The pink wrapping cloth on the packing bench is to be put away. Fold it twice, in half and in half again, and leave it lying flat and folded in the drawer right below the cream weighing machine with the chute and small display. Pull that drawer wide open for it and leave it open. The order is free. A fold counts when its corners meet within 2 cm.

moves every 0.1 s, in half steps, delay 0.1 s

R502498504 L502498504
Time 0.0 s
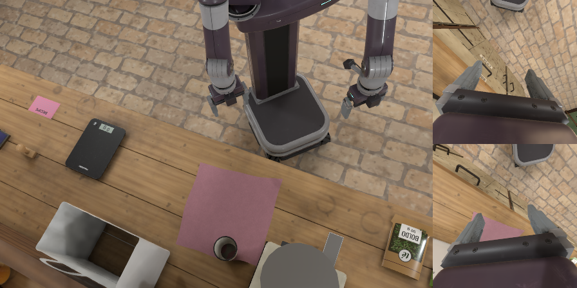C565 R467765397500600501594500535094e474646429 L568771390500600500593500535094e569663437

R502502504 L502502504
R501512502e500516500 L501512502e500516500
R501526502e500530500 L501528502e500530500
R502538504e499540498 L501540502e500542500
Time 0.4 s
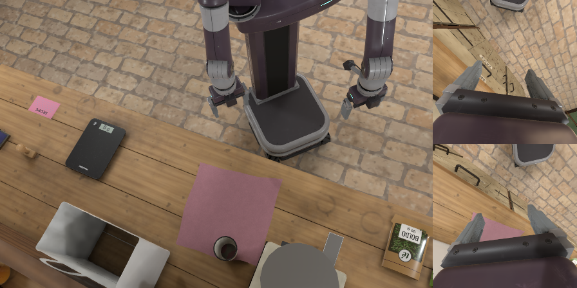C565 R467767397500600501594500535094e473647429 L568773390500600501593500536094e569664437

R502548504e499548494 L501548502e501548497
R501552502e499552494 L502552504e500550496
R501544502e501546497 L502544504e499544498
R502538504e500540500 L501538502e500542500
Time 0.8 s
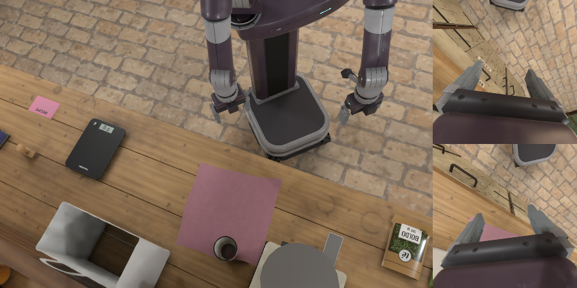C565 R467778397500600501594499535094e473657428 L568784390500600501593499536094e569674436

R502536504e500540500 L499538503e500542500
R501538502e500542500 L500538504e500540500
R501540502e499542498 L501540502e500542500
R501540502e500542500 L501540502e500544500
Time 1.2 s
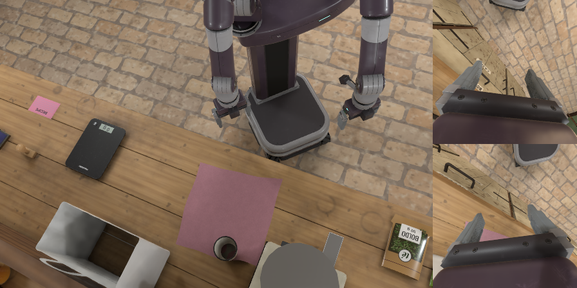C565 R467787397500600501594499535094e473666428 L568793390500600501593500536094e569683436

R501540502e501542502 L501540502e500542500
R500540504e500542500 L502538504e500542500
R500534504e502538504 L502534504e501540502
R501522502e502530508 L501522502e500530504
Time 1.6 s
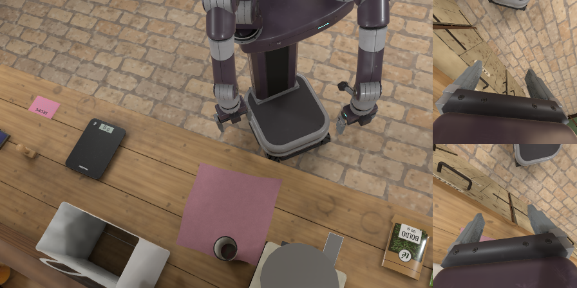C565 R467796397500600501594499535094e473675428 L568802390500600501593500536094e569692436

L501508502
hold
hold
hold
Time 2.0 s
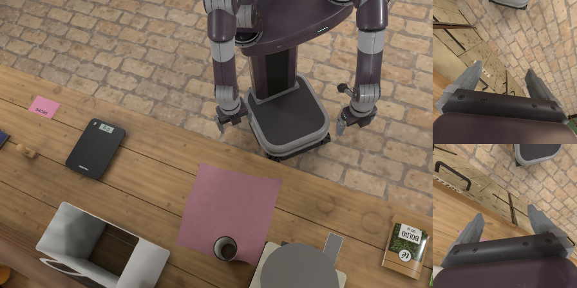C565 R467798397500600501594500535094e474679430 L568804390500600501593500536094e569696437

hold
L501500502
L510506493496508497500
L527520469487530491500
L545538438473562482500
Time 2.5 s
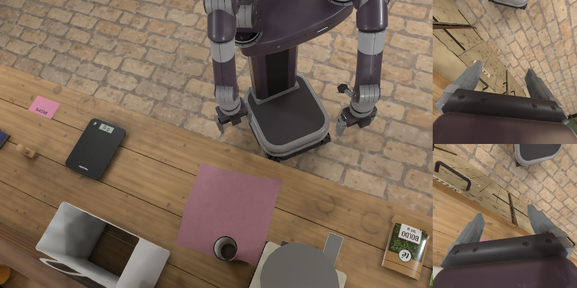C565 R467798397500600501594500535094e474679429 L569804389501600500594499533094e569696437

L556550405463592471500
L549558387456618461500
L524558383452640457500
L490556394451650455500
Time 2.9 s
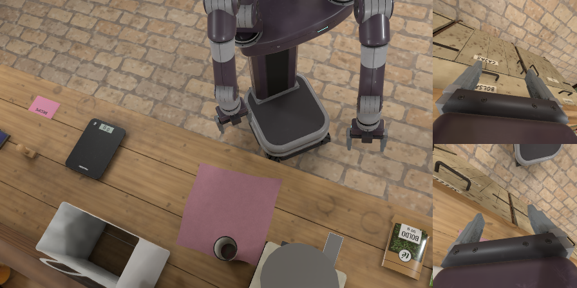C565 R467798397500600501594500535094e474679429 L579815370511595472594481472094e572708432

L458552420451650455500
L436548452452642461500
L430540485456622470500
L436532510465594479500
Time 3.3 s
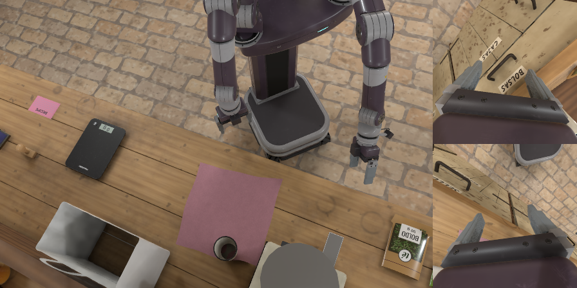C565 R467798397500600501594500535094e473679429 L571827353487579440514442420094e576726428

L455520518477562489500
L478508513487530497500
hold
L499498503498502501500
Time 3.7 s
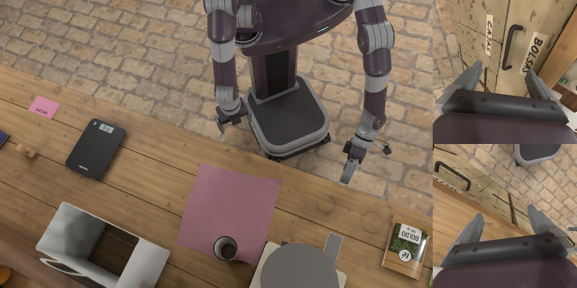C565 R467798397500600501594500535094e474679429 L561833355465571439470430435094e578734428

hold
hold
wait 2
L500496504
hold
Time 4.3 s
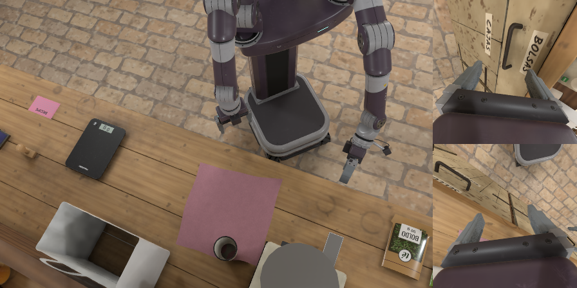C565 R467798397500600501594500535094e474679429 L561833355464571439470429436094e579735428

hold
L500500500500500500460
L497512490500500500460
L492524479500500500460
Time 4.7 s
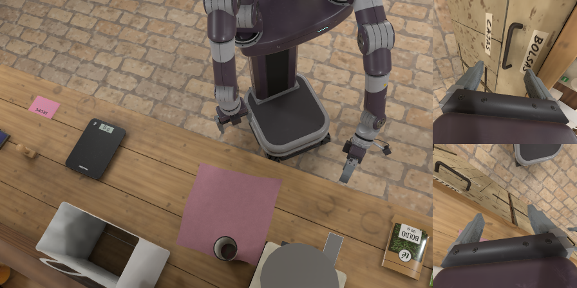C565 R467798397500600501594500535094e474679429 L561833354464571439470429436073e579735429

L488530475500500500474
L486530471
L488532470
L489532470
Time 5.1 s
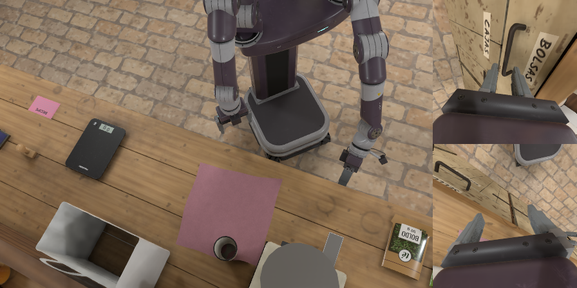C565 R467798397500600501594500535094e474679429 L558840348464571440470430436032e577744427

L489530474
L491526478
L496516487
L500504496
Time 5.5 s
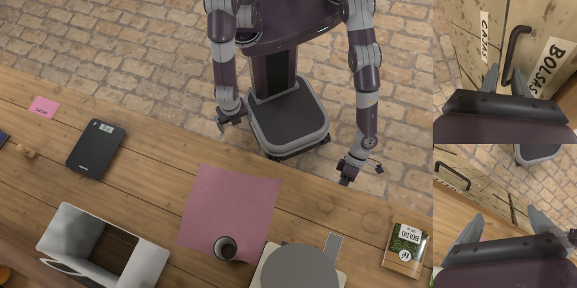C565 R467798397500600501594500535094e474679429 L556846342464571440470430436032e575756427

hold
hold
L501498502500500500468
hold
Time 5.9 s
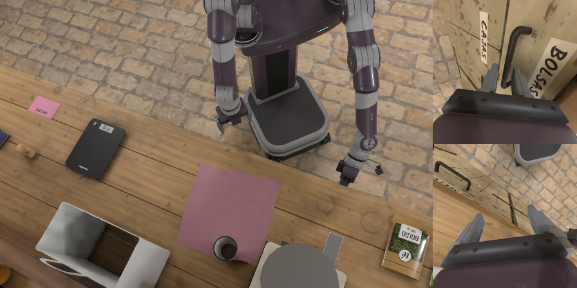C565 R467798397500600501594500535094e473679429 L556847342464571439470429436029e575758428

hold
hold
hold
L501500506499500498500
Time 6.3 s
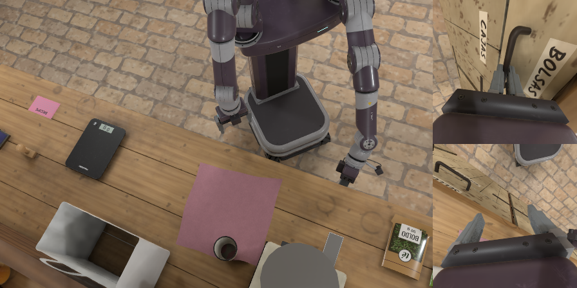C565 R467798397500600501594500535094e473679429 L556846342464570439471429435012e575758428

hold
L504500512
L506500517
L512500528
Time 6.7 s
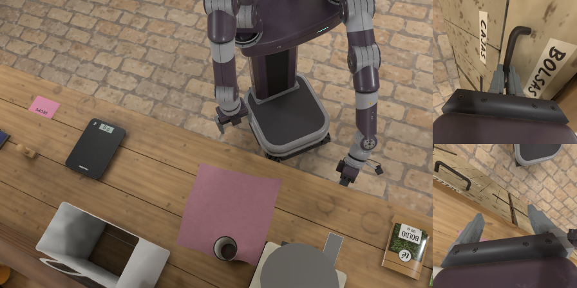C565 R467798397500600501594499535094e474679429 L556846342464570439472429436012e575758428

L517500539
L522500549
L525500559502502499500
L528500566
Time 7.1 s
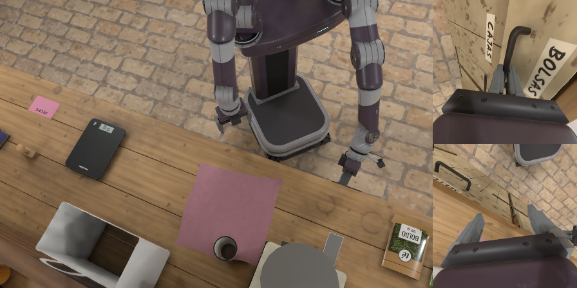C565 R467798397500600501594499535094e473679430 L559846349464570438472429436012e576753428

L532500573
L536500581502502499500
L538500586
L541498591502500499500
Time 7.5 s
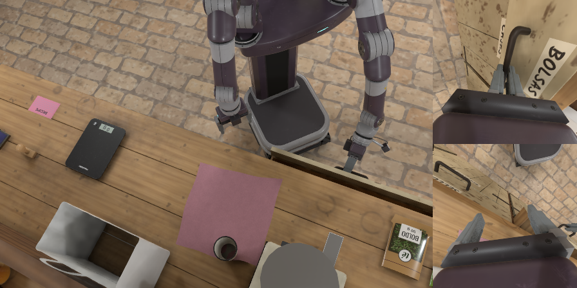C565 R467798397500600501594499535094e474679430 L566846364465570438472429436012e581745431

L543498595
L544498599
L545498600
L545498600
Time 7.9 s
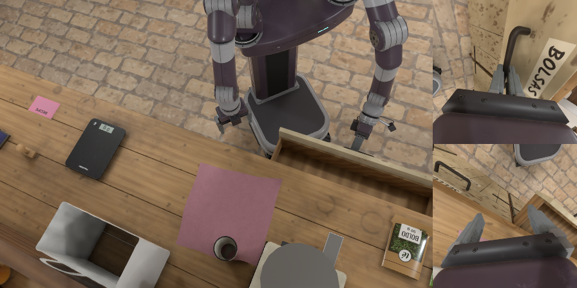C565 R467798397500600501594499535094e473679430 L575846384465570438472429436012e590740436

L545498600500500500500
L544496599
L543496595
L540496585
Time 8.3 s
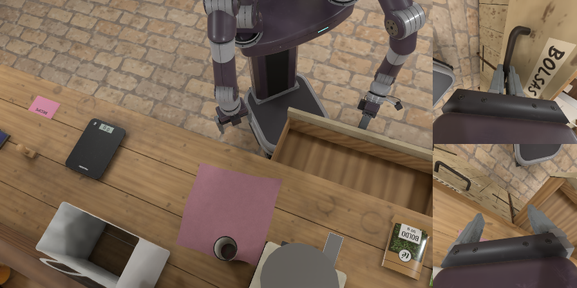C565 R467798397500600501594499535094e473679430 L585846405465570438472429436012e602737445

L536496576
L528496562
L521496547
L516496532
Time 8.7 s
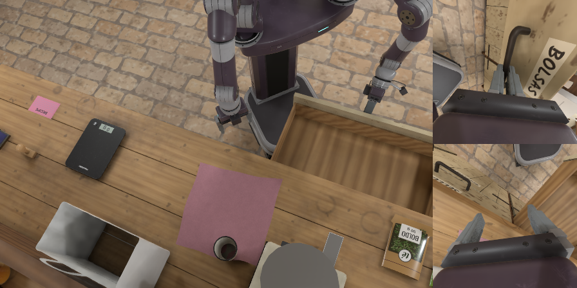C565 R467798397500600501594499535094e473679429 L591846419465570438472429436012e613737454

L510496520
L505496511
L504496507
hold
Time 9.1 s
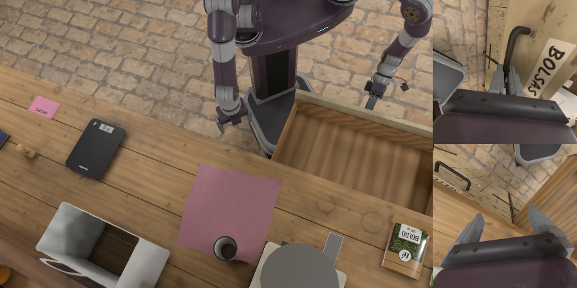C565 R467798397500600501594500535094e473679429 L593846422465570438472429436012e616738457

hold
R497490481491504500500
R495480453483508497500
R492472430476512496500
R490466413470514497500
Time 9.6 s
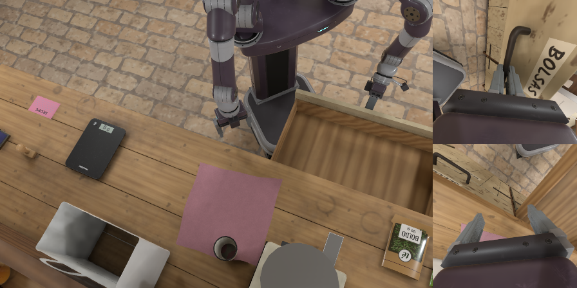C565 R467796390501600493595501531094e473678430 L593846422464570438472429436012e616737457

R490462407467516496500
R488462403465516497500
R488464403465516497500
R488466403464516495500
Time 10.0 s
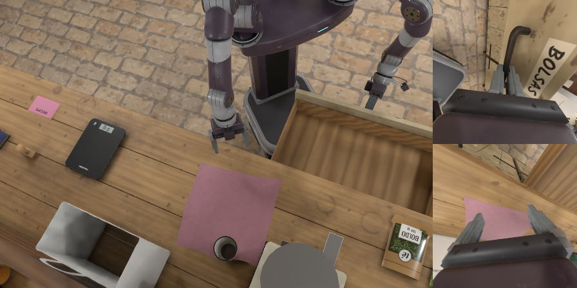C565 R464789369501595470598505519094e473678430 L593846422465570438472429436012e616737457

R490470402464516495500
R490474404465516497500
R492482403470514497500
R494488402472512498500
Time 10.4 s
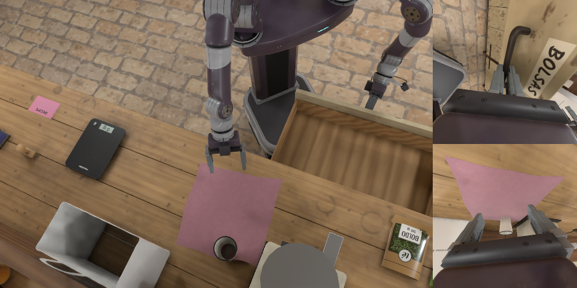C565 R462784348498585448600505505094e472684427 L593846422465570438472429436012e616737457

R495496404474510497500
R496502406476510496500
R497504408477510498500
R498506410477510498500
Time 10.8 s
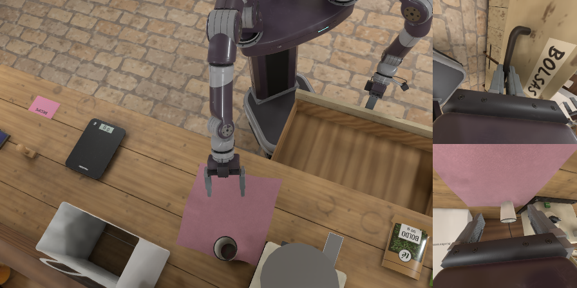C565 R460784327495575434600504496094e472696420 L593846423465570438472429435012e616737457

R497508412477510498500
R498508416477510498500
R499506427479510499500
R499502445484506499500
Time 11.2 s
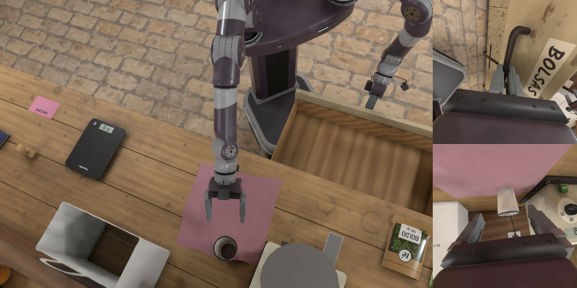C565 R459787308490565424599501489094e473710411 L593846423465570438472429435012e616737457

R499498471488504499500
hold
R501496502
hold
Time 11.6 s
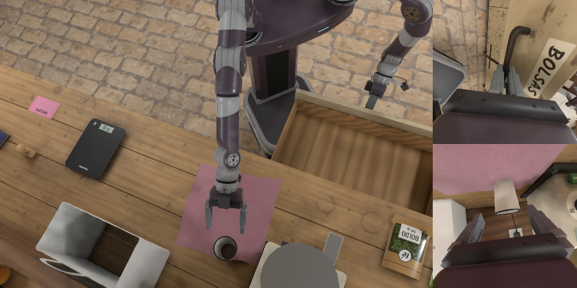C565 R459787302489560421599500486094e473717408 L593846423465570438472429435012e616737457

hold
hold
hold
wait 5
Re499504498
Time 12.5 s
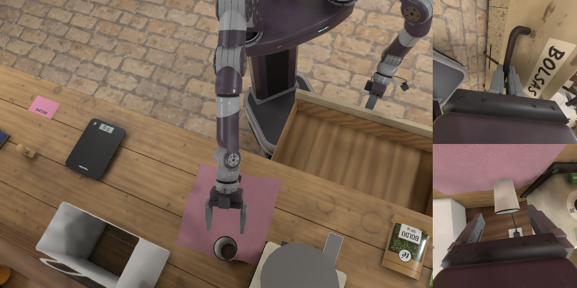C565 R459788302489560421599500486094e473718408 L593846423465570438472429435012e616737457

Re499504498
R499498503e499504498
R498506492e498512487
R497518477e497524472
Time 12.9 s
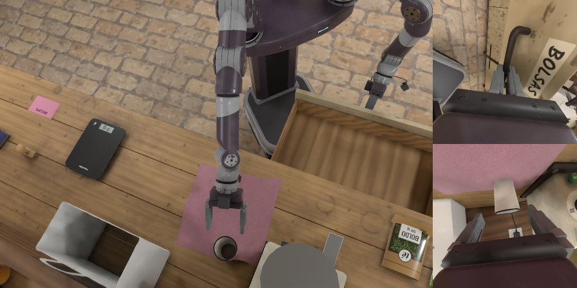C565 R459787302489560421599500486094e473718408 L593846423465570438472429435012e616737457

R497526466e497530463
R497528462
R496528460500500500500
R497528462
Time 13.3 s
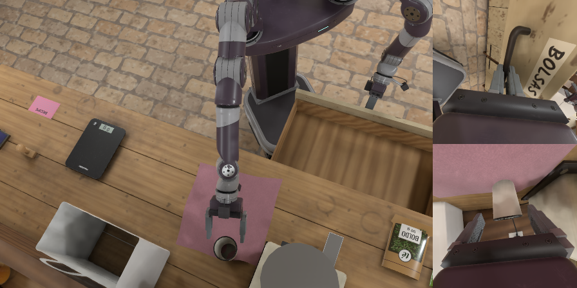C565 R458793294489560421599500486094e472723400 L593846423465570438472429435012e616737457

R497522468
R497514477
R497510481
R498508487
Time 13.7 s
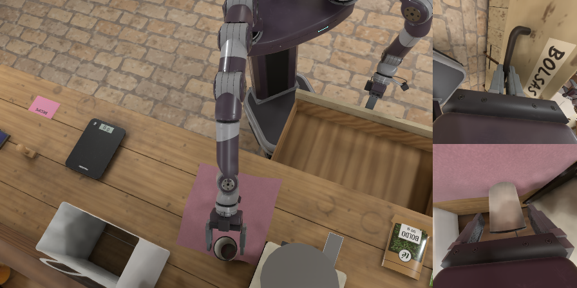C565 R457799287489560421599500486094e471728393 L593846423465570438472429435012e616737457

R501504493
hold
hold
hold
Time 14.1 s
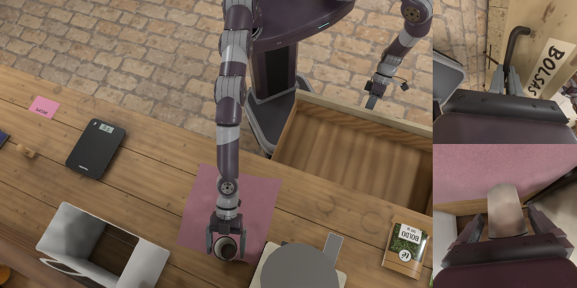C565 R457800285489559420599500486094e471731392 L593846422465570438472429436012e616737457

R500494504500500500497
hold
R501498506500500500497
hold
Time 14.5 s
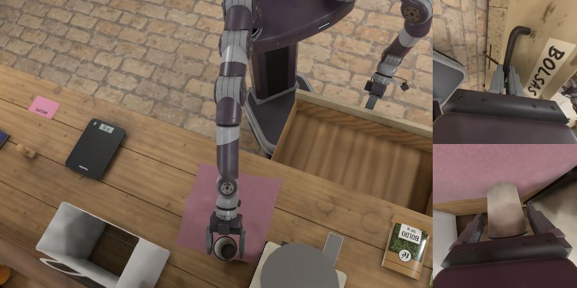C565 R457800285489559420599500486091e471732392 L593846422465570438472429435012e616737457

R501496506500500500497
hold
R500496504500500500497
hold
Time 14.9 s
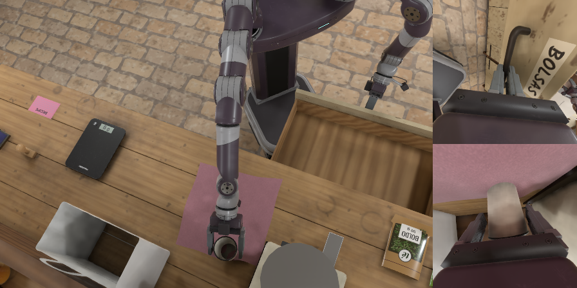C565 R457800285489559420599500486085e471731392 L593846422465570438472429435012e616737457

R503498505500500500497
R503496505
R501496506500500500497
R500496504
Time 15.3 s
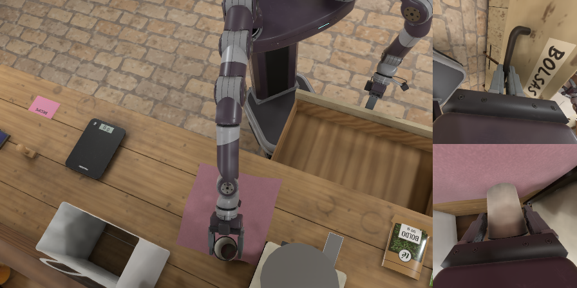C565 R457800285489559420599500486079e471732392 L593846422465570438472429435012e616737457

R500496504500500500497
hold
R501496506500500500497
hold
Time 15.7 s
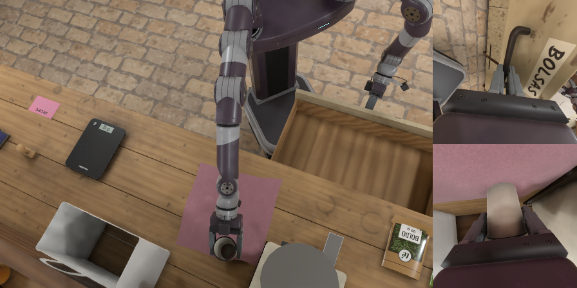C565 R457800285489559420599500486072e471732392 L593846422465570438472429435012e616737457

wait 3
R500496504
R501484506498500501500
R502472513496500500500e504484512
R499464516
R473464531
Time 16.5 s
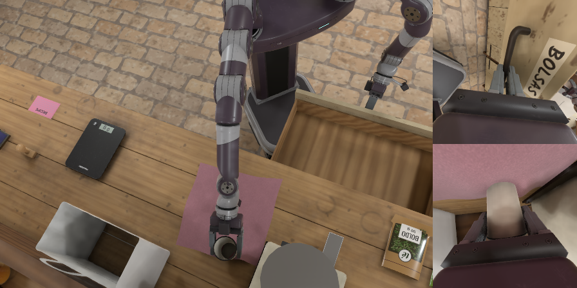C565 R457798285489559420599500486073e472729392 L593846423465570438472429435012e616737457

R445468547
R421480557
R406496553
R396502552
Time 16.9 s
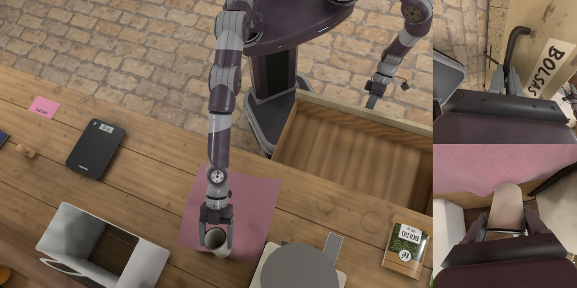C565 R449793292490557419599499487073e467728400 L593846423465570438472429435012e616737457

R403502553503500501497
R405500552
R405500552
R404500550
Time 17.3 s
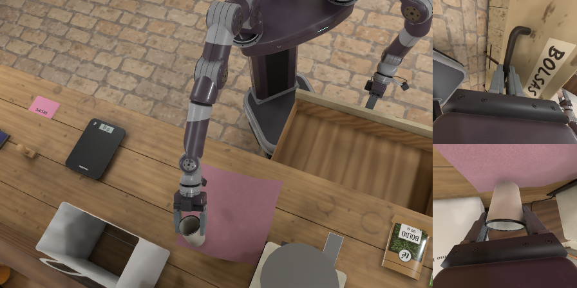C565 R427793303489558419599499486071e456729408 L593846423465570438472429435012e616737457

R406500549e452498520
R410502549
R419506545499502503500
R445520529e470516508
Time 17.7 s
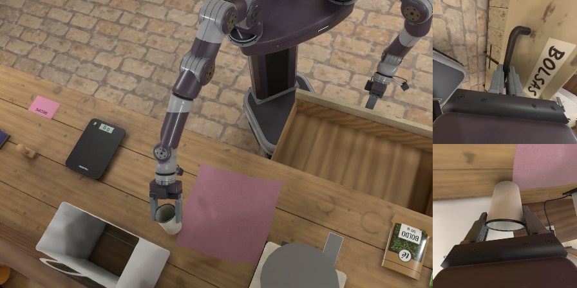C565 R407794314489558419599499486071e446729414 L593846423465570438472429435012e616737457

R474530515
R492530506
R498534505
R500532504504500498508
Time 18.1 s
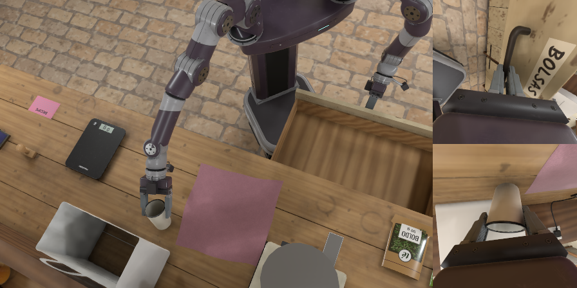C565 R400797317488557418599500486071e442733415 L593846423465570438472429435012e616737457

hold
R502530504506500499508
hold
R505528502505500497508
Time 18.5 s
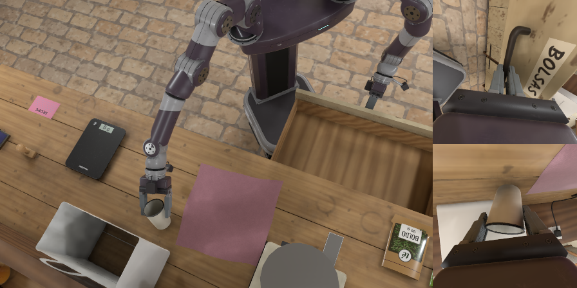C565 R399797318488556418599501486074e441734415 L593846423465570438472429436012e616737457

hold
hold
R505516506499500498500
R506506508496500502500
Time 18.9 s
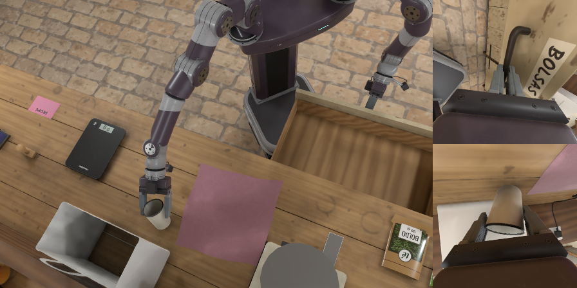C565 R399797318488556418599501486074e441734415 L593846423465570438472429436012e616737457

R507504501506500504500
R507504492519500506500
R508506489526500507500
R507508487528502511500
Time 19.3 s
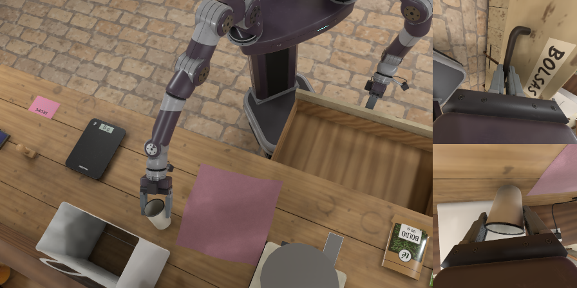C565 R399797317486559421599504486074e442731414 L593846423465570438472429435012e616737457

R509510487529500513500
R510510488528500511500
R508512489527500509500
R507514492522502509500
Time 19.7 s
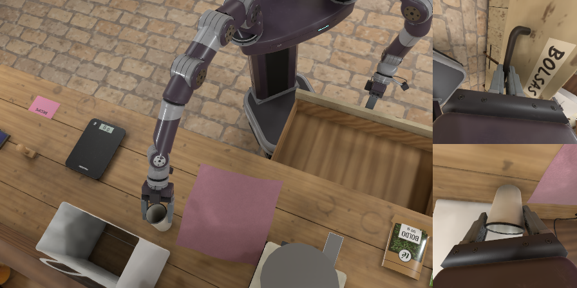C565 R401798314481573435598515488074e442721404 L593846423465570438472429435012e616737457

R504514496516502505500
R504512498511502504500
hold
R504508503503500501500
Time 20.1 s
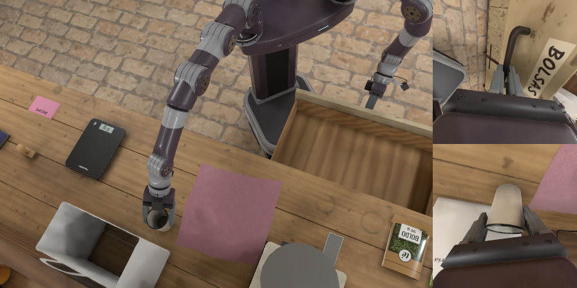C565 R401799313476580445597522490074e444725401 L593846423465570438472429435012e616737457

hold
hold
L500498500500500500500
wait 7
R504508503502500499520 L500498500500500500522
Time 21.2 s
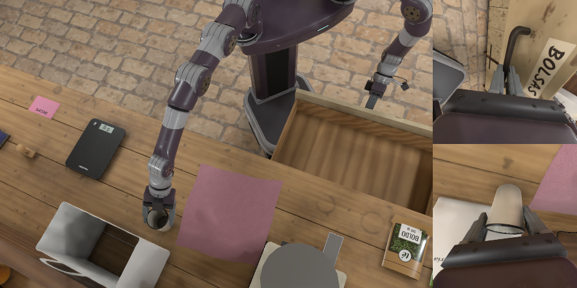C565 R401799313476580445597523490074e445725401 L593846423465570438472429435012e616737457

R504504504497500499500
R503494505492500502500 L502496504
R501486506 L508480521
L517458534
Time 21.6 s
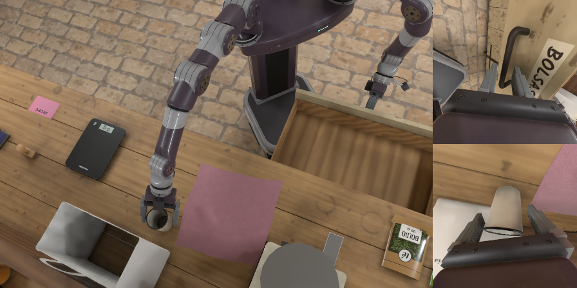C565 R401800313475579443597522489094e445723401 L593846423465571438472429435034e616737457

L516434537501502502500
R503494505 L508418534504506504500
R504484513 L495404521510512506500
R509470522 L484396508513514507500
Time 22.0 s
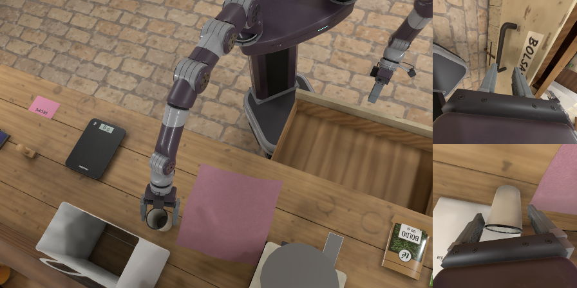C565 R402799314475578443597523489094e445722401 L596831430463571441471430434034e620723464

R512460530 L472394498512514510500
R514454533 L461400488512514510500
R518456536503500501500 L446416469508514507500
R520460537504498503500 L433436451503510505500
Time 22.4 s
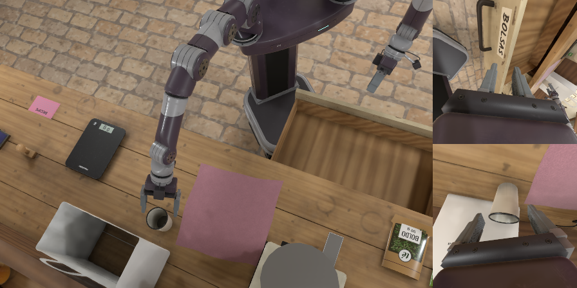C565 R404790320475578443597523489094e446710404 L589809428454574451468435431034e613700463

R523468538504494504500 L422458438497506504500
R527474536506492508500 L420476433492504502500
R528486533511488513500 L418486429492502502500
R531496531512486516500 L418488429491502500500
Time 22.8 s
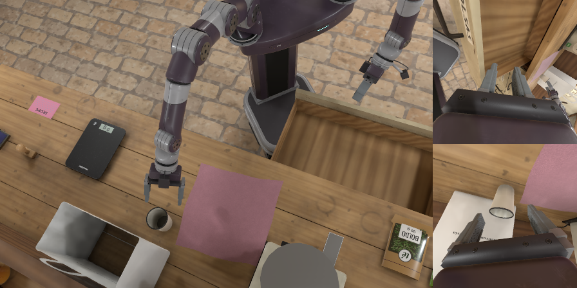C565 R409785327473579445596528494094e450698409 L573801415452573452466433434034e597692456

R533500531513484518500 L418488429491502500500
R534502532513484518500 L417488427491500500500
R534502532513484518500 L417488427491500500500
R534502532514484520500 L418488429491502500500
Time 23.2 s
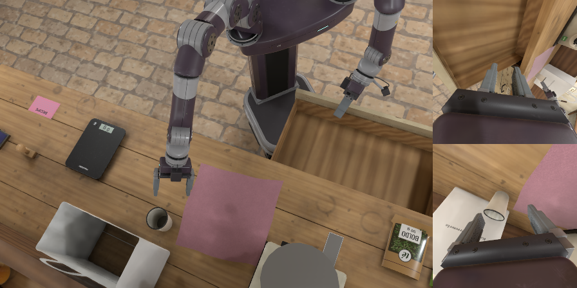C565 R416785333469580449591540509094e454693411 L555799398452571448465430438034e582693450

R536504531514484520500 L418488429493502499500
R534504532515484517500 L418488429493500499500
R533506531515484517500 L418488429491500500500
R530506530513486518500e524496508 L418488429491500500500
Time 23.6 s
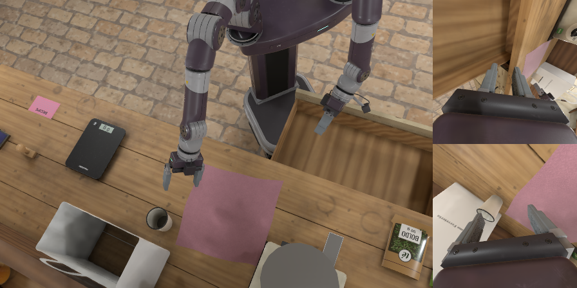C565 R423786340464581453583551524094e461693415 L537797383452568445464427441034e568695445

R528510529513486518500 L418488429493500499500
R526516530512486516500 L418488429493502499500
R523524529512486514500 L417488427492502497500
R520530526511488513500 L418488429490500498500
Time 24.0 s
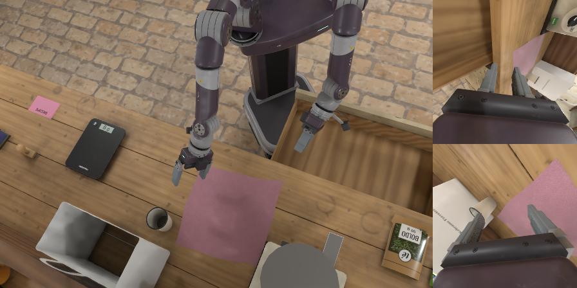C565 R428789345459580456572558538094e466693417 L519795367451566443463425445034e557701441

R515536526508490512500 L418488429491500500500
R512538523508490512500 L421492430491500500500
R511536521507492510500 L429502433493500499500
R509532518506494508500 L438512435496500500500
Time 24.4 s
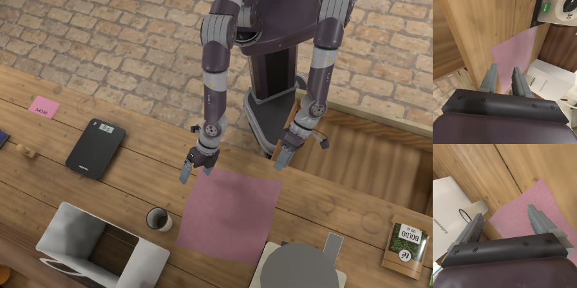C565 R431797350455579458564561547094e468698419 L501794351452563439462422450034e547709436

R505518511 L454526443
L468536449
L477536458498500501500
L486532467
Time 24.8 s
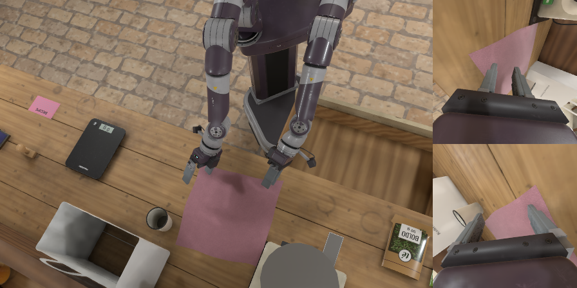C565 R432801351454579459561562550094e469701418 L492800339452563439461422451034e542725430

L493518481
hold
hold
hold
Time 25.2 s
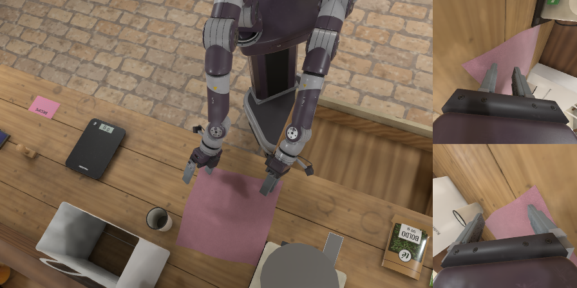C565 R432801351454579459561562550094e469701418 L490804335451562438462422451034e541738429

hold
L502498504
R502496504
R503496505
hold
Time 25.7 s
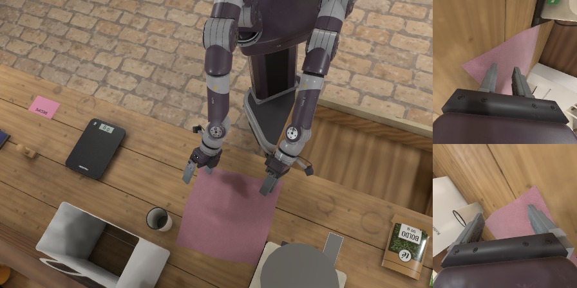C565 R432801351454579459561562550094e469701419 L490804335451562438462421451034e541738429

hold
hold
R503506496503498501460 L504500500
R504516491503498501460 L506500499
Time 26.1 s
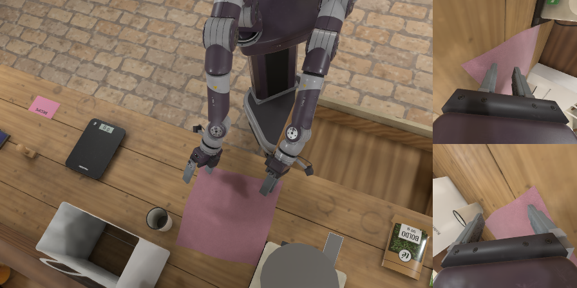C565 R432801351454579459561561550094e469701419 L490804335451562438462421451034e541738429

R504520489503500501460 L507500496
R503516492503500501479 L505500497
R503506496 L504498500
hold
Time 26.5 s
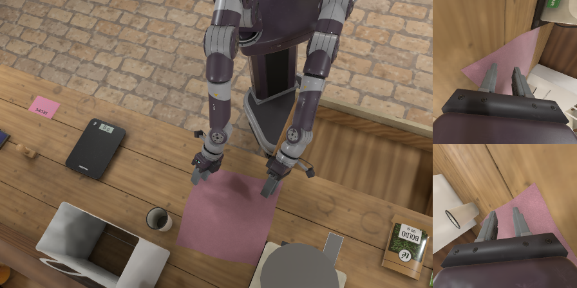C565 R433805349454580461560561552034e469705415 L491805333451562438462421451034e542741429

hold
hold
hold
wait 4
R502500504 L501498506
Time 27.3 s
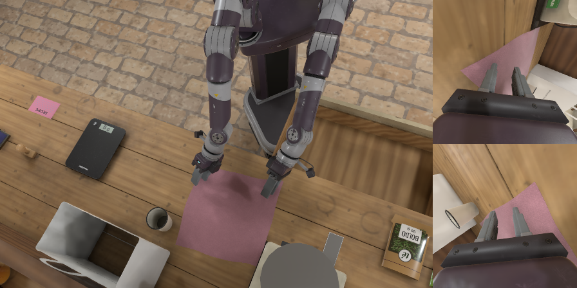C565 R433805349454580461560561552034e469705415 L491804333451562438462421451034e542742429

R501504502 L501502506
R501506502 L503506505
R501508502 L503510505
R501494502 L503498505
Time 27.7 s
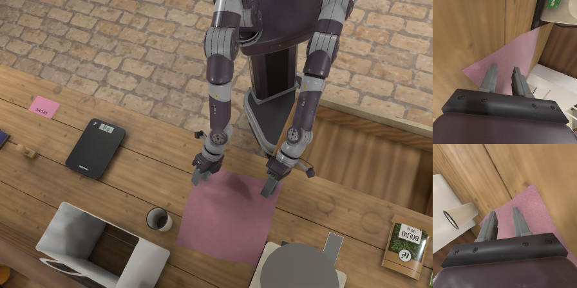C565 R433806349454580461560560552034e469706414 L491805334451561438462421452033e542742429

hold
L502498504
hold
hold
hold
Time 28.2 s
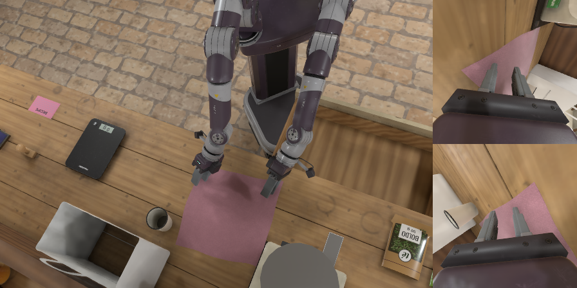C565 R433806349454580461560561552034e469705415 L491805334451562438462421451034e542741429

R501500502
R501504502
R502508504
R502510504
R501508502
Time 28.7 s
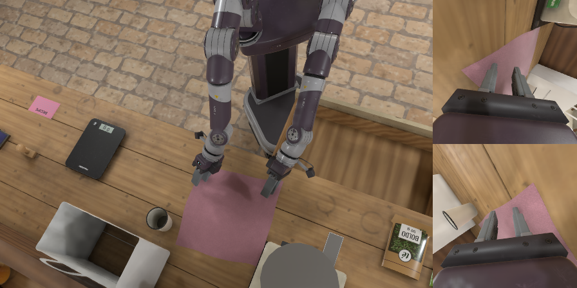C565 R433807349454580461560560552034e469706414 L491805334451562438462421451034e542741429

R502498504
hold
hold
hold
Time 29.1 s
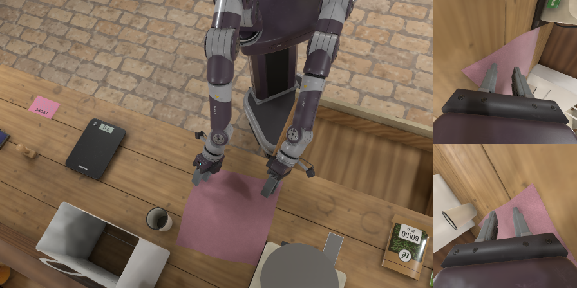C565 R433807349454580461560561552034e469707414 L491805334451562438462421451034e542741429

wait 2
R499502503 L502502504
R500506504 L501504506
R506506517 L503504514
R511506530 L506504521
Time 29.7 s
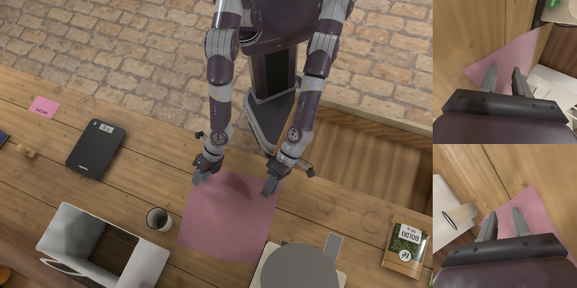C565 R433807349454579460560561552034e469707414 L491805334451562438462421452033e542742429

R515506539 L507504528
R517506543 L509504531500500500500
R516506541 L511504530
R514506538 L510504529
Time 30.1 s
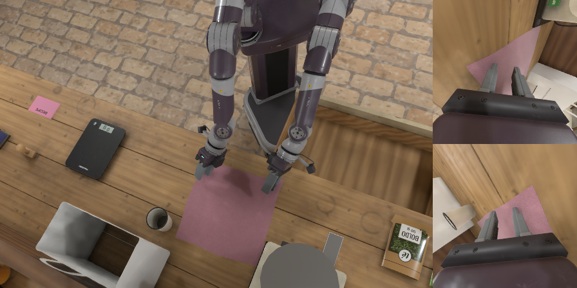C565 R436807355454579460560561551033e471706419 L492805338451561438462421452033e542734429

R509508527 L508504521
hold
hold
hold
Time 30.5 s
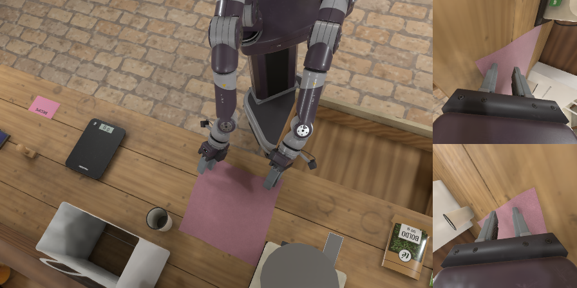C565 R437807359454579460560561551033e472705422 L493805340451561438462421452033e542730430

R502482508
R503456505
R510444484499502494500
R522454469499506485500
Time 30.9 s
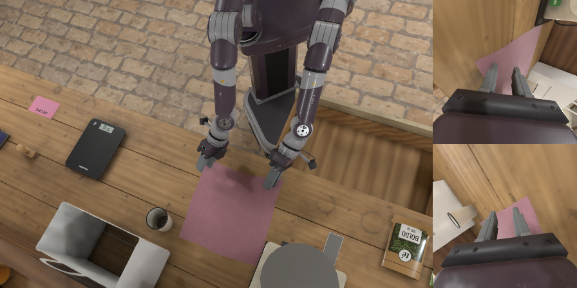C565 R438802360454580461561560552034e472701423 L493805340451561438462421452033e542730430

R536476446497510477500
R546492430494514470500
R549500422492514466500
R550500421492512466500
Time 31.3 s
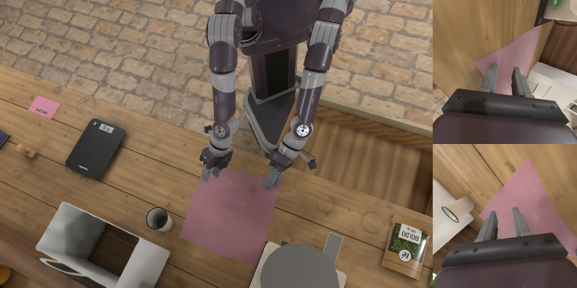C565 R445798347466586462575549544034e473695416 L493805341451561438462421452033e542730430

R551498423492512466500
R550498421492514466500
R550498421492514466500
R550498421492514466500
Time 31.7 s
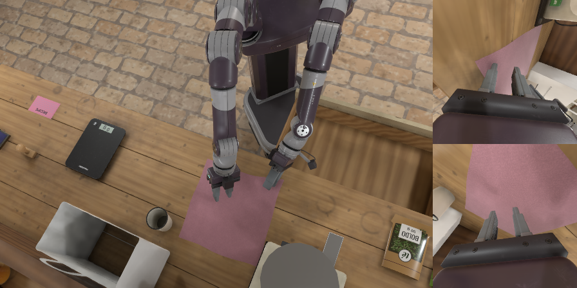C565 R456798329484590460589530533034e472697404 L493805341451561438462421452033e542730430

R552496421492512466500
R551498423492512466500
R545504433491512469500
R536514446492510475500
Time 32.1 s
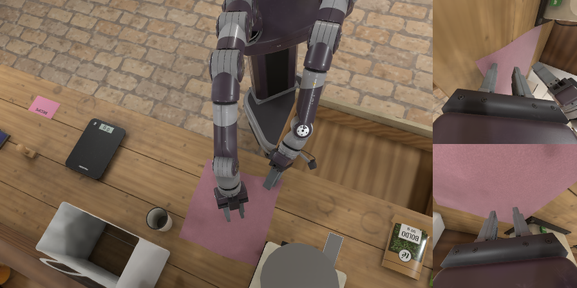C565 R466799312502590457597509523034e473708397 L493805340451561438462421452033e542730430

R522528469495504485500
R510538488
R502526499
hold
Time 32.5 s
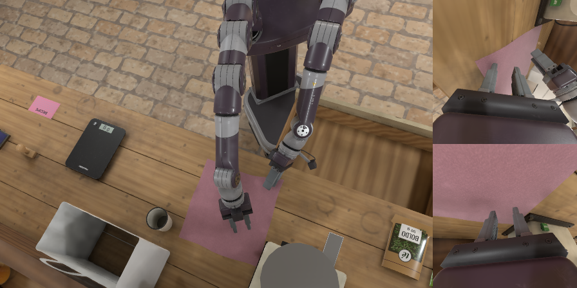C565 R470806306509589454598501520034e472720394 L493805340451561438462421452033e542729430

hold
hold
R502498504500500500540
R502502504500500500540
R501508502500500500540
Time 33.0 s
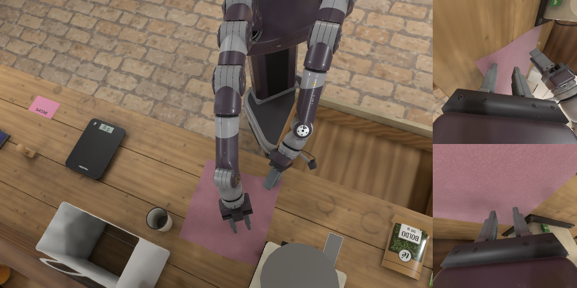C565 R470806306509588454598501520034e472721393 L493805340451561438462421452033e542730430

R501510502500500500529
R499508503
R500508504
R502508504
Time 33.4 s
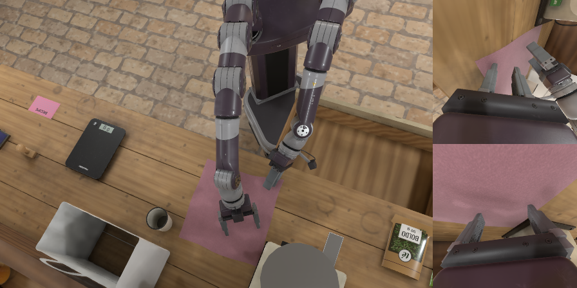C565 R470808306509588454598500520094e472723393 L493805340451561438462421452033e542729430

R501508502
R501508502
R502498504 L502498504500500500500
hold
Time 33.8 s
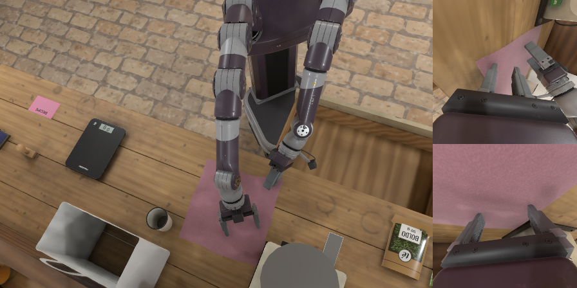C565 R470810306509588454598500520094e472724393 L493805341451561438462421452033e542730430

R501498502
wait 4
R502502504
R502508504
R500512504
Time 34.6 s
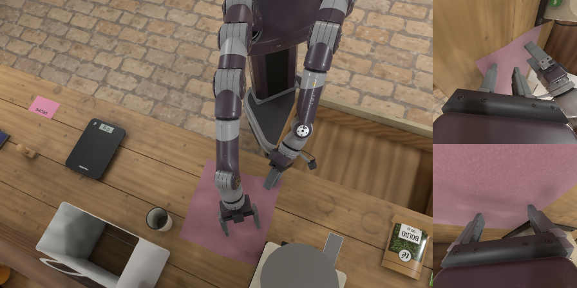C565 R470810306509588454598500520093e472724393 L493805340451561438462421452034e542730430

hold
hold
hold
hold
hold
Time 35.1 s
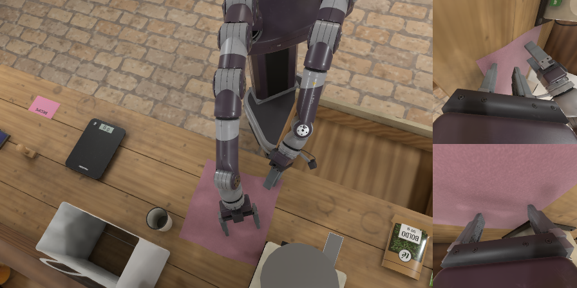C565 R470810306509588454598500520093e472725393 L493805341451561438462421452034e542730430

R502514504502500499500
R502516504
R500514504
hold
R502512504
hold
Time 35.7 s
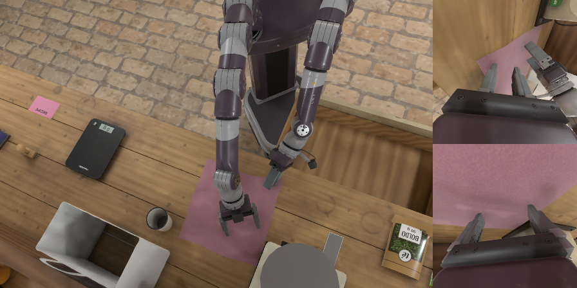C565 R470810306510588454598500520093e472725393 L493805341451561438462421452034e542730430

hold
R500512504502500499493
R500510504
R502510504502500499493
hold
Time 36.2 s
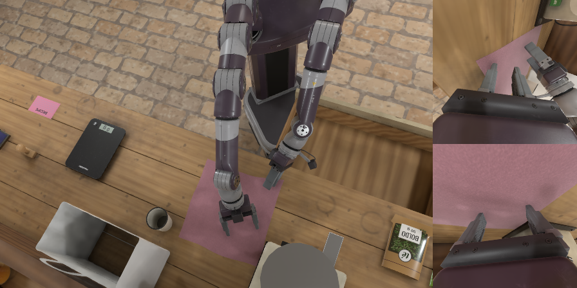C565 R470810306510588454598500520081e472725393 L493805341451561438462421452034e542730430

R502510504502500499493
hold
R503510505502500499493
hold
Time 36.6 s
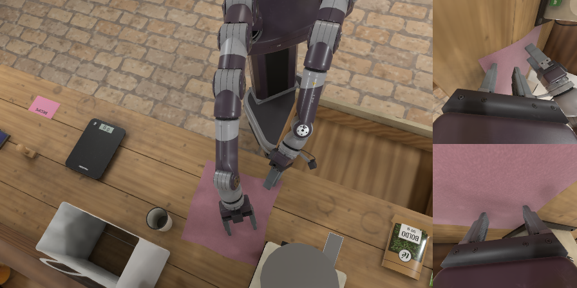C565 R469810306509588454598500520068e472725393 L493805341451561438462421452034e542730430

R503510505502500499493
hold
R504512504502500499493
hold
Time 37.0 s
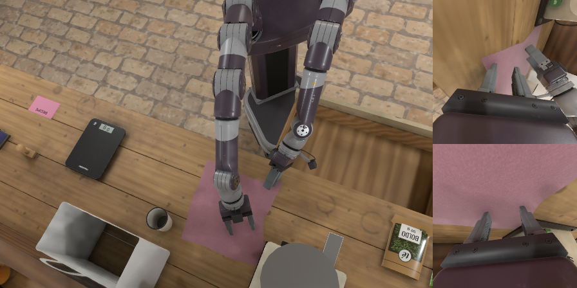C565 R469810306509588454598500519056e472725393 L493805341451561438462421452034e542730430

R503510505502500499493
hold
R503512505502500499493
hold
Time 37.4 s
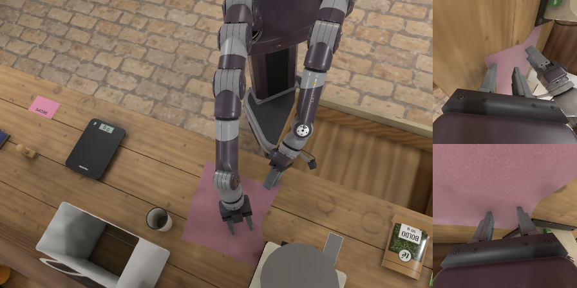C565 R469810306509588454598500519044e472725393 L493805341451561438462421452034e542730430

R504510504502500499493
hold
R503510505502498499493
R503512505
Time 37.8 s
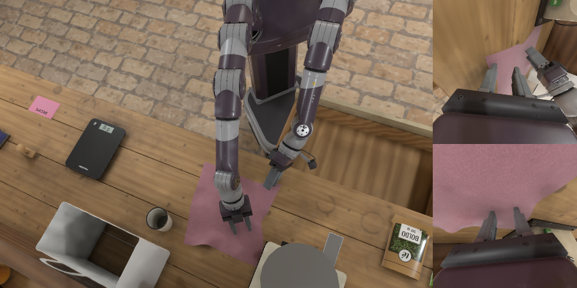C565 R470810306509588454598499519032e472725393 L493805341451561438462421452034e542730430

R503512505502500499493
hold
R503510505502500499493
hold
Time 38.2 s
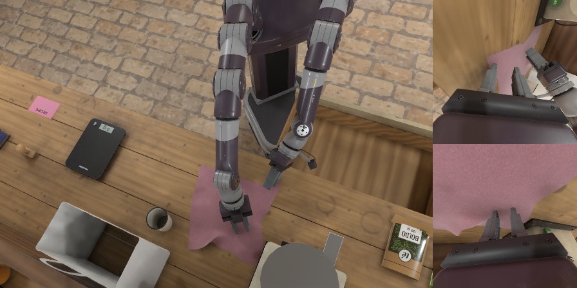C565 R470810306510588454598499519019e472725393 L493805341451561438462421452034e542730430

R503512505502500499493
hold
R503510505502498499495
hold
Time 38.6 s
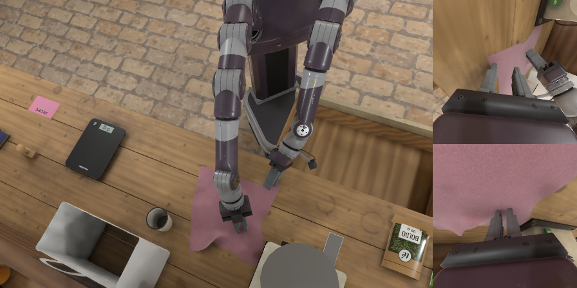C565 R470810306510588454598499519007e472725393 L493805341451561438462421452034e542730430

R503512505500500500497
hold
R503510505
hold
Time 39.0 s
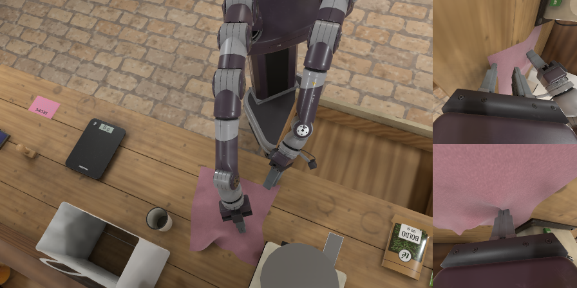C565 R470810306510588453598499519000e472725393 L493805341451561438462421452034e542730430

hold
hold
hold
R503512505
hold
R503510505
hold
hold
hold
hold
R503512505
hold
R503510505
hold
hold
hold
hold
hold
R503512505
hold
R503510505
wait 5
R503512505
hold
R503510505
hold
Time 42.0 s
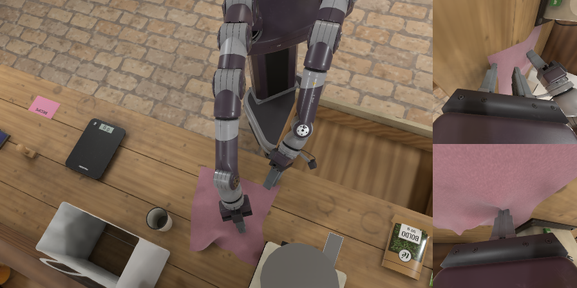C565 R470810306510588453598499519000e472725393 L493805341451561438462421452034e542730430

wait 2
R503510505503500501540
R503510505503500501540
R503510505502500499540
R501508506502500499540
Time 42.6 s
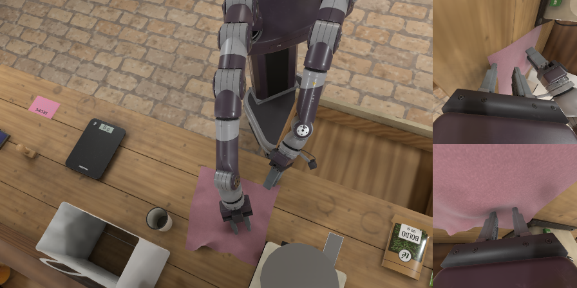C565 R470810306510588454598499519041e472725393 L493805341451561438462421452034e542730430

R500508504502500499540
R500508504502500499523
hold
hold
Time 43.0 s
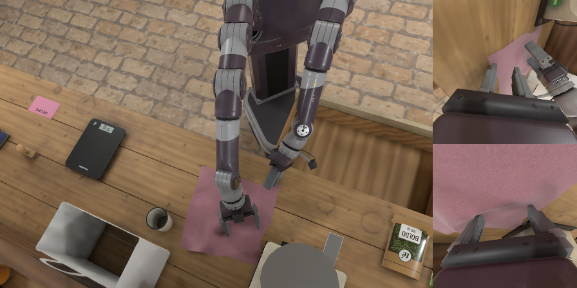C565 R470810306510588454598500519093e472725393 L493805341451561438462421452034e542730430

R498510505
hold
R498508505
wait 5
R500488509 L502494504
R500470513504504498500 L503488505
R503470514508514498500 L502484508
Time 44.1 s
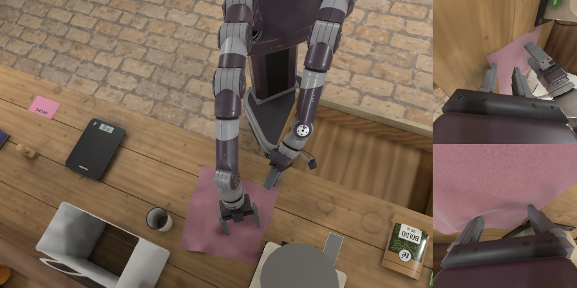C565 R470809307510589455598499519094e472723393 L493804340451561438462421452034e542729430

R504484518515524499500 L505484511
R504494522521528501500 L505484511
R504500525521530501500 L504486509
R504502525521530501500 L502488508
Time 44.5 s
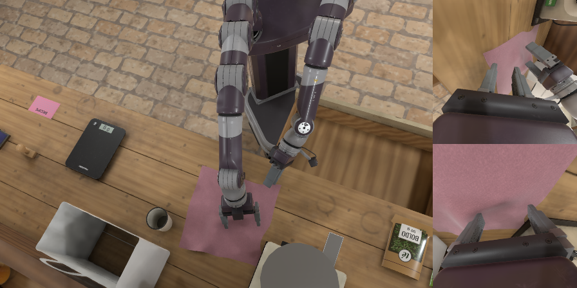C565 R470806310503593464600497501094e474720393 L494801342451561438462421452034e542725430

R503502528521530501500 L502488508
R503500528518528500500 L502486508
R504502525516526501500 L504486507
R505506520513520500500 L504488507
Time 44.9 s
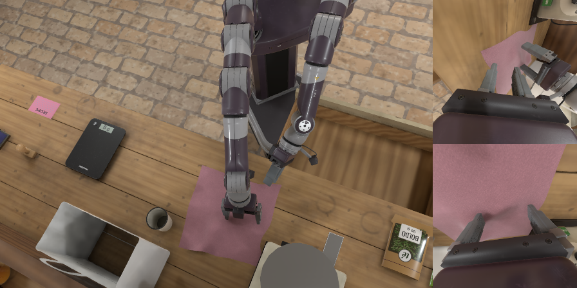C565 R471807315496597477598499479094e477722392 L494799342451561438462421452034e542723431

R505510515509512500500 L504490507
R503506510504506500500 L502492508
hold
hold
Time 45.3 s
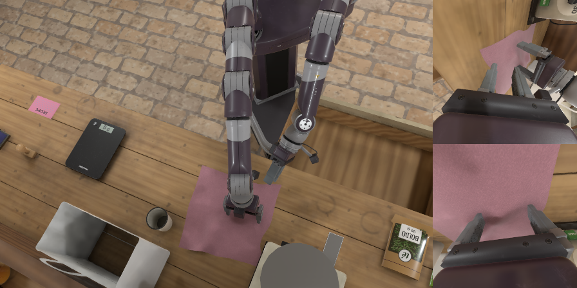C565 R471809317495599484596501471094e478726392 L494797343451561438462421452034e543720431

R500498504 L502498504
hold
hold
hold
R504500503
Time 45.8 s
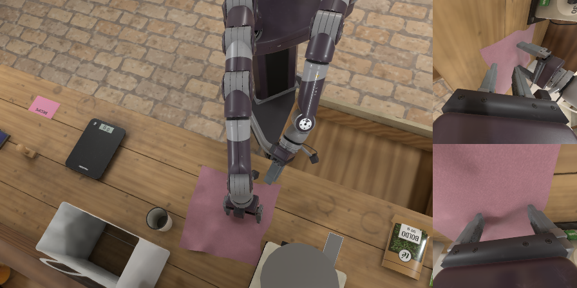C565 R471809317495599484596500471094e478726392 L494797343451561438462421452034e543720431

R506504504
R504508504
R502510504
R502508504
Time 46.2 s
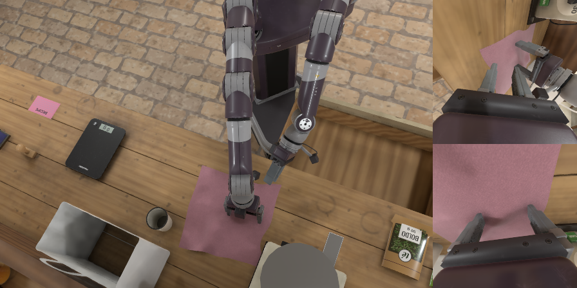C565 R472810317495599484596500471094e478728392 L494797343451561438462421452034e543720431

R502508504
R500496504
hold
R501498502
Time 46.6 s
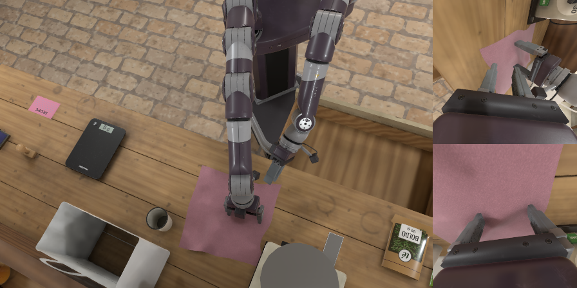C565 R472811317495599484596500471094e478729392 L494797343451561438462421452034e543720431

hold
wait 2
R502500504
R502506504
R502510504499500498500
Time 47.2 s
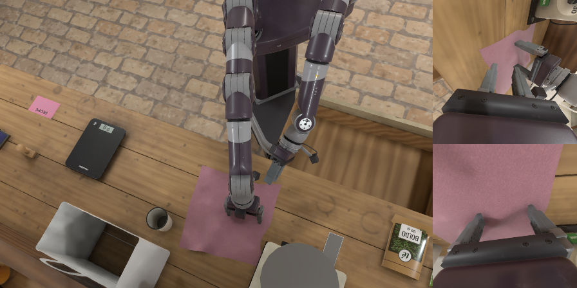C565 R472811317495598484596500471094e478729392 L494797343451561438462421452034e543720431

R500512504
hold
R502510504
hold
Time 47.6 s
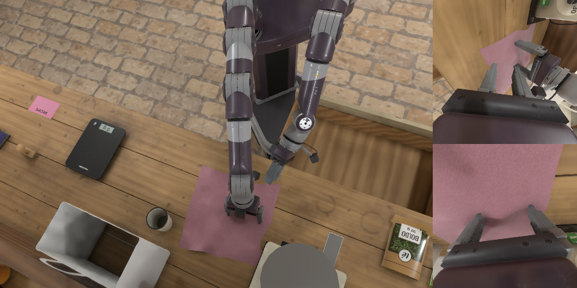C565 R472811317495598483596500471094e478729392 L495797343451561438462421452034e543721431

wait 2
R502512504500500500500
R502514504
R500516504501500502500
R500514504
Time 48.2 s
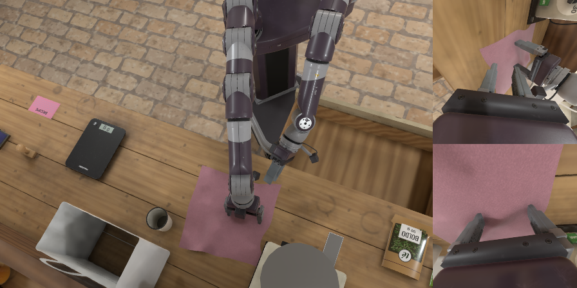C565 R472811317495598483596500471094e478730391 L494797343451561438462421452034e543721431

hold
R502512504
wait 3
R500514504500500500500
hold
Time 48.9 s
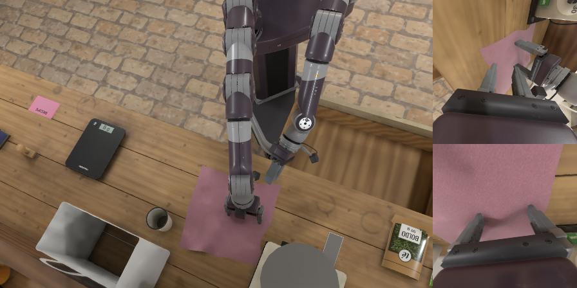C565 R472811317495598483596500471094e478730391 L494797343451561438462421452034e543721431

hold
R502512504499500498500
hold
hold
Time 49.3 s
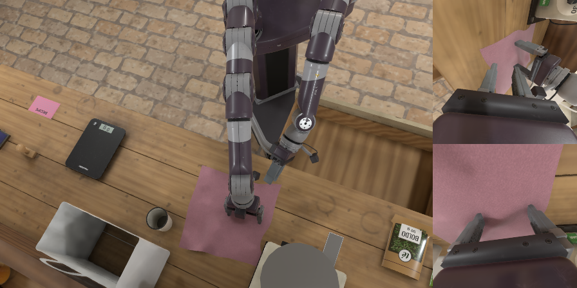C565 R472811317495598483596500471094e478729391 L494797343451561438462421452034e543721431

hold
R502510504499500498493
hold
R500510504500500500493
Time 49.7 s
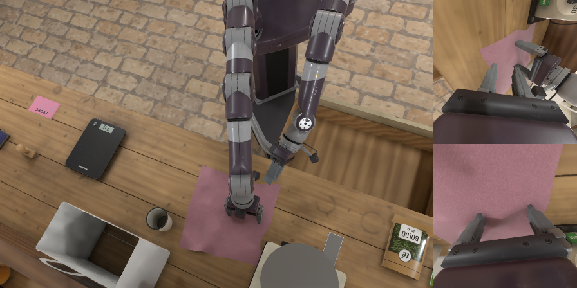C565 R472811317495598483596500471087e478729392 L494797343451561438462421452034e543721431

hold
R502510504501500497493
hold
R503510505500500500493
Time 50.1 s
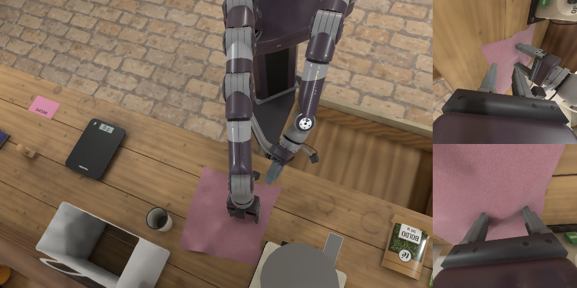C565 R472811317495598483596500471074e478729392 L494797343451561438462421452034e543721431

hold
R503510505499500498493
hold
R501510506502500499493
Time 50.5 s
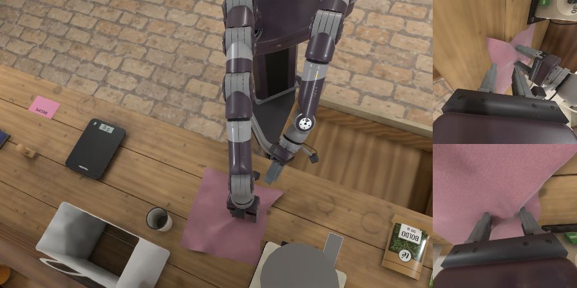C565 R472811317495598482596500471061e478728392 L494797343451561438462421452034e543721431

hold
R503510505502500499493
hold
R503510505500500500493
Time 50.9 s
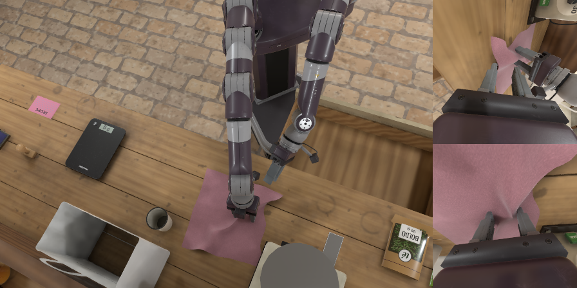C565 R472811317495598483596500471048e478729392 L494797343451561438462421452034e543721431

hold
R501510506502500499493
hold
R500510504500500500493
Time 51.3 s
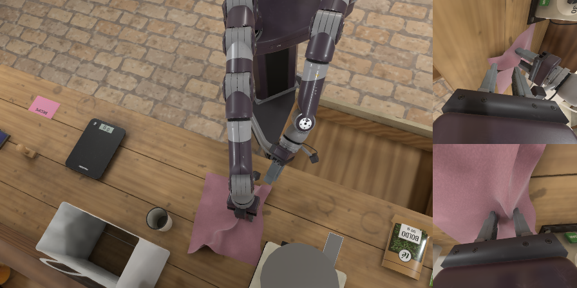C565 R472811317495598483596500471035e478729392 L494797343451561438462421452034e543721431

hold
R501510506502500499493
hold
R501510506500500500493
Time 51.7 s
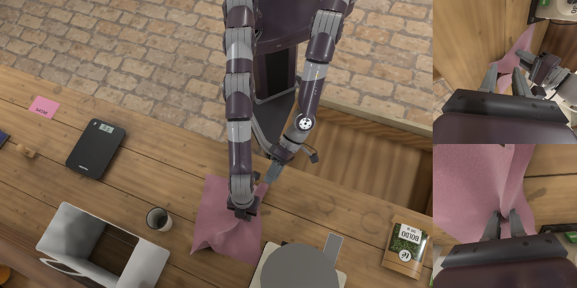C565 R472811317495598483595500470023e478729392 L494797343451561438462421452034e543721431

hold
R501510506500498500493
hold
R499510507503500501496
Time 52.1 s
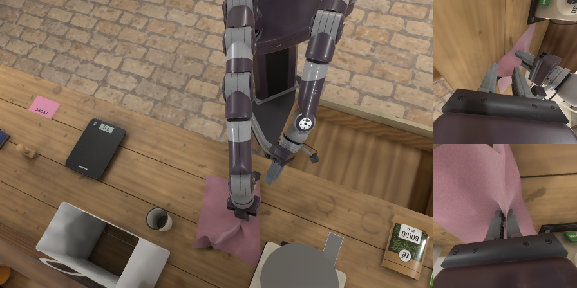C565 R472811317495598482596499471012e478728392 L494797343451561438462421452034e543721431

hold
R499510507503500501497
hold
hold
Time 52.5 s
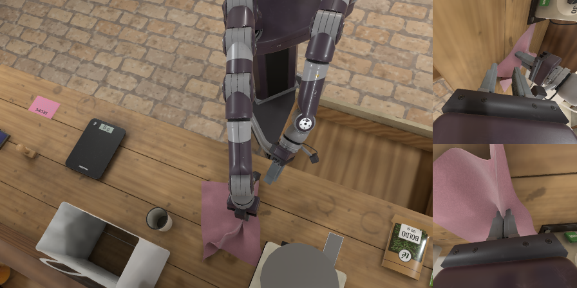C565 R472811317495598483595499470006e478729392 L494797343451561438462421452034e543721431

R499510507500498500500
R499512507500498500497
R499512507503498501504
R499510507
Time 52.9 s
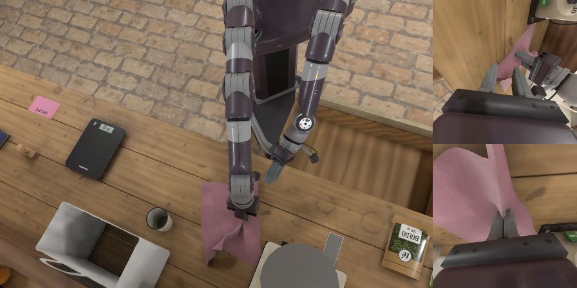C565 R472811317496598482595499470006e478729392 L494797343451561438462421452034e543721431

hold
hold
hold
hold
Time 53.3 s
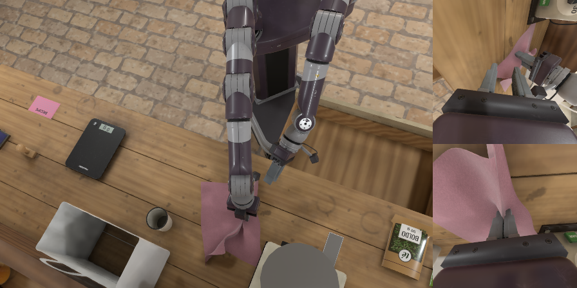C565 R472811317495598483596499471006e478729392 L494797343451561438462421452034e543721431

R500512509
hold
hold
hold
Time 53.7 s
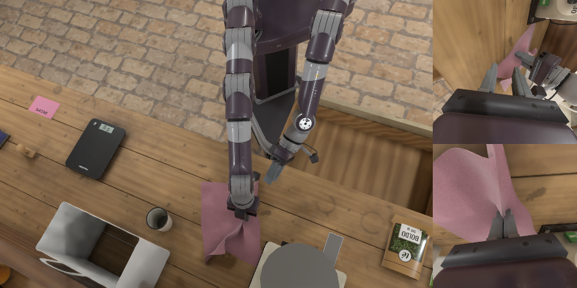C565 R472811317495598482596499471006e478729392 L494797343451561438462421452034e543721431

hold
R499510507
R497508513502500499490
R494500528
R493494539
R495494531
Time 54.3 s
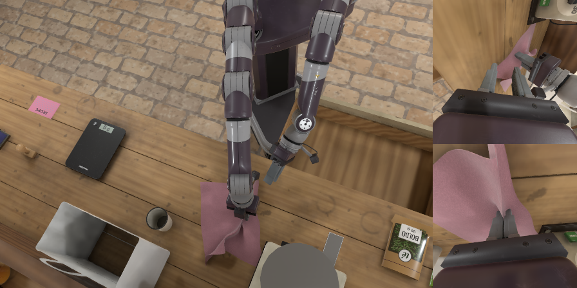C565 R472811318496598482595499470006e478725392 L494798343451561438462421452034e543721431

hold
hold
hold
hold
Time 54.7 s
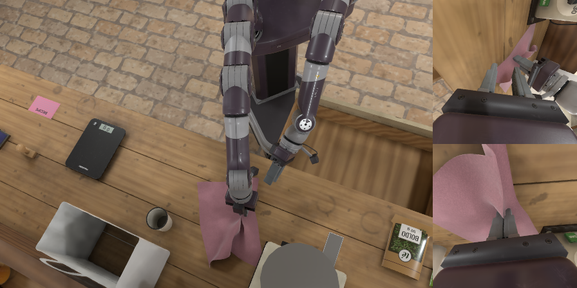C565 R471810320496598482595498470006e477720393 L494797343451561438462421452034e543720431

hold
hold
R496500520
R495500527
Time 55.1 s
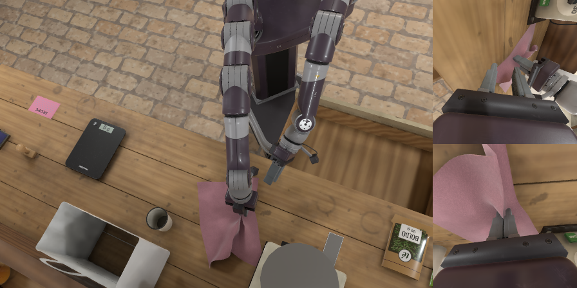C565 R471810320496598482595498470006e477720393 L494797343451561438462421452034e543720431

R497500526
R497502517504500503500
hold
hold
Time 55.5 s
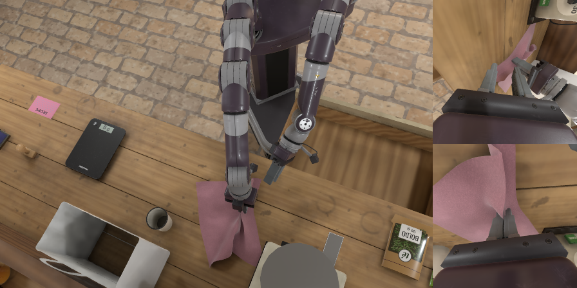C565 R471810323496598482596499471006e477717394 L494797343451561438462421452034e543720431

hold
R496502520
R495502527
R496502524
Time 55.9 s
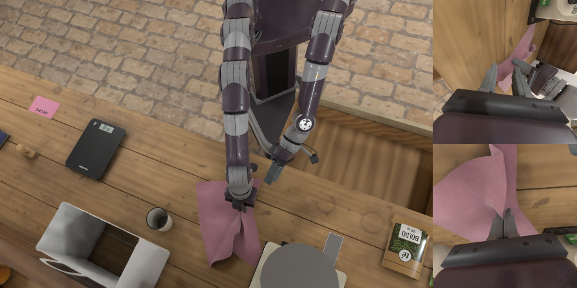C565 R470810324495598481596499471006e477717394 L494797343451561438462421452034e543720431

hold
hold
hold
R494502523
R493502530
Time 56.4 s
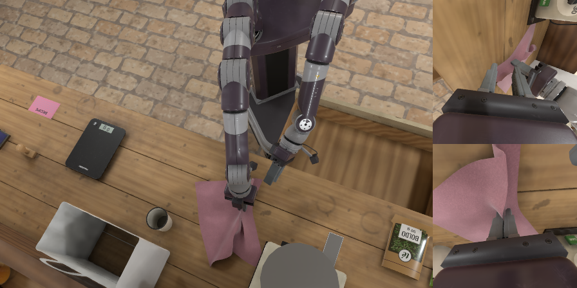C565 R470810325496598481596499471006e477715395 L494797342451561438462421452034e543720431

R494502528
hold
hold
R498500514
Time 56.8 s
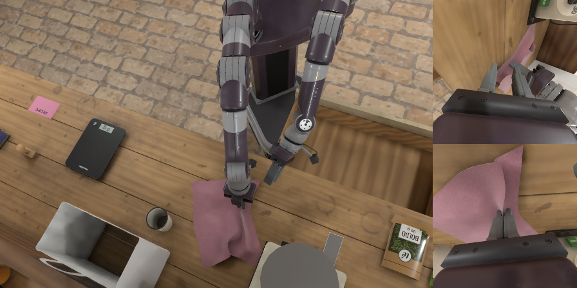C565 R470810327496598482596499471006e476713395 L494797343451561438462421452034e543720431

hold
hold
R496498520
R494500528
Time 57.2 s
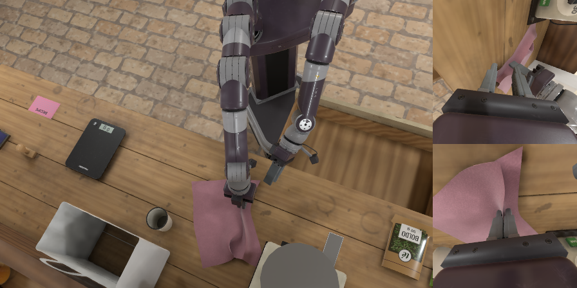C565 R470810327496598482596499471006e477713395 L494798342451561438462421452034e542720431

R494500528
hold
hold
hold
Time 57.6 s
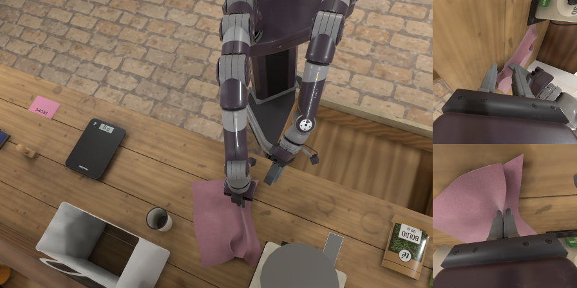C565 R470810328496598481596499471006e476711396 L495798342451562438462421452034e543720431

R492500529
R491500536
R491500536
hold
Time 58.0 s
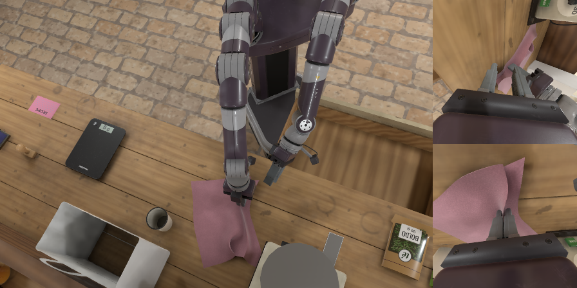C565 R470810329496598480596498472006e476709397 L495798342451562438462421452034e542720431

hold
R493500530
L501496511
hold
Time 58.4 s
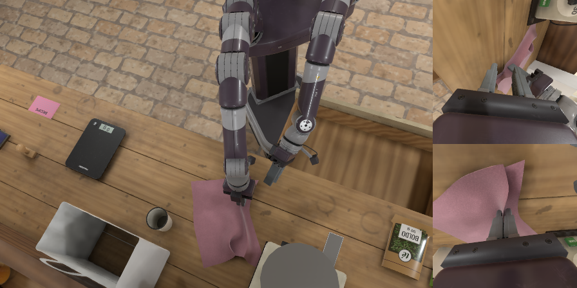C565 R470810329496598480596498472006e476709397 L494798342451562438462421452034e542720431

R491502536
R489502541 L501494511
hold
hold
hold
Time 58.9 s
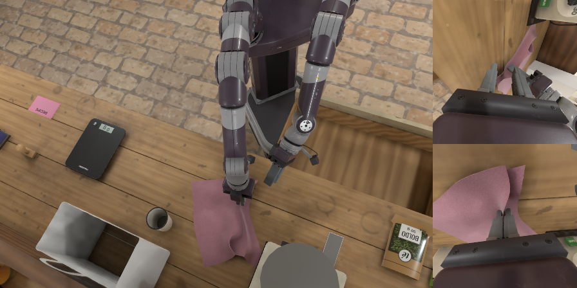C565 R469810330496598479596498472006e476708397 L495798342451562438462421451034e542720431

hold
R491502540
hold
R491502540
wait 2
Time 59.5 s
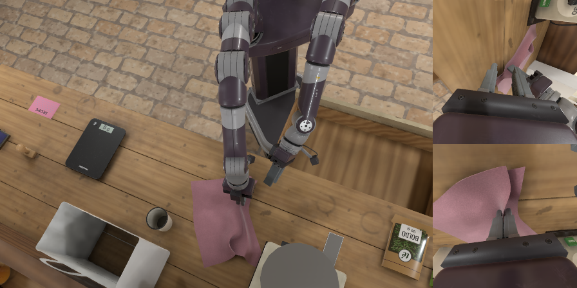C565 R469810330496598478596498472006e476707398 L494798342451562438462421451034e542720431

hold
R495502525
R497502513
R497500513
hold
R495502518
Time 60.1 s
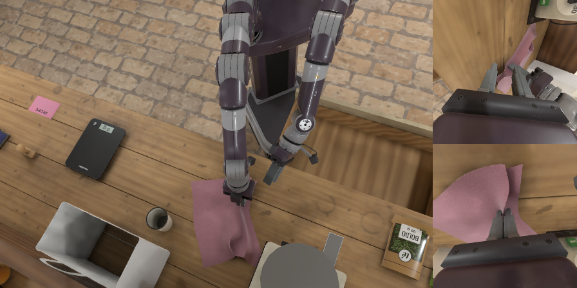C565 R469810329496598481596498471006e476710396 L494797343451561438462421452034e542720431

L504498507
hold
hold
L498496510504492507530
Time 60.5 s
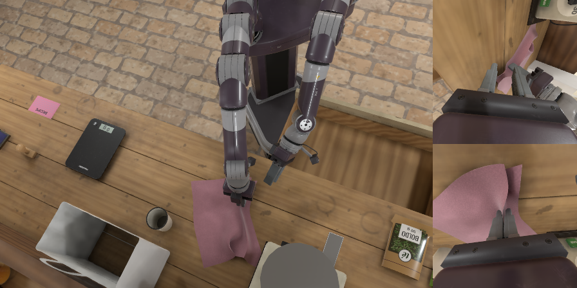C565 R469810329496598481596499471006e476711396 L495798342451562438462421452034e543720431

L496496511508484516500
L495496512512476525500
L494498514515472530500
L492496515517470534500
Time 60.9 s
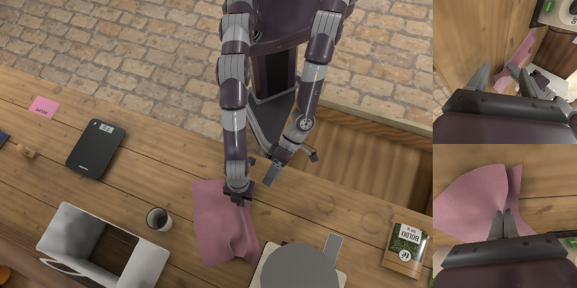C565 R469810329496598481596499471006e476711396 L494798343451560436477421443064e542720432

L492496515518468536500
L494496514517466534500
L494498514517466534500
L491498513517468534500
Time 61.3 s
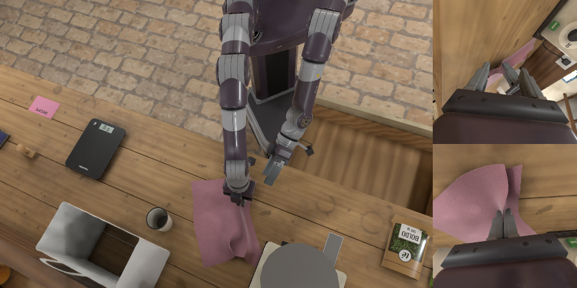C565 R469810329496598481596499471006e476711396 L492798345452556433512428432064e540720433

L493496513517468534500
L493498513517468534500
L492498511517468534500
L489498510517468534500
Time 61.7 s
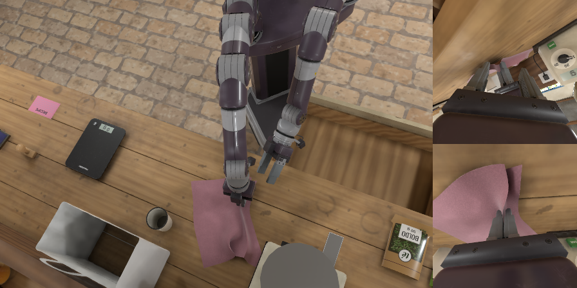C565 R469810329496598481596499471006e476711396 L490798346455554429546445430064e538720435

L487498509517468534500
L481500507517468534500
L476502505517468534500
L474502502517470534500
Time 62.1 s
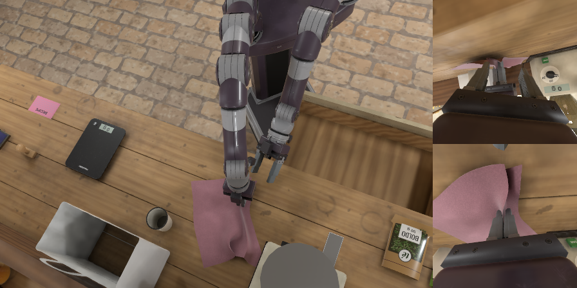C565 R469810329496598481596499471006e476711396 L487799347459552425573470439064e534721436

L474500502515472530500
L481500503512476525500
L486500503509482518500
L493498504504490509500
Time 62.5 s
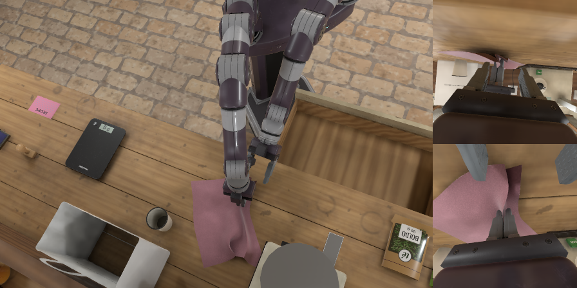C565 R469810329496598481596499471006e476711396 L482800346463553424589495454064e530724437

hold
hold
hold
hold
L496508500
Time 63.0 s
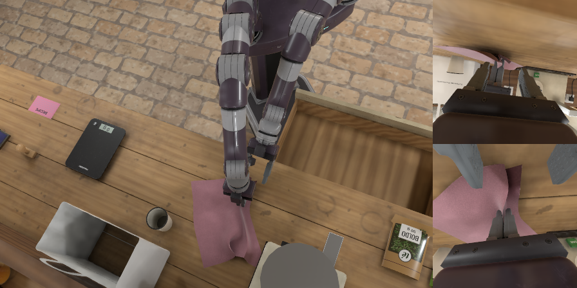C565 R469810329496598481596499471006e476711396 L481800346464553423591500458064e529725438

L490518494
R495500518 L490520489
L490516489
L493514490
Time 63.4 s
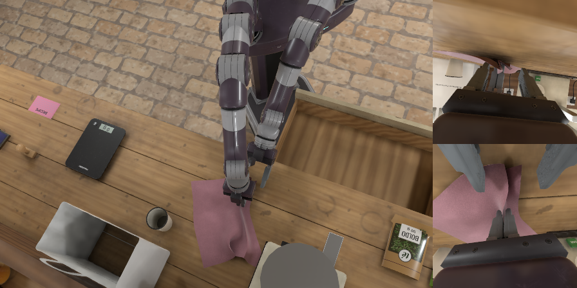C565 R469810329496598481596499471006e476711396 L479804344464553423591500458064e529731437

L494512492
L496504497
L499498503
hold
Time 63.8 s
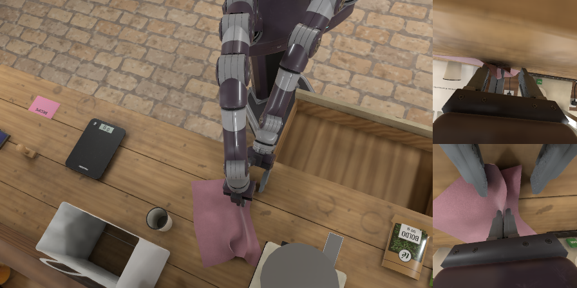C565 R469810329496598481596499471006e476711396 L477807341464553423591500458064e528738436

hold
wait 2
L504496507
L504494509
hold
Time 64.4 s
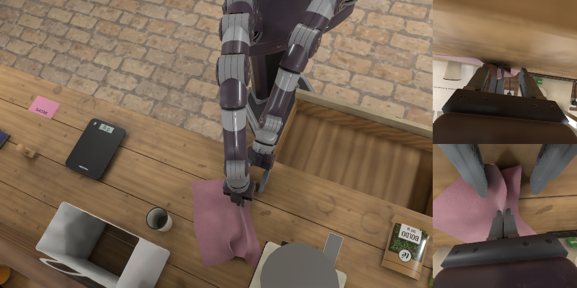C565 R469810329496598481596499471006e476711396 L477807341464553423591500458064e528738436

hold
hold
L501496506498500501460
L501496506498500501460
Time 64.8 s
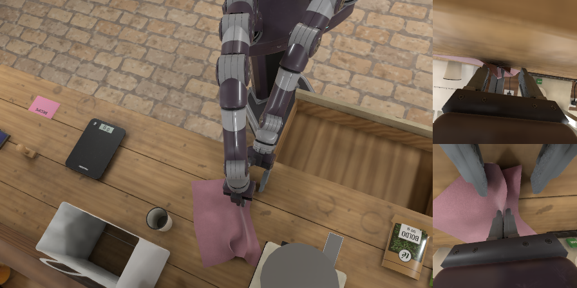C565 R469810329496598481596499471006e476711396 L477807342464553423591500458064e528737436

L503496505500500500460
L504494507500500500473
hold
hold
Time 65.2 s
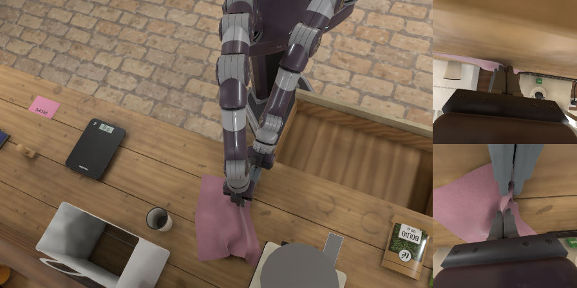C565 R469810329496598481596499471006e476711396 L477807342464553423591500458006e528737436

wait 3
R496500520 L495496512
R495500522 L486496516
L483494520
R494500523 L481494521
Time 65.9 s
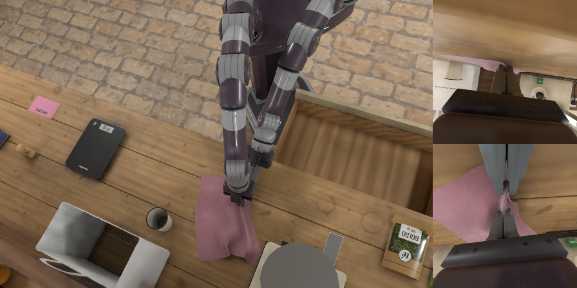C565 R469810329496598481596499472006e476710396 L476807343465553423591500458006e527737437

R495502525 L478492520
L477492521
L480492519
L484492517
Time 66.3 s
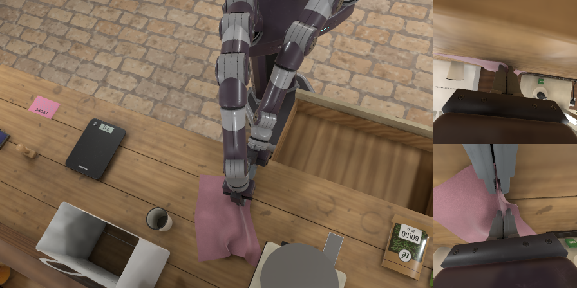C565 R469810329496598481596499473006e476710397 L473807344466553422592500460006e525736438

hold
hold
hold
R496504529 L486492521
R495504534 L484492526
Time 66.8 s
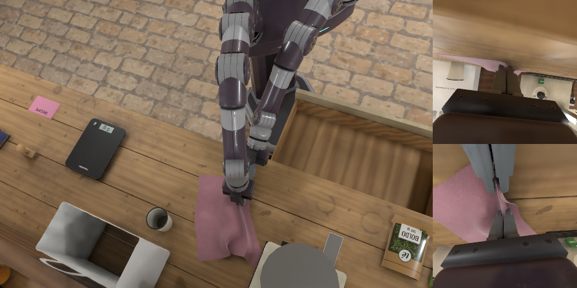C565 R469810329496598481596499473006e476709397 L473807345466553422592500460006e525736438

R494506537 L481492529
R493506539 L480490532
hold
hold
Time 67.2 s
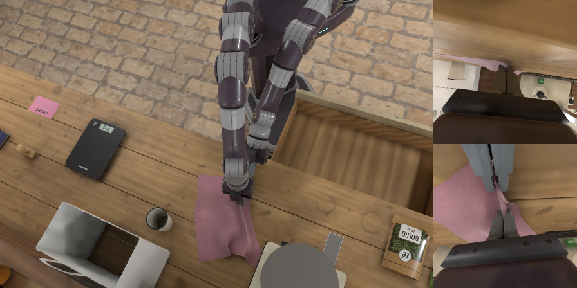C565 R469809330496598480596498474006e475707398 L473807346467553422592500461006e524734439

hold
R494506541 L481492529
R491506545 L478492538
R490508547 L478490540
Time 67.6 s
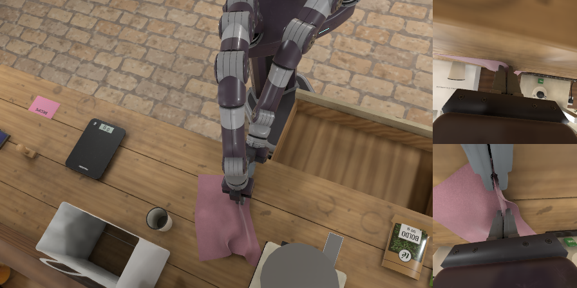C565 R469809330497598480596498474006e475707398 L473807347467553422592500461006e524733439

R489508550 L478490540
hold
R494508546 L480490532
hold
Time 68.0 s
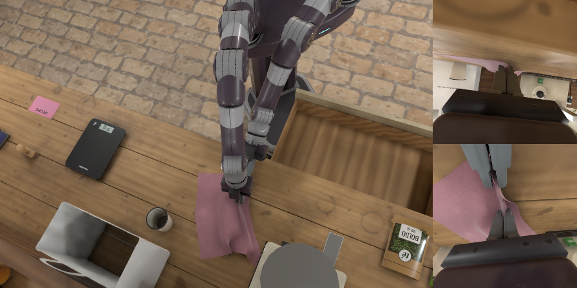C565 R468809331497598479596497474006e475705399 L472807349467553421592500462007e523732440

hold
L479490530
hold
R491508545
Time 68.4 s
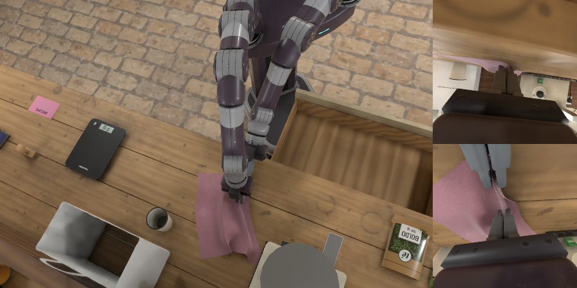C565 R468809331497598479596497474006e475705399 L472807349468553421592500462007e523731440

R490508547 L478490533
R490508552 L478490540
R491508554 L477490543
R489508555 L475490544
R495502531 L483490529
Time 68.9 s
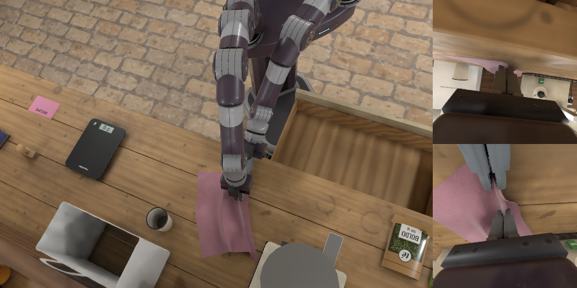C565 R467810335496598481596499472006e474704399 L471807352466553422592500460006e522730441

R506502499 L499496503
R514508484 L505502488
hold
R505500497 L496494502
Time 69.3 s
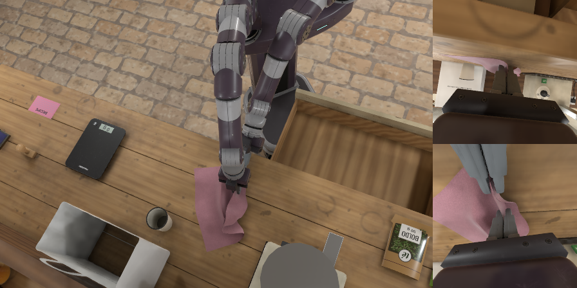C565 R466810339495599484596500471006e475705399 L469807355465553423591500459006e522730442

R502498504 L493492508
R500500504 L493494508
R499500503 L493494508
L494494505
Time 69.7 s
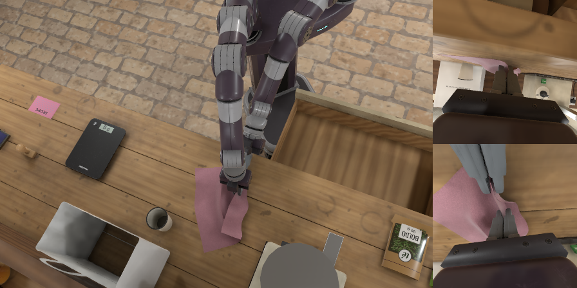C565 R467810339495599484596500471006e475705399 L470806355465553423591500459006e522730441

hold
R504500500
L502498504500500500500
hold
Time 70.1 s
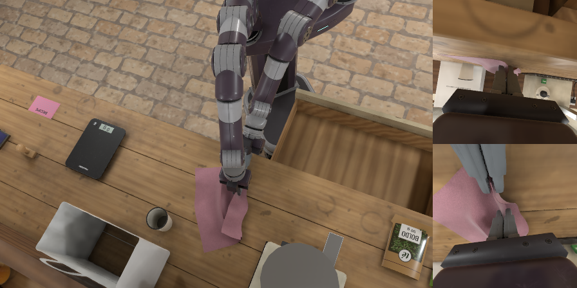C565 R466810339495599484596500471006e475705399 L470806355465553423591500459006e522730441

hold
hold
L502498504500500500500
hold
R503500501
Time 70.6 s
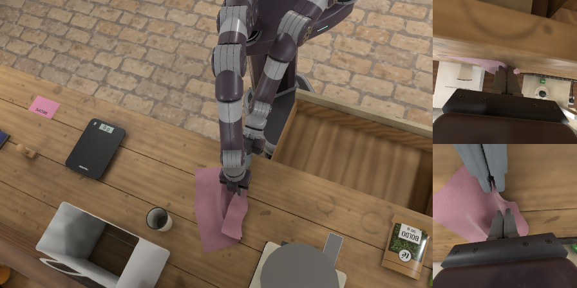C565 R466810339495599484596500471006e475705399 L470807355466553422592500460006e522730441

L499496503
L499496503500502500528
hold
hold
hold
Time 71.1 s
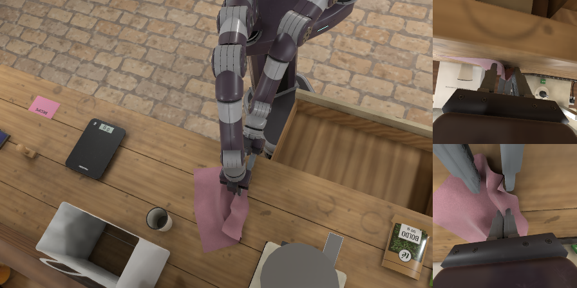C565 R467810339495598483596500471006e475705399 L470807355466553423591500460034e522730441

hold
hold
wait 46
L503496505
L506488521498504501500
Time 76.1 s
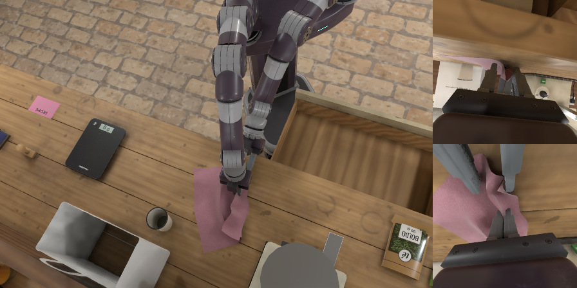C565 R467810339495598483596500471006e475705399 L470807355466553423591500459034e522730441

L511476539
L523470551499504498500
L537470551498506496500
L537476535495516485500
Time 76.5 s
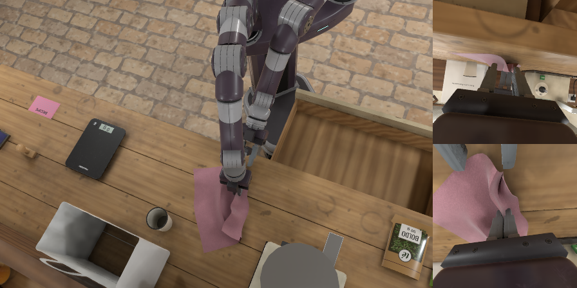C565 R467810339495598483596500471006e475705399 L473802363464552423590499457034e522721443

L535484516488530470500
L537488506484538463500
L542486504484538463500
L543484505484538463500
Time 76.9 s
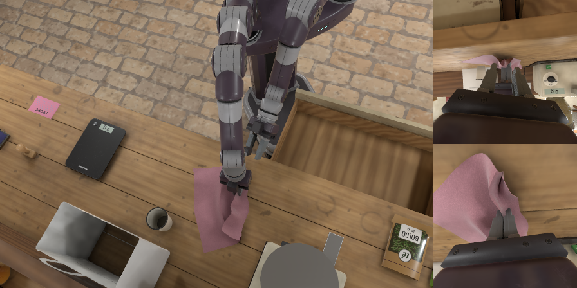C565 R467810339495598483596500471006e475705399 L481799367458554427576476439034e528713443

L543484505484540463500
L545486505484540463500
L545486505484538463500
L545486505484538463500
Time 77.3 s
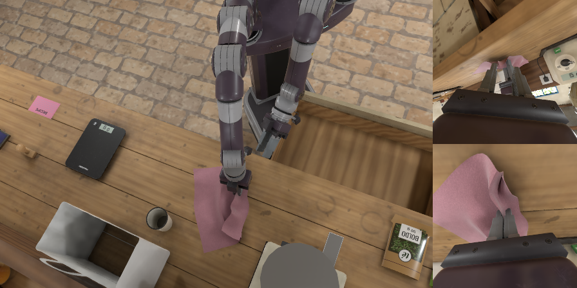C565 R467810339495598483596500471006e475705399 L491796367453557433545451426034e536707441

L545488505485538465500
L547486504485538465500
L545486505484538463500
L543488505485538465500
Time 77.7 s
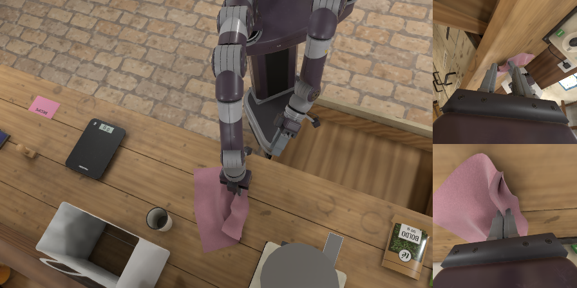C565 R467810339495598483596500471006e475705399 L501793367450563440507434425034e544702440

L542488504486536467500
L536488505488528472500
L525492505492520479500
L515496504496512488500
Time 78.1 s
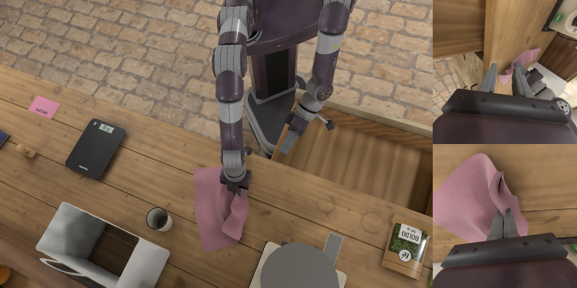C565 R467810339495598483596500471006e475705399 L509791368452568445475429434034e550697440

hold
hold
hold
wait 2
L498500501
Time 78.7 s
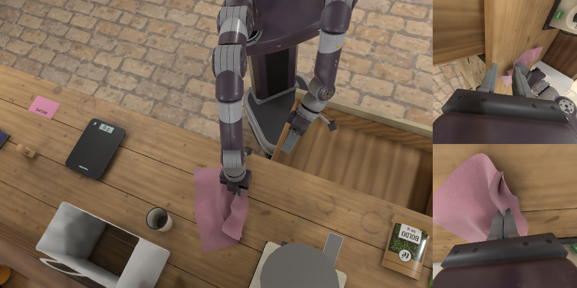C565 R467810339495598483596500471006e475705399 L510791368452569446470429436034e551697440

hold
hold
L501498502
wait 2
R501506502
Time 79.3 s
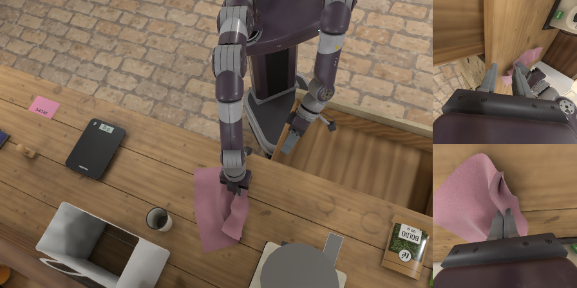C565 R467810339495598483596500471006e475705399 L510791367452569446470429436034e550697440

R501514502
R502516504
hold
hold
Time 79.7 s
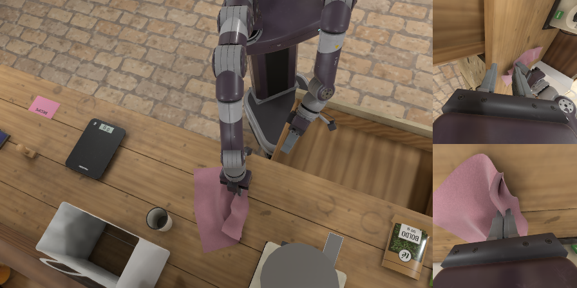C565 R467811338495598483596500471006e475706398 L510791368452569446470429436034e550697439

R502516504500500500540
R502512504500500500540
R502510504500500500540
R500510504500500500540
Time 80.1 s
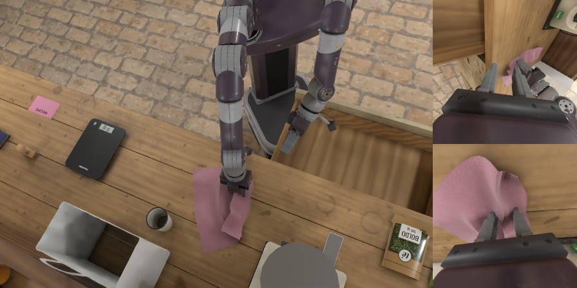C565 R467811338495598483596500471045e475706398 L510791367452569446470429436034e550697439

R500508504500500500540
R500508504500500500533
hold
R500510504
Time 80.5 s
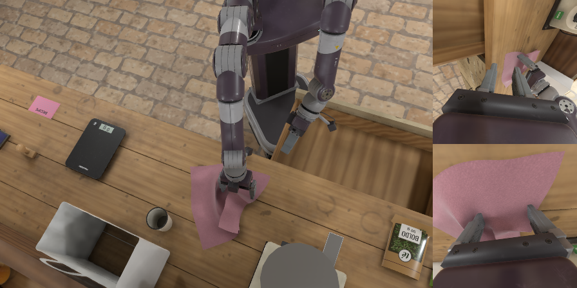C565 R467811338495598483596500471093e475706399 L510791367452569446470429436034e550697439

R500512504 L501498502
hold
R498510505
hold
hold
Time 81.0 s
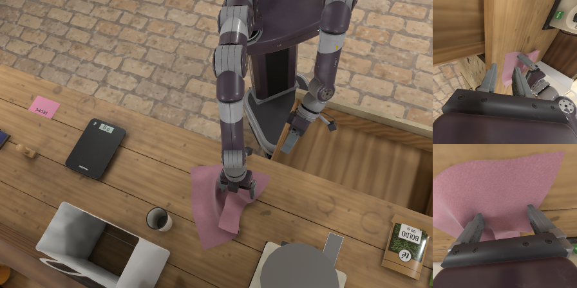C565 R467811338495598483596500471093e475706399 L510791367452569446470429436034e550697439

R500508504
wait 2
R500494504
R500476504
R499454503
R500440504
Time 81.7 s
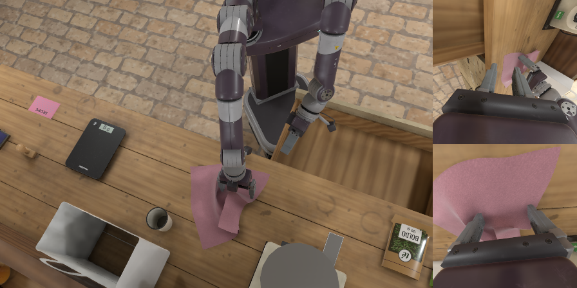C565 R467808338495598483596500471094e475704399 L509791367452569446470429436034e550697440

R496446506
R493458508
R494476505
hold
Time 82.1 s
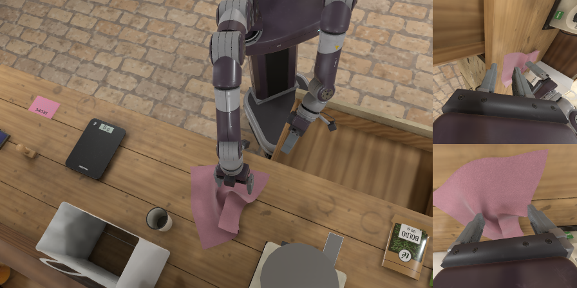C565 R465798339495598482596500471094e474697403 L510791367452569446470429436034e550697440

hold
hold
R493496504500492504460 L492498497498500501500
R483494506500484509460 L482498491496500500500
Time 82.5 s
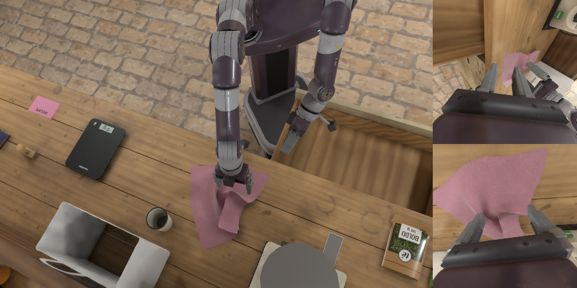C565 R465798339495598483596500471094e474697403 L510791367452569446470429436034e550697440

R473492509498476514460 L479498488495502498500
R467492510497472517479 L478498487495502498500
R464490509498470519500 L476498483495502498500
R464490509499468521500 L470498479495502498500
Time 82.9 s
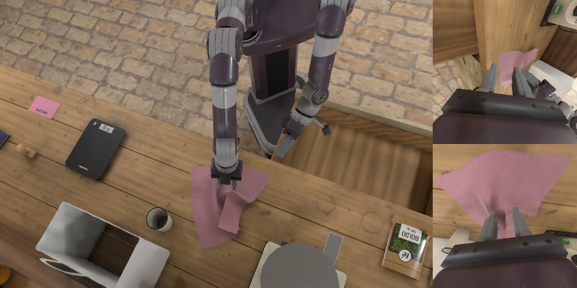C565 R459797341488597480599510490034e473695404 L504791364452568444469428439034e548699439

R464490509497468521500 L466496477493502499500
R464490509496468520500 L466496477492504497500
R464490509498468519500 L463498476492504497500
R466490508498468519500 L463498476493502499500
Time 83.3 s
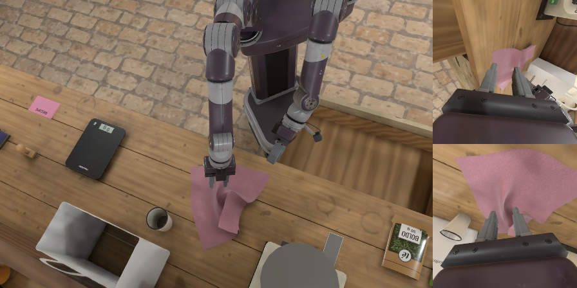C565 R451795342480595474596524514034e471692407 L497791358452566443466425443034e544704437

R466490508498470519500 L465498475491502500500
R464488509499470521500 L464496473490502498500
R466488508497468521500 L465498475492502497500
R466490508496468520500 L469502478493502499500
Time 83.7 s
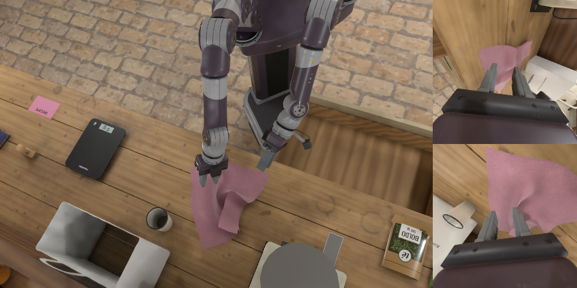C565 R443793343473591468586538535034e469690409 L489791352452563440464423448034e540710436

R468492507498470519500 L473508478496502500500
R472494507498470519500 L478512478496502500500
R474496506496468520500 L483514479
R477502507496468520500 L485514483497500499500
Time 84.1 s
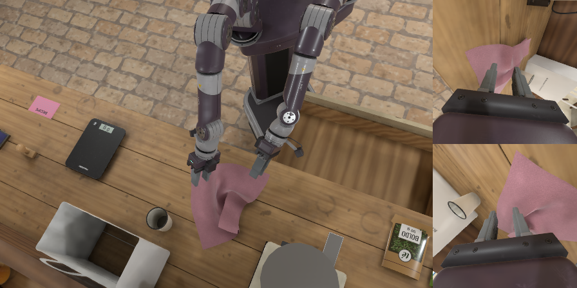C565 R436792344470586459569549553034e466690412 L483794347451562439462421451034e536718434

R471522510498470519500 L488514486
R470542511498472519500 L494514487
R476544510498476514500 L495514489
R487534509499482512500 L496514491
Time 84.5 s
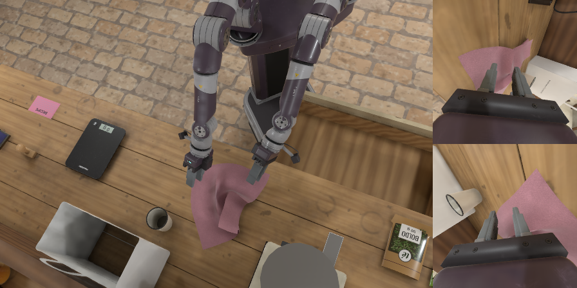C565 R430799346469582451548558566034e464698417 L480797343451562438462421451034e535725433

R496518504
L503500501
R502496504498500501500
hold
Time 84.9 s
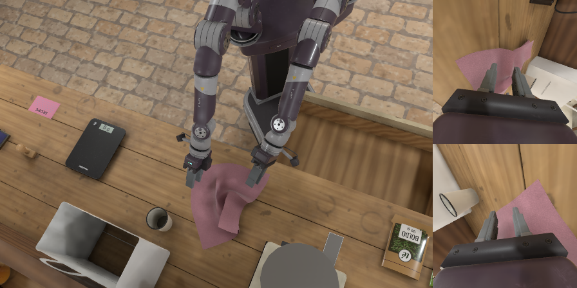C565 R429803346468580449542560568034e463704420 L480799342451561438462421452034e535730432

hold
R501498502
hold
L503498505
L504498507
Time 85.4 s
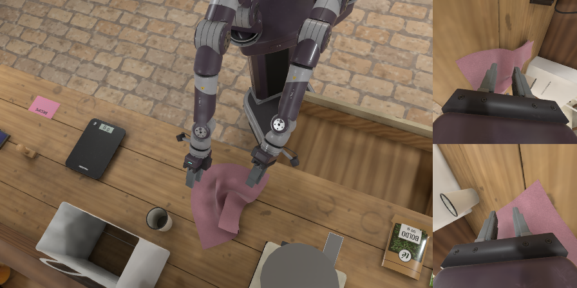C565 R429802346468580449542560568034e463705420 L480799342451561438462421452034e535730432

hold
hold
hold
R501500502 L502500504
R501504502 L502504504
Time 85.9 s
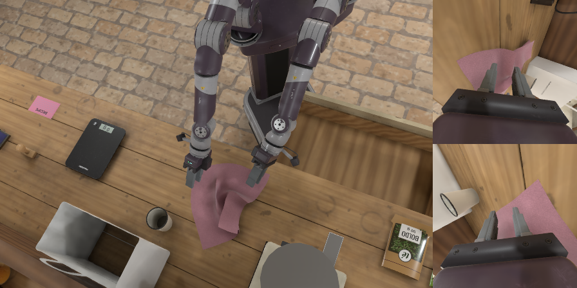C565 R429802346468580449542560568034e463705420 L480799342451561438462421452034e535730432

R502508504 L502508504
R502510504 L503510505
R502510504 L503510505
R501508502 L502508504
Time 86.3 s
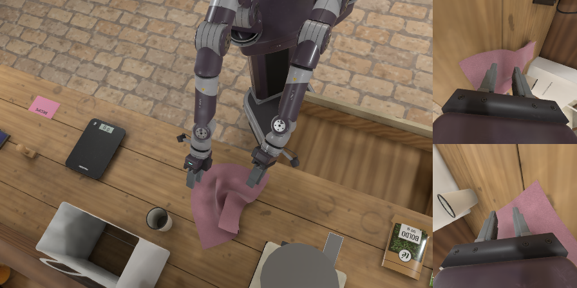C565 R429805346468580449542560568034e463707420 L480801342451562438462421451034e535731432

R502508504 L502508504
R502508504 L503508505
R501508502 L503510505
R501510502 L502508504
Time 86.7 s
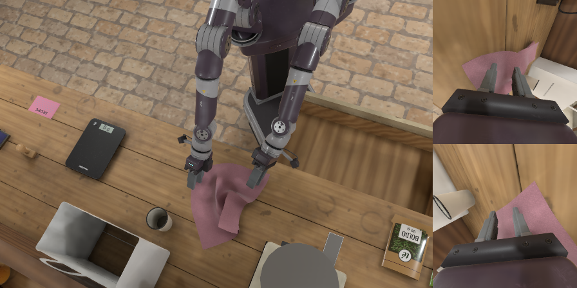C565 R429807346468580449542560568034e463709420 L480804342451561438462421452034e535734432

R502498504 L502496504
hold
hold
hold
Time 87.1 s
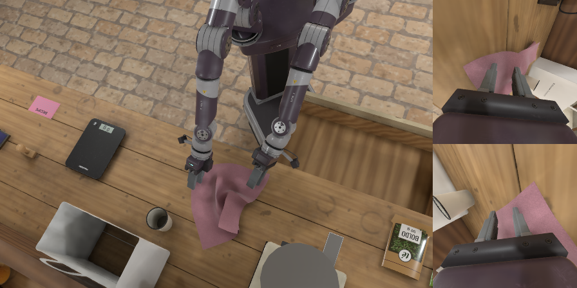C565 R429807346468580449542560568034e463710420 L480804342451561438462421452034e535734432

hold
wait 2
L503502505
L503506505
L502508504
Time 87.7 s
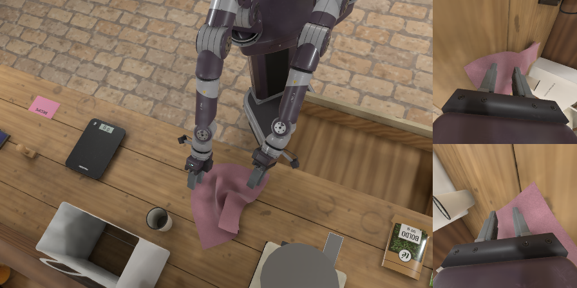C565 R429807346468580449542560568034e463710420 L480805342451561438462421452034e535735432

L502498504
R501498502
hold
hold
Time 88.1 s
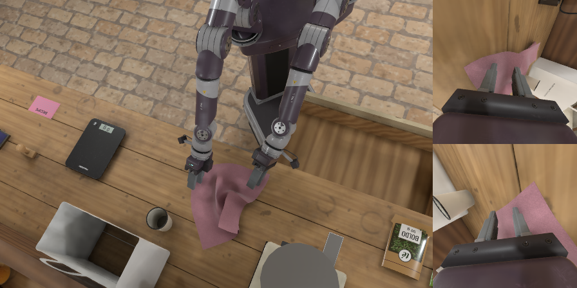C565 R429807346468580449542560568034e463710420 L480805342451561438462421452034e535735432

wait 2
R501502502 L503504505
R503506505 L504508507
R508506521500504500500 L511508513
R514506538500510500500 L521508519
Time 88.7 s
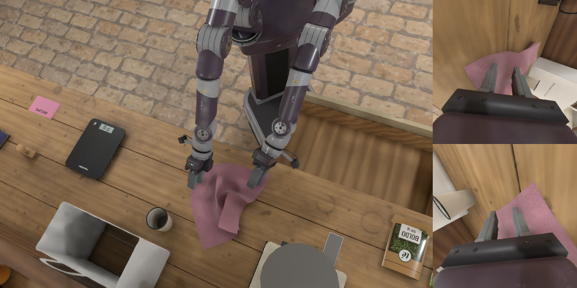C565 R429807346468580449542560568033e463710420 L480805342451561437463421452033e535735432

R520506548502512499500 L528508524
R520506550502512499500 L532508524
R520506550502512499500 L532508524
R520506550502512499500 L530508525
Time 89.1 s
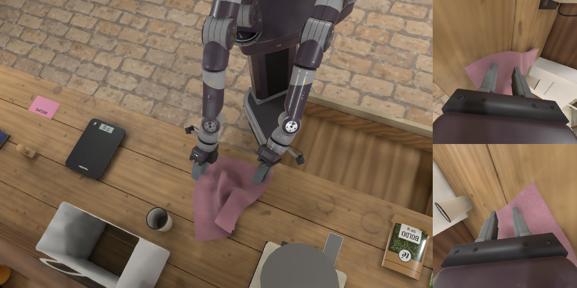C565 R433807355464579451548561564033e467709427 L485805345451561437463420452033e537730432

R519506551502514499500e514490520 L529508526501500497500
R520508553502514499500 L529508526
R520508553502512499500 L530508525
R520508553502512499500 L530508525
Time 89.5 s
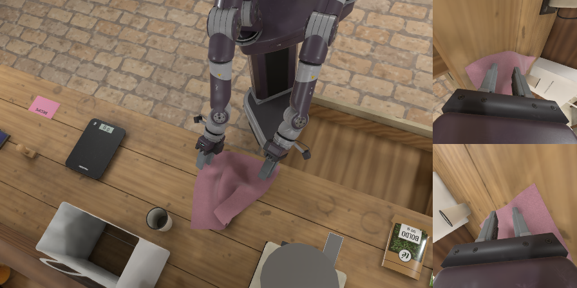C565 R436807365459579455554561559033e471707432 L490805350451560437462420453033e540726434

R521508552502514499500e507496510 L529508526e507472492
R521508552502514499500 L528508524502500499500
R520508548504512498500 L527508522
R515508544504510498500 L524506522
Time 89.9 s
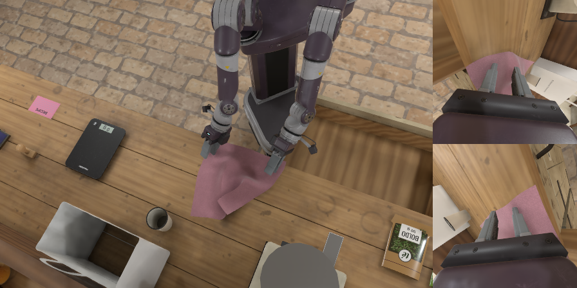C565 R441807375455579459559561553033e474704437 L495805354450560437463420453033e542720434

R511508530502506499500 L517508516
hold
hold
hold
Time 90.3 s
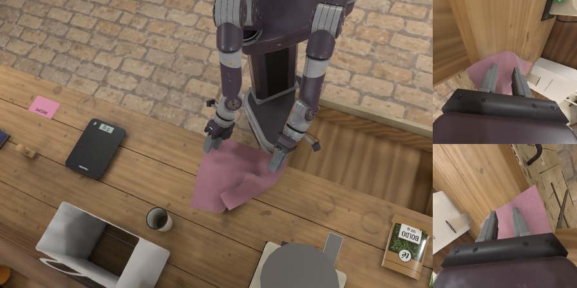C565 R442807379454579460561561551033e476702438 L498805356450560437463420453033e543718434

hold
hold
hold
hold
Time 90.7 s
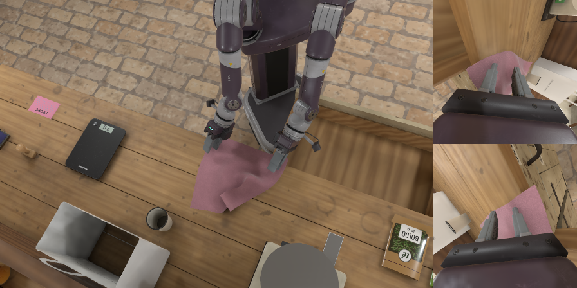C565 R442807379454579460561561551033e476702438 L498805356450560437463420453033e543718434

hold
hold
R501484506 L504484504
R503464510 L505464506
R507460519501500502500 L511460517502500499500
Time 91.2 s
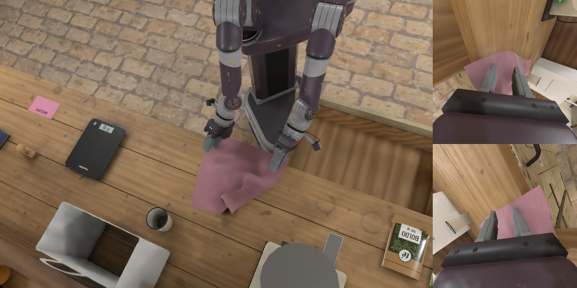C565 R443805379454580461561560552034e476701438 L498803356451561438462421452034e543717434

R515476539504496504500 L522478536506500499500
R519488556510488511500 L529494546518498500500
R520496564518482518500 L536502549530496501500
R522500567520480522500 L541508551537496502500
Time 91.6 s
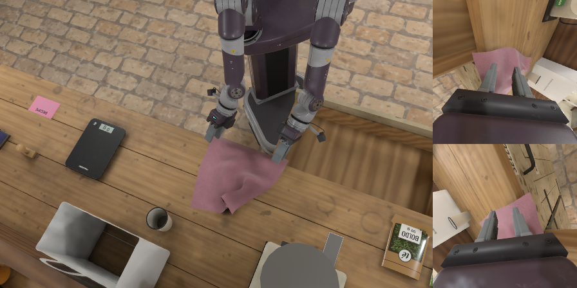C565 R446801388452579462554560558034e478695444 L503799363452567443463426445034e545708437

R521502565519480520500 L541508551536496500500
R519500556517482516500 L536508545530496501500
R512498543512488512500 L525504537521498501500
R506500526505494506500 L513502522513500500500
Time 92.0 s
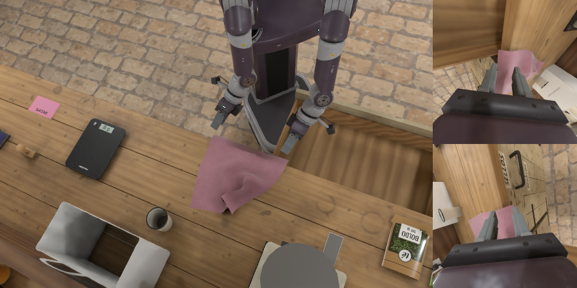C565 R450801401447577466537558573034e481691445 L511801373453577458466440428034e550701436

hold
hold
R501498502
hold
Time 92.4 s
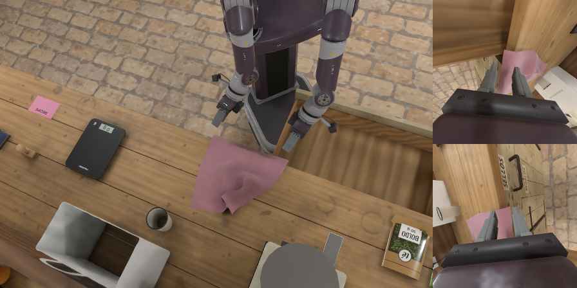C565 R450801402446577466535558574034e482691444 L512801374453579461465443426034e551700436

hold
L501498502
L500498500
hold
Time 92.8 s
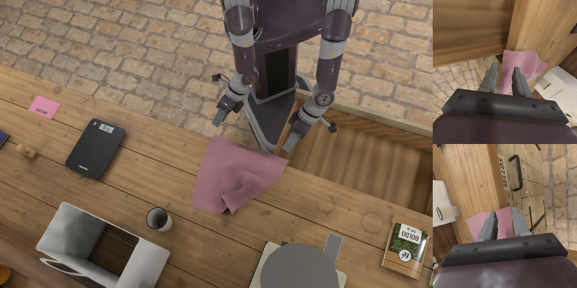C565 R450801402446577466535557574034e482691444 L512801374453579461465443426034e551700436

hold
hold
R501510497495500503520e503514483 L497508499493500504520e501500502
R497526490489500505500 L495522494484500508500
R496538482484500508500e507552461 L495538489479500511500e500522496
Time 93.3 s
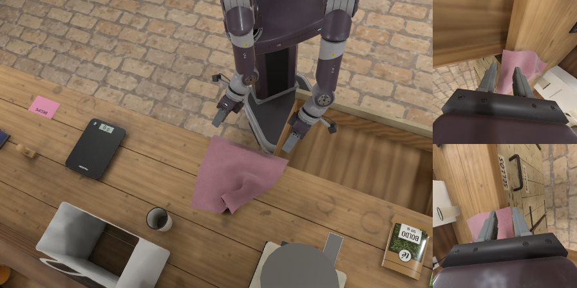C565 R450802402446576465535559573046e482692443 L511802374452578460466441427052e551701436

R496544479479500511500 L495542485472498512500
R496542478479498511500 L493538481472498512500
R492530475480498510500e505554455 L492528479476498510500
R489516470483498506500 L488516472481500507500
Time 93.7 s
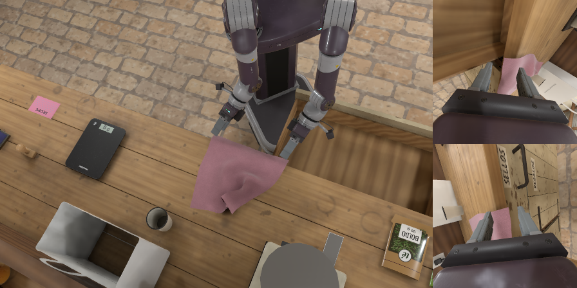C565 R449811397440567456530570565054e483704435 L509810370446566447471427438054e550712432

R487504464487500504500e493522463 L486506467485500505500
R488488470491500504500e494502470 L487488473491500504500
R493476481e494488487 L492476484495500503500
R497468495 L497468495
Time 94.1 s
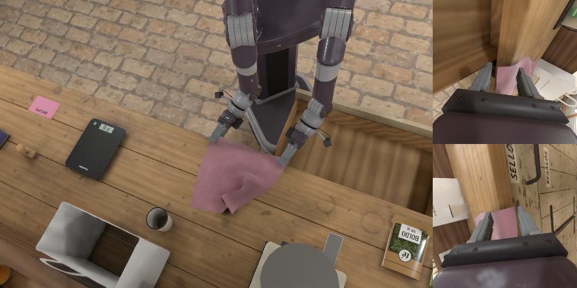C565 R446813390438560450527577558054e483709427 L506812363444558441475420446054e549719431

R500470500497500499500 L500468500
R501480502 L501480502
hold
hold
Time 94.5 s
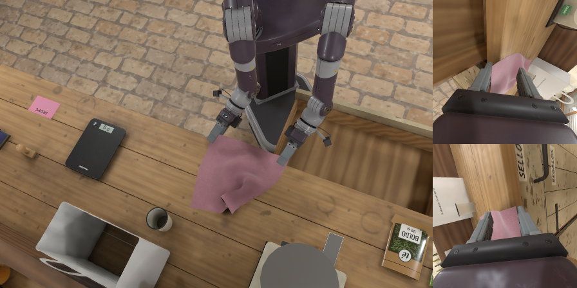C565 R445808389438559449527578557054e482705429 L506807363444557440475419447054e549715431

hold
hold
hold
hold
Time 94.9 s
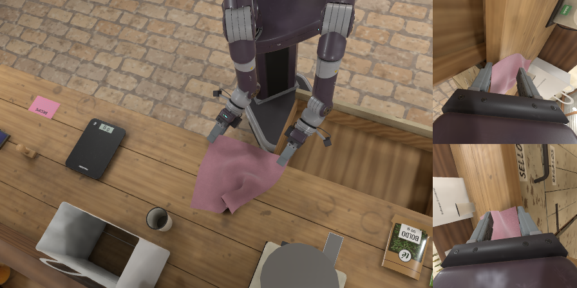C565 R445808389438559449527578557054e482705429 L506807362443557440475419447054e549715431

hold
R501498502500500500460 L501498502500500500460
R501498502500500500460 L501498502500500500460
R501498502500500500460 L502498504500500500460
L502498504500500500479
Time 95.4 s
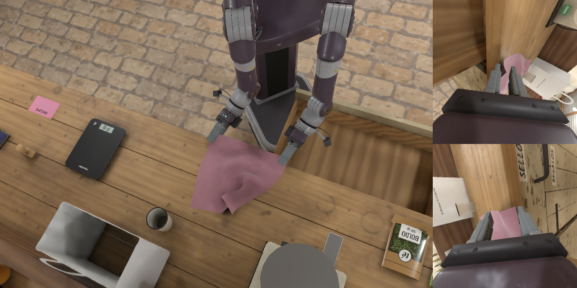C565 R445808389438560449527577557054e482705429 L506807362444557440475419447014e549715431

hold
R502498504500500500490
R502498504500500500486
hold
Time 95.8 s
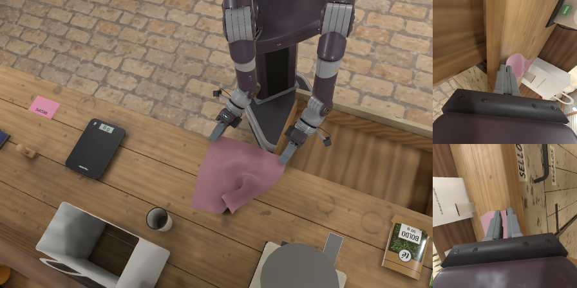C565 R446808389438560449527577557002e482705429 L506807362444557440475419447002e549715431

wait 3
R499492503 L501494502502500499500
R501480506508500498500 L502480504508500498500
R503466510517500494500 L503466505517500494500
R504450513523500488500 L504452509526500489500
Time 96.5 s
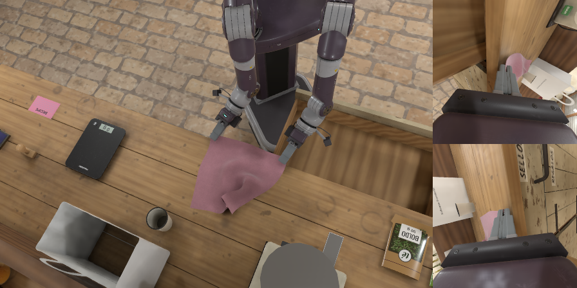C565 R445806389439561450528576559002e482702429 L506805362444559442474421445002e549713432

R505438515527500487500 L510440511531502487500
R508428516530500488500 L516428510532502484500
R513418513528502488500 L524420508529500486500
R519408511520502490500 L529410508
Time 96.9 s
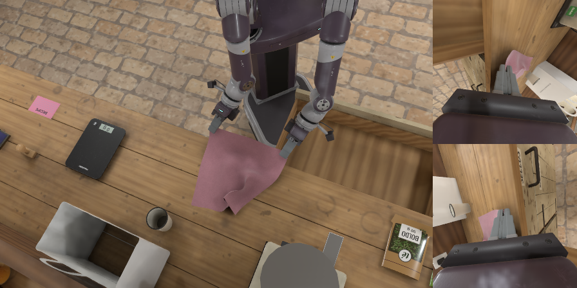C565 R447794392445575463533561572002e480684435 L507793364450574456467436430002e550700435

R523402511511500495500 L529404510507500496500
R529400510508500498500 L529398510
R532400506506502499500 L532398511
R533402504506502499500 L531398509
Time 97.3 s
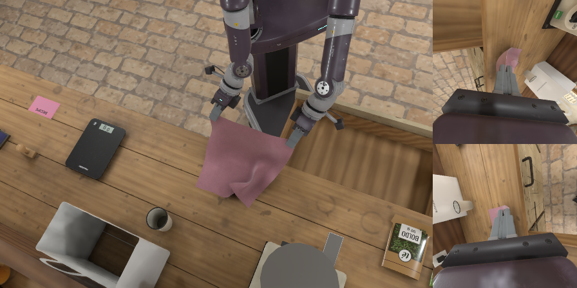C565 R452773394449581470536552578002e482666446 L513772365453579460466442426002e554686442

R532402506506500499500 L529400510
R532404506507500496500 L529400510
R529410508507500496500 L526410512
R521428507 L521428507
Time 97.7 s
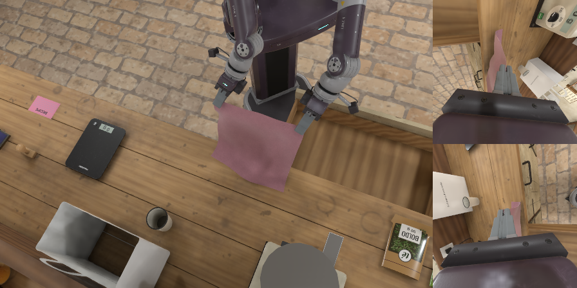C565 R458752395450582474537548579002e482657460 L519751366453579460466442426002e559676450

R514450506504500498500 L515450504
R508474503 L508474503500500500500
hold
hold
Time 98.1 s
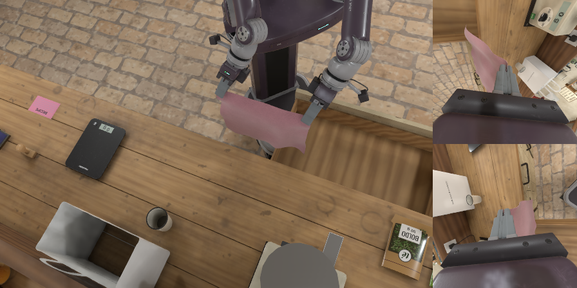C565 R462741395451584476538545581002e482655467 L523740367453579460466442426002e561672454

hold
L500498504
hold
hold
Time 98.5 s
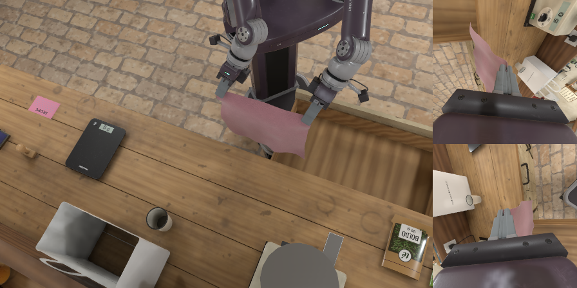C565 R462741395451584476538545581002e482655467 L523740367453579460466442426002e561672454

hold
hold
hold
hold
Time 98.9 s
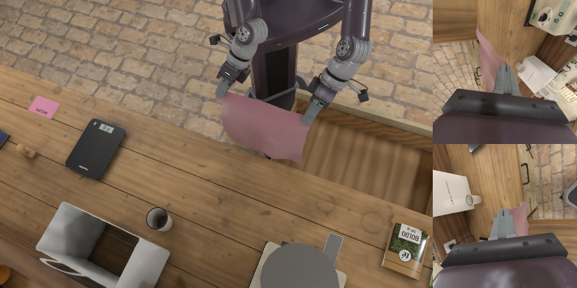C565 R462741395451584476538545581002e482655467 L523740367453579460466442426002e561672454

hold
hold
hold
hold
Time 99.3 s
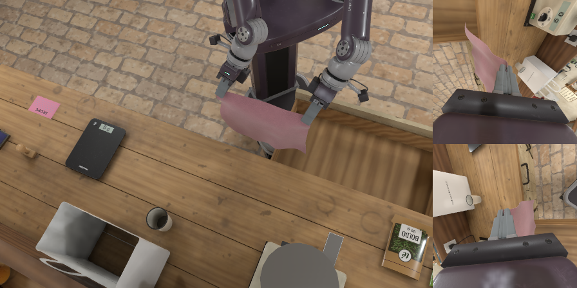C565 R462741395451584476538545581002e482655467 L523740367453579460466442426002e561672454

hold
hold
hold
hold
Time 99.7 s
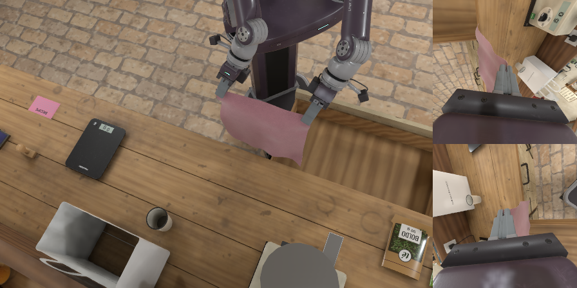C565 R462741395451584476538545581002e482655467 L523740367453579460466442426002e561672454

hold
hold
hold
hold
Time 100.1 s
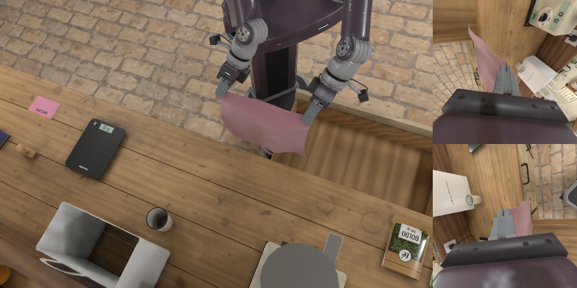C565 R462741395451584476538545581002e482655467 L523740367453579460466442426002e561672454

hold
hold
hold
hold
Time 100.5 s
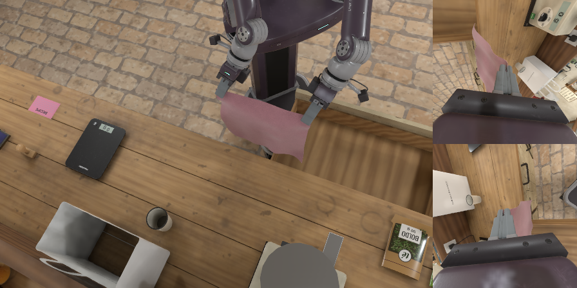C565 R462741395451584476538545581002e482655467 L523740367453579460466442426002e561672454

hold
hold
hold
hold
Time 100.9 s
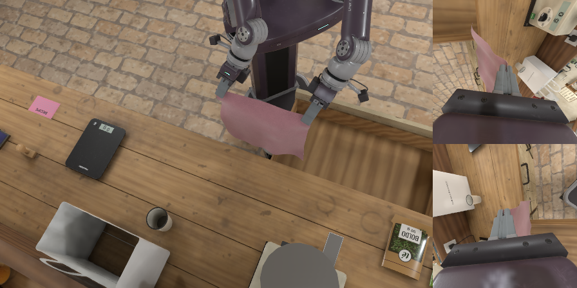C565 R462741395451584476538545581002e482655467 L523740367453579460466442426002e561672454

hold
hold
hold
hold
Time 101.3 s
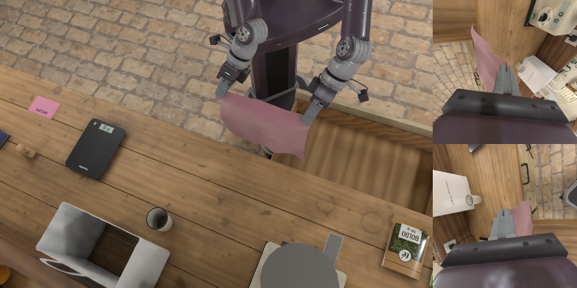C565 R462741395451584476538545581002e482655467 L523740367453579460466442426002e561672454

hold
hold
hold
hold
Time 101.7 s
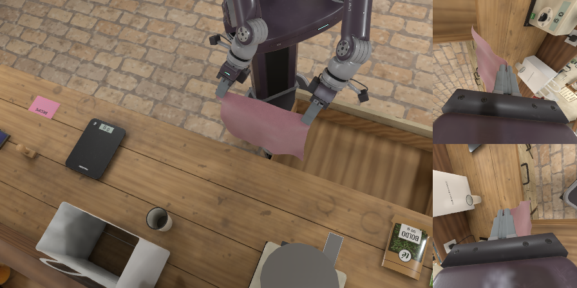C565 R462741395451584476538545581002e482655467 L523740367453579460466442426002e561672454

R492516488496500502500 L494516487498500501500
R483534470493500504500 L487534469495500503500
R476542447489500505500 L478542446491500504500
R469540433486500507500 L471538432485500505500
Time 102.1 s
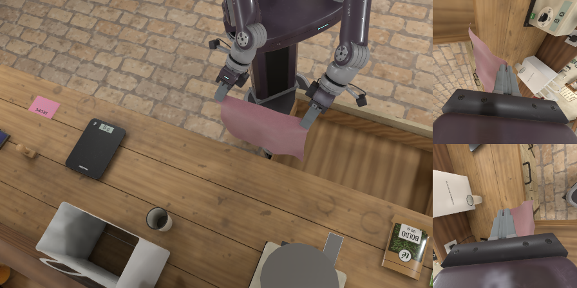C565 R460745392450583474537547580002e482656462 L521744364452578460466441427002e560675451

R466532427484500508500 L465532426481500507500
R465524426481500507500 L464526424480498510500
R464520424479498508500 L466520423477498512500
R464520424480498510500 L465520421472500512500
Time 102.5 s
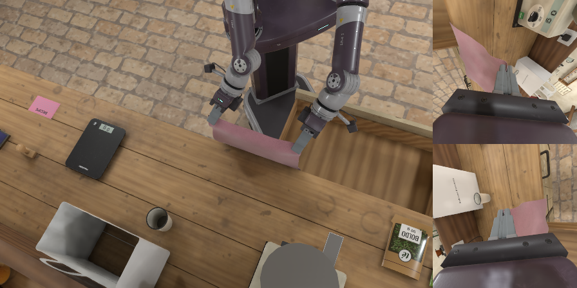C565 R453753376446577467535557574002e482661447 L514752348449571452469432433002e557688440

R464524424480500510500 L465524421470500512500
R465528426479500511500 L467528425471498514500
R470540435480498510500 L471540432475498512500
R475552445483498506500 L476552443480498510500
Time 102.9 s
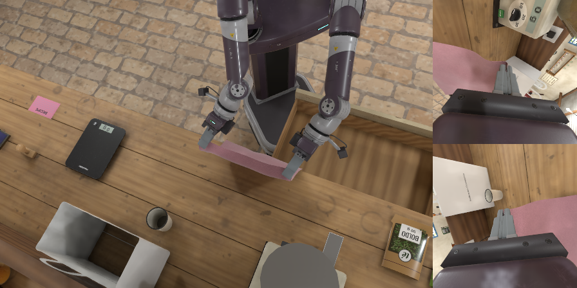C565 R444759360441568457531568566002e480669433 L506758331443557440475419447002e554706431

R483564461487500504500e491556437 L484564459484498508500
R490572480491500504500 L491572478487500506500
R501574502496498502500 L503576501496500502500
R510572524502498499500 L512574523505498497500
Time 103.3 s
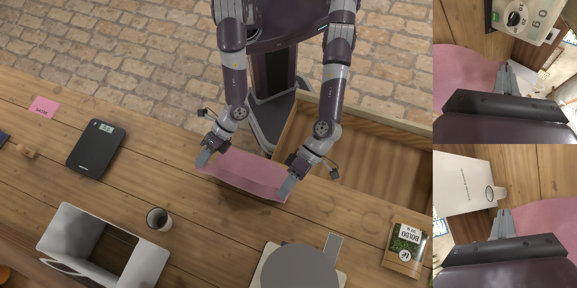C565 R440773350439562451528575560002e479681420 L501771321441547435479413456002e552733426

R518564540505500497500 L518564540513498494500
R522558549509500496500 L523556551516500492500
R524550553511500495500 L526548556521500489500
R525542555509500496500 L527542558526500489500
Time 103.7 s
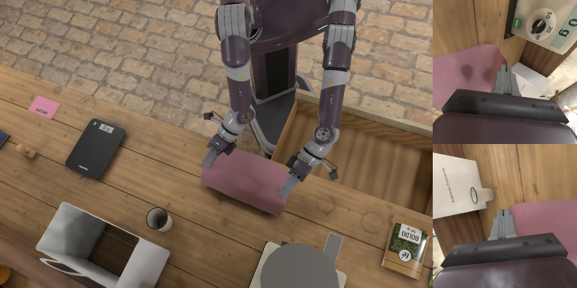C565 R443788357440565453529572563002e480688416 L504786328443554438477417450002e552729426

R522532549507500496500 L524534553524502490500
R517524539507500496500 L520524544518502491500
R509514522 L512514528511500495500
R503504510 L504504512505500497500
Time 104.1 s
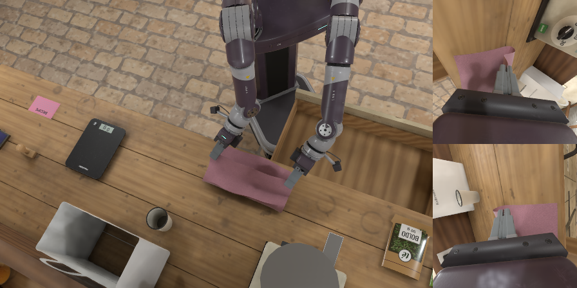C565 R448795367442569457531568567002e482690416 L509794338447566448471427438002e553722427

hold
L502496504
hold
hold
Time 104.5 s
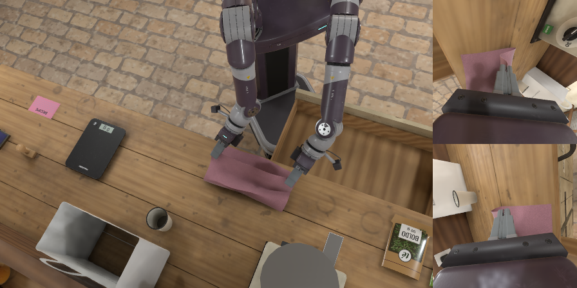C565 R448796368442570458532567567002e482691416 L509795339447568449470429436002e553721427

R511514517504500498500 L510516515505500497500
R521530534508500498500 L520534528513500494500
R527536540510500497500 L523542533514500493500
R527534540509500496500 L520538532514500493500
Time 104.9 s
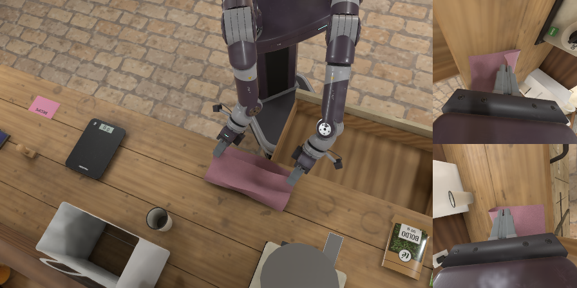C565 R450800371443571459532565569002e484692416 L511799341449571452469433433002e554722427

R521530534 L516528528509500496500
R514526529 L512518523
R506514517 L507508514
L504500507
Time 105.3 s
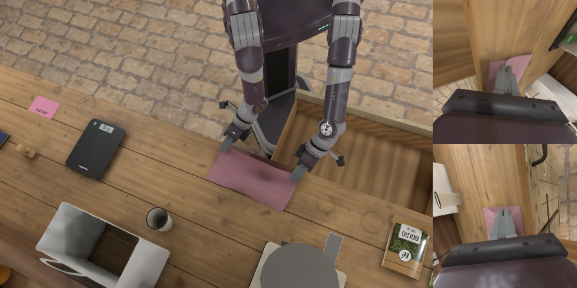C565 R455807378444574462533562571002e487696415 L515806346451576457467438429002e555722427

hold
hold
R502498504500500500513 L502498504500500500513
hold
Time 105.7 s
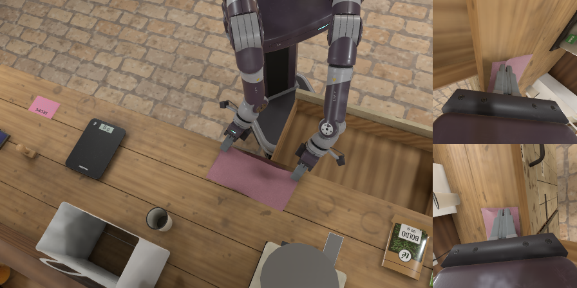C565 R455807378444574462534562571002e487697415 L515806347451576457467438429002e555721427

hold
hold
R503496505 L501496506
R511494521 L508494521
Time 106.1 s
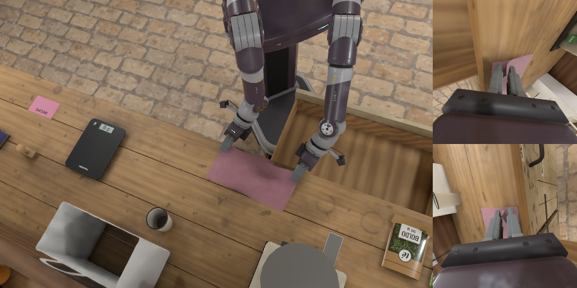C565 R455807378444574462534562571015e487697415 L515806347451576457467438429015e555721427

R518488540 L516490537
R520472544 L522484549
R518454536 L523480556
R515434508 L522470563502500499500
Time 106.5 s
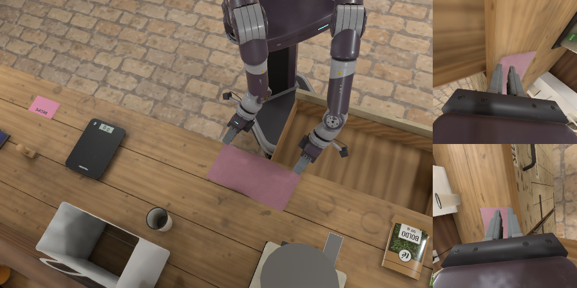C565 R459803386444574462534562571015e490693419 L519804354451576457467438429015e556714428

R514422479501506497500 L520460568504500498500
R516444470499528485500 L519454569505500497500
R522478469497548472500 L518456567506502499500
R530498461495558467500 L515462557506502499500
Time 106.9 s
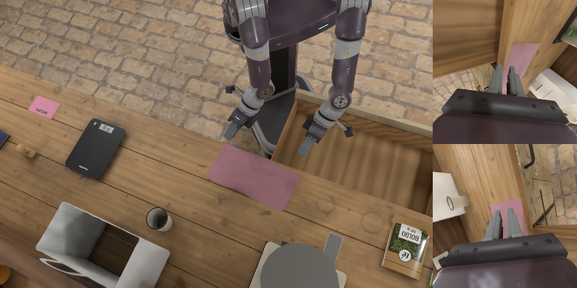C565 R462791382445578469547559565015e490681424 L523795368453577458467440427015e558699435

R539504452495560467500 L512472543
R543506447495560467500 L506484526504500498500
R543506447495558467500 L502494513
R541506448494558465500
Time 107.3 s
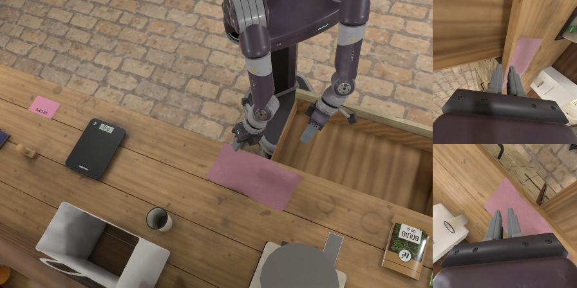C565 R470792371456589488583545533015e490682417 L525791375453579460466442426015e560690440

R543506447494558465500
R543504447494558465500
R543504447494560465500
R541504453496560464500
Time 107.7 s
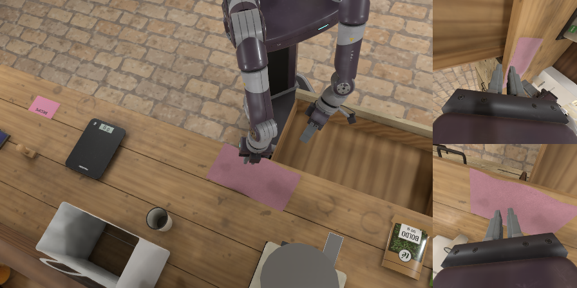C565 R479794359477597499597522491015e488687409 L525791376453579460466442426015e559690440

R537508457495556467500
R529524463495542476500
R523540471496526484500
R514548484498512492500
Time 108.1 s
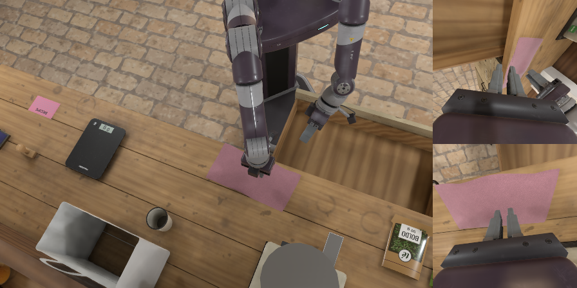C565 R486798350498600501590503457015e485694403 L525791376453579460466442426015e559690440

R505546497
R500528504
R500508504
hold
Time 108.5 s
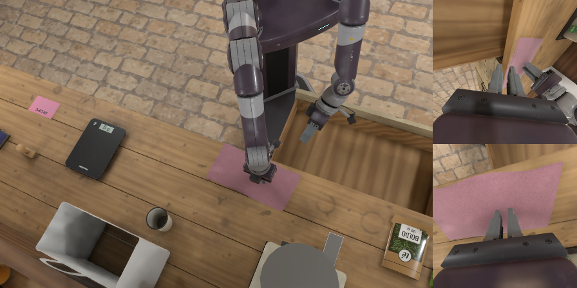C565 R488806348500600501589500454015e485702400 L525791376453579460466443426015e559690440

hold
R499498503500500500540
R499502507500502500540
R500504509500502500540
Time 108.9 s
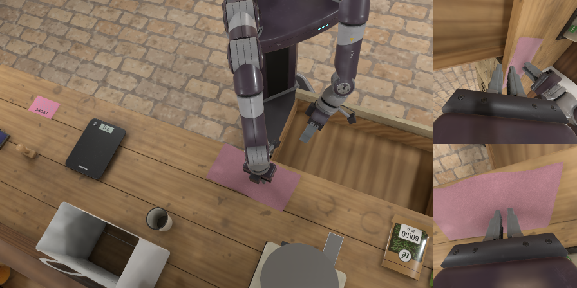C565 R487807348500600500589500454030e485702400 L525791376453579460466442426015e559690440

R501504511500502500540
R501506511500502500539
R501508506
R502510504
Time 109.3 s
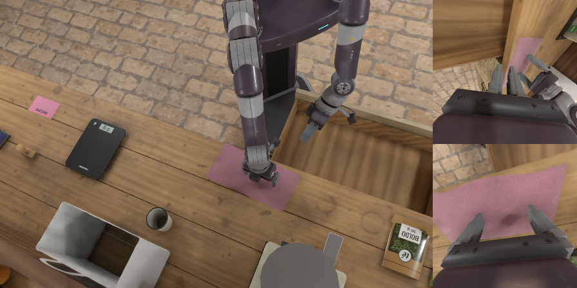C565 R487808350500600501588500452094e485702400 L525791376453579460466442426015e559690440

R501510502
R501508502
R501508502
R502508504
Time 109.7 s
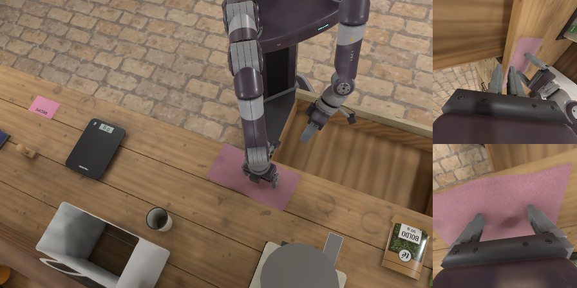C565 R487811350500600501588500452094e485704399 L525791376453579460466443426015e559690440

R502510504
R501498502
hold
hold
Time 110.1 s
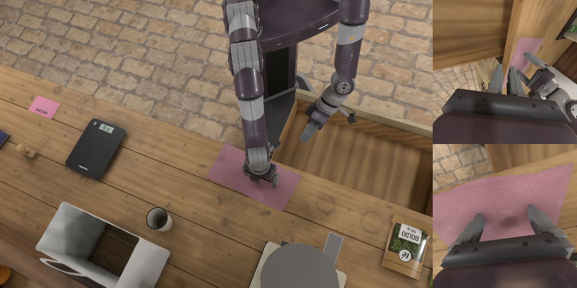C565 R487811350500600501588500452094e485704399 L525791376453579460466442426015e559690440

hold
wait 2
R501500502498500501500
R501502502
R501504502497496499500
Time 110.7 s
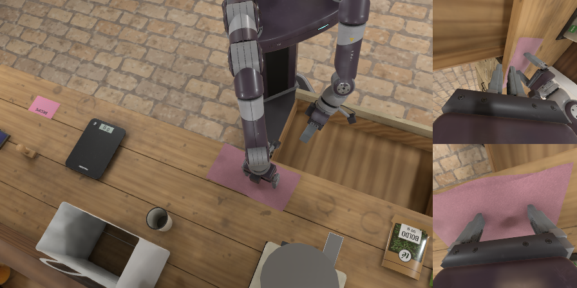C565 R487811350500600500588500453094e485704399 L525791376453579460466442426015e559690440

R499504498497490499500
R497504495498482501500
R494502492498472501500
R491502491500464500500
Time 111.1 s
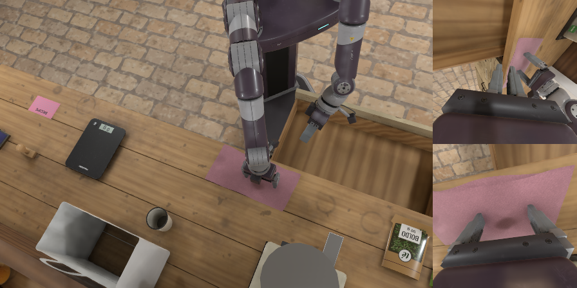C565 R487811349499600500592500461094e485705399 L525791376453579460466442426015e559690440

R491502491500462500500
R492502493498464501500
R493502495498464501500
R493504495500462500500
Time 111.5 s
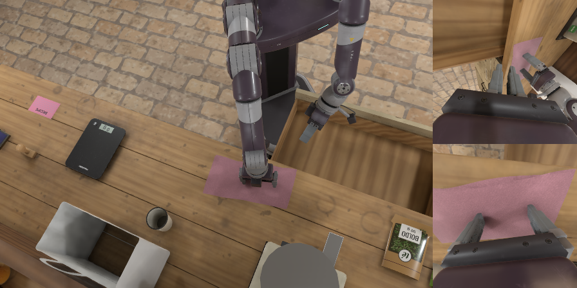C565 R485811346500600499599500487094e484706398 L525791376453579460466442426015e559690440

R494502496500462500500
R492502497498464501500
R493504499498464501500
R494504501500462500500
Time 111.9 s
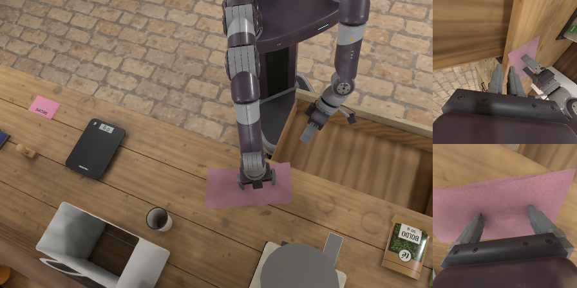C565 R484811345500600499599500514094e483707397 L525791376453579460466442426015e559690440

R495504503501462502500
R496502502499462503500
R497504504500462500500
R497504508500464500500
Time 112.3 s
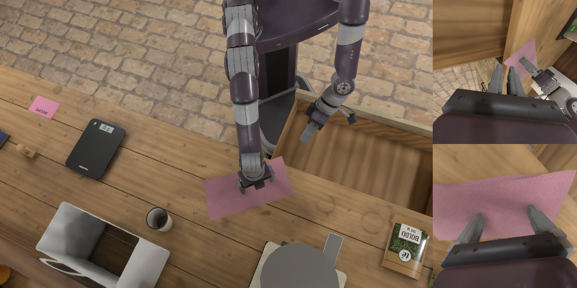C565 R483811344500600499591500541094e482707397 L525791376453579460466442426015e559690440

R496504511499464503500
R498502510499462503500
R499504512501462502500
R499504512499462503500
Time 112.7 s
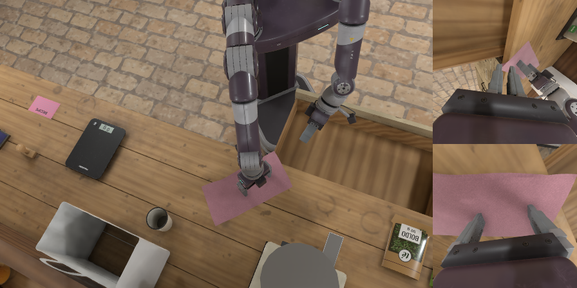C565 R482811346501600499577500563094e482707398 L525791376453579460466442426015e559690440

R500504513499462503500
R501504515499462503500
R502504517499462503500
R502504517499462503500
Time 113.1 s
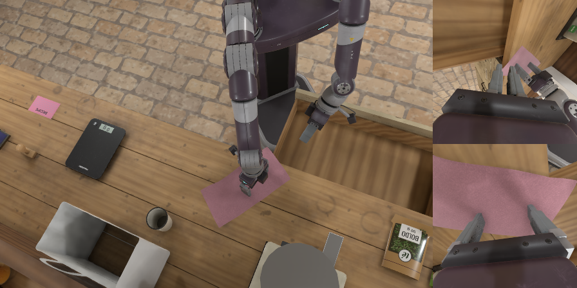C565 R482811348500600500558500582094e482705398 L525791376453579460466442426015e559690440

R502504517499464503500
R502504517498466501500
R501504515498472501500
R499504512499480503500
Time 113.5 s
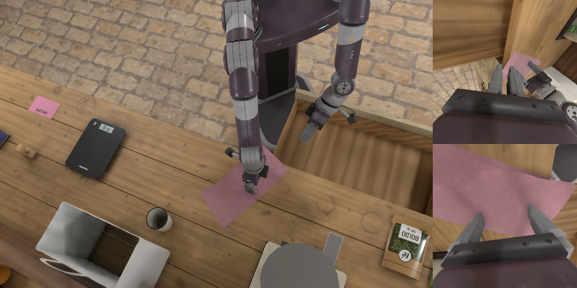C565 R483811350501600500535500594093e482704399 L525791376453579460466442426015e559690440

hold
hold
hold
R500506504500498500500
R499510503502498499500
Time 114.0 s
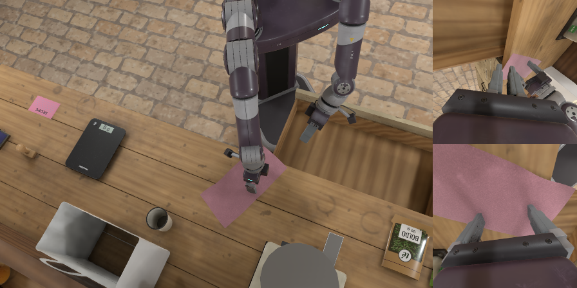C565 R483811351500600500530500595094e483703399 L525791376453579460466442426015e559690440

R499508503
hold
R502506504500494500500
R505506502500486500500
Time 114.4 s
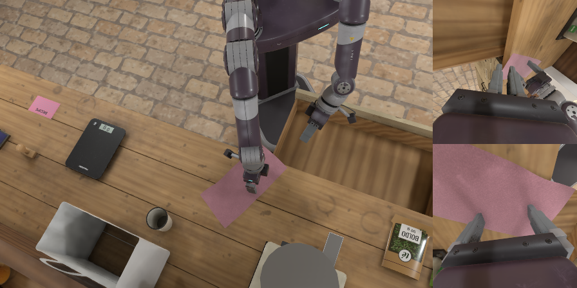C565 R483811351500600501529499596093e482704399 L525791376453579460466442426015e559690440

R512506501500476500500
R514506502500470500500
R516506501500468500500
R517506503500466500500
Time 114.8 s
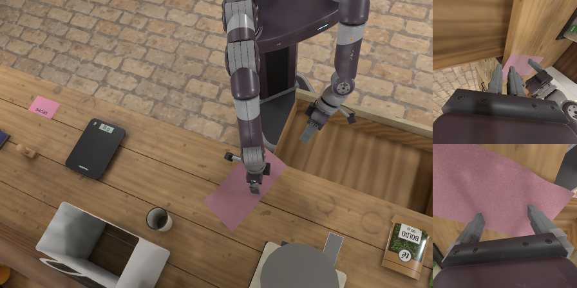C565 R485811351500600501515499599094e484704399 L525791376453579460466442426015e559690440

R517506503500468500500
R513506505500474500500
R509506504500480500500
R507506505500486500500
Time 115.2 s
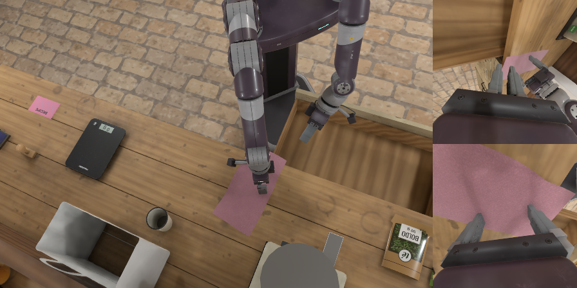C565 R488811350500600501493499600094e485705399 L525791376453579460466442426015e559690440

R504506504500492500500
R504506504
hold
hold
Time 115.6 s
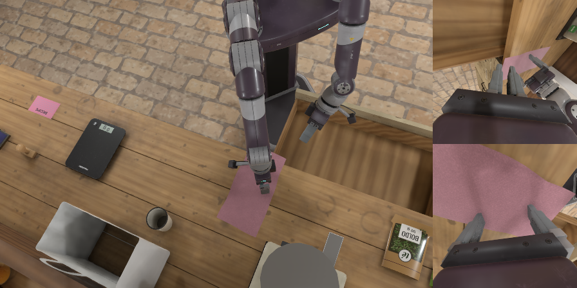C565 R488811350499600501487499599094e486705399 L525791376453579460466442426015e559690440

R503474505
R504446507 L498500501
R505440511 L479512502
R506454521497500499500 L461524502
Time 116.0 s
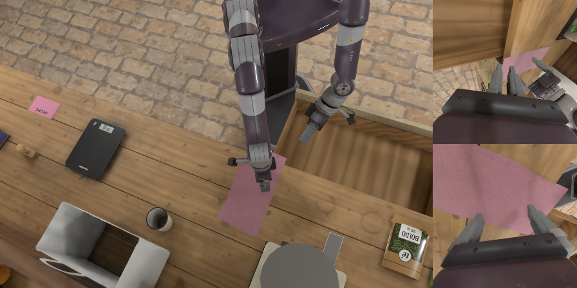C565 R489805351499600501487499599094e486700401 L524791375453579460466442426015e559690440

R504472531492506502500 L459526503
R501484538485514505500 L467520501
R498494546480520505500 L479514502
R495500549476524505500 L486508503
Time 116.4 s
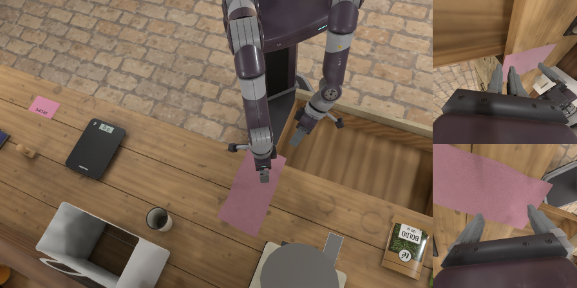C565 R489800357497600493493507600094e487691407 L516797375453579461465443426015e554695438

R494504552475524508500 L490504503
R496504551475524508500 L490506503
R497504553474526506500 L489506501
R495504554474526506500 L487506502
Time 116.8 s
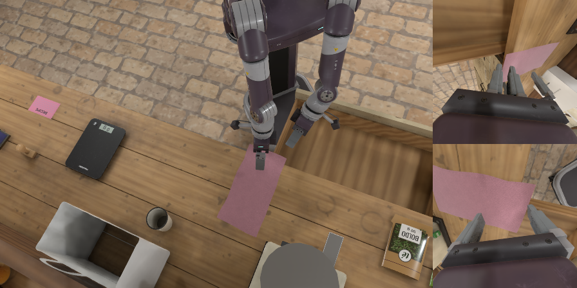C565 R488801368489596475510526596094e489685416 L514799375453579461466443426015e552697438

R494504556474526506500 L487504502
R493506557474526506500e502536593 L490504503e496506496
R492506555474526506500e500520545 L490506503e492508497
R492506551477524507500 L491506500
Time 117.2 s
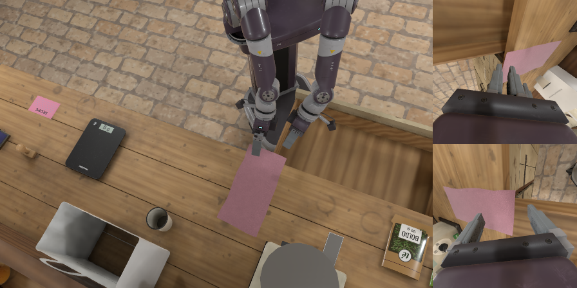C565 R487802379478588459526546585094e490691437 L511800375453579460465443426015e550699437

R494504541480520505500e504520545 L493504499e496504497
R495502531487514504500e503514530 L494502501
R498500519492506502500e505504506
R499500507498502501500e504500496
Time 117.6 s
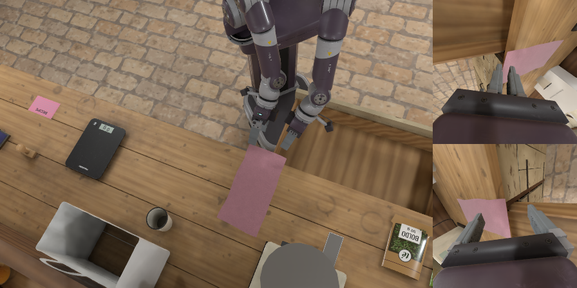C565 R485802386470581450534558574094e491694445 L509801375453579460466443426015e549700437

Re501500497
R501498502
hold
R499500503500500500474 L501500502498500501540
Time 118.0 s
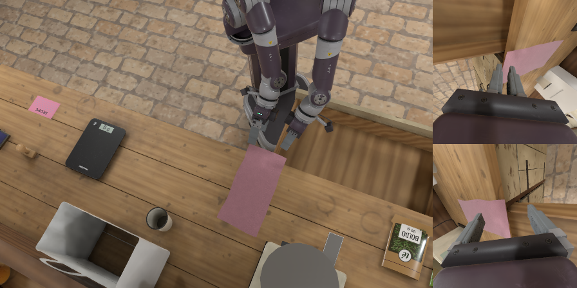C565 R485802386469581451534558574094e492694445 L509801375453579460466443426015e549700437

R491514491496500502500 L500514491496500502540
R482528478493500504500 L499528480493500504540
R478532469493500504500 L497534472491500504514
R477528467493500504500 L495530467491500504500
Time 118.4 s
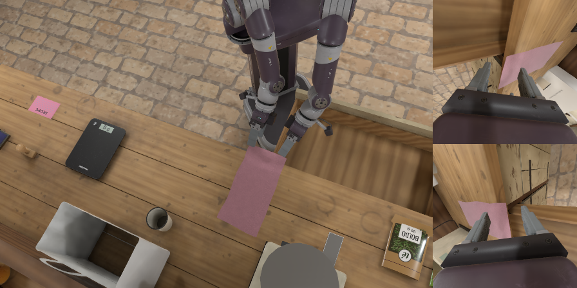C565 R483807383468579448534561572068e492698443 L509806372452577458467440428068e549704435

R480518468e497518463 L490520467
R484506472e497506463 L488506472e496518493
R492500484e497502477 L492500484e496516497
L498500496
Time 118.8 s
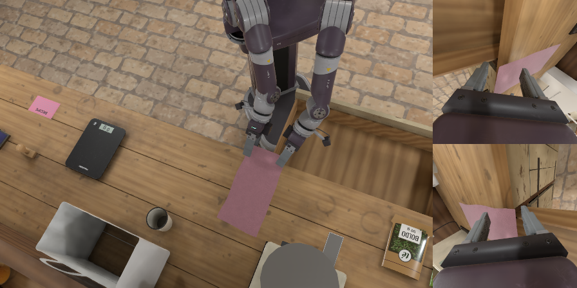C565 R478810376467578447533562571068e491702435 L506809365451575456467437429068e548712432

R501496502
hold
R501498502500500500460 L501498502499500498460
R501498502500500500460 L500498500500500500460
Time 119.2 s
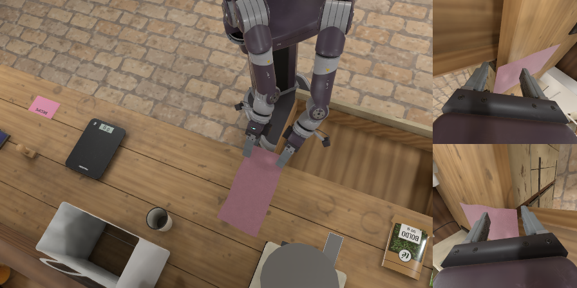C565 R478810376467578446533563571062e491702434 L506809365451575456467437430067e548713432

R501496502498500501460 L501496502500500500460
R501492502498500501472e503492492 L502490504500500500472e501498502
R502492508502500499500e503486487 L502486504e503494505
R500492504 L504494507
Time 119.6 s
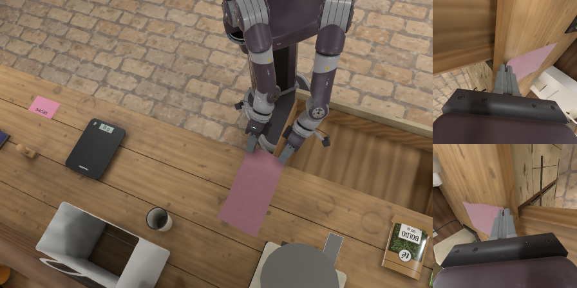C565 R478808375467577445533564570002e491701434 L506807364451574455468436430002e548712432

R499484503 L503490505
R499486503 L502490504
hold
hold
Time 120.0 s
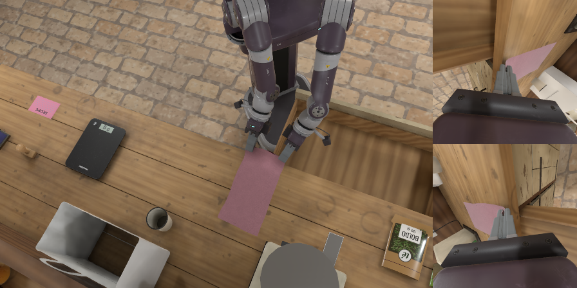C565 R478806376467578446533563570002e491698434 L506805364451575456467437429002e548710433

hold
hold
R503474505504500498500 L502472504502500499500
R504448512509500496500 L504446504505500497500
R504426518511500495500 L509422509509500496500
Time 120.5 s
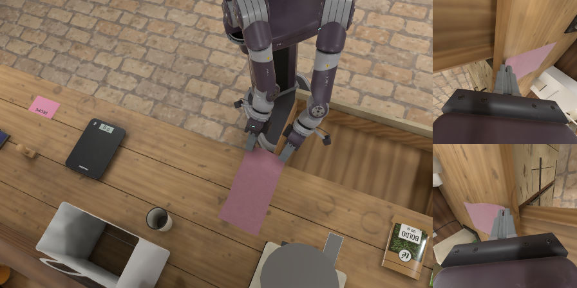C565 R478805376468578447533562571002e491696435 L506803364451575456467438429002e548708434

R509412518512500496500 L514410511511500495500
R515402517510502497500 L520400513509500496500
R519398515508502498500 L524396513505500497500
R521396514508502498500 L527394513504500498500
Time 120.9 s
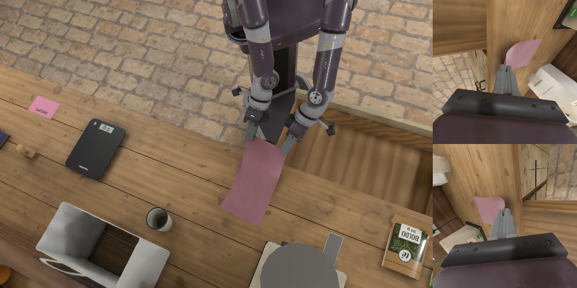C565 R480787379471583453535556575002e489678440 L508785366453579460466443426002e551694438

R521394516508502498500 L528394515504500498500
R521394516508500498500 L527392513504500498500
R523394515506500499500 L527392513505500497500
R534400514507500496500 L538396514
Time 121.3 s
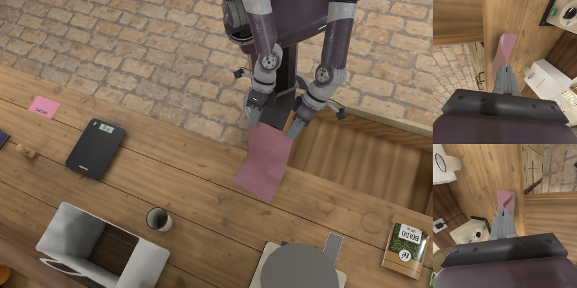C565 R485764381472586457536551578002e488662450 L513762368454580462465444425002e555680447

R550412515509500496500 L554408514505500497500
R575444512510500497500 L579442510507500496500
R597478507508500498500 L601478506511500495500
R609504504507500496500 L612502500511500495500
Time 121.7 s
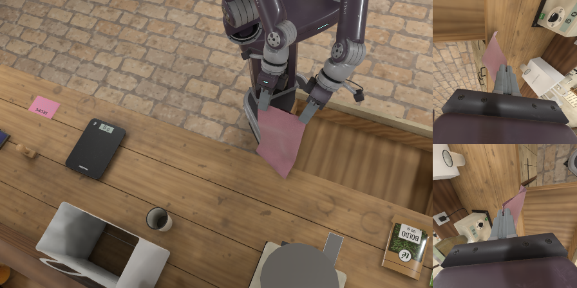C565 R496746384474588461537546580002e487657458 L524745371455582465464448423002e561672454

R610516501507500496500 L614516499511500495500
R608522502507500496500 L612520500511500495500
R607524505506500495500 L611522503508498494500
R605528508506500495500 L606526507508498494500
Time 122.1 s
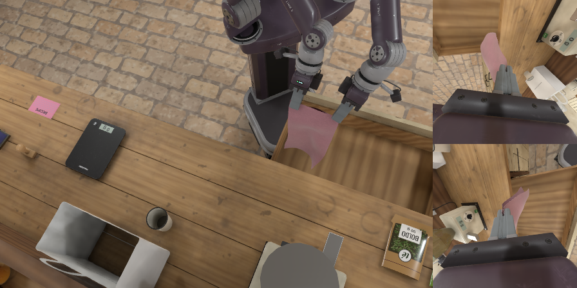C565 R519749383475590465538542582002e498660450 L548747370458586472462456419002e571674451

R601534515506500495500 L603534514510500493500
R593544521510500493500 L595542520513500491500
R586554529516500492500 L588552528516500492500
R576562536518498491500 L577560533518500491500
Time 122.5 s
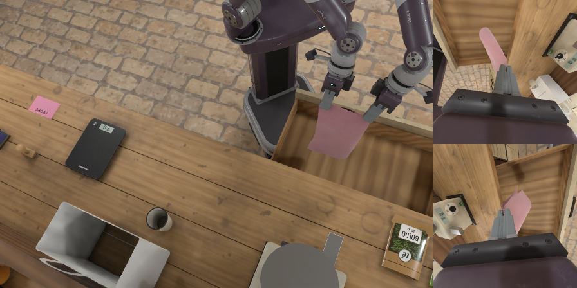C565 R541756385478593470540536584002e511666444 L570755373461590479461464416002e581678448

R567568540518500491500 L566566539517500489500
R561568541518500491500 L561566541517498489500
R558566540517500489500 L558562540516498492500
R549556536513500491500 L548552534514500493500
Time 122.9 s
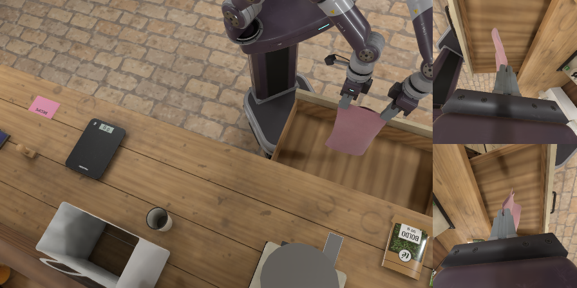C565 R557770393483597482541523588002e522675439 L585769380467594491459477412002e587684445

R536542527511500495500 L535540525510502493500
R517520516507500496500 L517520516
R504506507 L503504505
hold
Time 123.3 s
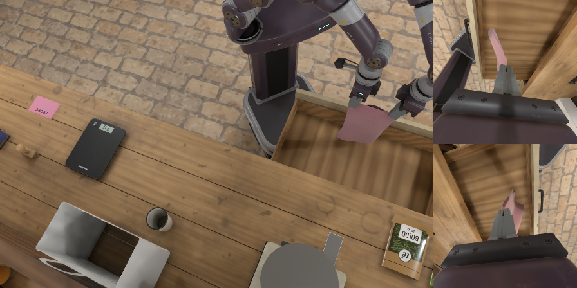C565 R565779398487599490542515590002e528681437 L594778385470595498458485410002e591688443

hold
hold
hold
R496498502
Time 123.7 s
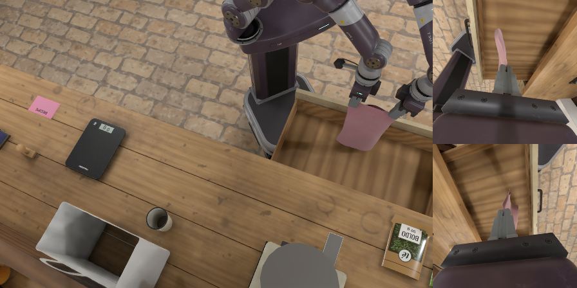C565 R565780398487599490542514590002e528681437 L594778385471596498458485410002e591688443

R496498500 L496498500
hold
hold
L498498501502498499500
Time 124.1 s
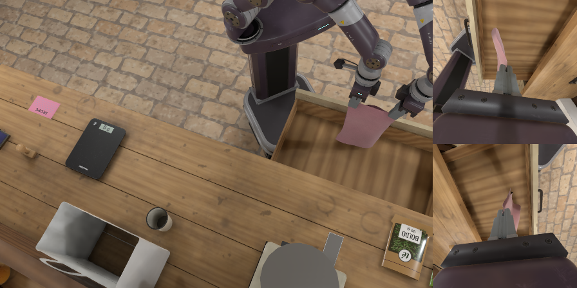C565 R565780398487599490542514590002e528681437 L593778385471596498458485410002e591688442

hold
L498498501500500500500
hold
hold
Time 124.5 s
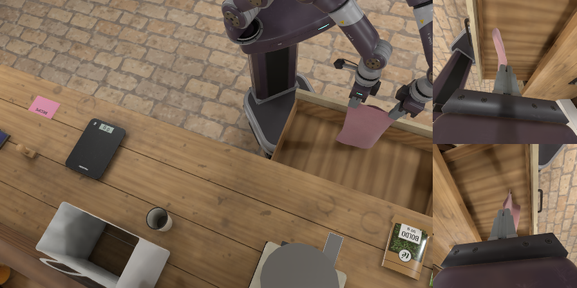C565 R565780398487599490542514590002e528681437 L593778385471596498459486410002e591688442

hold
hold
hold
hold
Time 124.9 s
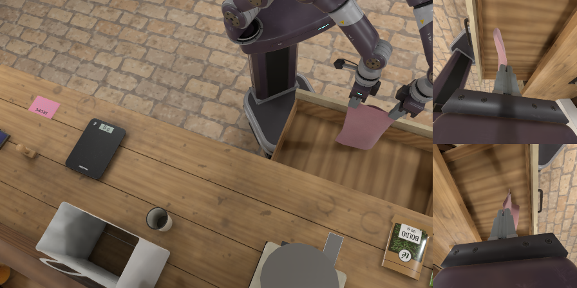C565 R565780398487599490542514590002e528681437 L593778385471596498459486410002e591688442

hold
hold
hold
hold
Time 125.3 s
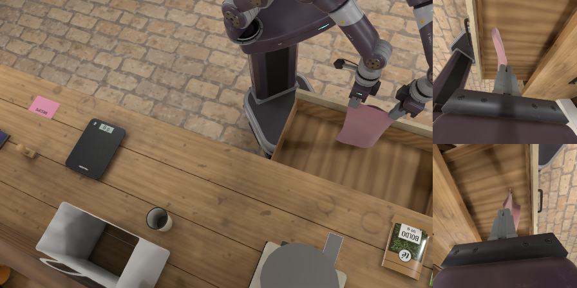C565 R565780398487599490542514590002e528681437 L593778385471596498459486410002e591688442

hold
hold
hold
hold
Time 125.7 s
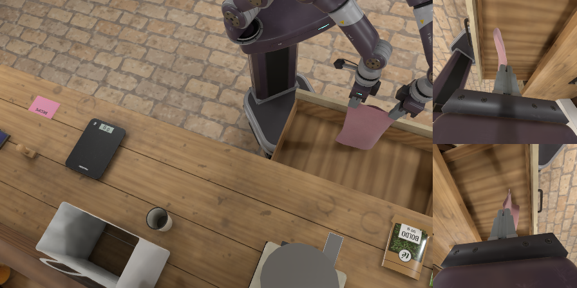C565 R565780398487599490542514590002e528681437 L593778385471596498459486410002e591688442

hold
hold
hold
hold
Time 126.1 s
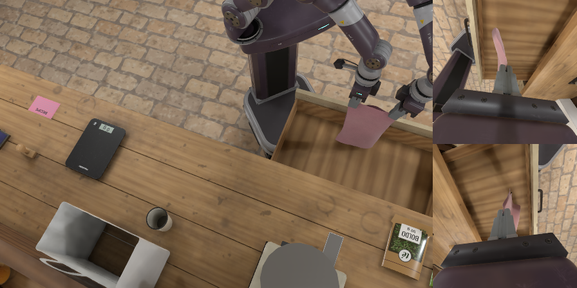C565 R565780398487599490542514590002e528681437 L593778385471596498459486410002e591688442

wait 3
R489522496 L489522496
R479544488 L479544488
R463550474497500499500 L463550474498500501500
R446544462494500501500 L448544463494500501500
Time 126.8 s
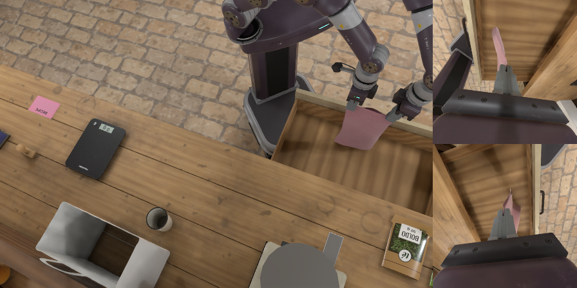C565 R563784397487599491542514590002e528683435 L591783384471596499458486410002e591691440

R434538457491500504500 L436538456490500503500
R428532453491500504500 L429532452488500504500
R426532450489500505500 L428532449488500504500
R429532446487500504500 L430532445487498506500
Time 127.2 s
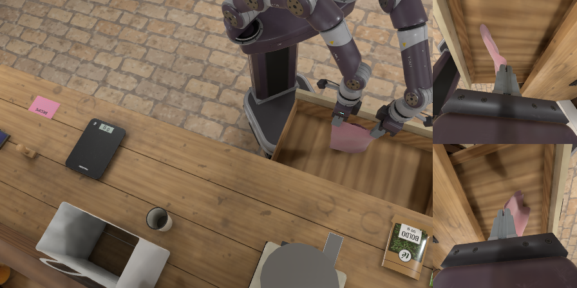C565 R550794387485598486542519589002e525686429 L579792374469595494458481411002e585699434

R435534441483500506500 L438534439482498509500
R443536435479500511500 L445536434474500511500
R453540432473500513500 L455540431469500513500
R464542436470500512500 L466542432467498514500
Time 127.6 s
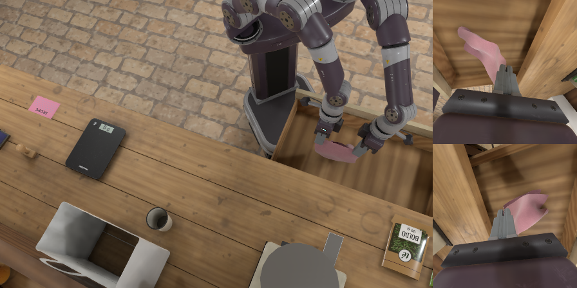C565 R536801374481595475540530586002e521691422 L565800361463592483460468414002e579710429

R472550444478500509500 L474550444474498511500
R479560457486500507500 L480560456483498506500
R485570474 L488568472
R496572491 L496572488
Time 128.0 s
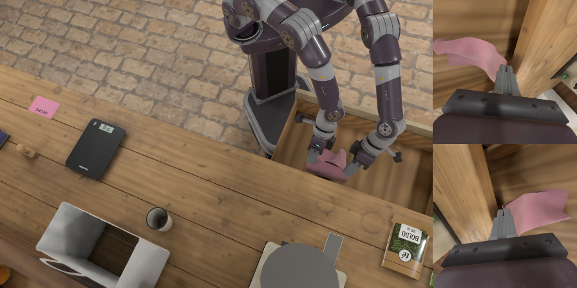C565 R530813362474589462538545581002e522704416 L559811349457585469463452421002e578726425

R504572512499500498500 L504572509499500498500
R512568528501500497500e517554494 L512568525503500496500
R517562539504500498500e524546499 L519562538505500497500
R517556543505500497500 L520558544507500496500
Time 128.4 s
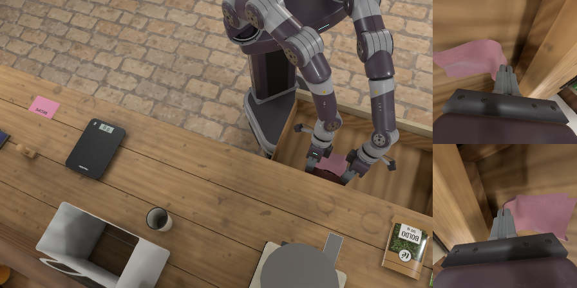C565 R530829363474589462538546581002e525717413 L559827349457585469463452420002e578740425

R516550541 L518548540507498496500
R513542536504500498500 L515538535505498497500
R509522522 L509522522503500496500
R503506510
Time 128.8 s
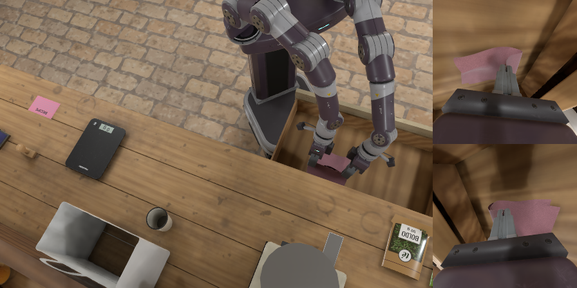C565 R534840371475590465538543582002e529725415 L563838357459587473463457418002e580744426

hold
L498498501500500500500
hold
L501498502
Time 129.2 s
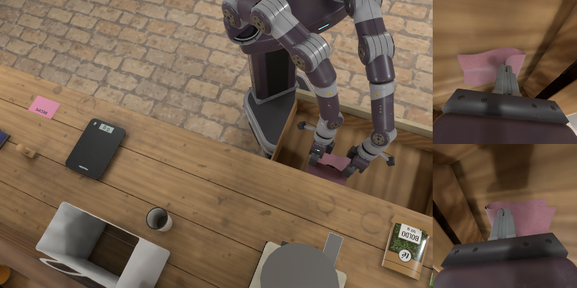C565 R534841372476591465539542582002e530726415 L563840358460588474462458418002e580744426

L501496502
hold
hold
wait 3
R498502519498500501500 L500502518498500501500
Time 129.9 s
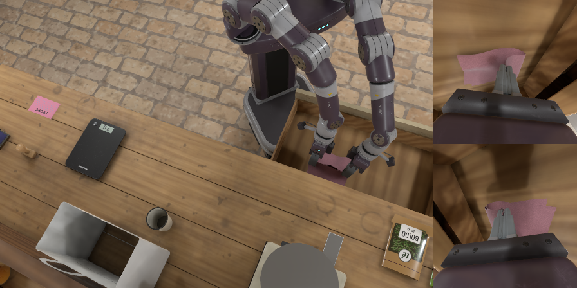C565 R534841372475591465539542582002e530726415 L563840358459588474462458418002e580744426

R499506538496500502500 L500508536495500503500
R500506549495500503500 L500510549495500503500e511466499
R501506551495500503500 L501510551494500501500
R501510547495500503500 L501516547494500501500
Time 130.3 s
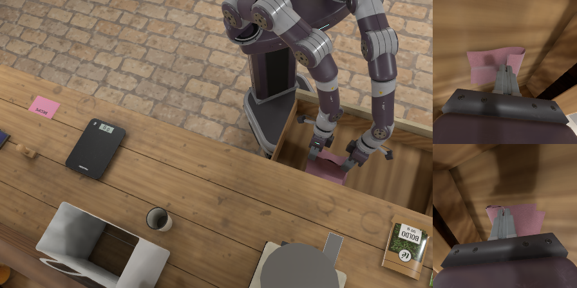C565 R535843379474589462538545581002e532726419 L563842366458586471463455419002e581739426

R499514538495500503500 L502520539495500503500
R497516530495500503500 L502524530495500503500
R498514523495500503500 L500522522495500503500
R498508514 L500512513
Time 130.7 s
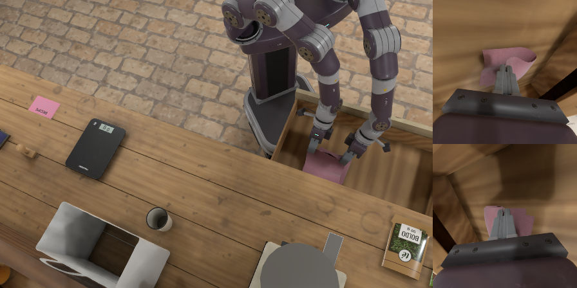C565 R535846387473587459537549579002e534729425 L564847373456584468463451421002e583738427

hold
hold
hold
hold
R498500501 L500502500
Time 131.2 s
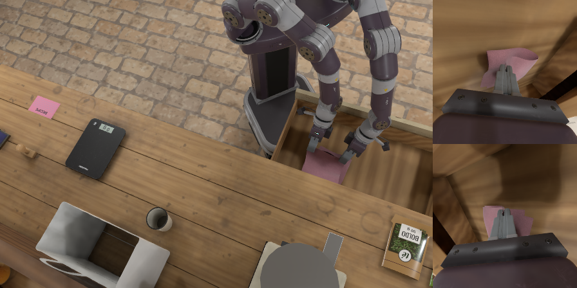C565 R535847388472586458537550579002e535731426 L564848374456584467464450421002e584739428

R496502502 L498506501
R496506502 L498508501
R496508502 L498510501
R496510502 L500510500
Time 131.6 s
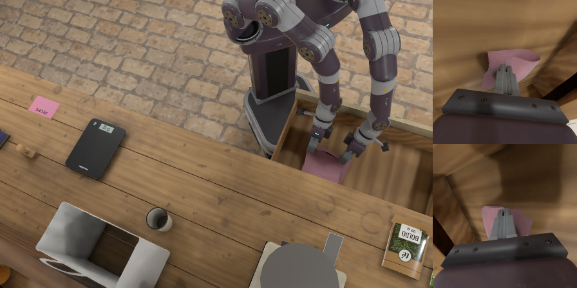C565 R535848388472586458537550579002e535731426 L563849374456584467464450421002e583741428

R496510502 L498510501
R496508502 L498510501
L498510501
R496500502 L498510501
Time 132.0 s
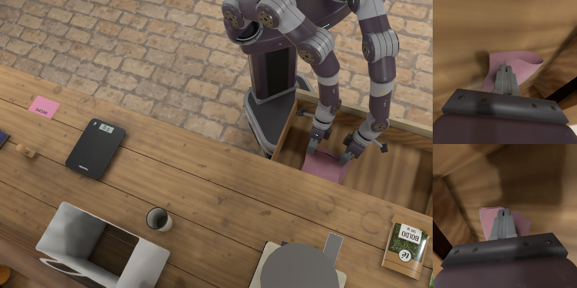C565 R535850388472586458537550579002e535734426 L563852374456584467464450421002e583744428

R498498501 L499498503
L501496502
hold
hold
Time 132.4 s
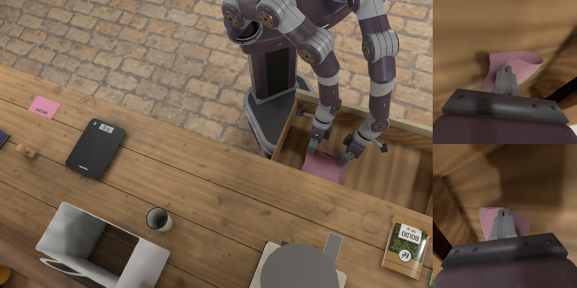C565 R535850388472586458537550579002e535734426 L563852374456584467464450421002e583744428

hold
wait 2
R503492496502500499500 L505484497501500497500
R510486493505500497500 L513472496505500497500
R520488490511500495500 L523480493511500495500
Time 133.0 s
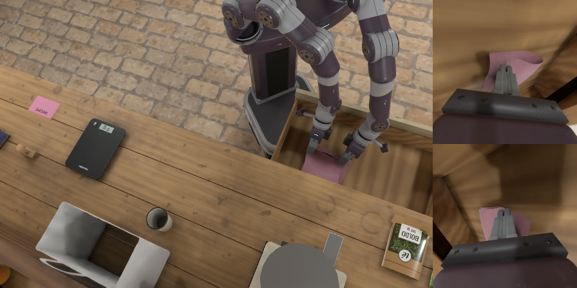C565 R535850387473587459537549579002e535733426 L564851374456584467463450421002e583743428

R527498491513500494500 L528494493513500494500
R520502495 L520498495509500496500
hold
L501498502
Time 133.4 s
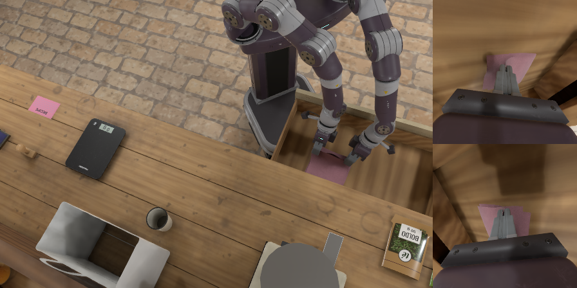C565 R540849385475590465538542582002e536732423 L568848372459587474462457418002e585741427

hold
hold
hold
hold
R508502498504500498500 L508500498502500499500
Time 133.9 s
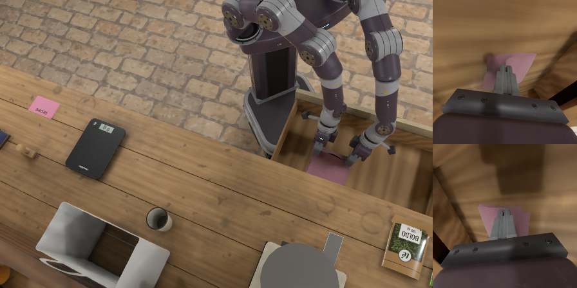C565 R540849385476590465538543582002e536732423 L569848372459588474462458418002e585742427

R515506495505500497500 L516502496505500497500
R519508493507500496500 L521504496507498496500
R519506493505500497500 L519504497504498496500
R512502496503500496500 L511502499503500496500
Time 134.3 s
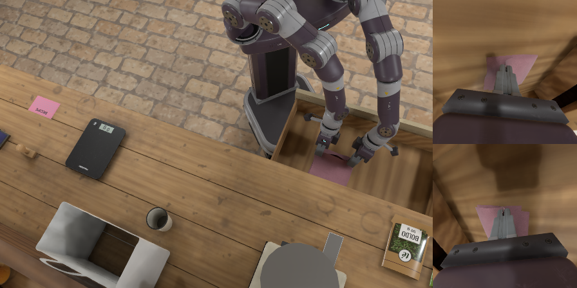C565 R543850384477592468539539583002e536733422 L572849371460589477462461416002e586744427

hold
hold
hold
hold
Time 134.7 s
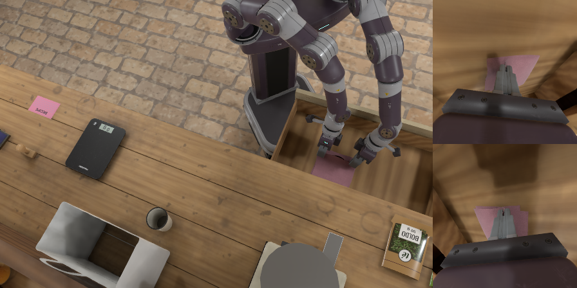C565 R544851384478593469540537584002e537734421 L573850371462590478461463416002e586745427

hold
hold
R499498503500500500513 L501496502500500500513
hold
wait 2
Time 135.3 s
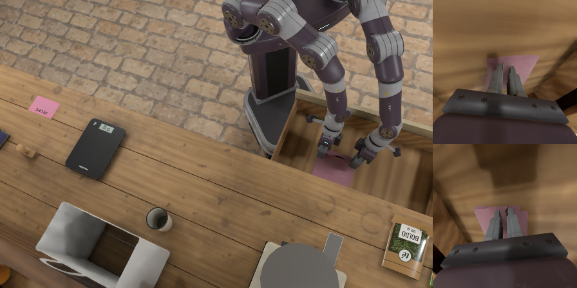C565 R544851384478593469539537584015e537733421 L573849371462590478461463416015e587745427

hold
hold
R503496510 L501496511
R510490524 L508490525
R512480537 L510480538
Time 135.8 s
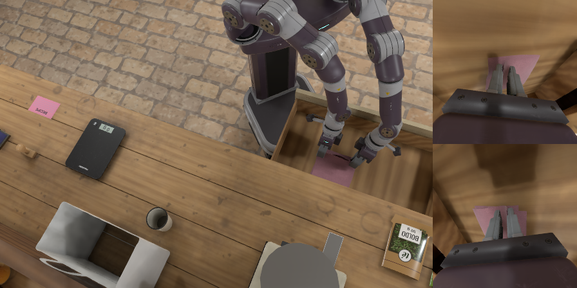C565 R545851385478593469539537584015e537733422 L574849372462590478461463416015e587744427

R510474542 L503472547
R503470543 L493470548
R499470538 L482470545
R495476527 L483476533
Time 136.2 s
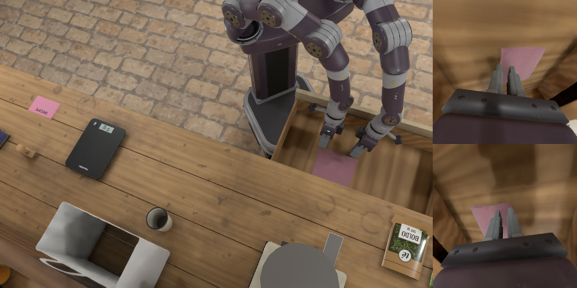C565 R547845393478592469539538584015e539728427 L574844381462590477461462416015e589733428

L490486516
R499498503501500502500
R498500501
R498498501
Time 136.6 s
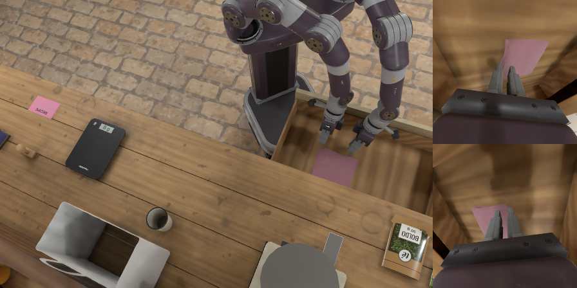C565 R547843396478592469539538584015e540724429 L573842384462590478461463416015e588728428

R497502495498500496485 L490504503496502504485
R495512480496496491500 L475514504489502510500
R491522469493492486500 L463526503485502514500
R492528462491492482500 L453532501481504516500
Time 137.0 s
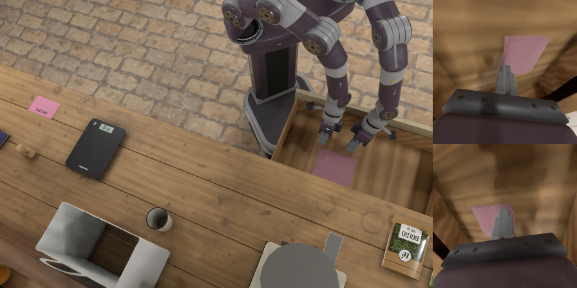C565 R546845393482593467539538584000e539726428 L569844384457587474462457418000e588731429

R490526462491492482500 L453530501481504516500
R491522469492494484500 L461524502484502512500
R496514478494496487500 L475516504489502510500
L488506504
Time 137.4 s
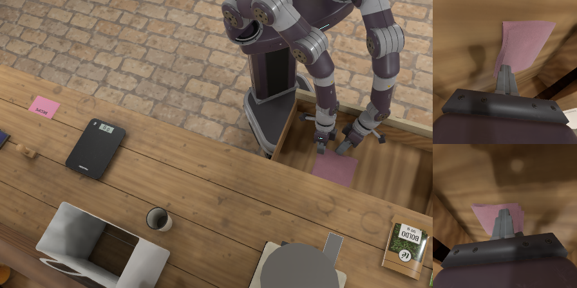C565 R544851385495592461540538584000e530732426 L561850384448578466465444425000e586740430

R499498498499498498500 L498502501496500502500
hold
L499498503
hold
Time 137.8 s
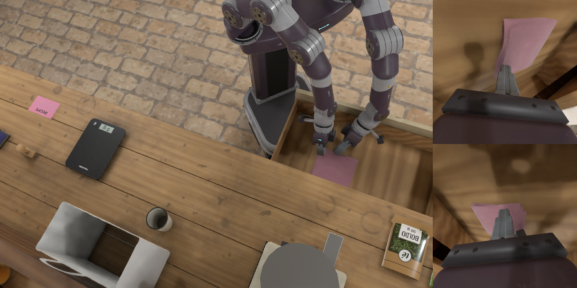C565 R544851384497592461539537584000e528733426 L560851384446577465466442426000e586743430

hold
R499502503
R499506503 L499500503
R498508501 L499502503
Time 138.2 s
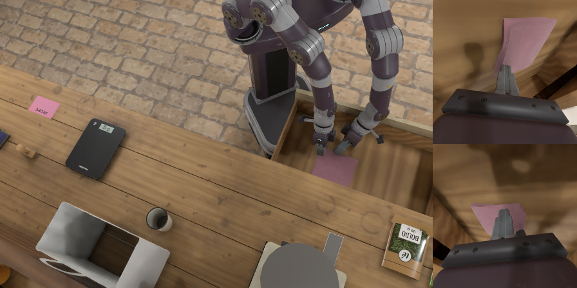C565 R544852385497592461539538584000e528734426 L560851385446577465466442426000e586742430

R498510501 L499504503
R499510503 L499504503
R499508503 L500504504
R498508501 L502502504
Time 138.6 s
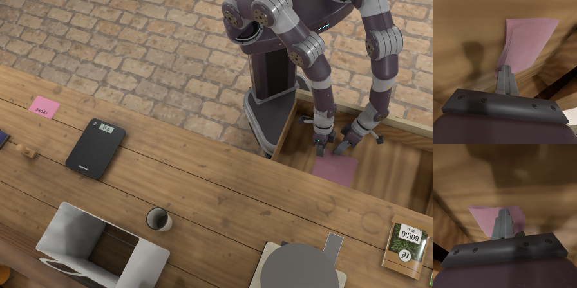C565 R544854384497592461539538584000e528736426 L560852385446577465466442426000e586743430

R498508501 L502502504
R499506503 L499502503
R501504502
R498504501
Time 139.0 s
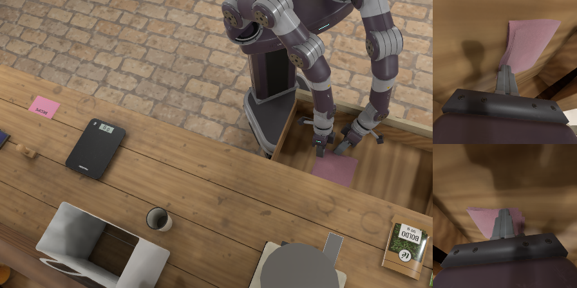C565 R544856385496592461539538584000e528738426 L560853385446577465466442426000e587744430

R498498501
hold
hold
hold
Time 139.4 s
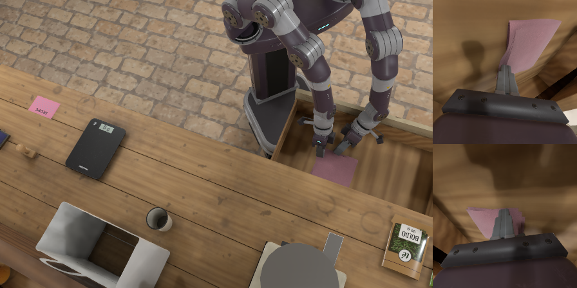C565 R544856384497592461539538584000e528738426 L560853385446577465466442426000e586744430

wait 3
L498502501
L498504501
R498500501 L500506500
L500506500
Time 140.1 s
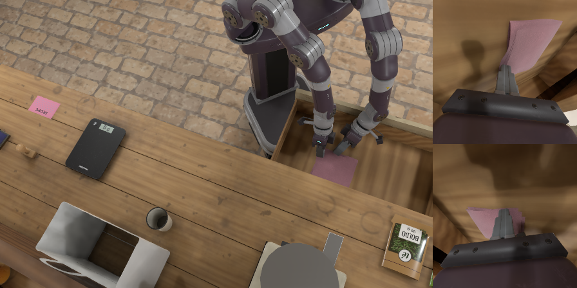C565 R544856384497592461539538584000e528738426 L560854385446577465466442426000e586745430

R499500503 L499504503
R498498501 L498498501
L499498503
hold
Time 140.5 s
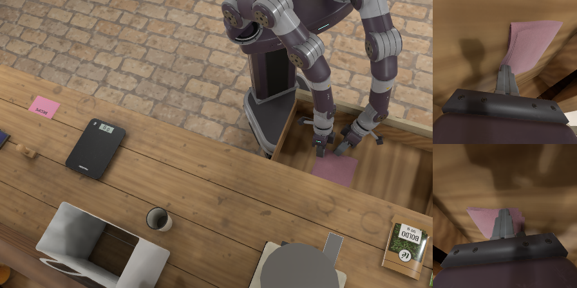C565 R544856385497592461539538584000e528738426 L560854385446577465466442426000e586746430

hold
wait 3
R499502503 L498500501
R499504503 L498502501
hold
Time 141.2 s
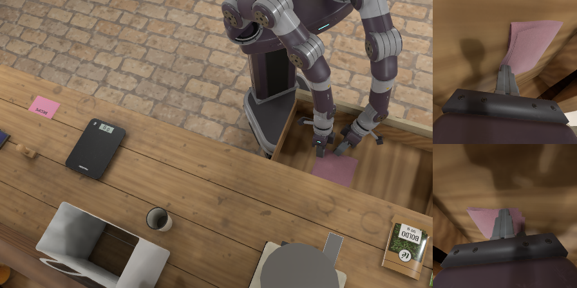C565 R544856384497592460539538584000e528738426 L560854385446577465466442426000e586746430

L496502502
L492502502
L490502503
L490502503
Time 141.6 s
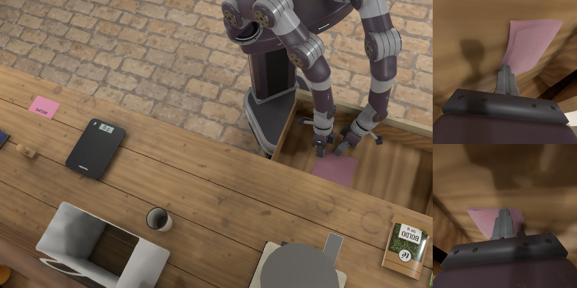C565 R544856384496592460539538584000e528738426 L560854385447577465466442426000e586746430

L489502501
L490502503
L492502502
hold
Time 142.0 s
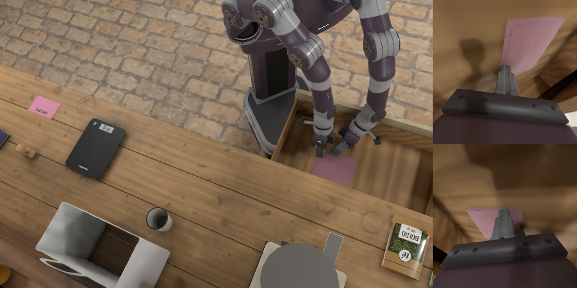C565 R544856384496592460539538584000e528738426 L558854385447577465466442426000e585746430

hold
L493502504
L491502504
L491502504
L491502504
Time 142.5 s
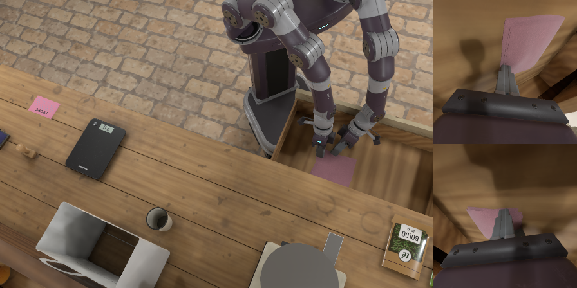C565 R544856384496592460539538584000e528738426 L557854385447577465466442426000e584746430

L491502504
hold
L496502504
L496502504
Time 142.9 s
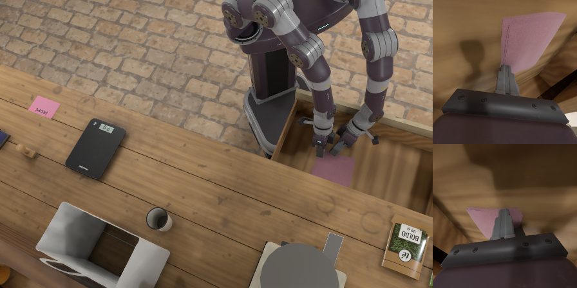C565 R544856384496592460539538584000e528738426 L556854385447577464466442426000e584746430

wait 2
L497498504
L497492504
L498484501
R498502501 L500476500
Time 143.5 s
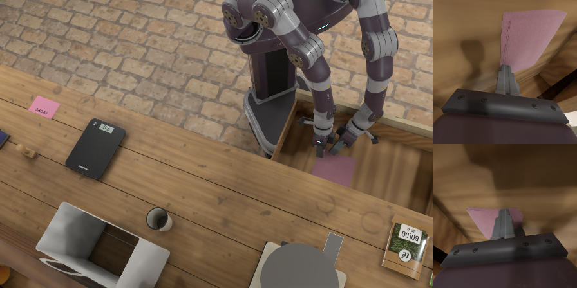C565 R544856384496592460539538584000e528738426 L556853386447577465466442426000e583745430

R498498501 L504470498
R498490501 L507466496
R498478501 L509466496
R501470502 L508470498
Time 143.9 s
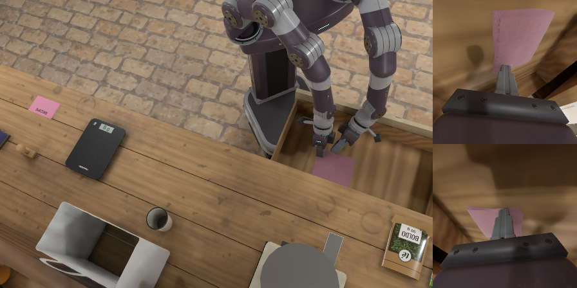C565 R544855384497592461539538584000e528737426 L557847385447577465466442426000e584739430

R499468503 L504476500
R498472501 L503484501
R498484501 L501492502
L500496500
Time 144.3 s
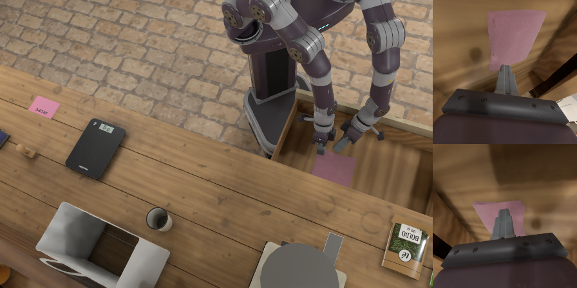C565 R544849384497592460539538584000e528731426 L559843385447577465466442426000e585735430

R499498503
hold
R498494501500500500540 L499494503500500500540
R498474501500500500540 L501472502500500500540
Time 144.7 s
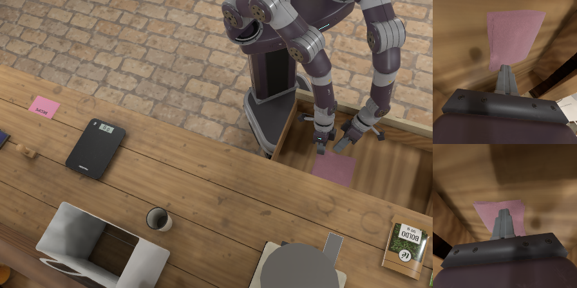C565 R544848385497592461539538584000e528731426 L559843384446577465466442426001e585734430

R498446501500500500540 L504446498500500500540
R499420503500500500540 L505420497500500500540
R496402502499502498540 L506402499500500500538
R492394502498512492516 L513394500
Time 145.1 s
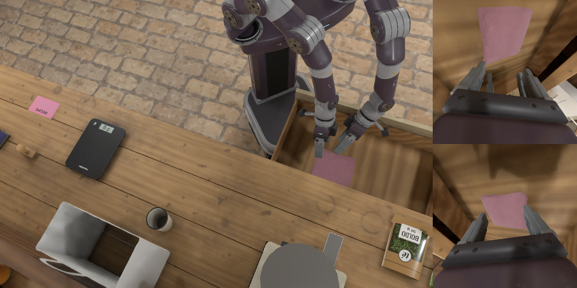C565 R544835384497592460539537584089e527721427 L560830384447577465466442426093e586724431

R487394502496522487500 L522394500
R483392502495526485500 L536396500
R476396501496528484500 L547402504
R461406493496528484500 L553408503
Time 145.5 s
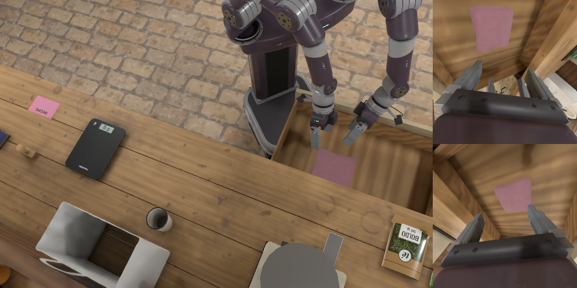C565 R542812385500590457555535575094e520701432 L566807384447577464466442426094e588705436

R445420483496528484500 L553414503
R429442477496528484500 L544430503
R417460472496530482500 L530448503
R405472467496528482500 L515472504
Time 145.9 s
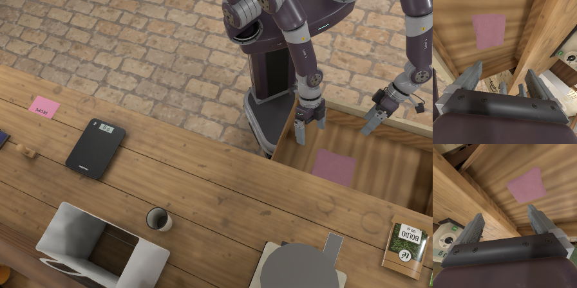C565 R529797381503589455574529561094e507688437 L576791384447577464466442426094e593692443

R399478463495528485500 L505490502
R397478464495526485500
R397478464495526485500
R397478464495526485500
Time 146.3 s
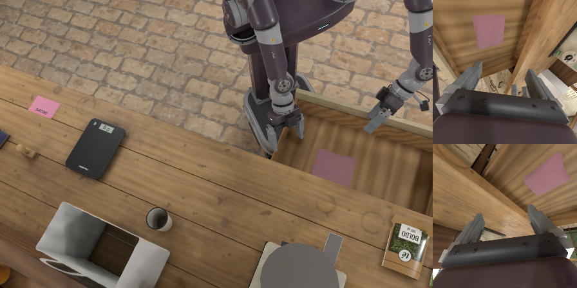C565 R508792373505587451587520545094e493687441 L578789384447577465466442426094e594690444

R396480462495528485500
R396480462495528485500
R396480462495528485500
R396482462495528485500e460500482
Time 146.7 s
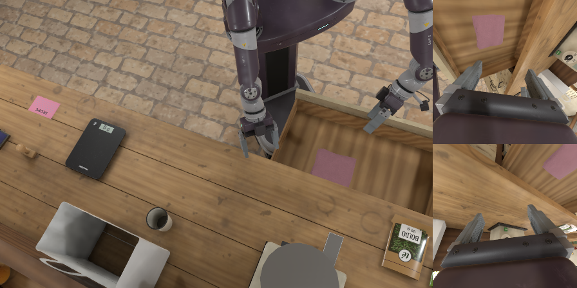C565 R486788365506584447596510526094e483686441 L578789384447577465466442426094e594690444

R396484462495526485500e457506481
R394486461490522489500
R394488461487518495500
R395490460486516498500
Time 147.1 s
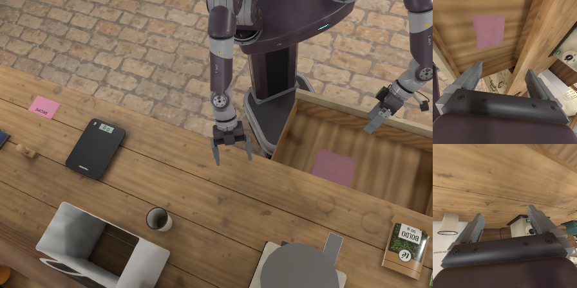C565 R464786357505581441600501509094e474687437 L578789384447577465466442426094e594690444

R395492459485512501500
R395494459483512502500
R395496459481512503500
R395496459481512503500e460554486 Le500500500
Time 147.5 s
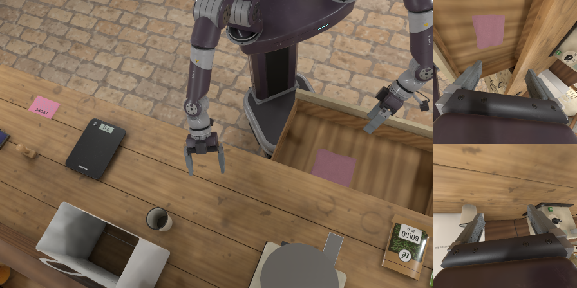C565 R442785348500574433600500500094e465694434 L578789384447577465466442426094e594690444

R395496459480512501500e457556486 Le500500500
R395498460480512501500e455556482 Le500500500
R397498459481512503500e454554478 Le500498500
R401500458483512502500e454556476 Le501498497
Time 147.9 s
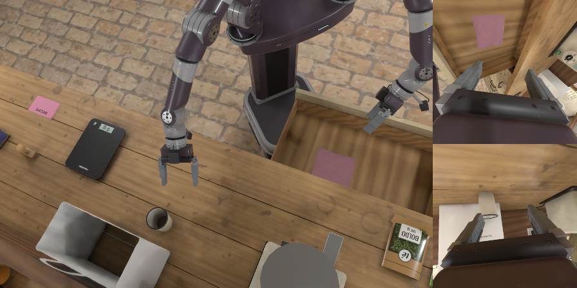C565 R419785339494565424600500492094e455705430 L578789384447577465466442426094e594690444

R410502458483512502500
R442510460
R473518464
R494512479
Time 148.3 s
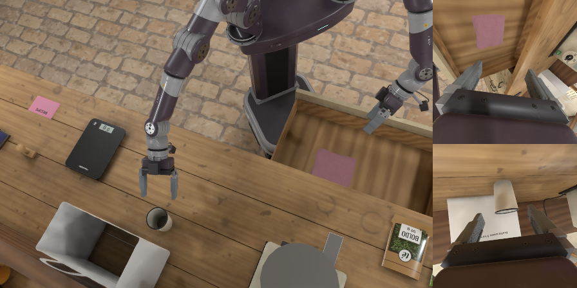C565 R403788329489558419599500487094e445715424 L577789384447577465466442426094e594690444

R499502494
hold
hold
hold
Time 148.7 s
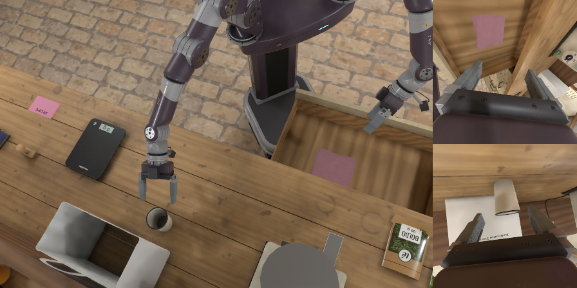C565 R403789327489558419599500486094e444718422 L578789384447577465466442426094e594690444

hold
hold
R504496503 L504498503
hold
hold
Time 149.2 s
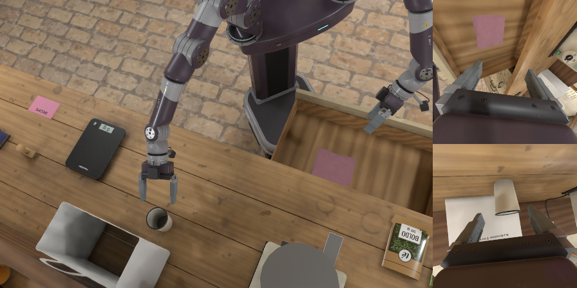C565 R403789327488558419599500486094e445718422 L578789384447577465466442426094e594690444

hold
R499508489
R497520472
R496530460
R496534455
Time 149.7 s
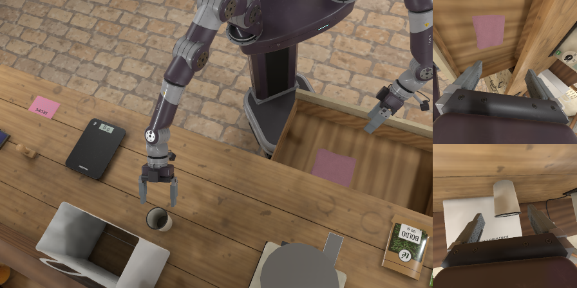C565 R403791324489558419599500486094e444721419 L578789384447577465466442426094e594690444

R496534455
R497532457
R497526463
R499520471
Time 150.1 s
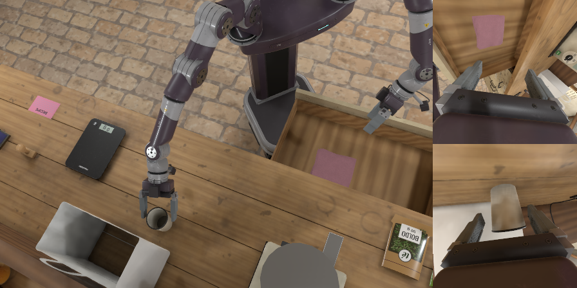C565 R401799314489558419599500486094e441731411 L578789384447577465466442426094e594690444

R499510485
hold
hold
hold
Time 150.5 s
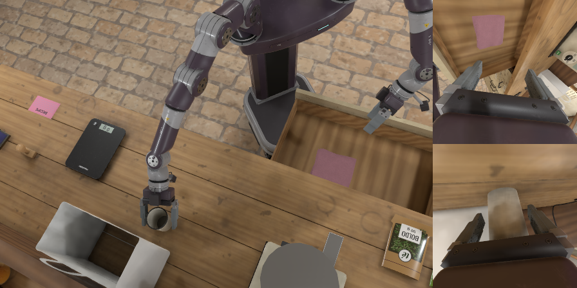C565 R401803310489558419599500486094e441736408 L578789384447577465466442426094e594690444

hold
hold
R501496502500500500495
hold
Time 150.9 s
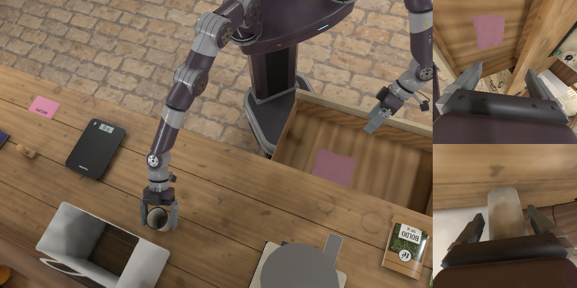C565 R401803310488558419599500486094e441736408 L578789384447577465466442426094e594690444

hold
R502498504498500501495
hold
R502496504500500500495
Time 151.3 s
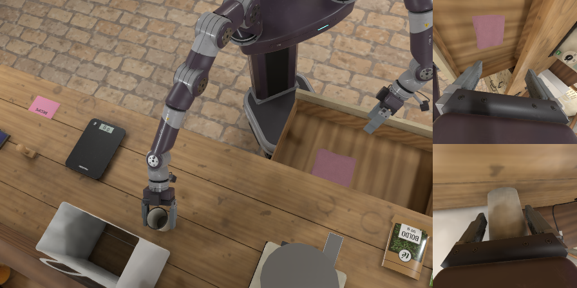C565 R401803310488557419599500486084e441736408 L578789384447577465466442426094e594690444

hold
R502496504500500500495
hold
R502496504500500500495
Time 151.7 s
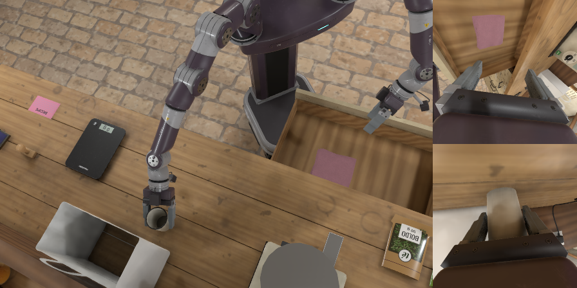C565 R401803310488558419599500486074e441736408 L578789384447577465466442426094e594690444

hold
R501496502500500500495
hold
hold
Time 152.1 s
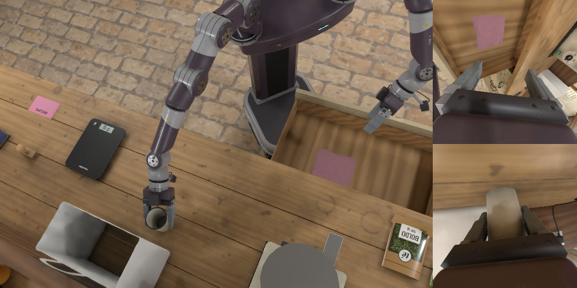C565 R401802310488558419599500486071e441736408 L578789384447577465466442426094e594690444

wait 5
R501496506
hold
R502496504
hold
R502492504
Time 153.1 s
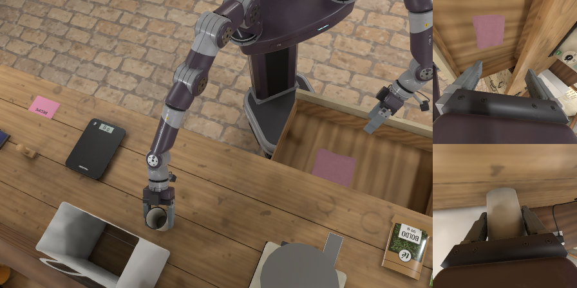C565 R401802310488558419599500486071e441736408 L578789384447577465466442426094e594690444

R503476505
R509458504
R531458496
R557468485
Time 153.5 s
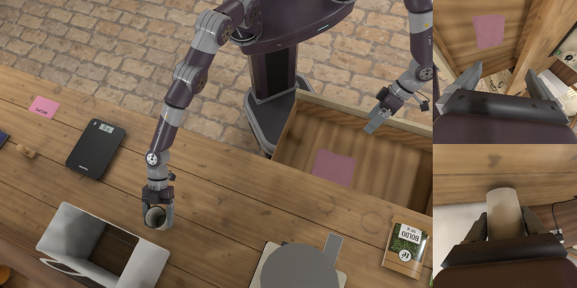C565 R401798310488558419599500486071e441732409 L578789384447577465466442426094e594690444

R578482472
R586492466
R590496464
R590496464
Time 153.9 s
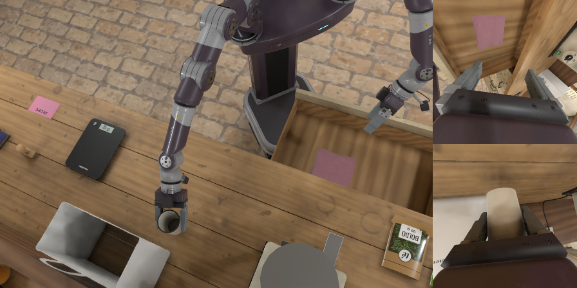C565 R416794304488558419599500486071e449727406 L578789384447577465466442426094e594690444

R588496465
R588496465
R588496465
R590496466
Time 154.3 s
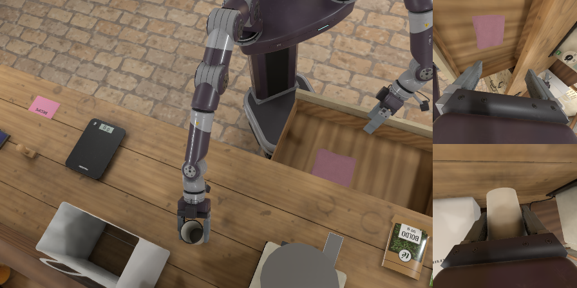C565 R435794295488558419599500486071e460727401 L578789384447577465466442426094e594690444

R587498468
R579500470
R554512478
R529522486
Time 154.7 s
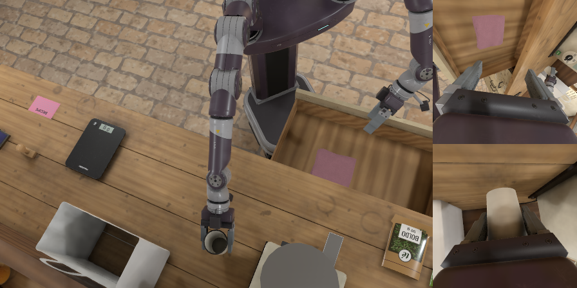C565 R453795287488558419599501486071e469728395 L578789384447577465466442426094e594690444

R509516496
L499498503
R500494504
hold
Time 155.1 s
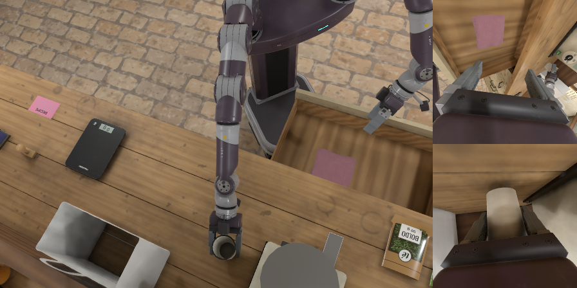C565 R456799285488558419599500486071e471732393 L578789384447577465466442426094e594690444

hold
R502502504
R502506504
R500508504
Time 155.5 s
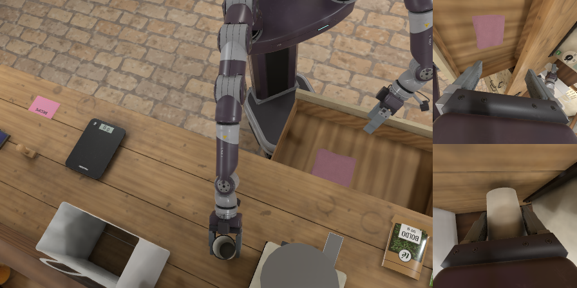C565 R456799285488558419599500486071e471732393 L578789384447577465466442426094e594690444

R500508504
R500506504
R503506505
R503506505
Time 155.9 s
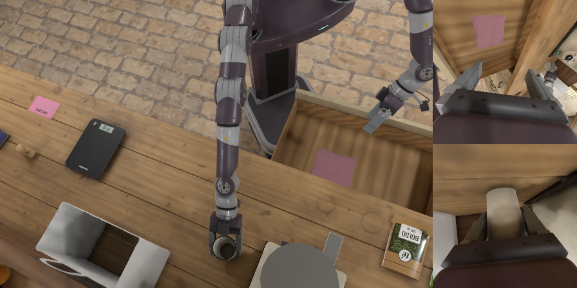C565 R456801285488558419599500486071e471735393 L578789384447577465466442426094e594690444

R502504504
R500504504
R501496506
R501496506
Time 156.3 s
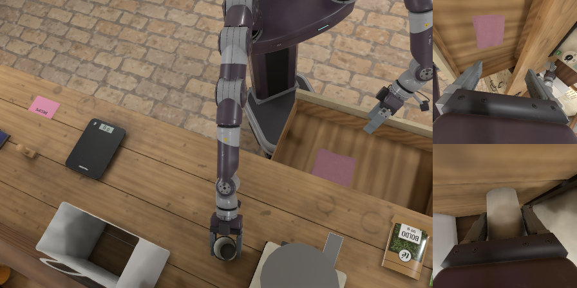C565 R456802285488557419599501486071e471736393 L578789384447577465466442426094e594690444

hold
hold
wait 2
R502496504500500500523
hold
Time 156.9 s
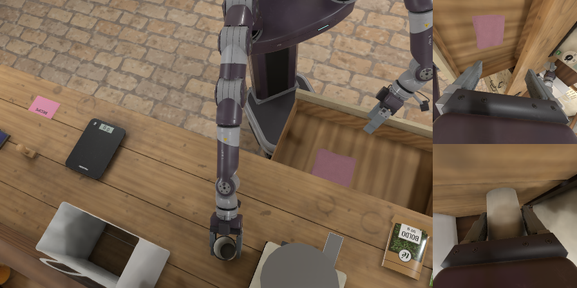C565 R456802285488558419599500486071e471736393 L578789384447577465466442426094e594690444

hold
R501498506
hold
hold
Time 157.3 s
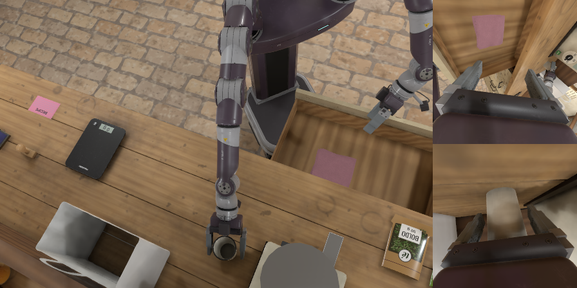C565 R456802285488558419599500486094e471736393 L578789384447577465466442426094e594690444

hold
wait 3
R501498506
hold
R501496506
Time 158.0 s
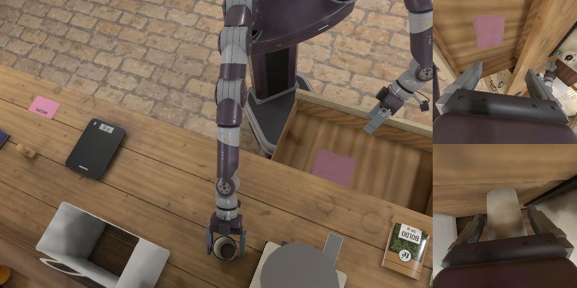C565 R456803285488558419599500486094e471736393 L578789384447577465466442426094e594690444

hold
hold
R504490516
R505476533
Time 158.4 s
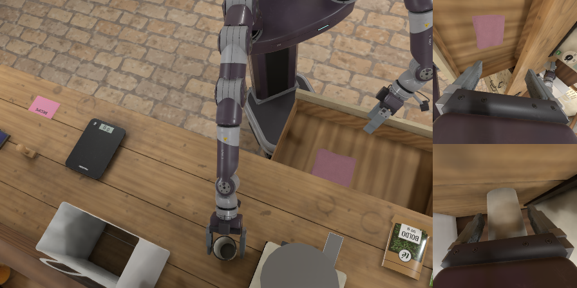C565 R456802285488558419599500486094e471736393 L578789384447577465466442426094e594690444

R507464550
R509460558
R509458563
R507458564500500500500
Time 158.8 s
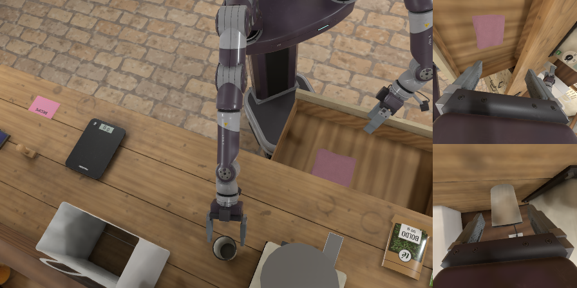C565 R458795295488557419599500486094e472730402 L578789384447577465466442426094e594690444

R502458571504500498500
R494460579510500497500
R490460588513500498500
R487460591515500499500
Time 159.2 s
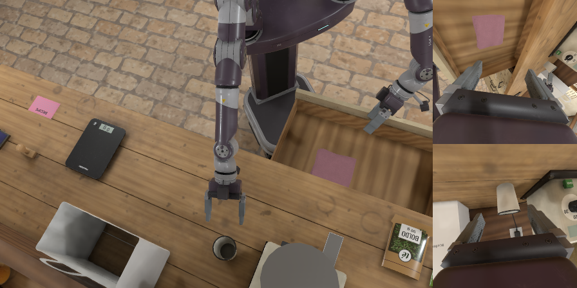C565 R458786311489560421599500486094e473719415 L578789384447577465466442426094e594690444

R489460590517500498500
R487462587517500498500
R489468572513500498500
R492478555511500499500
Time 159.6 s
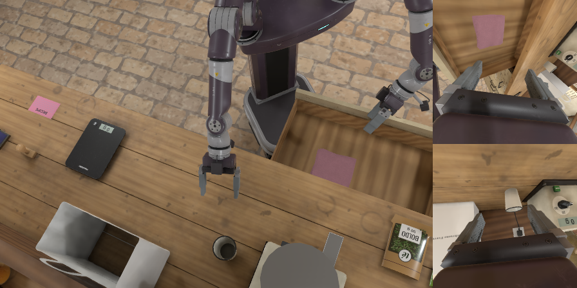C565 R455778329490568427599500486094e472700426 L578789384447577465466442426094e594690444

R496488533
R499494516
hold
hold
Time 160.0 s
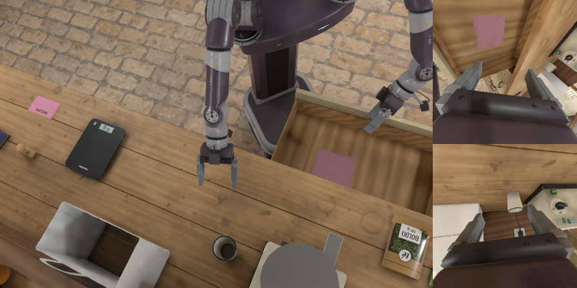C565 R454776335490571430599500486094e472692429 L578789384447577465466442426094e594690444

hold
hold
R501498502
R499498498
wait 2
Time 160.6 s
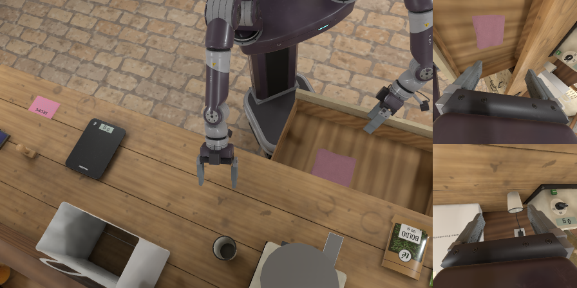C565 R454776334490571430599500486094e472692429 L578789384447577465466442426094e594690444

hold
hold
hold
hold
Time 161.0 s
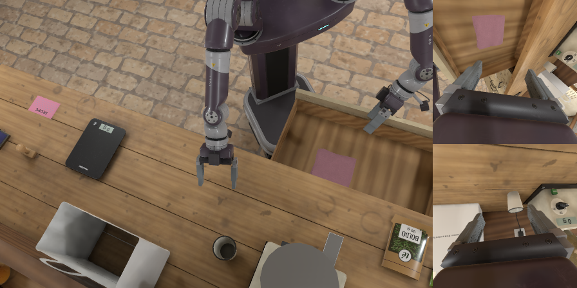C565 R454776334490571430599500486094e472692429 L578789384447577465466442426094e594690444

hold
hold
hold
hold
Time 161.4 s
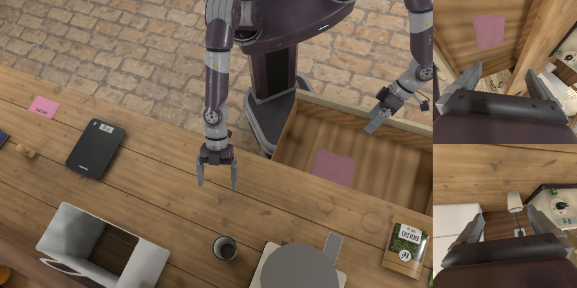C565 R454776334490571430599500486094e472692429 L578789384447577465466442426094e594690444

done
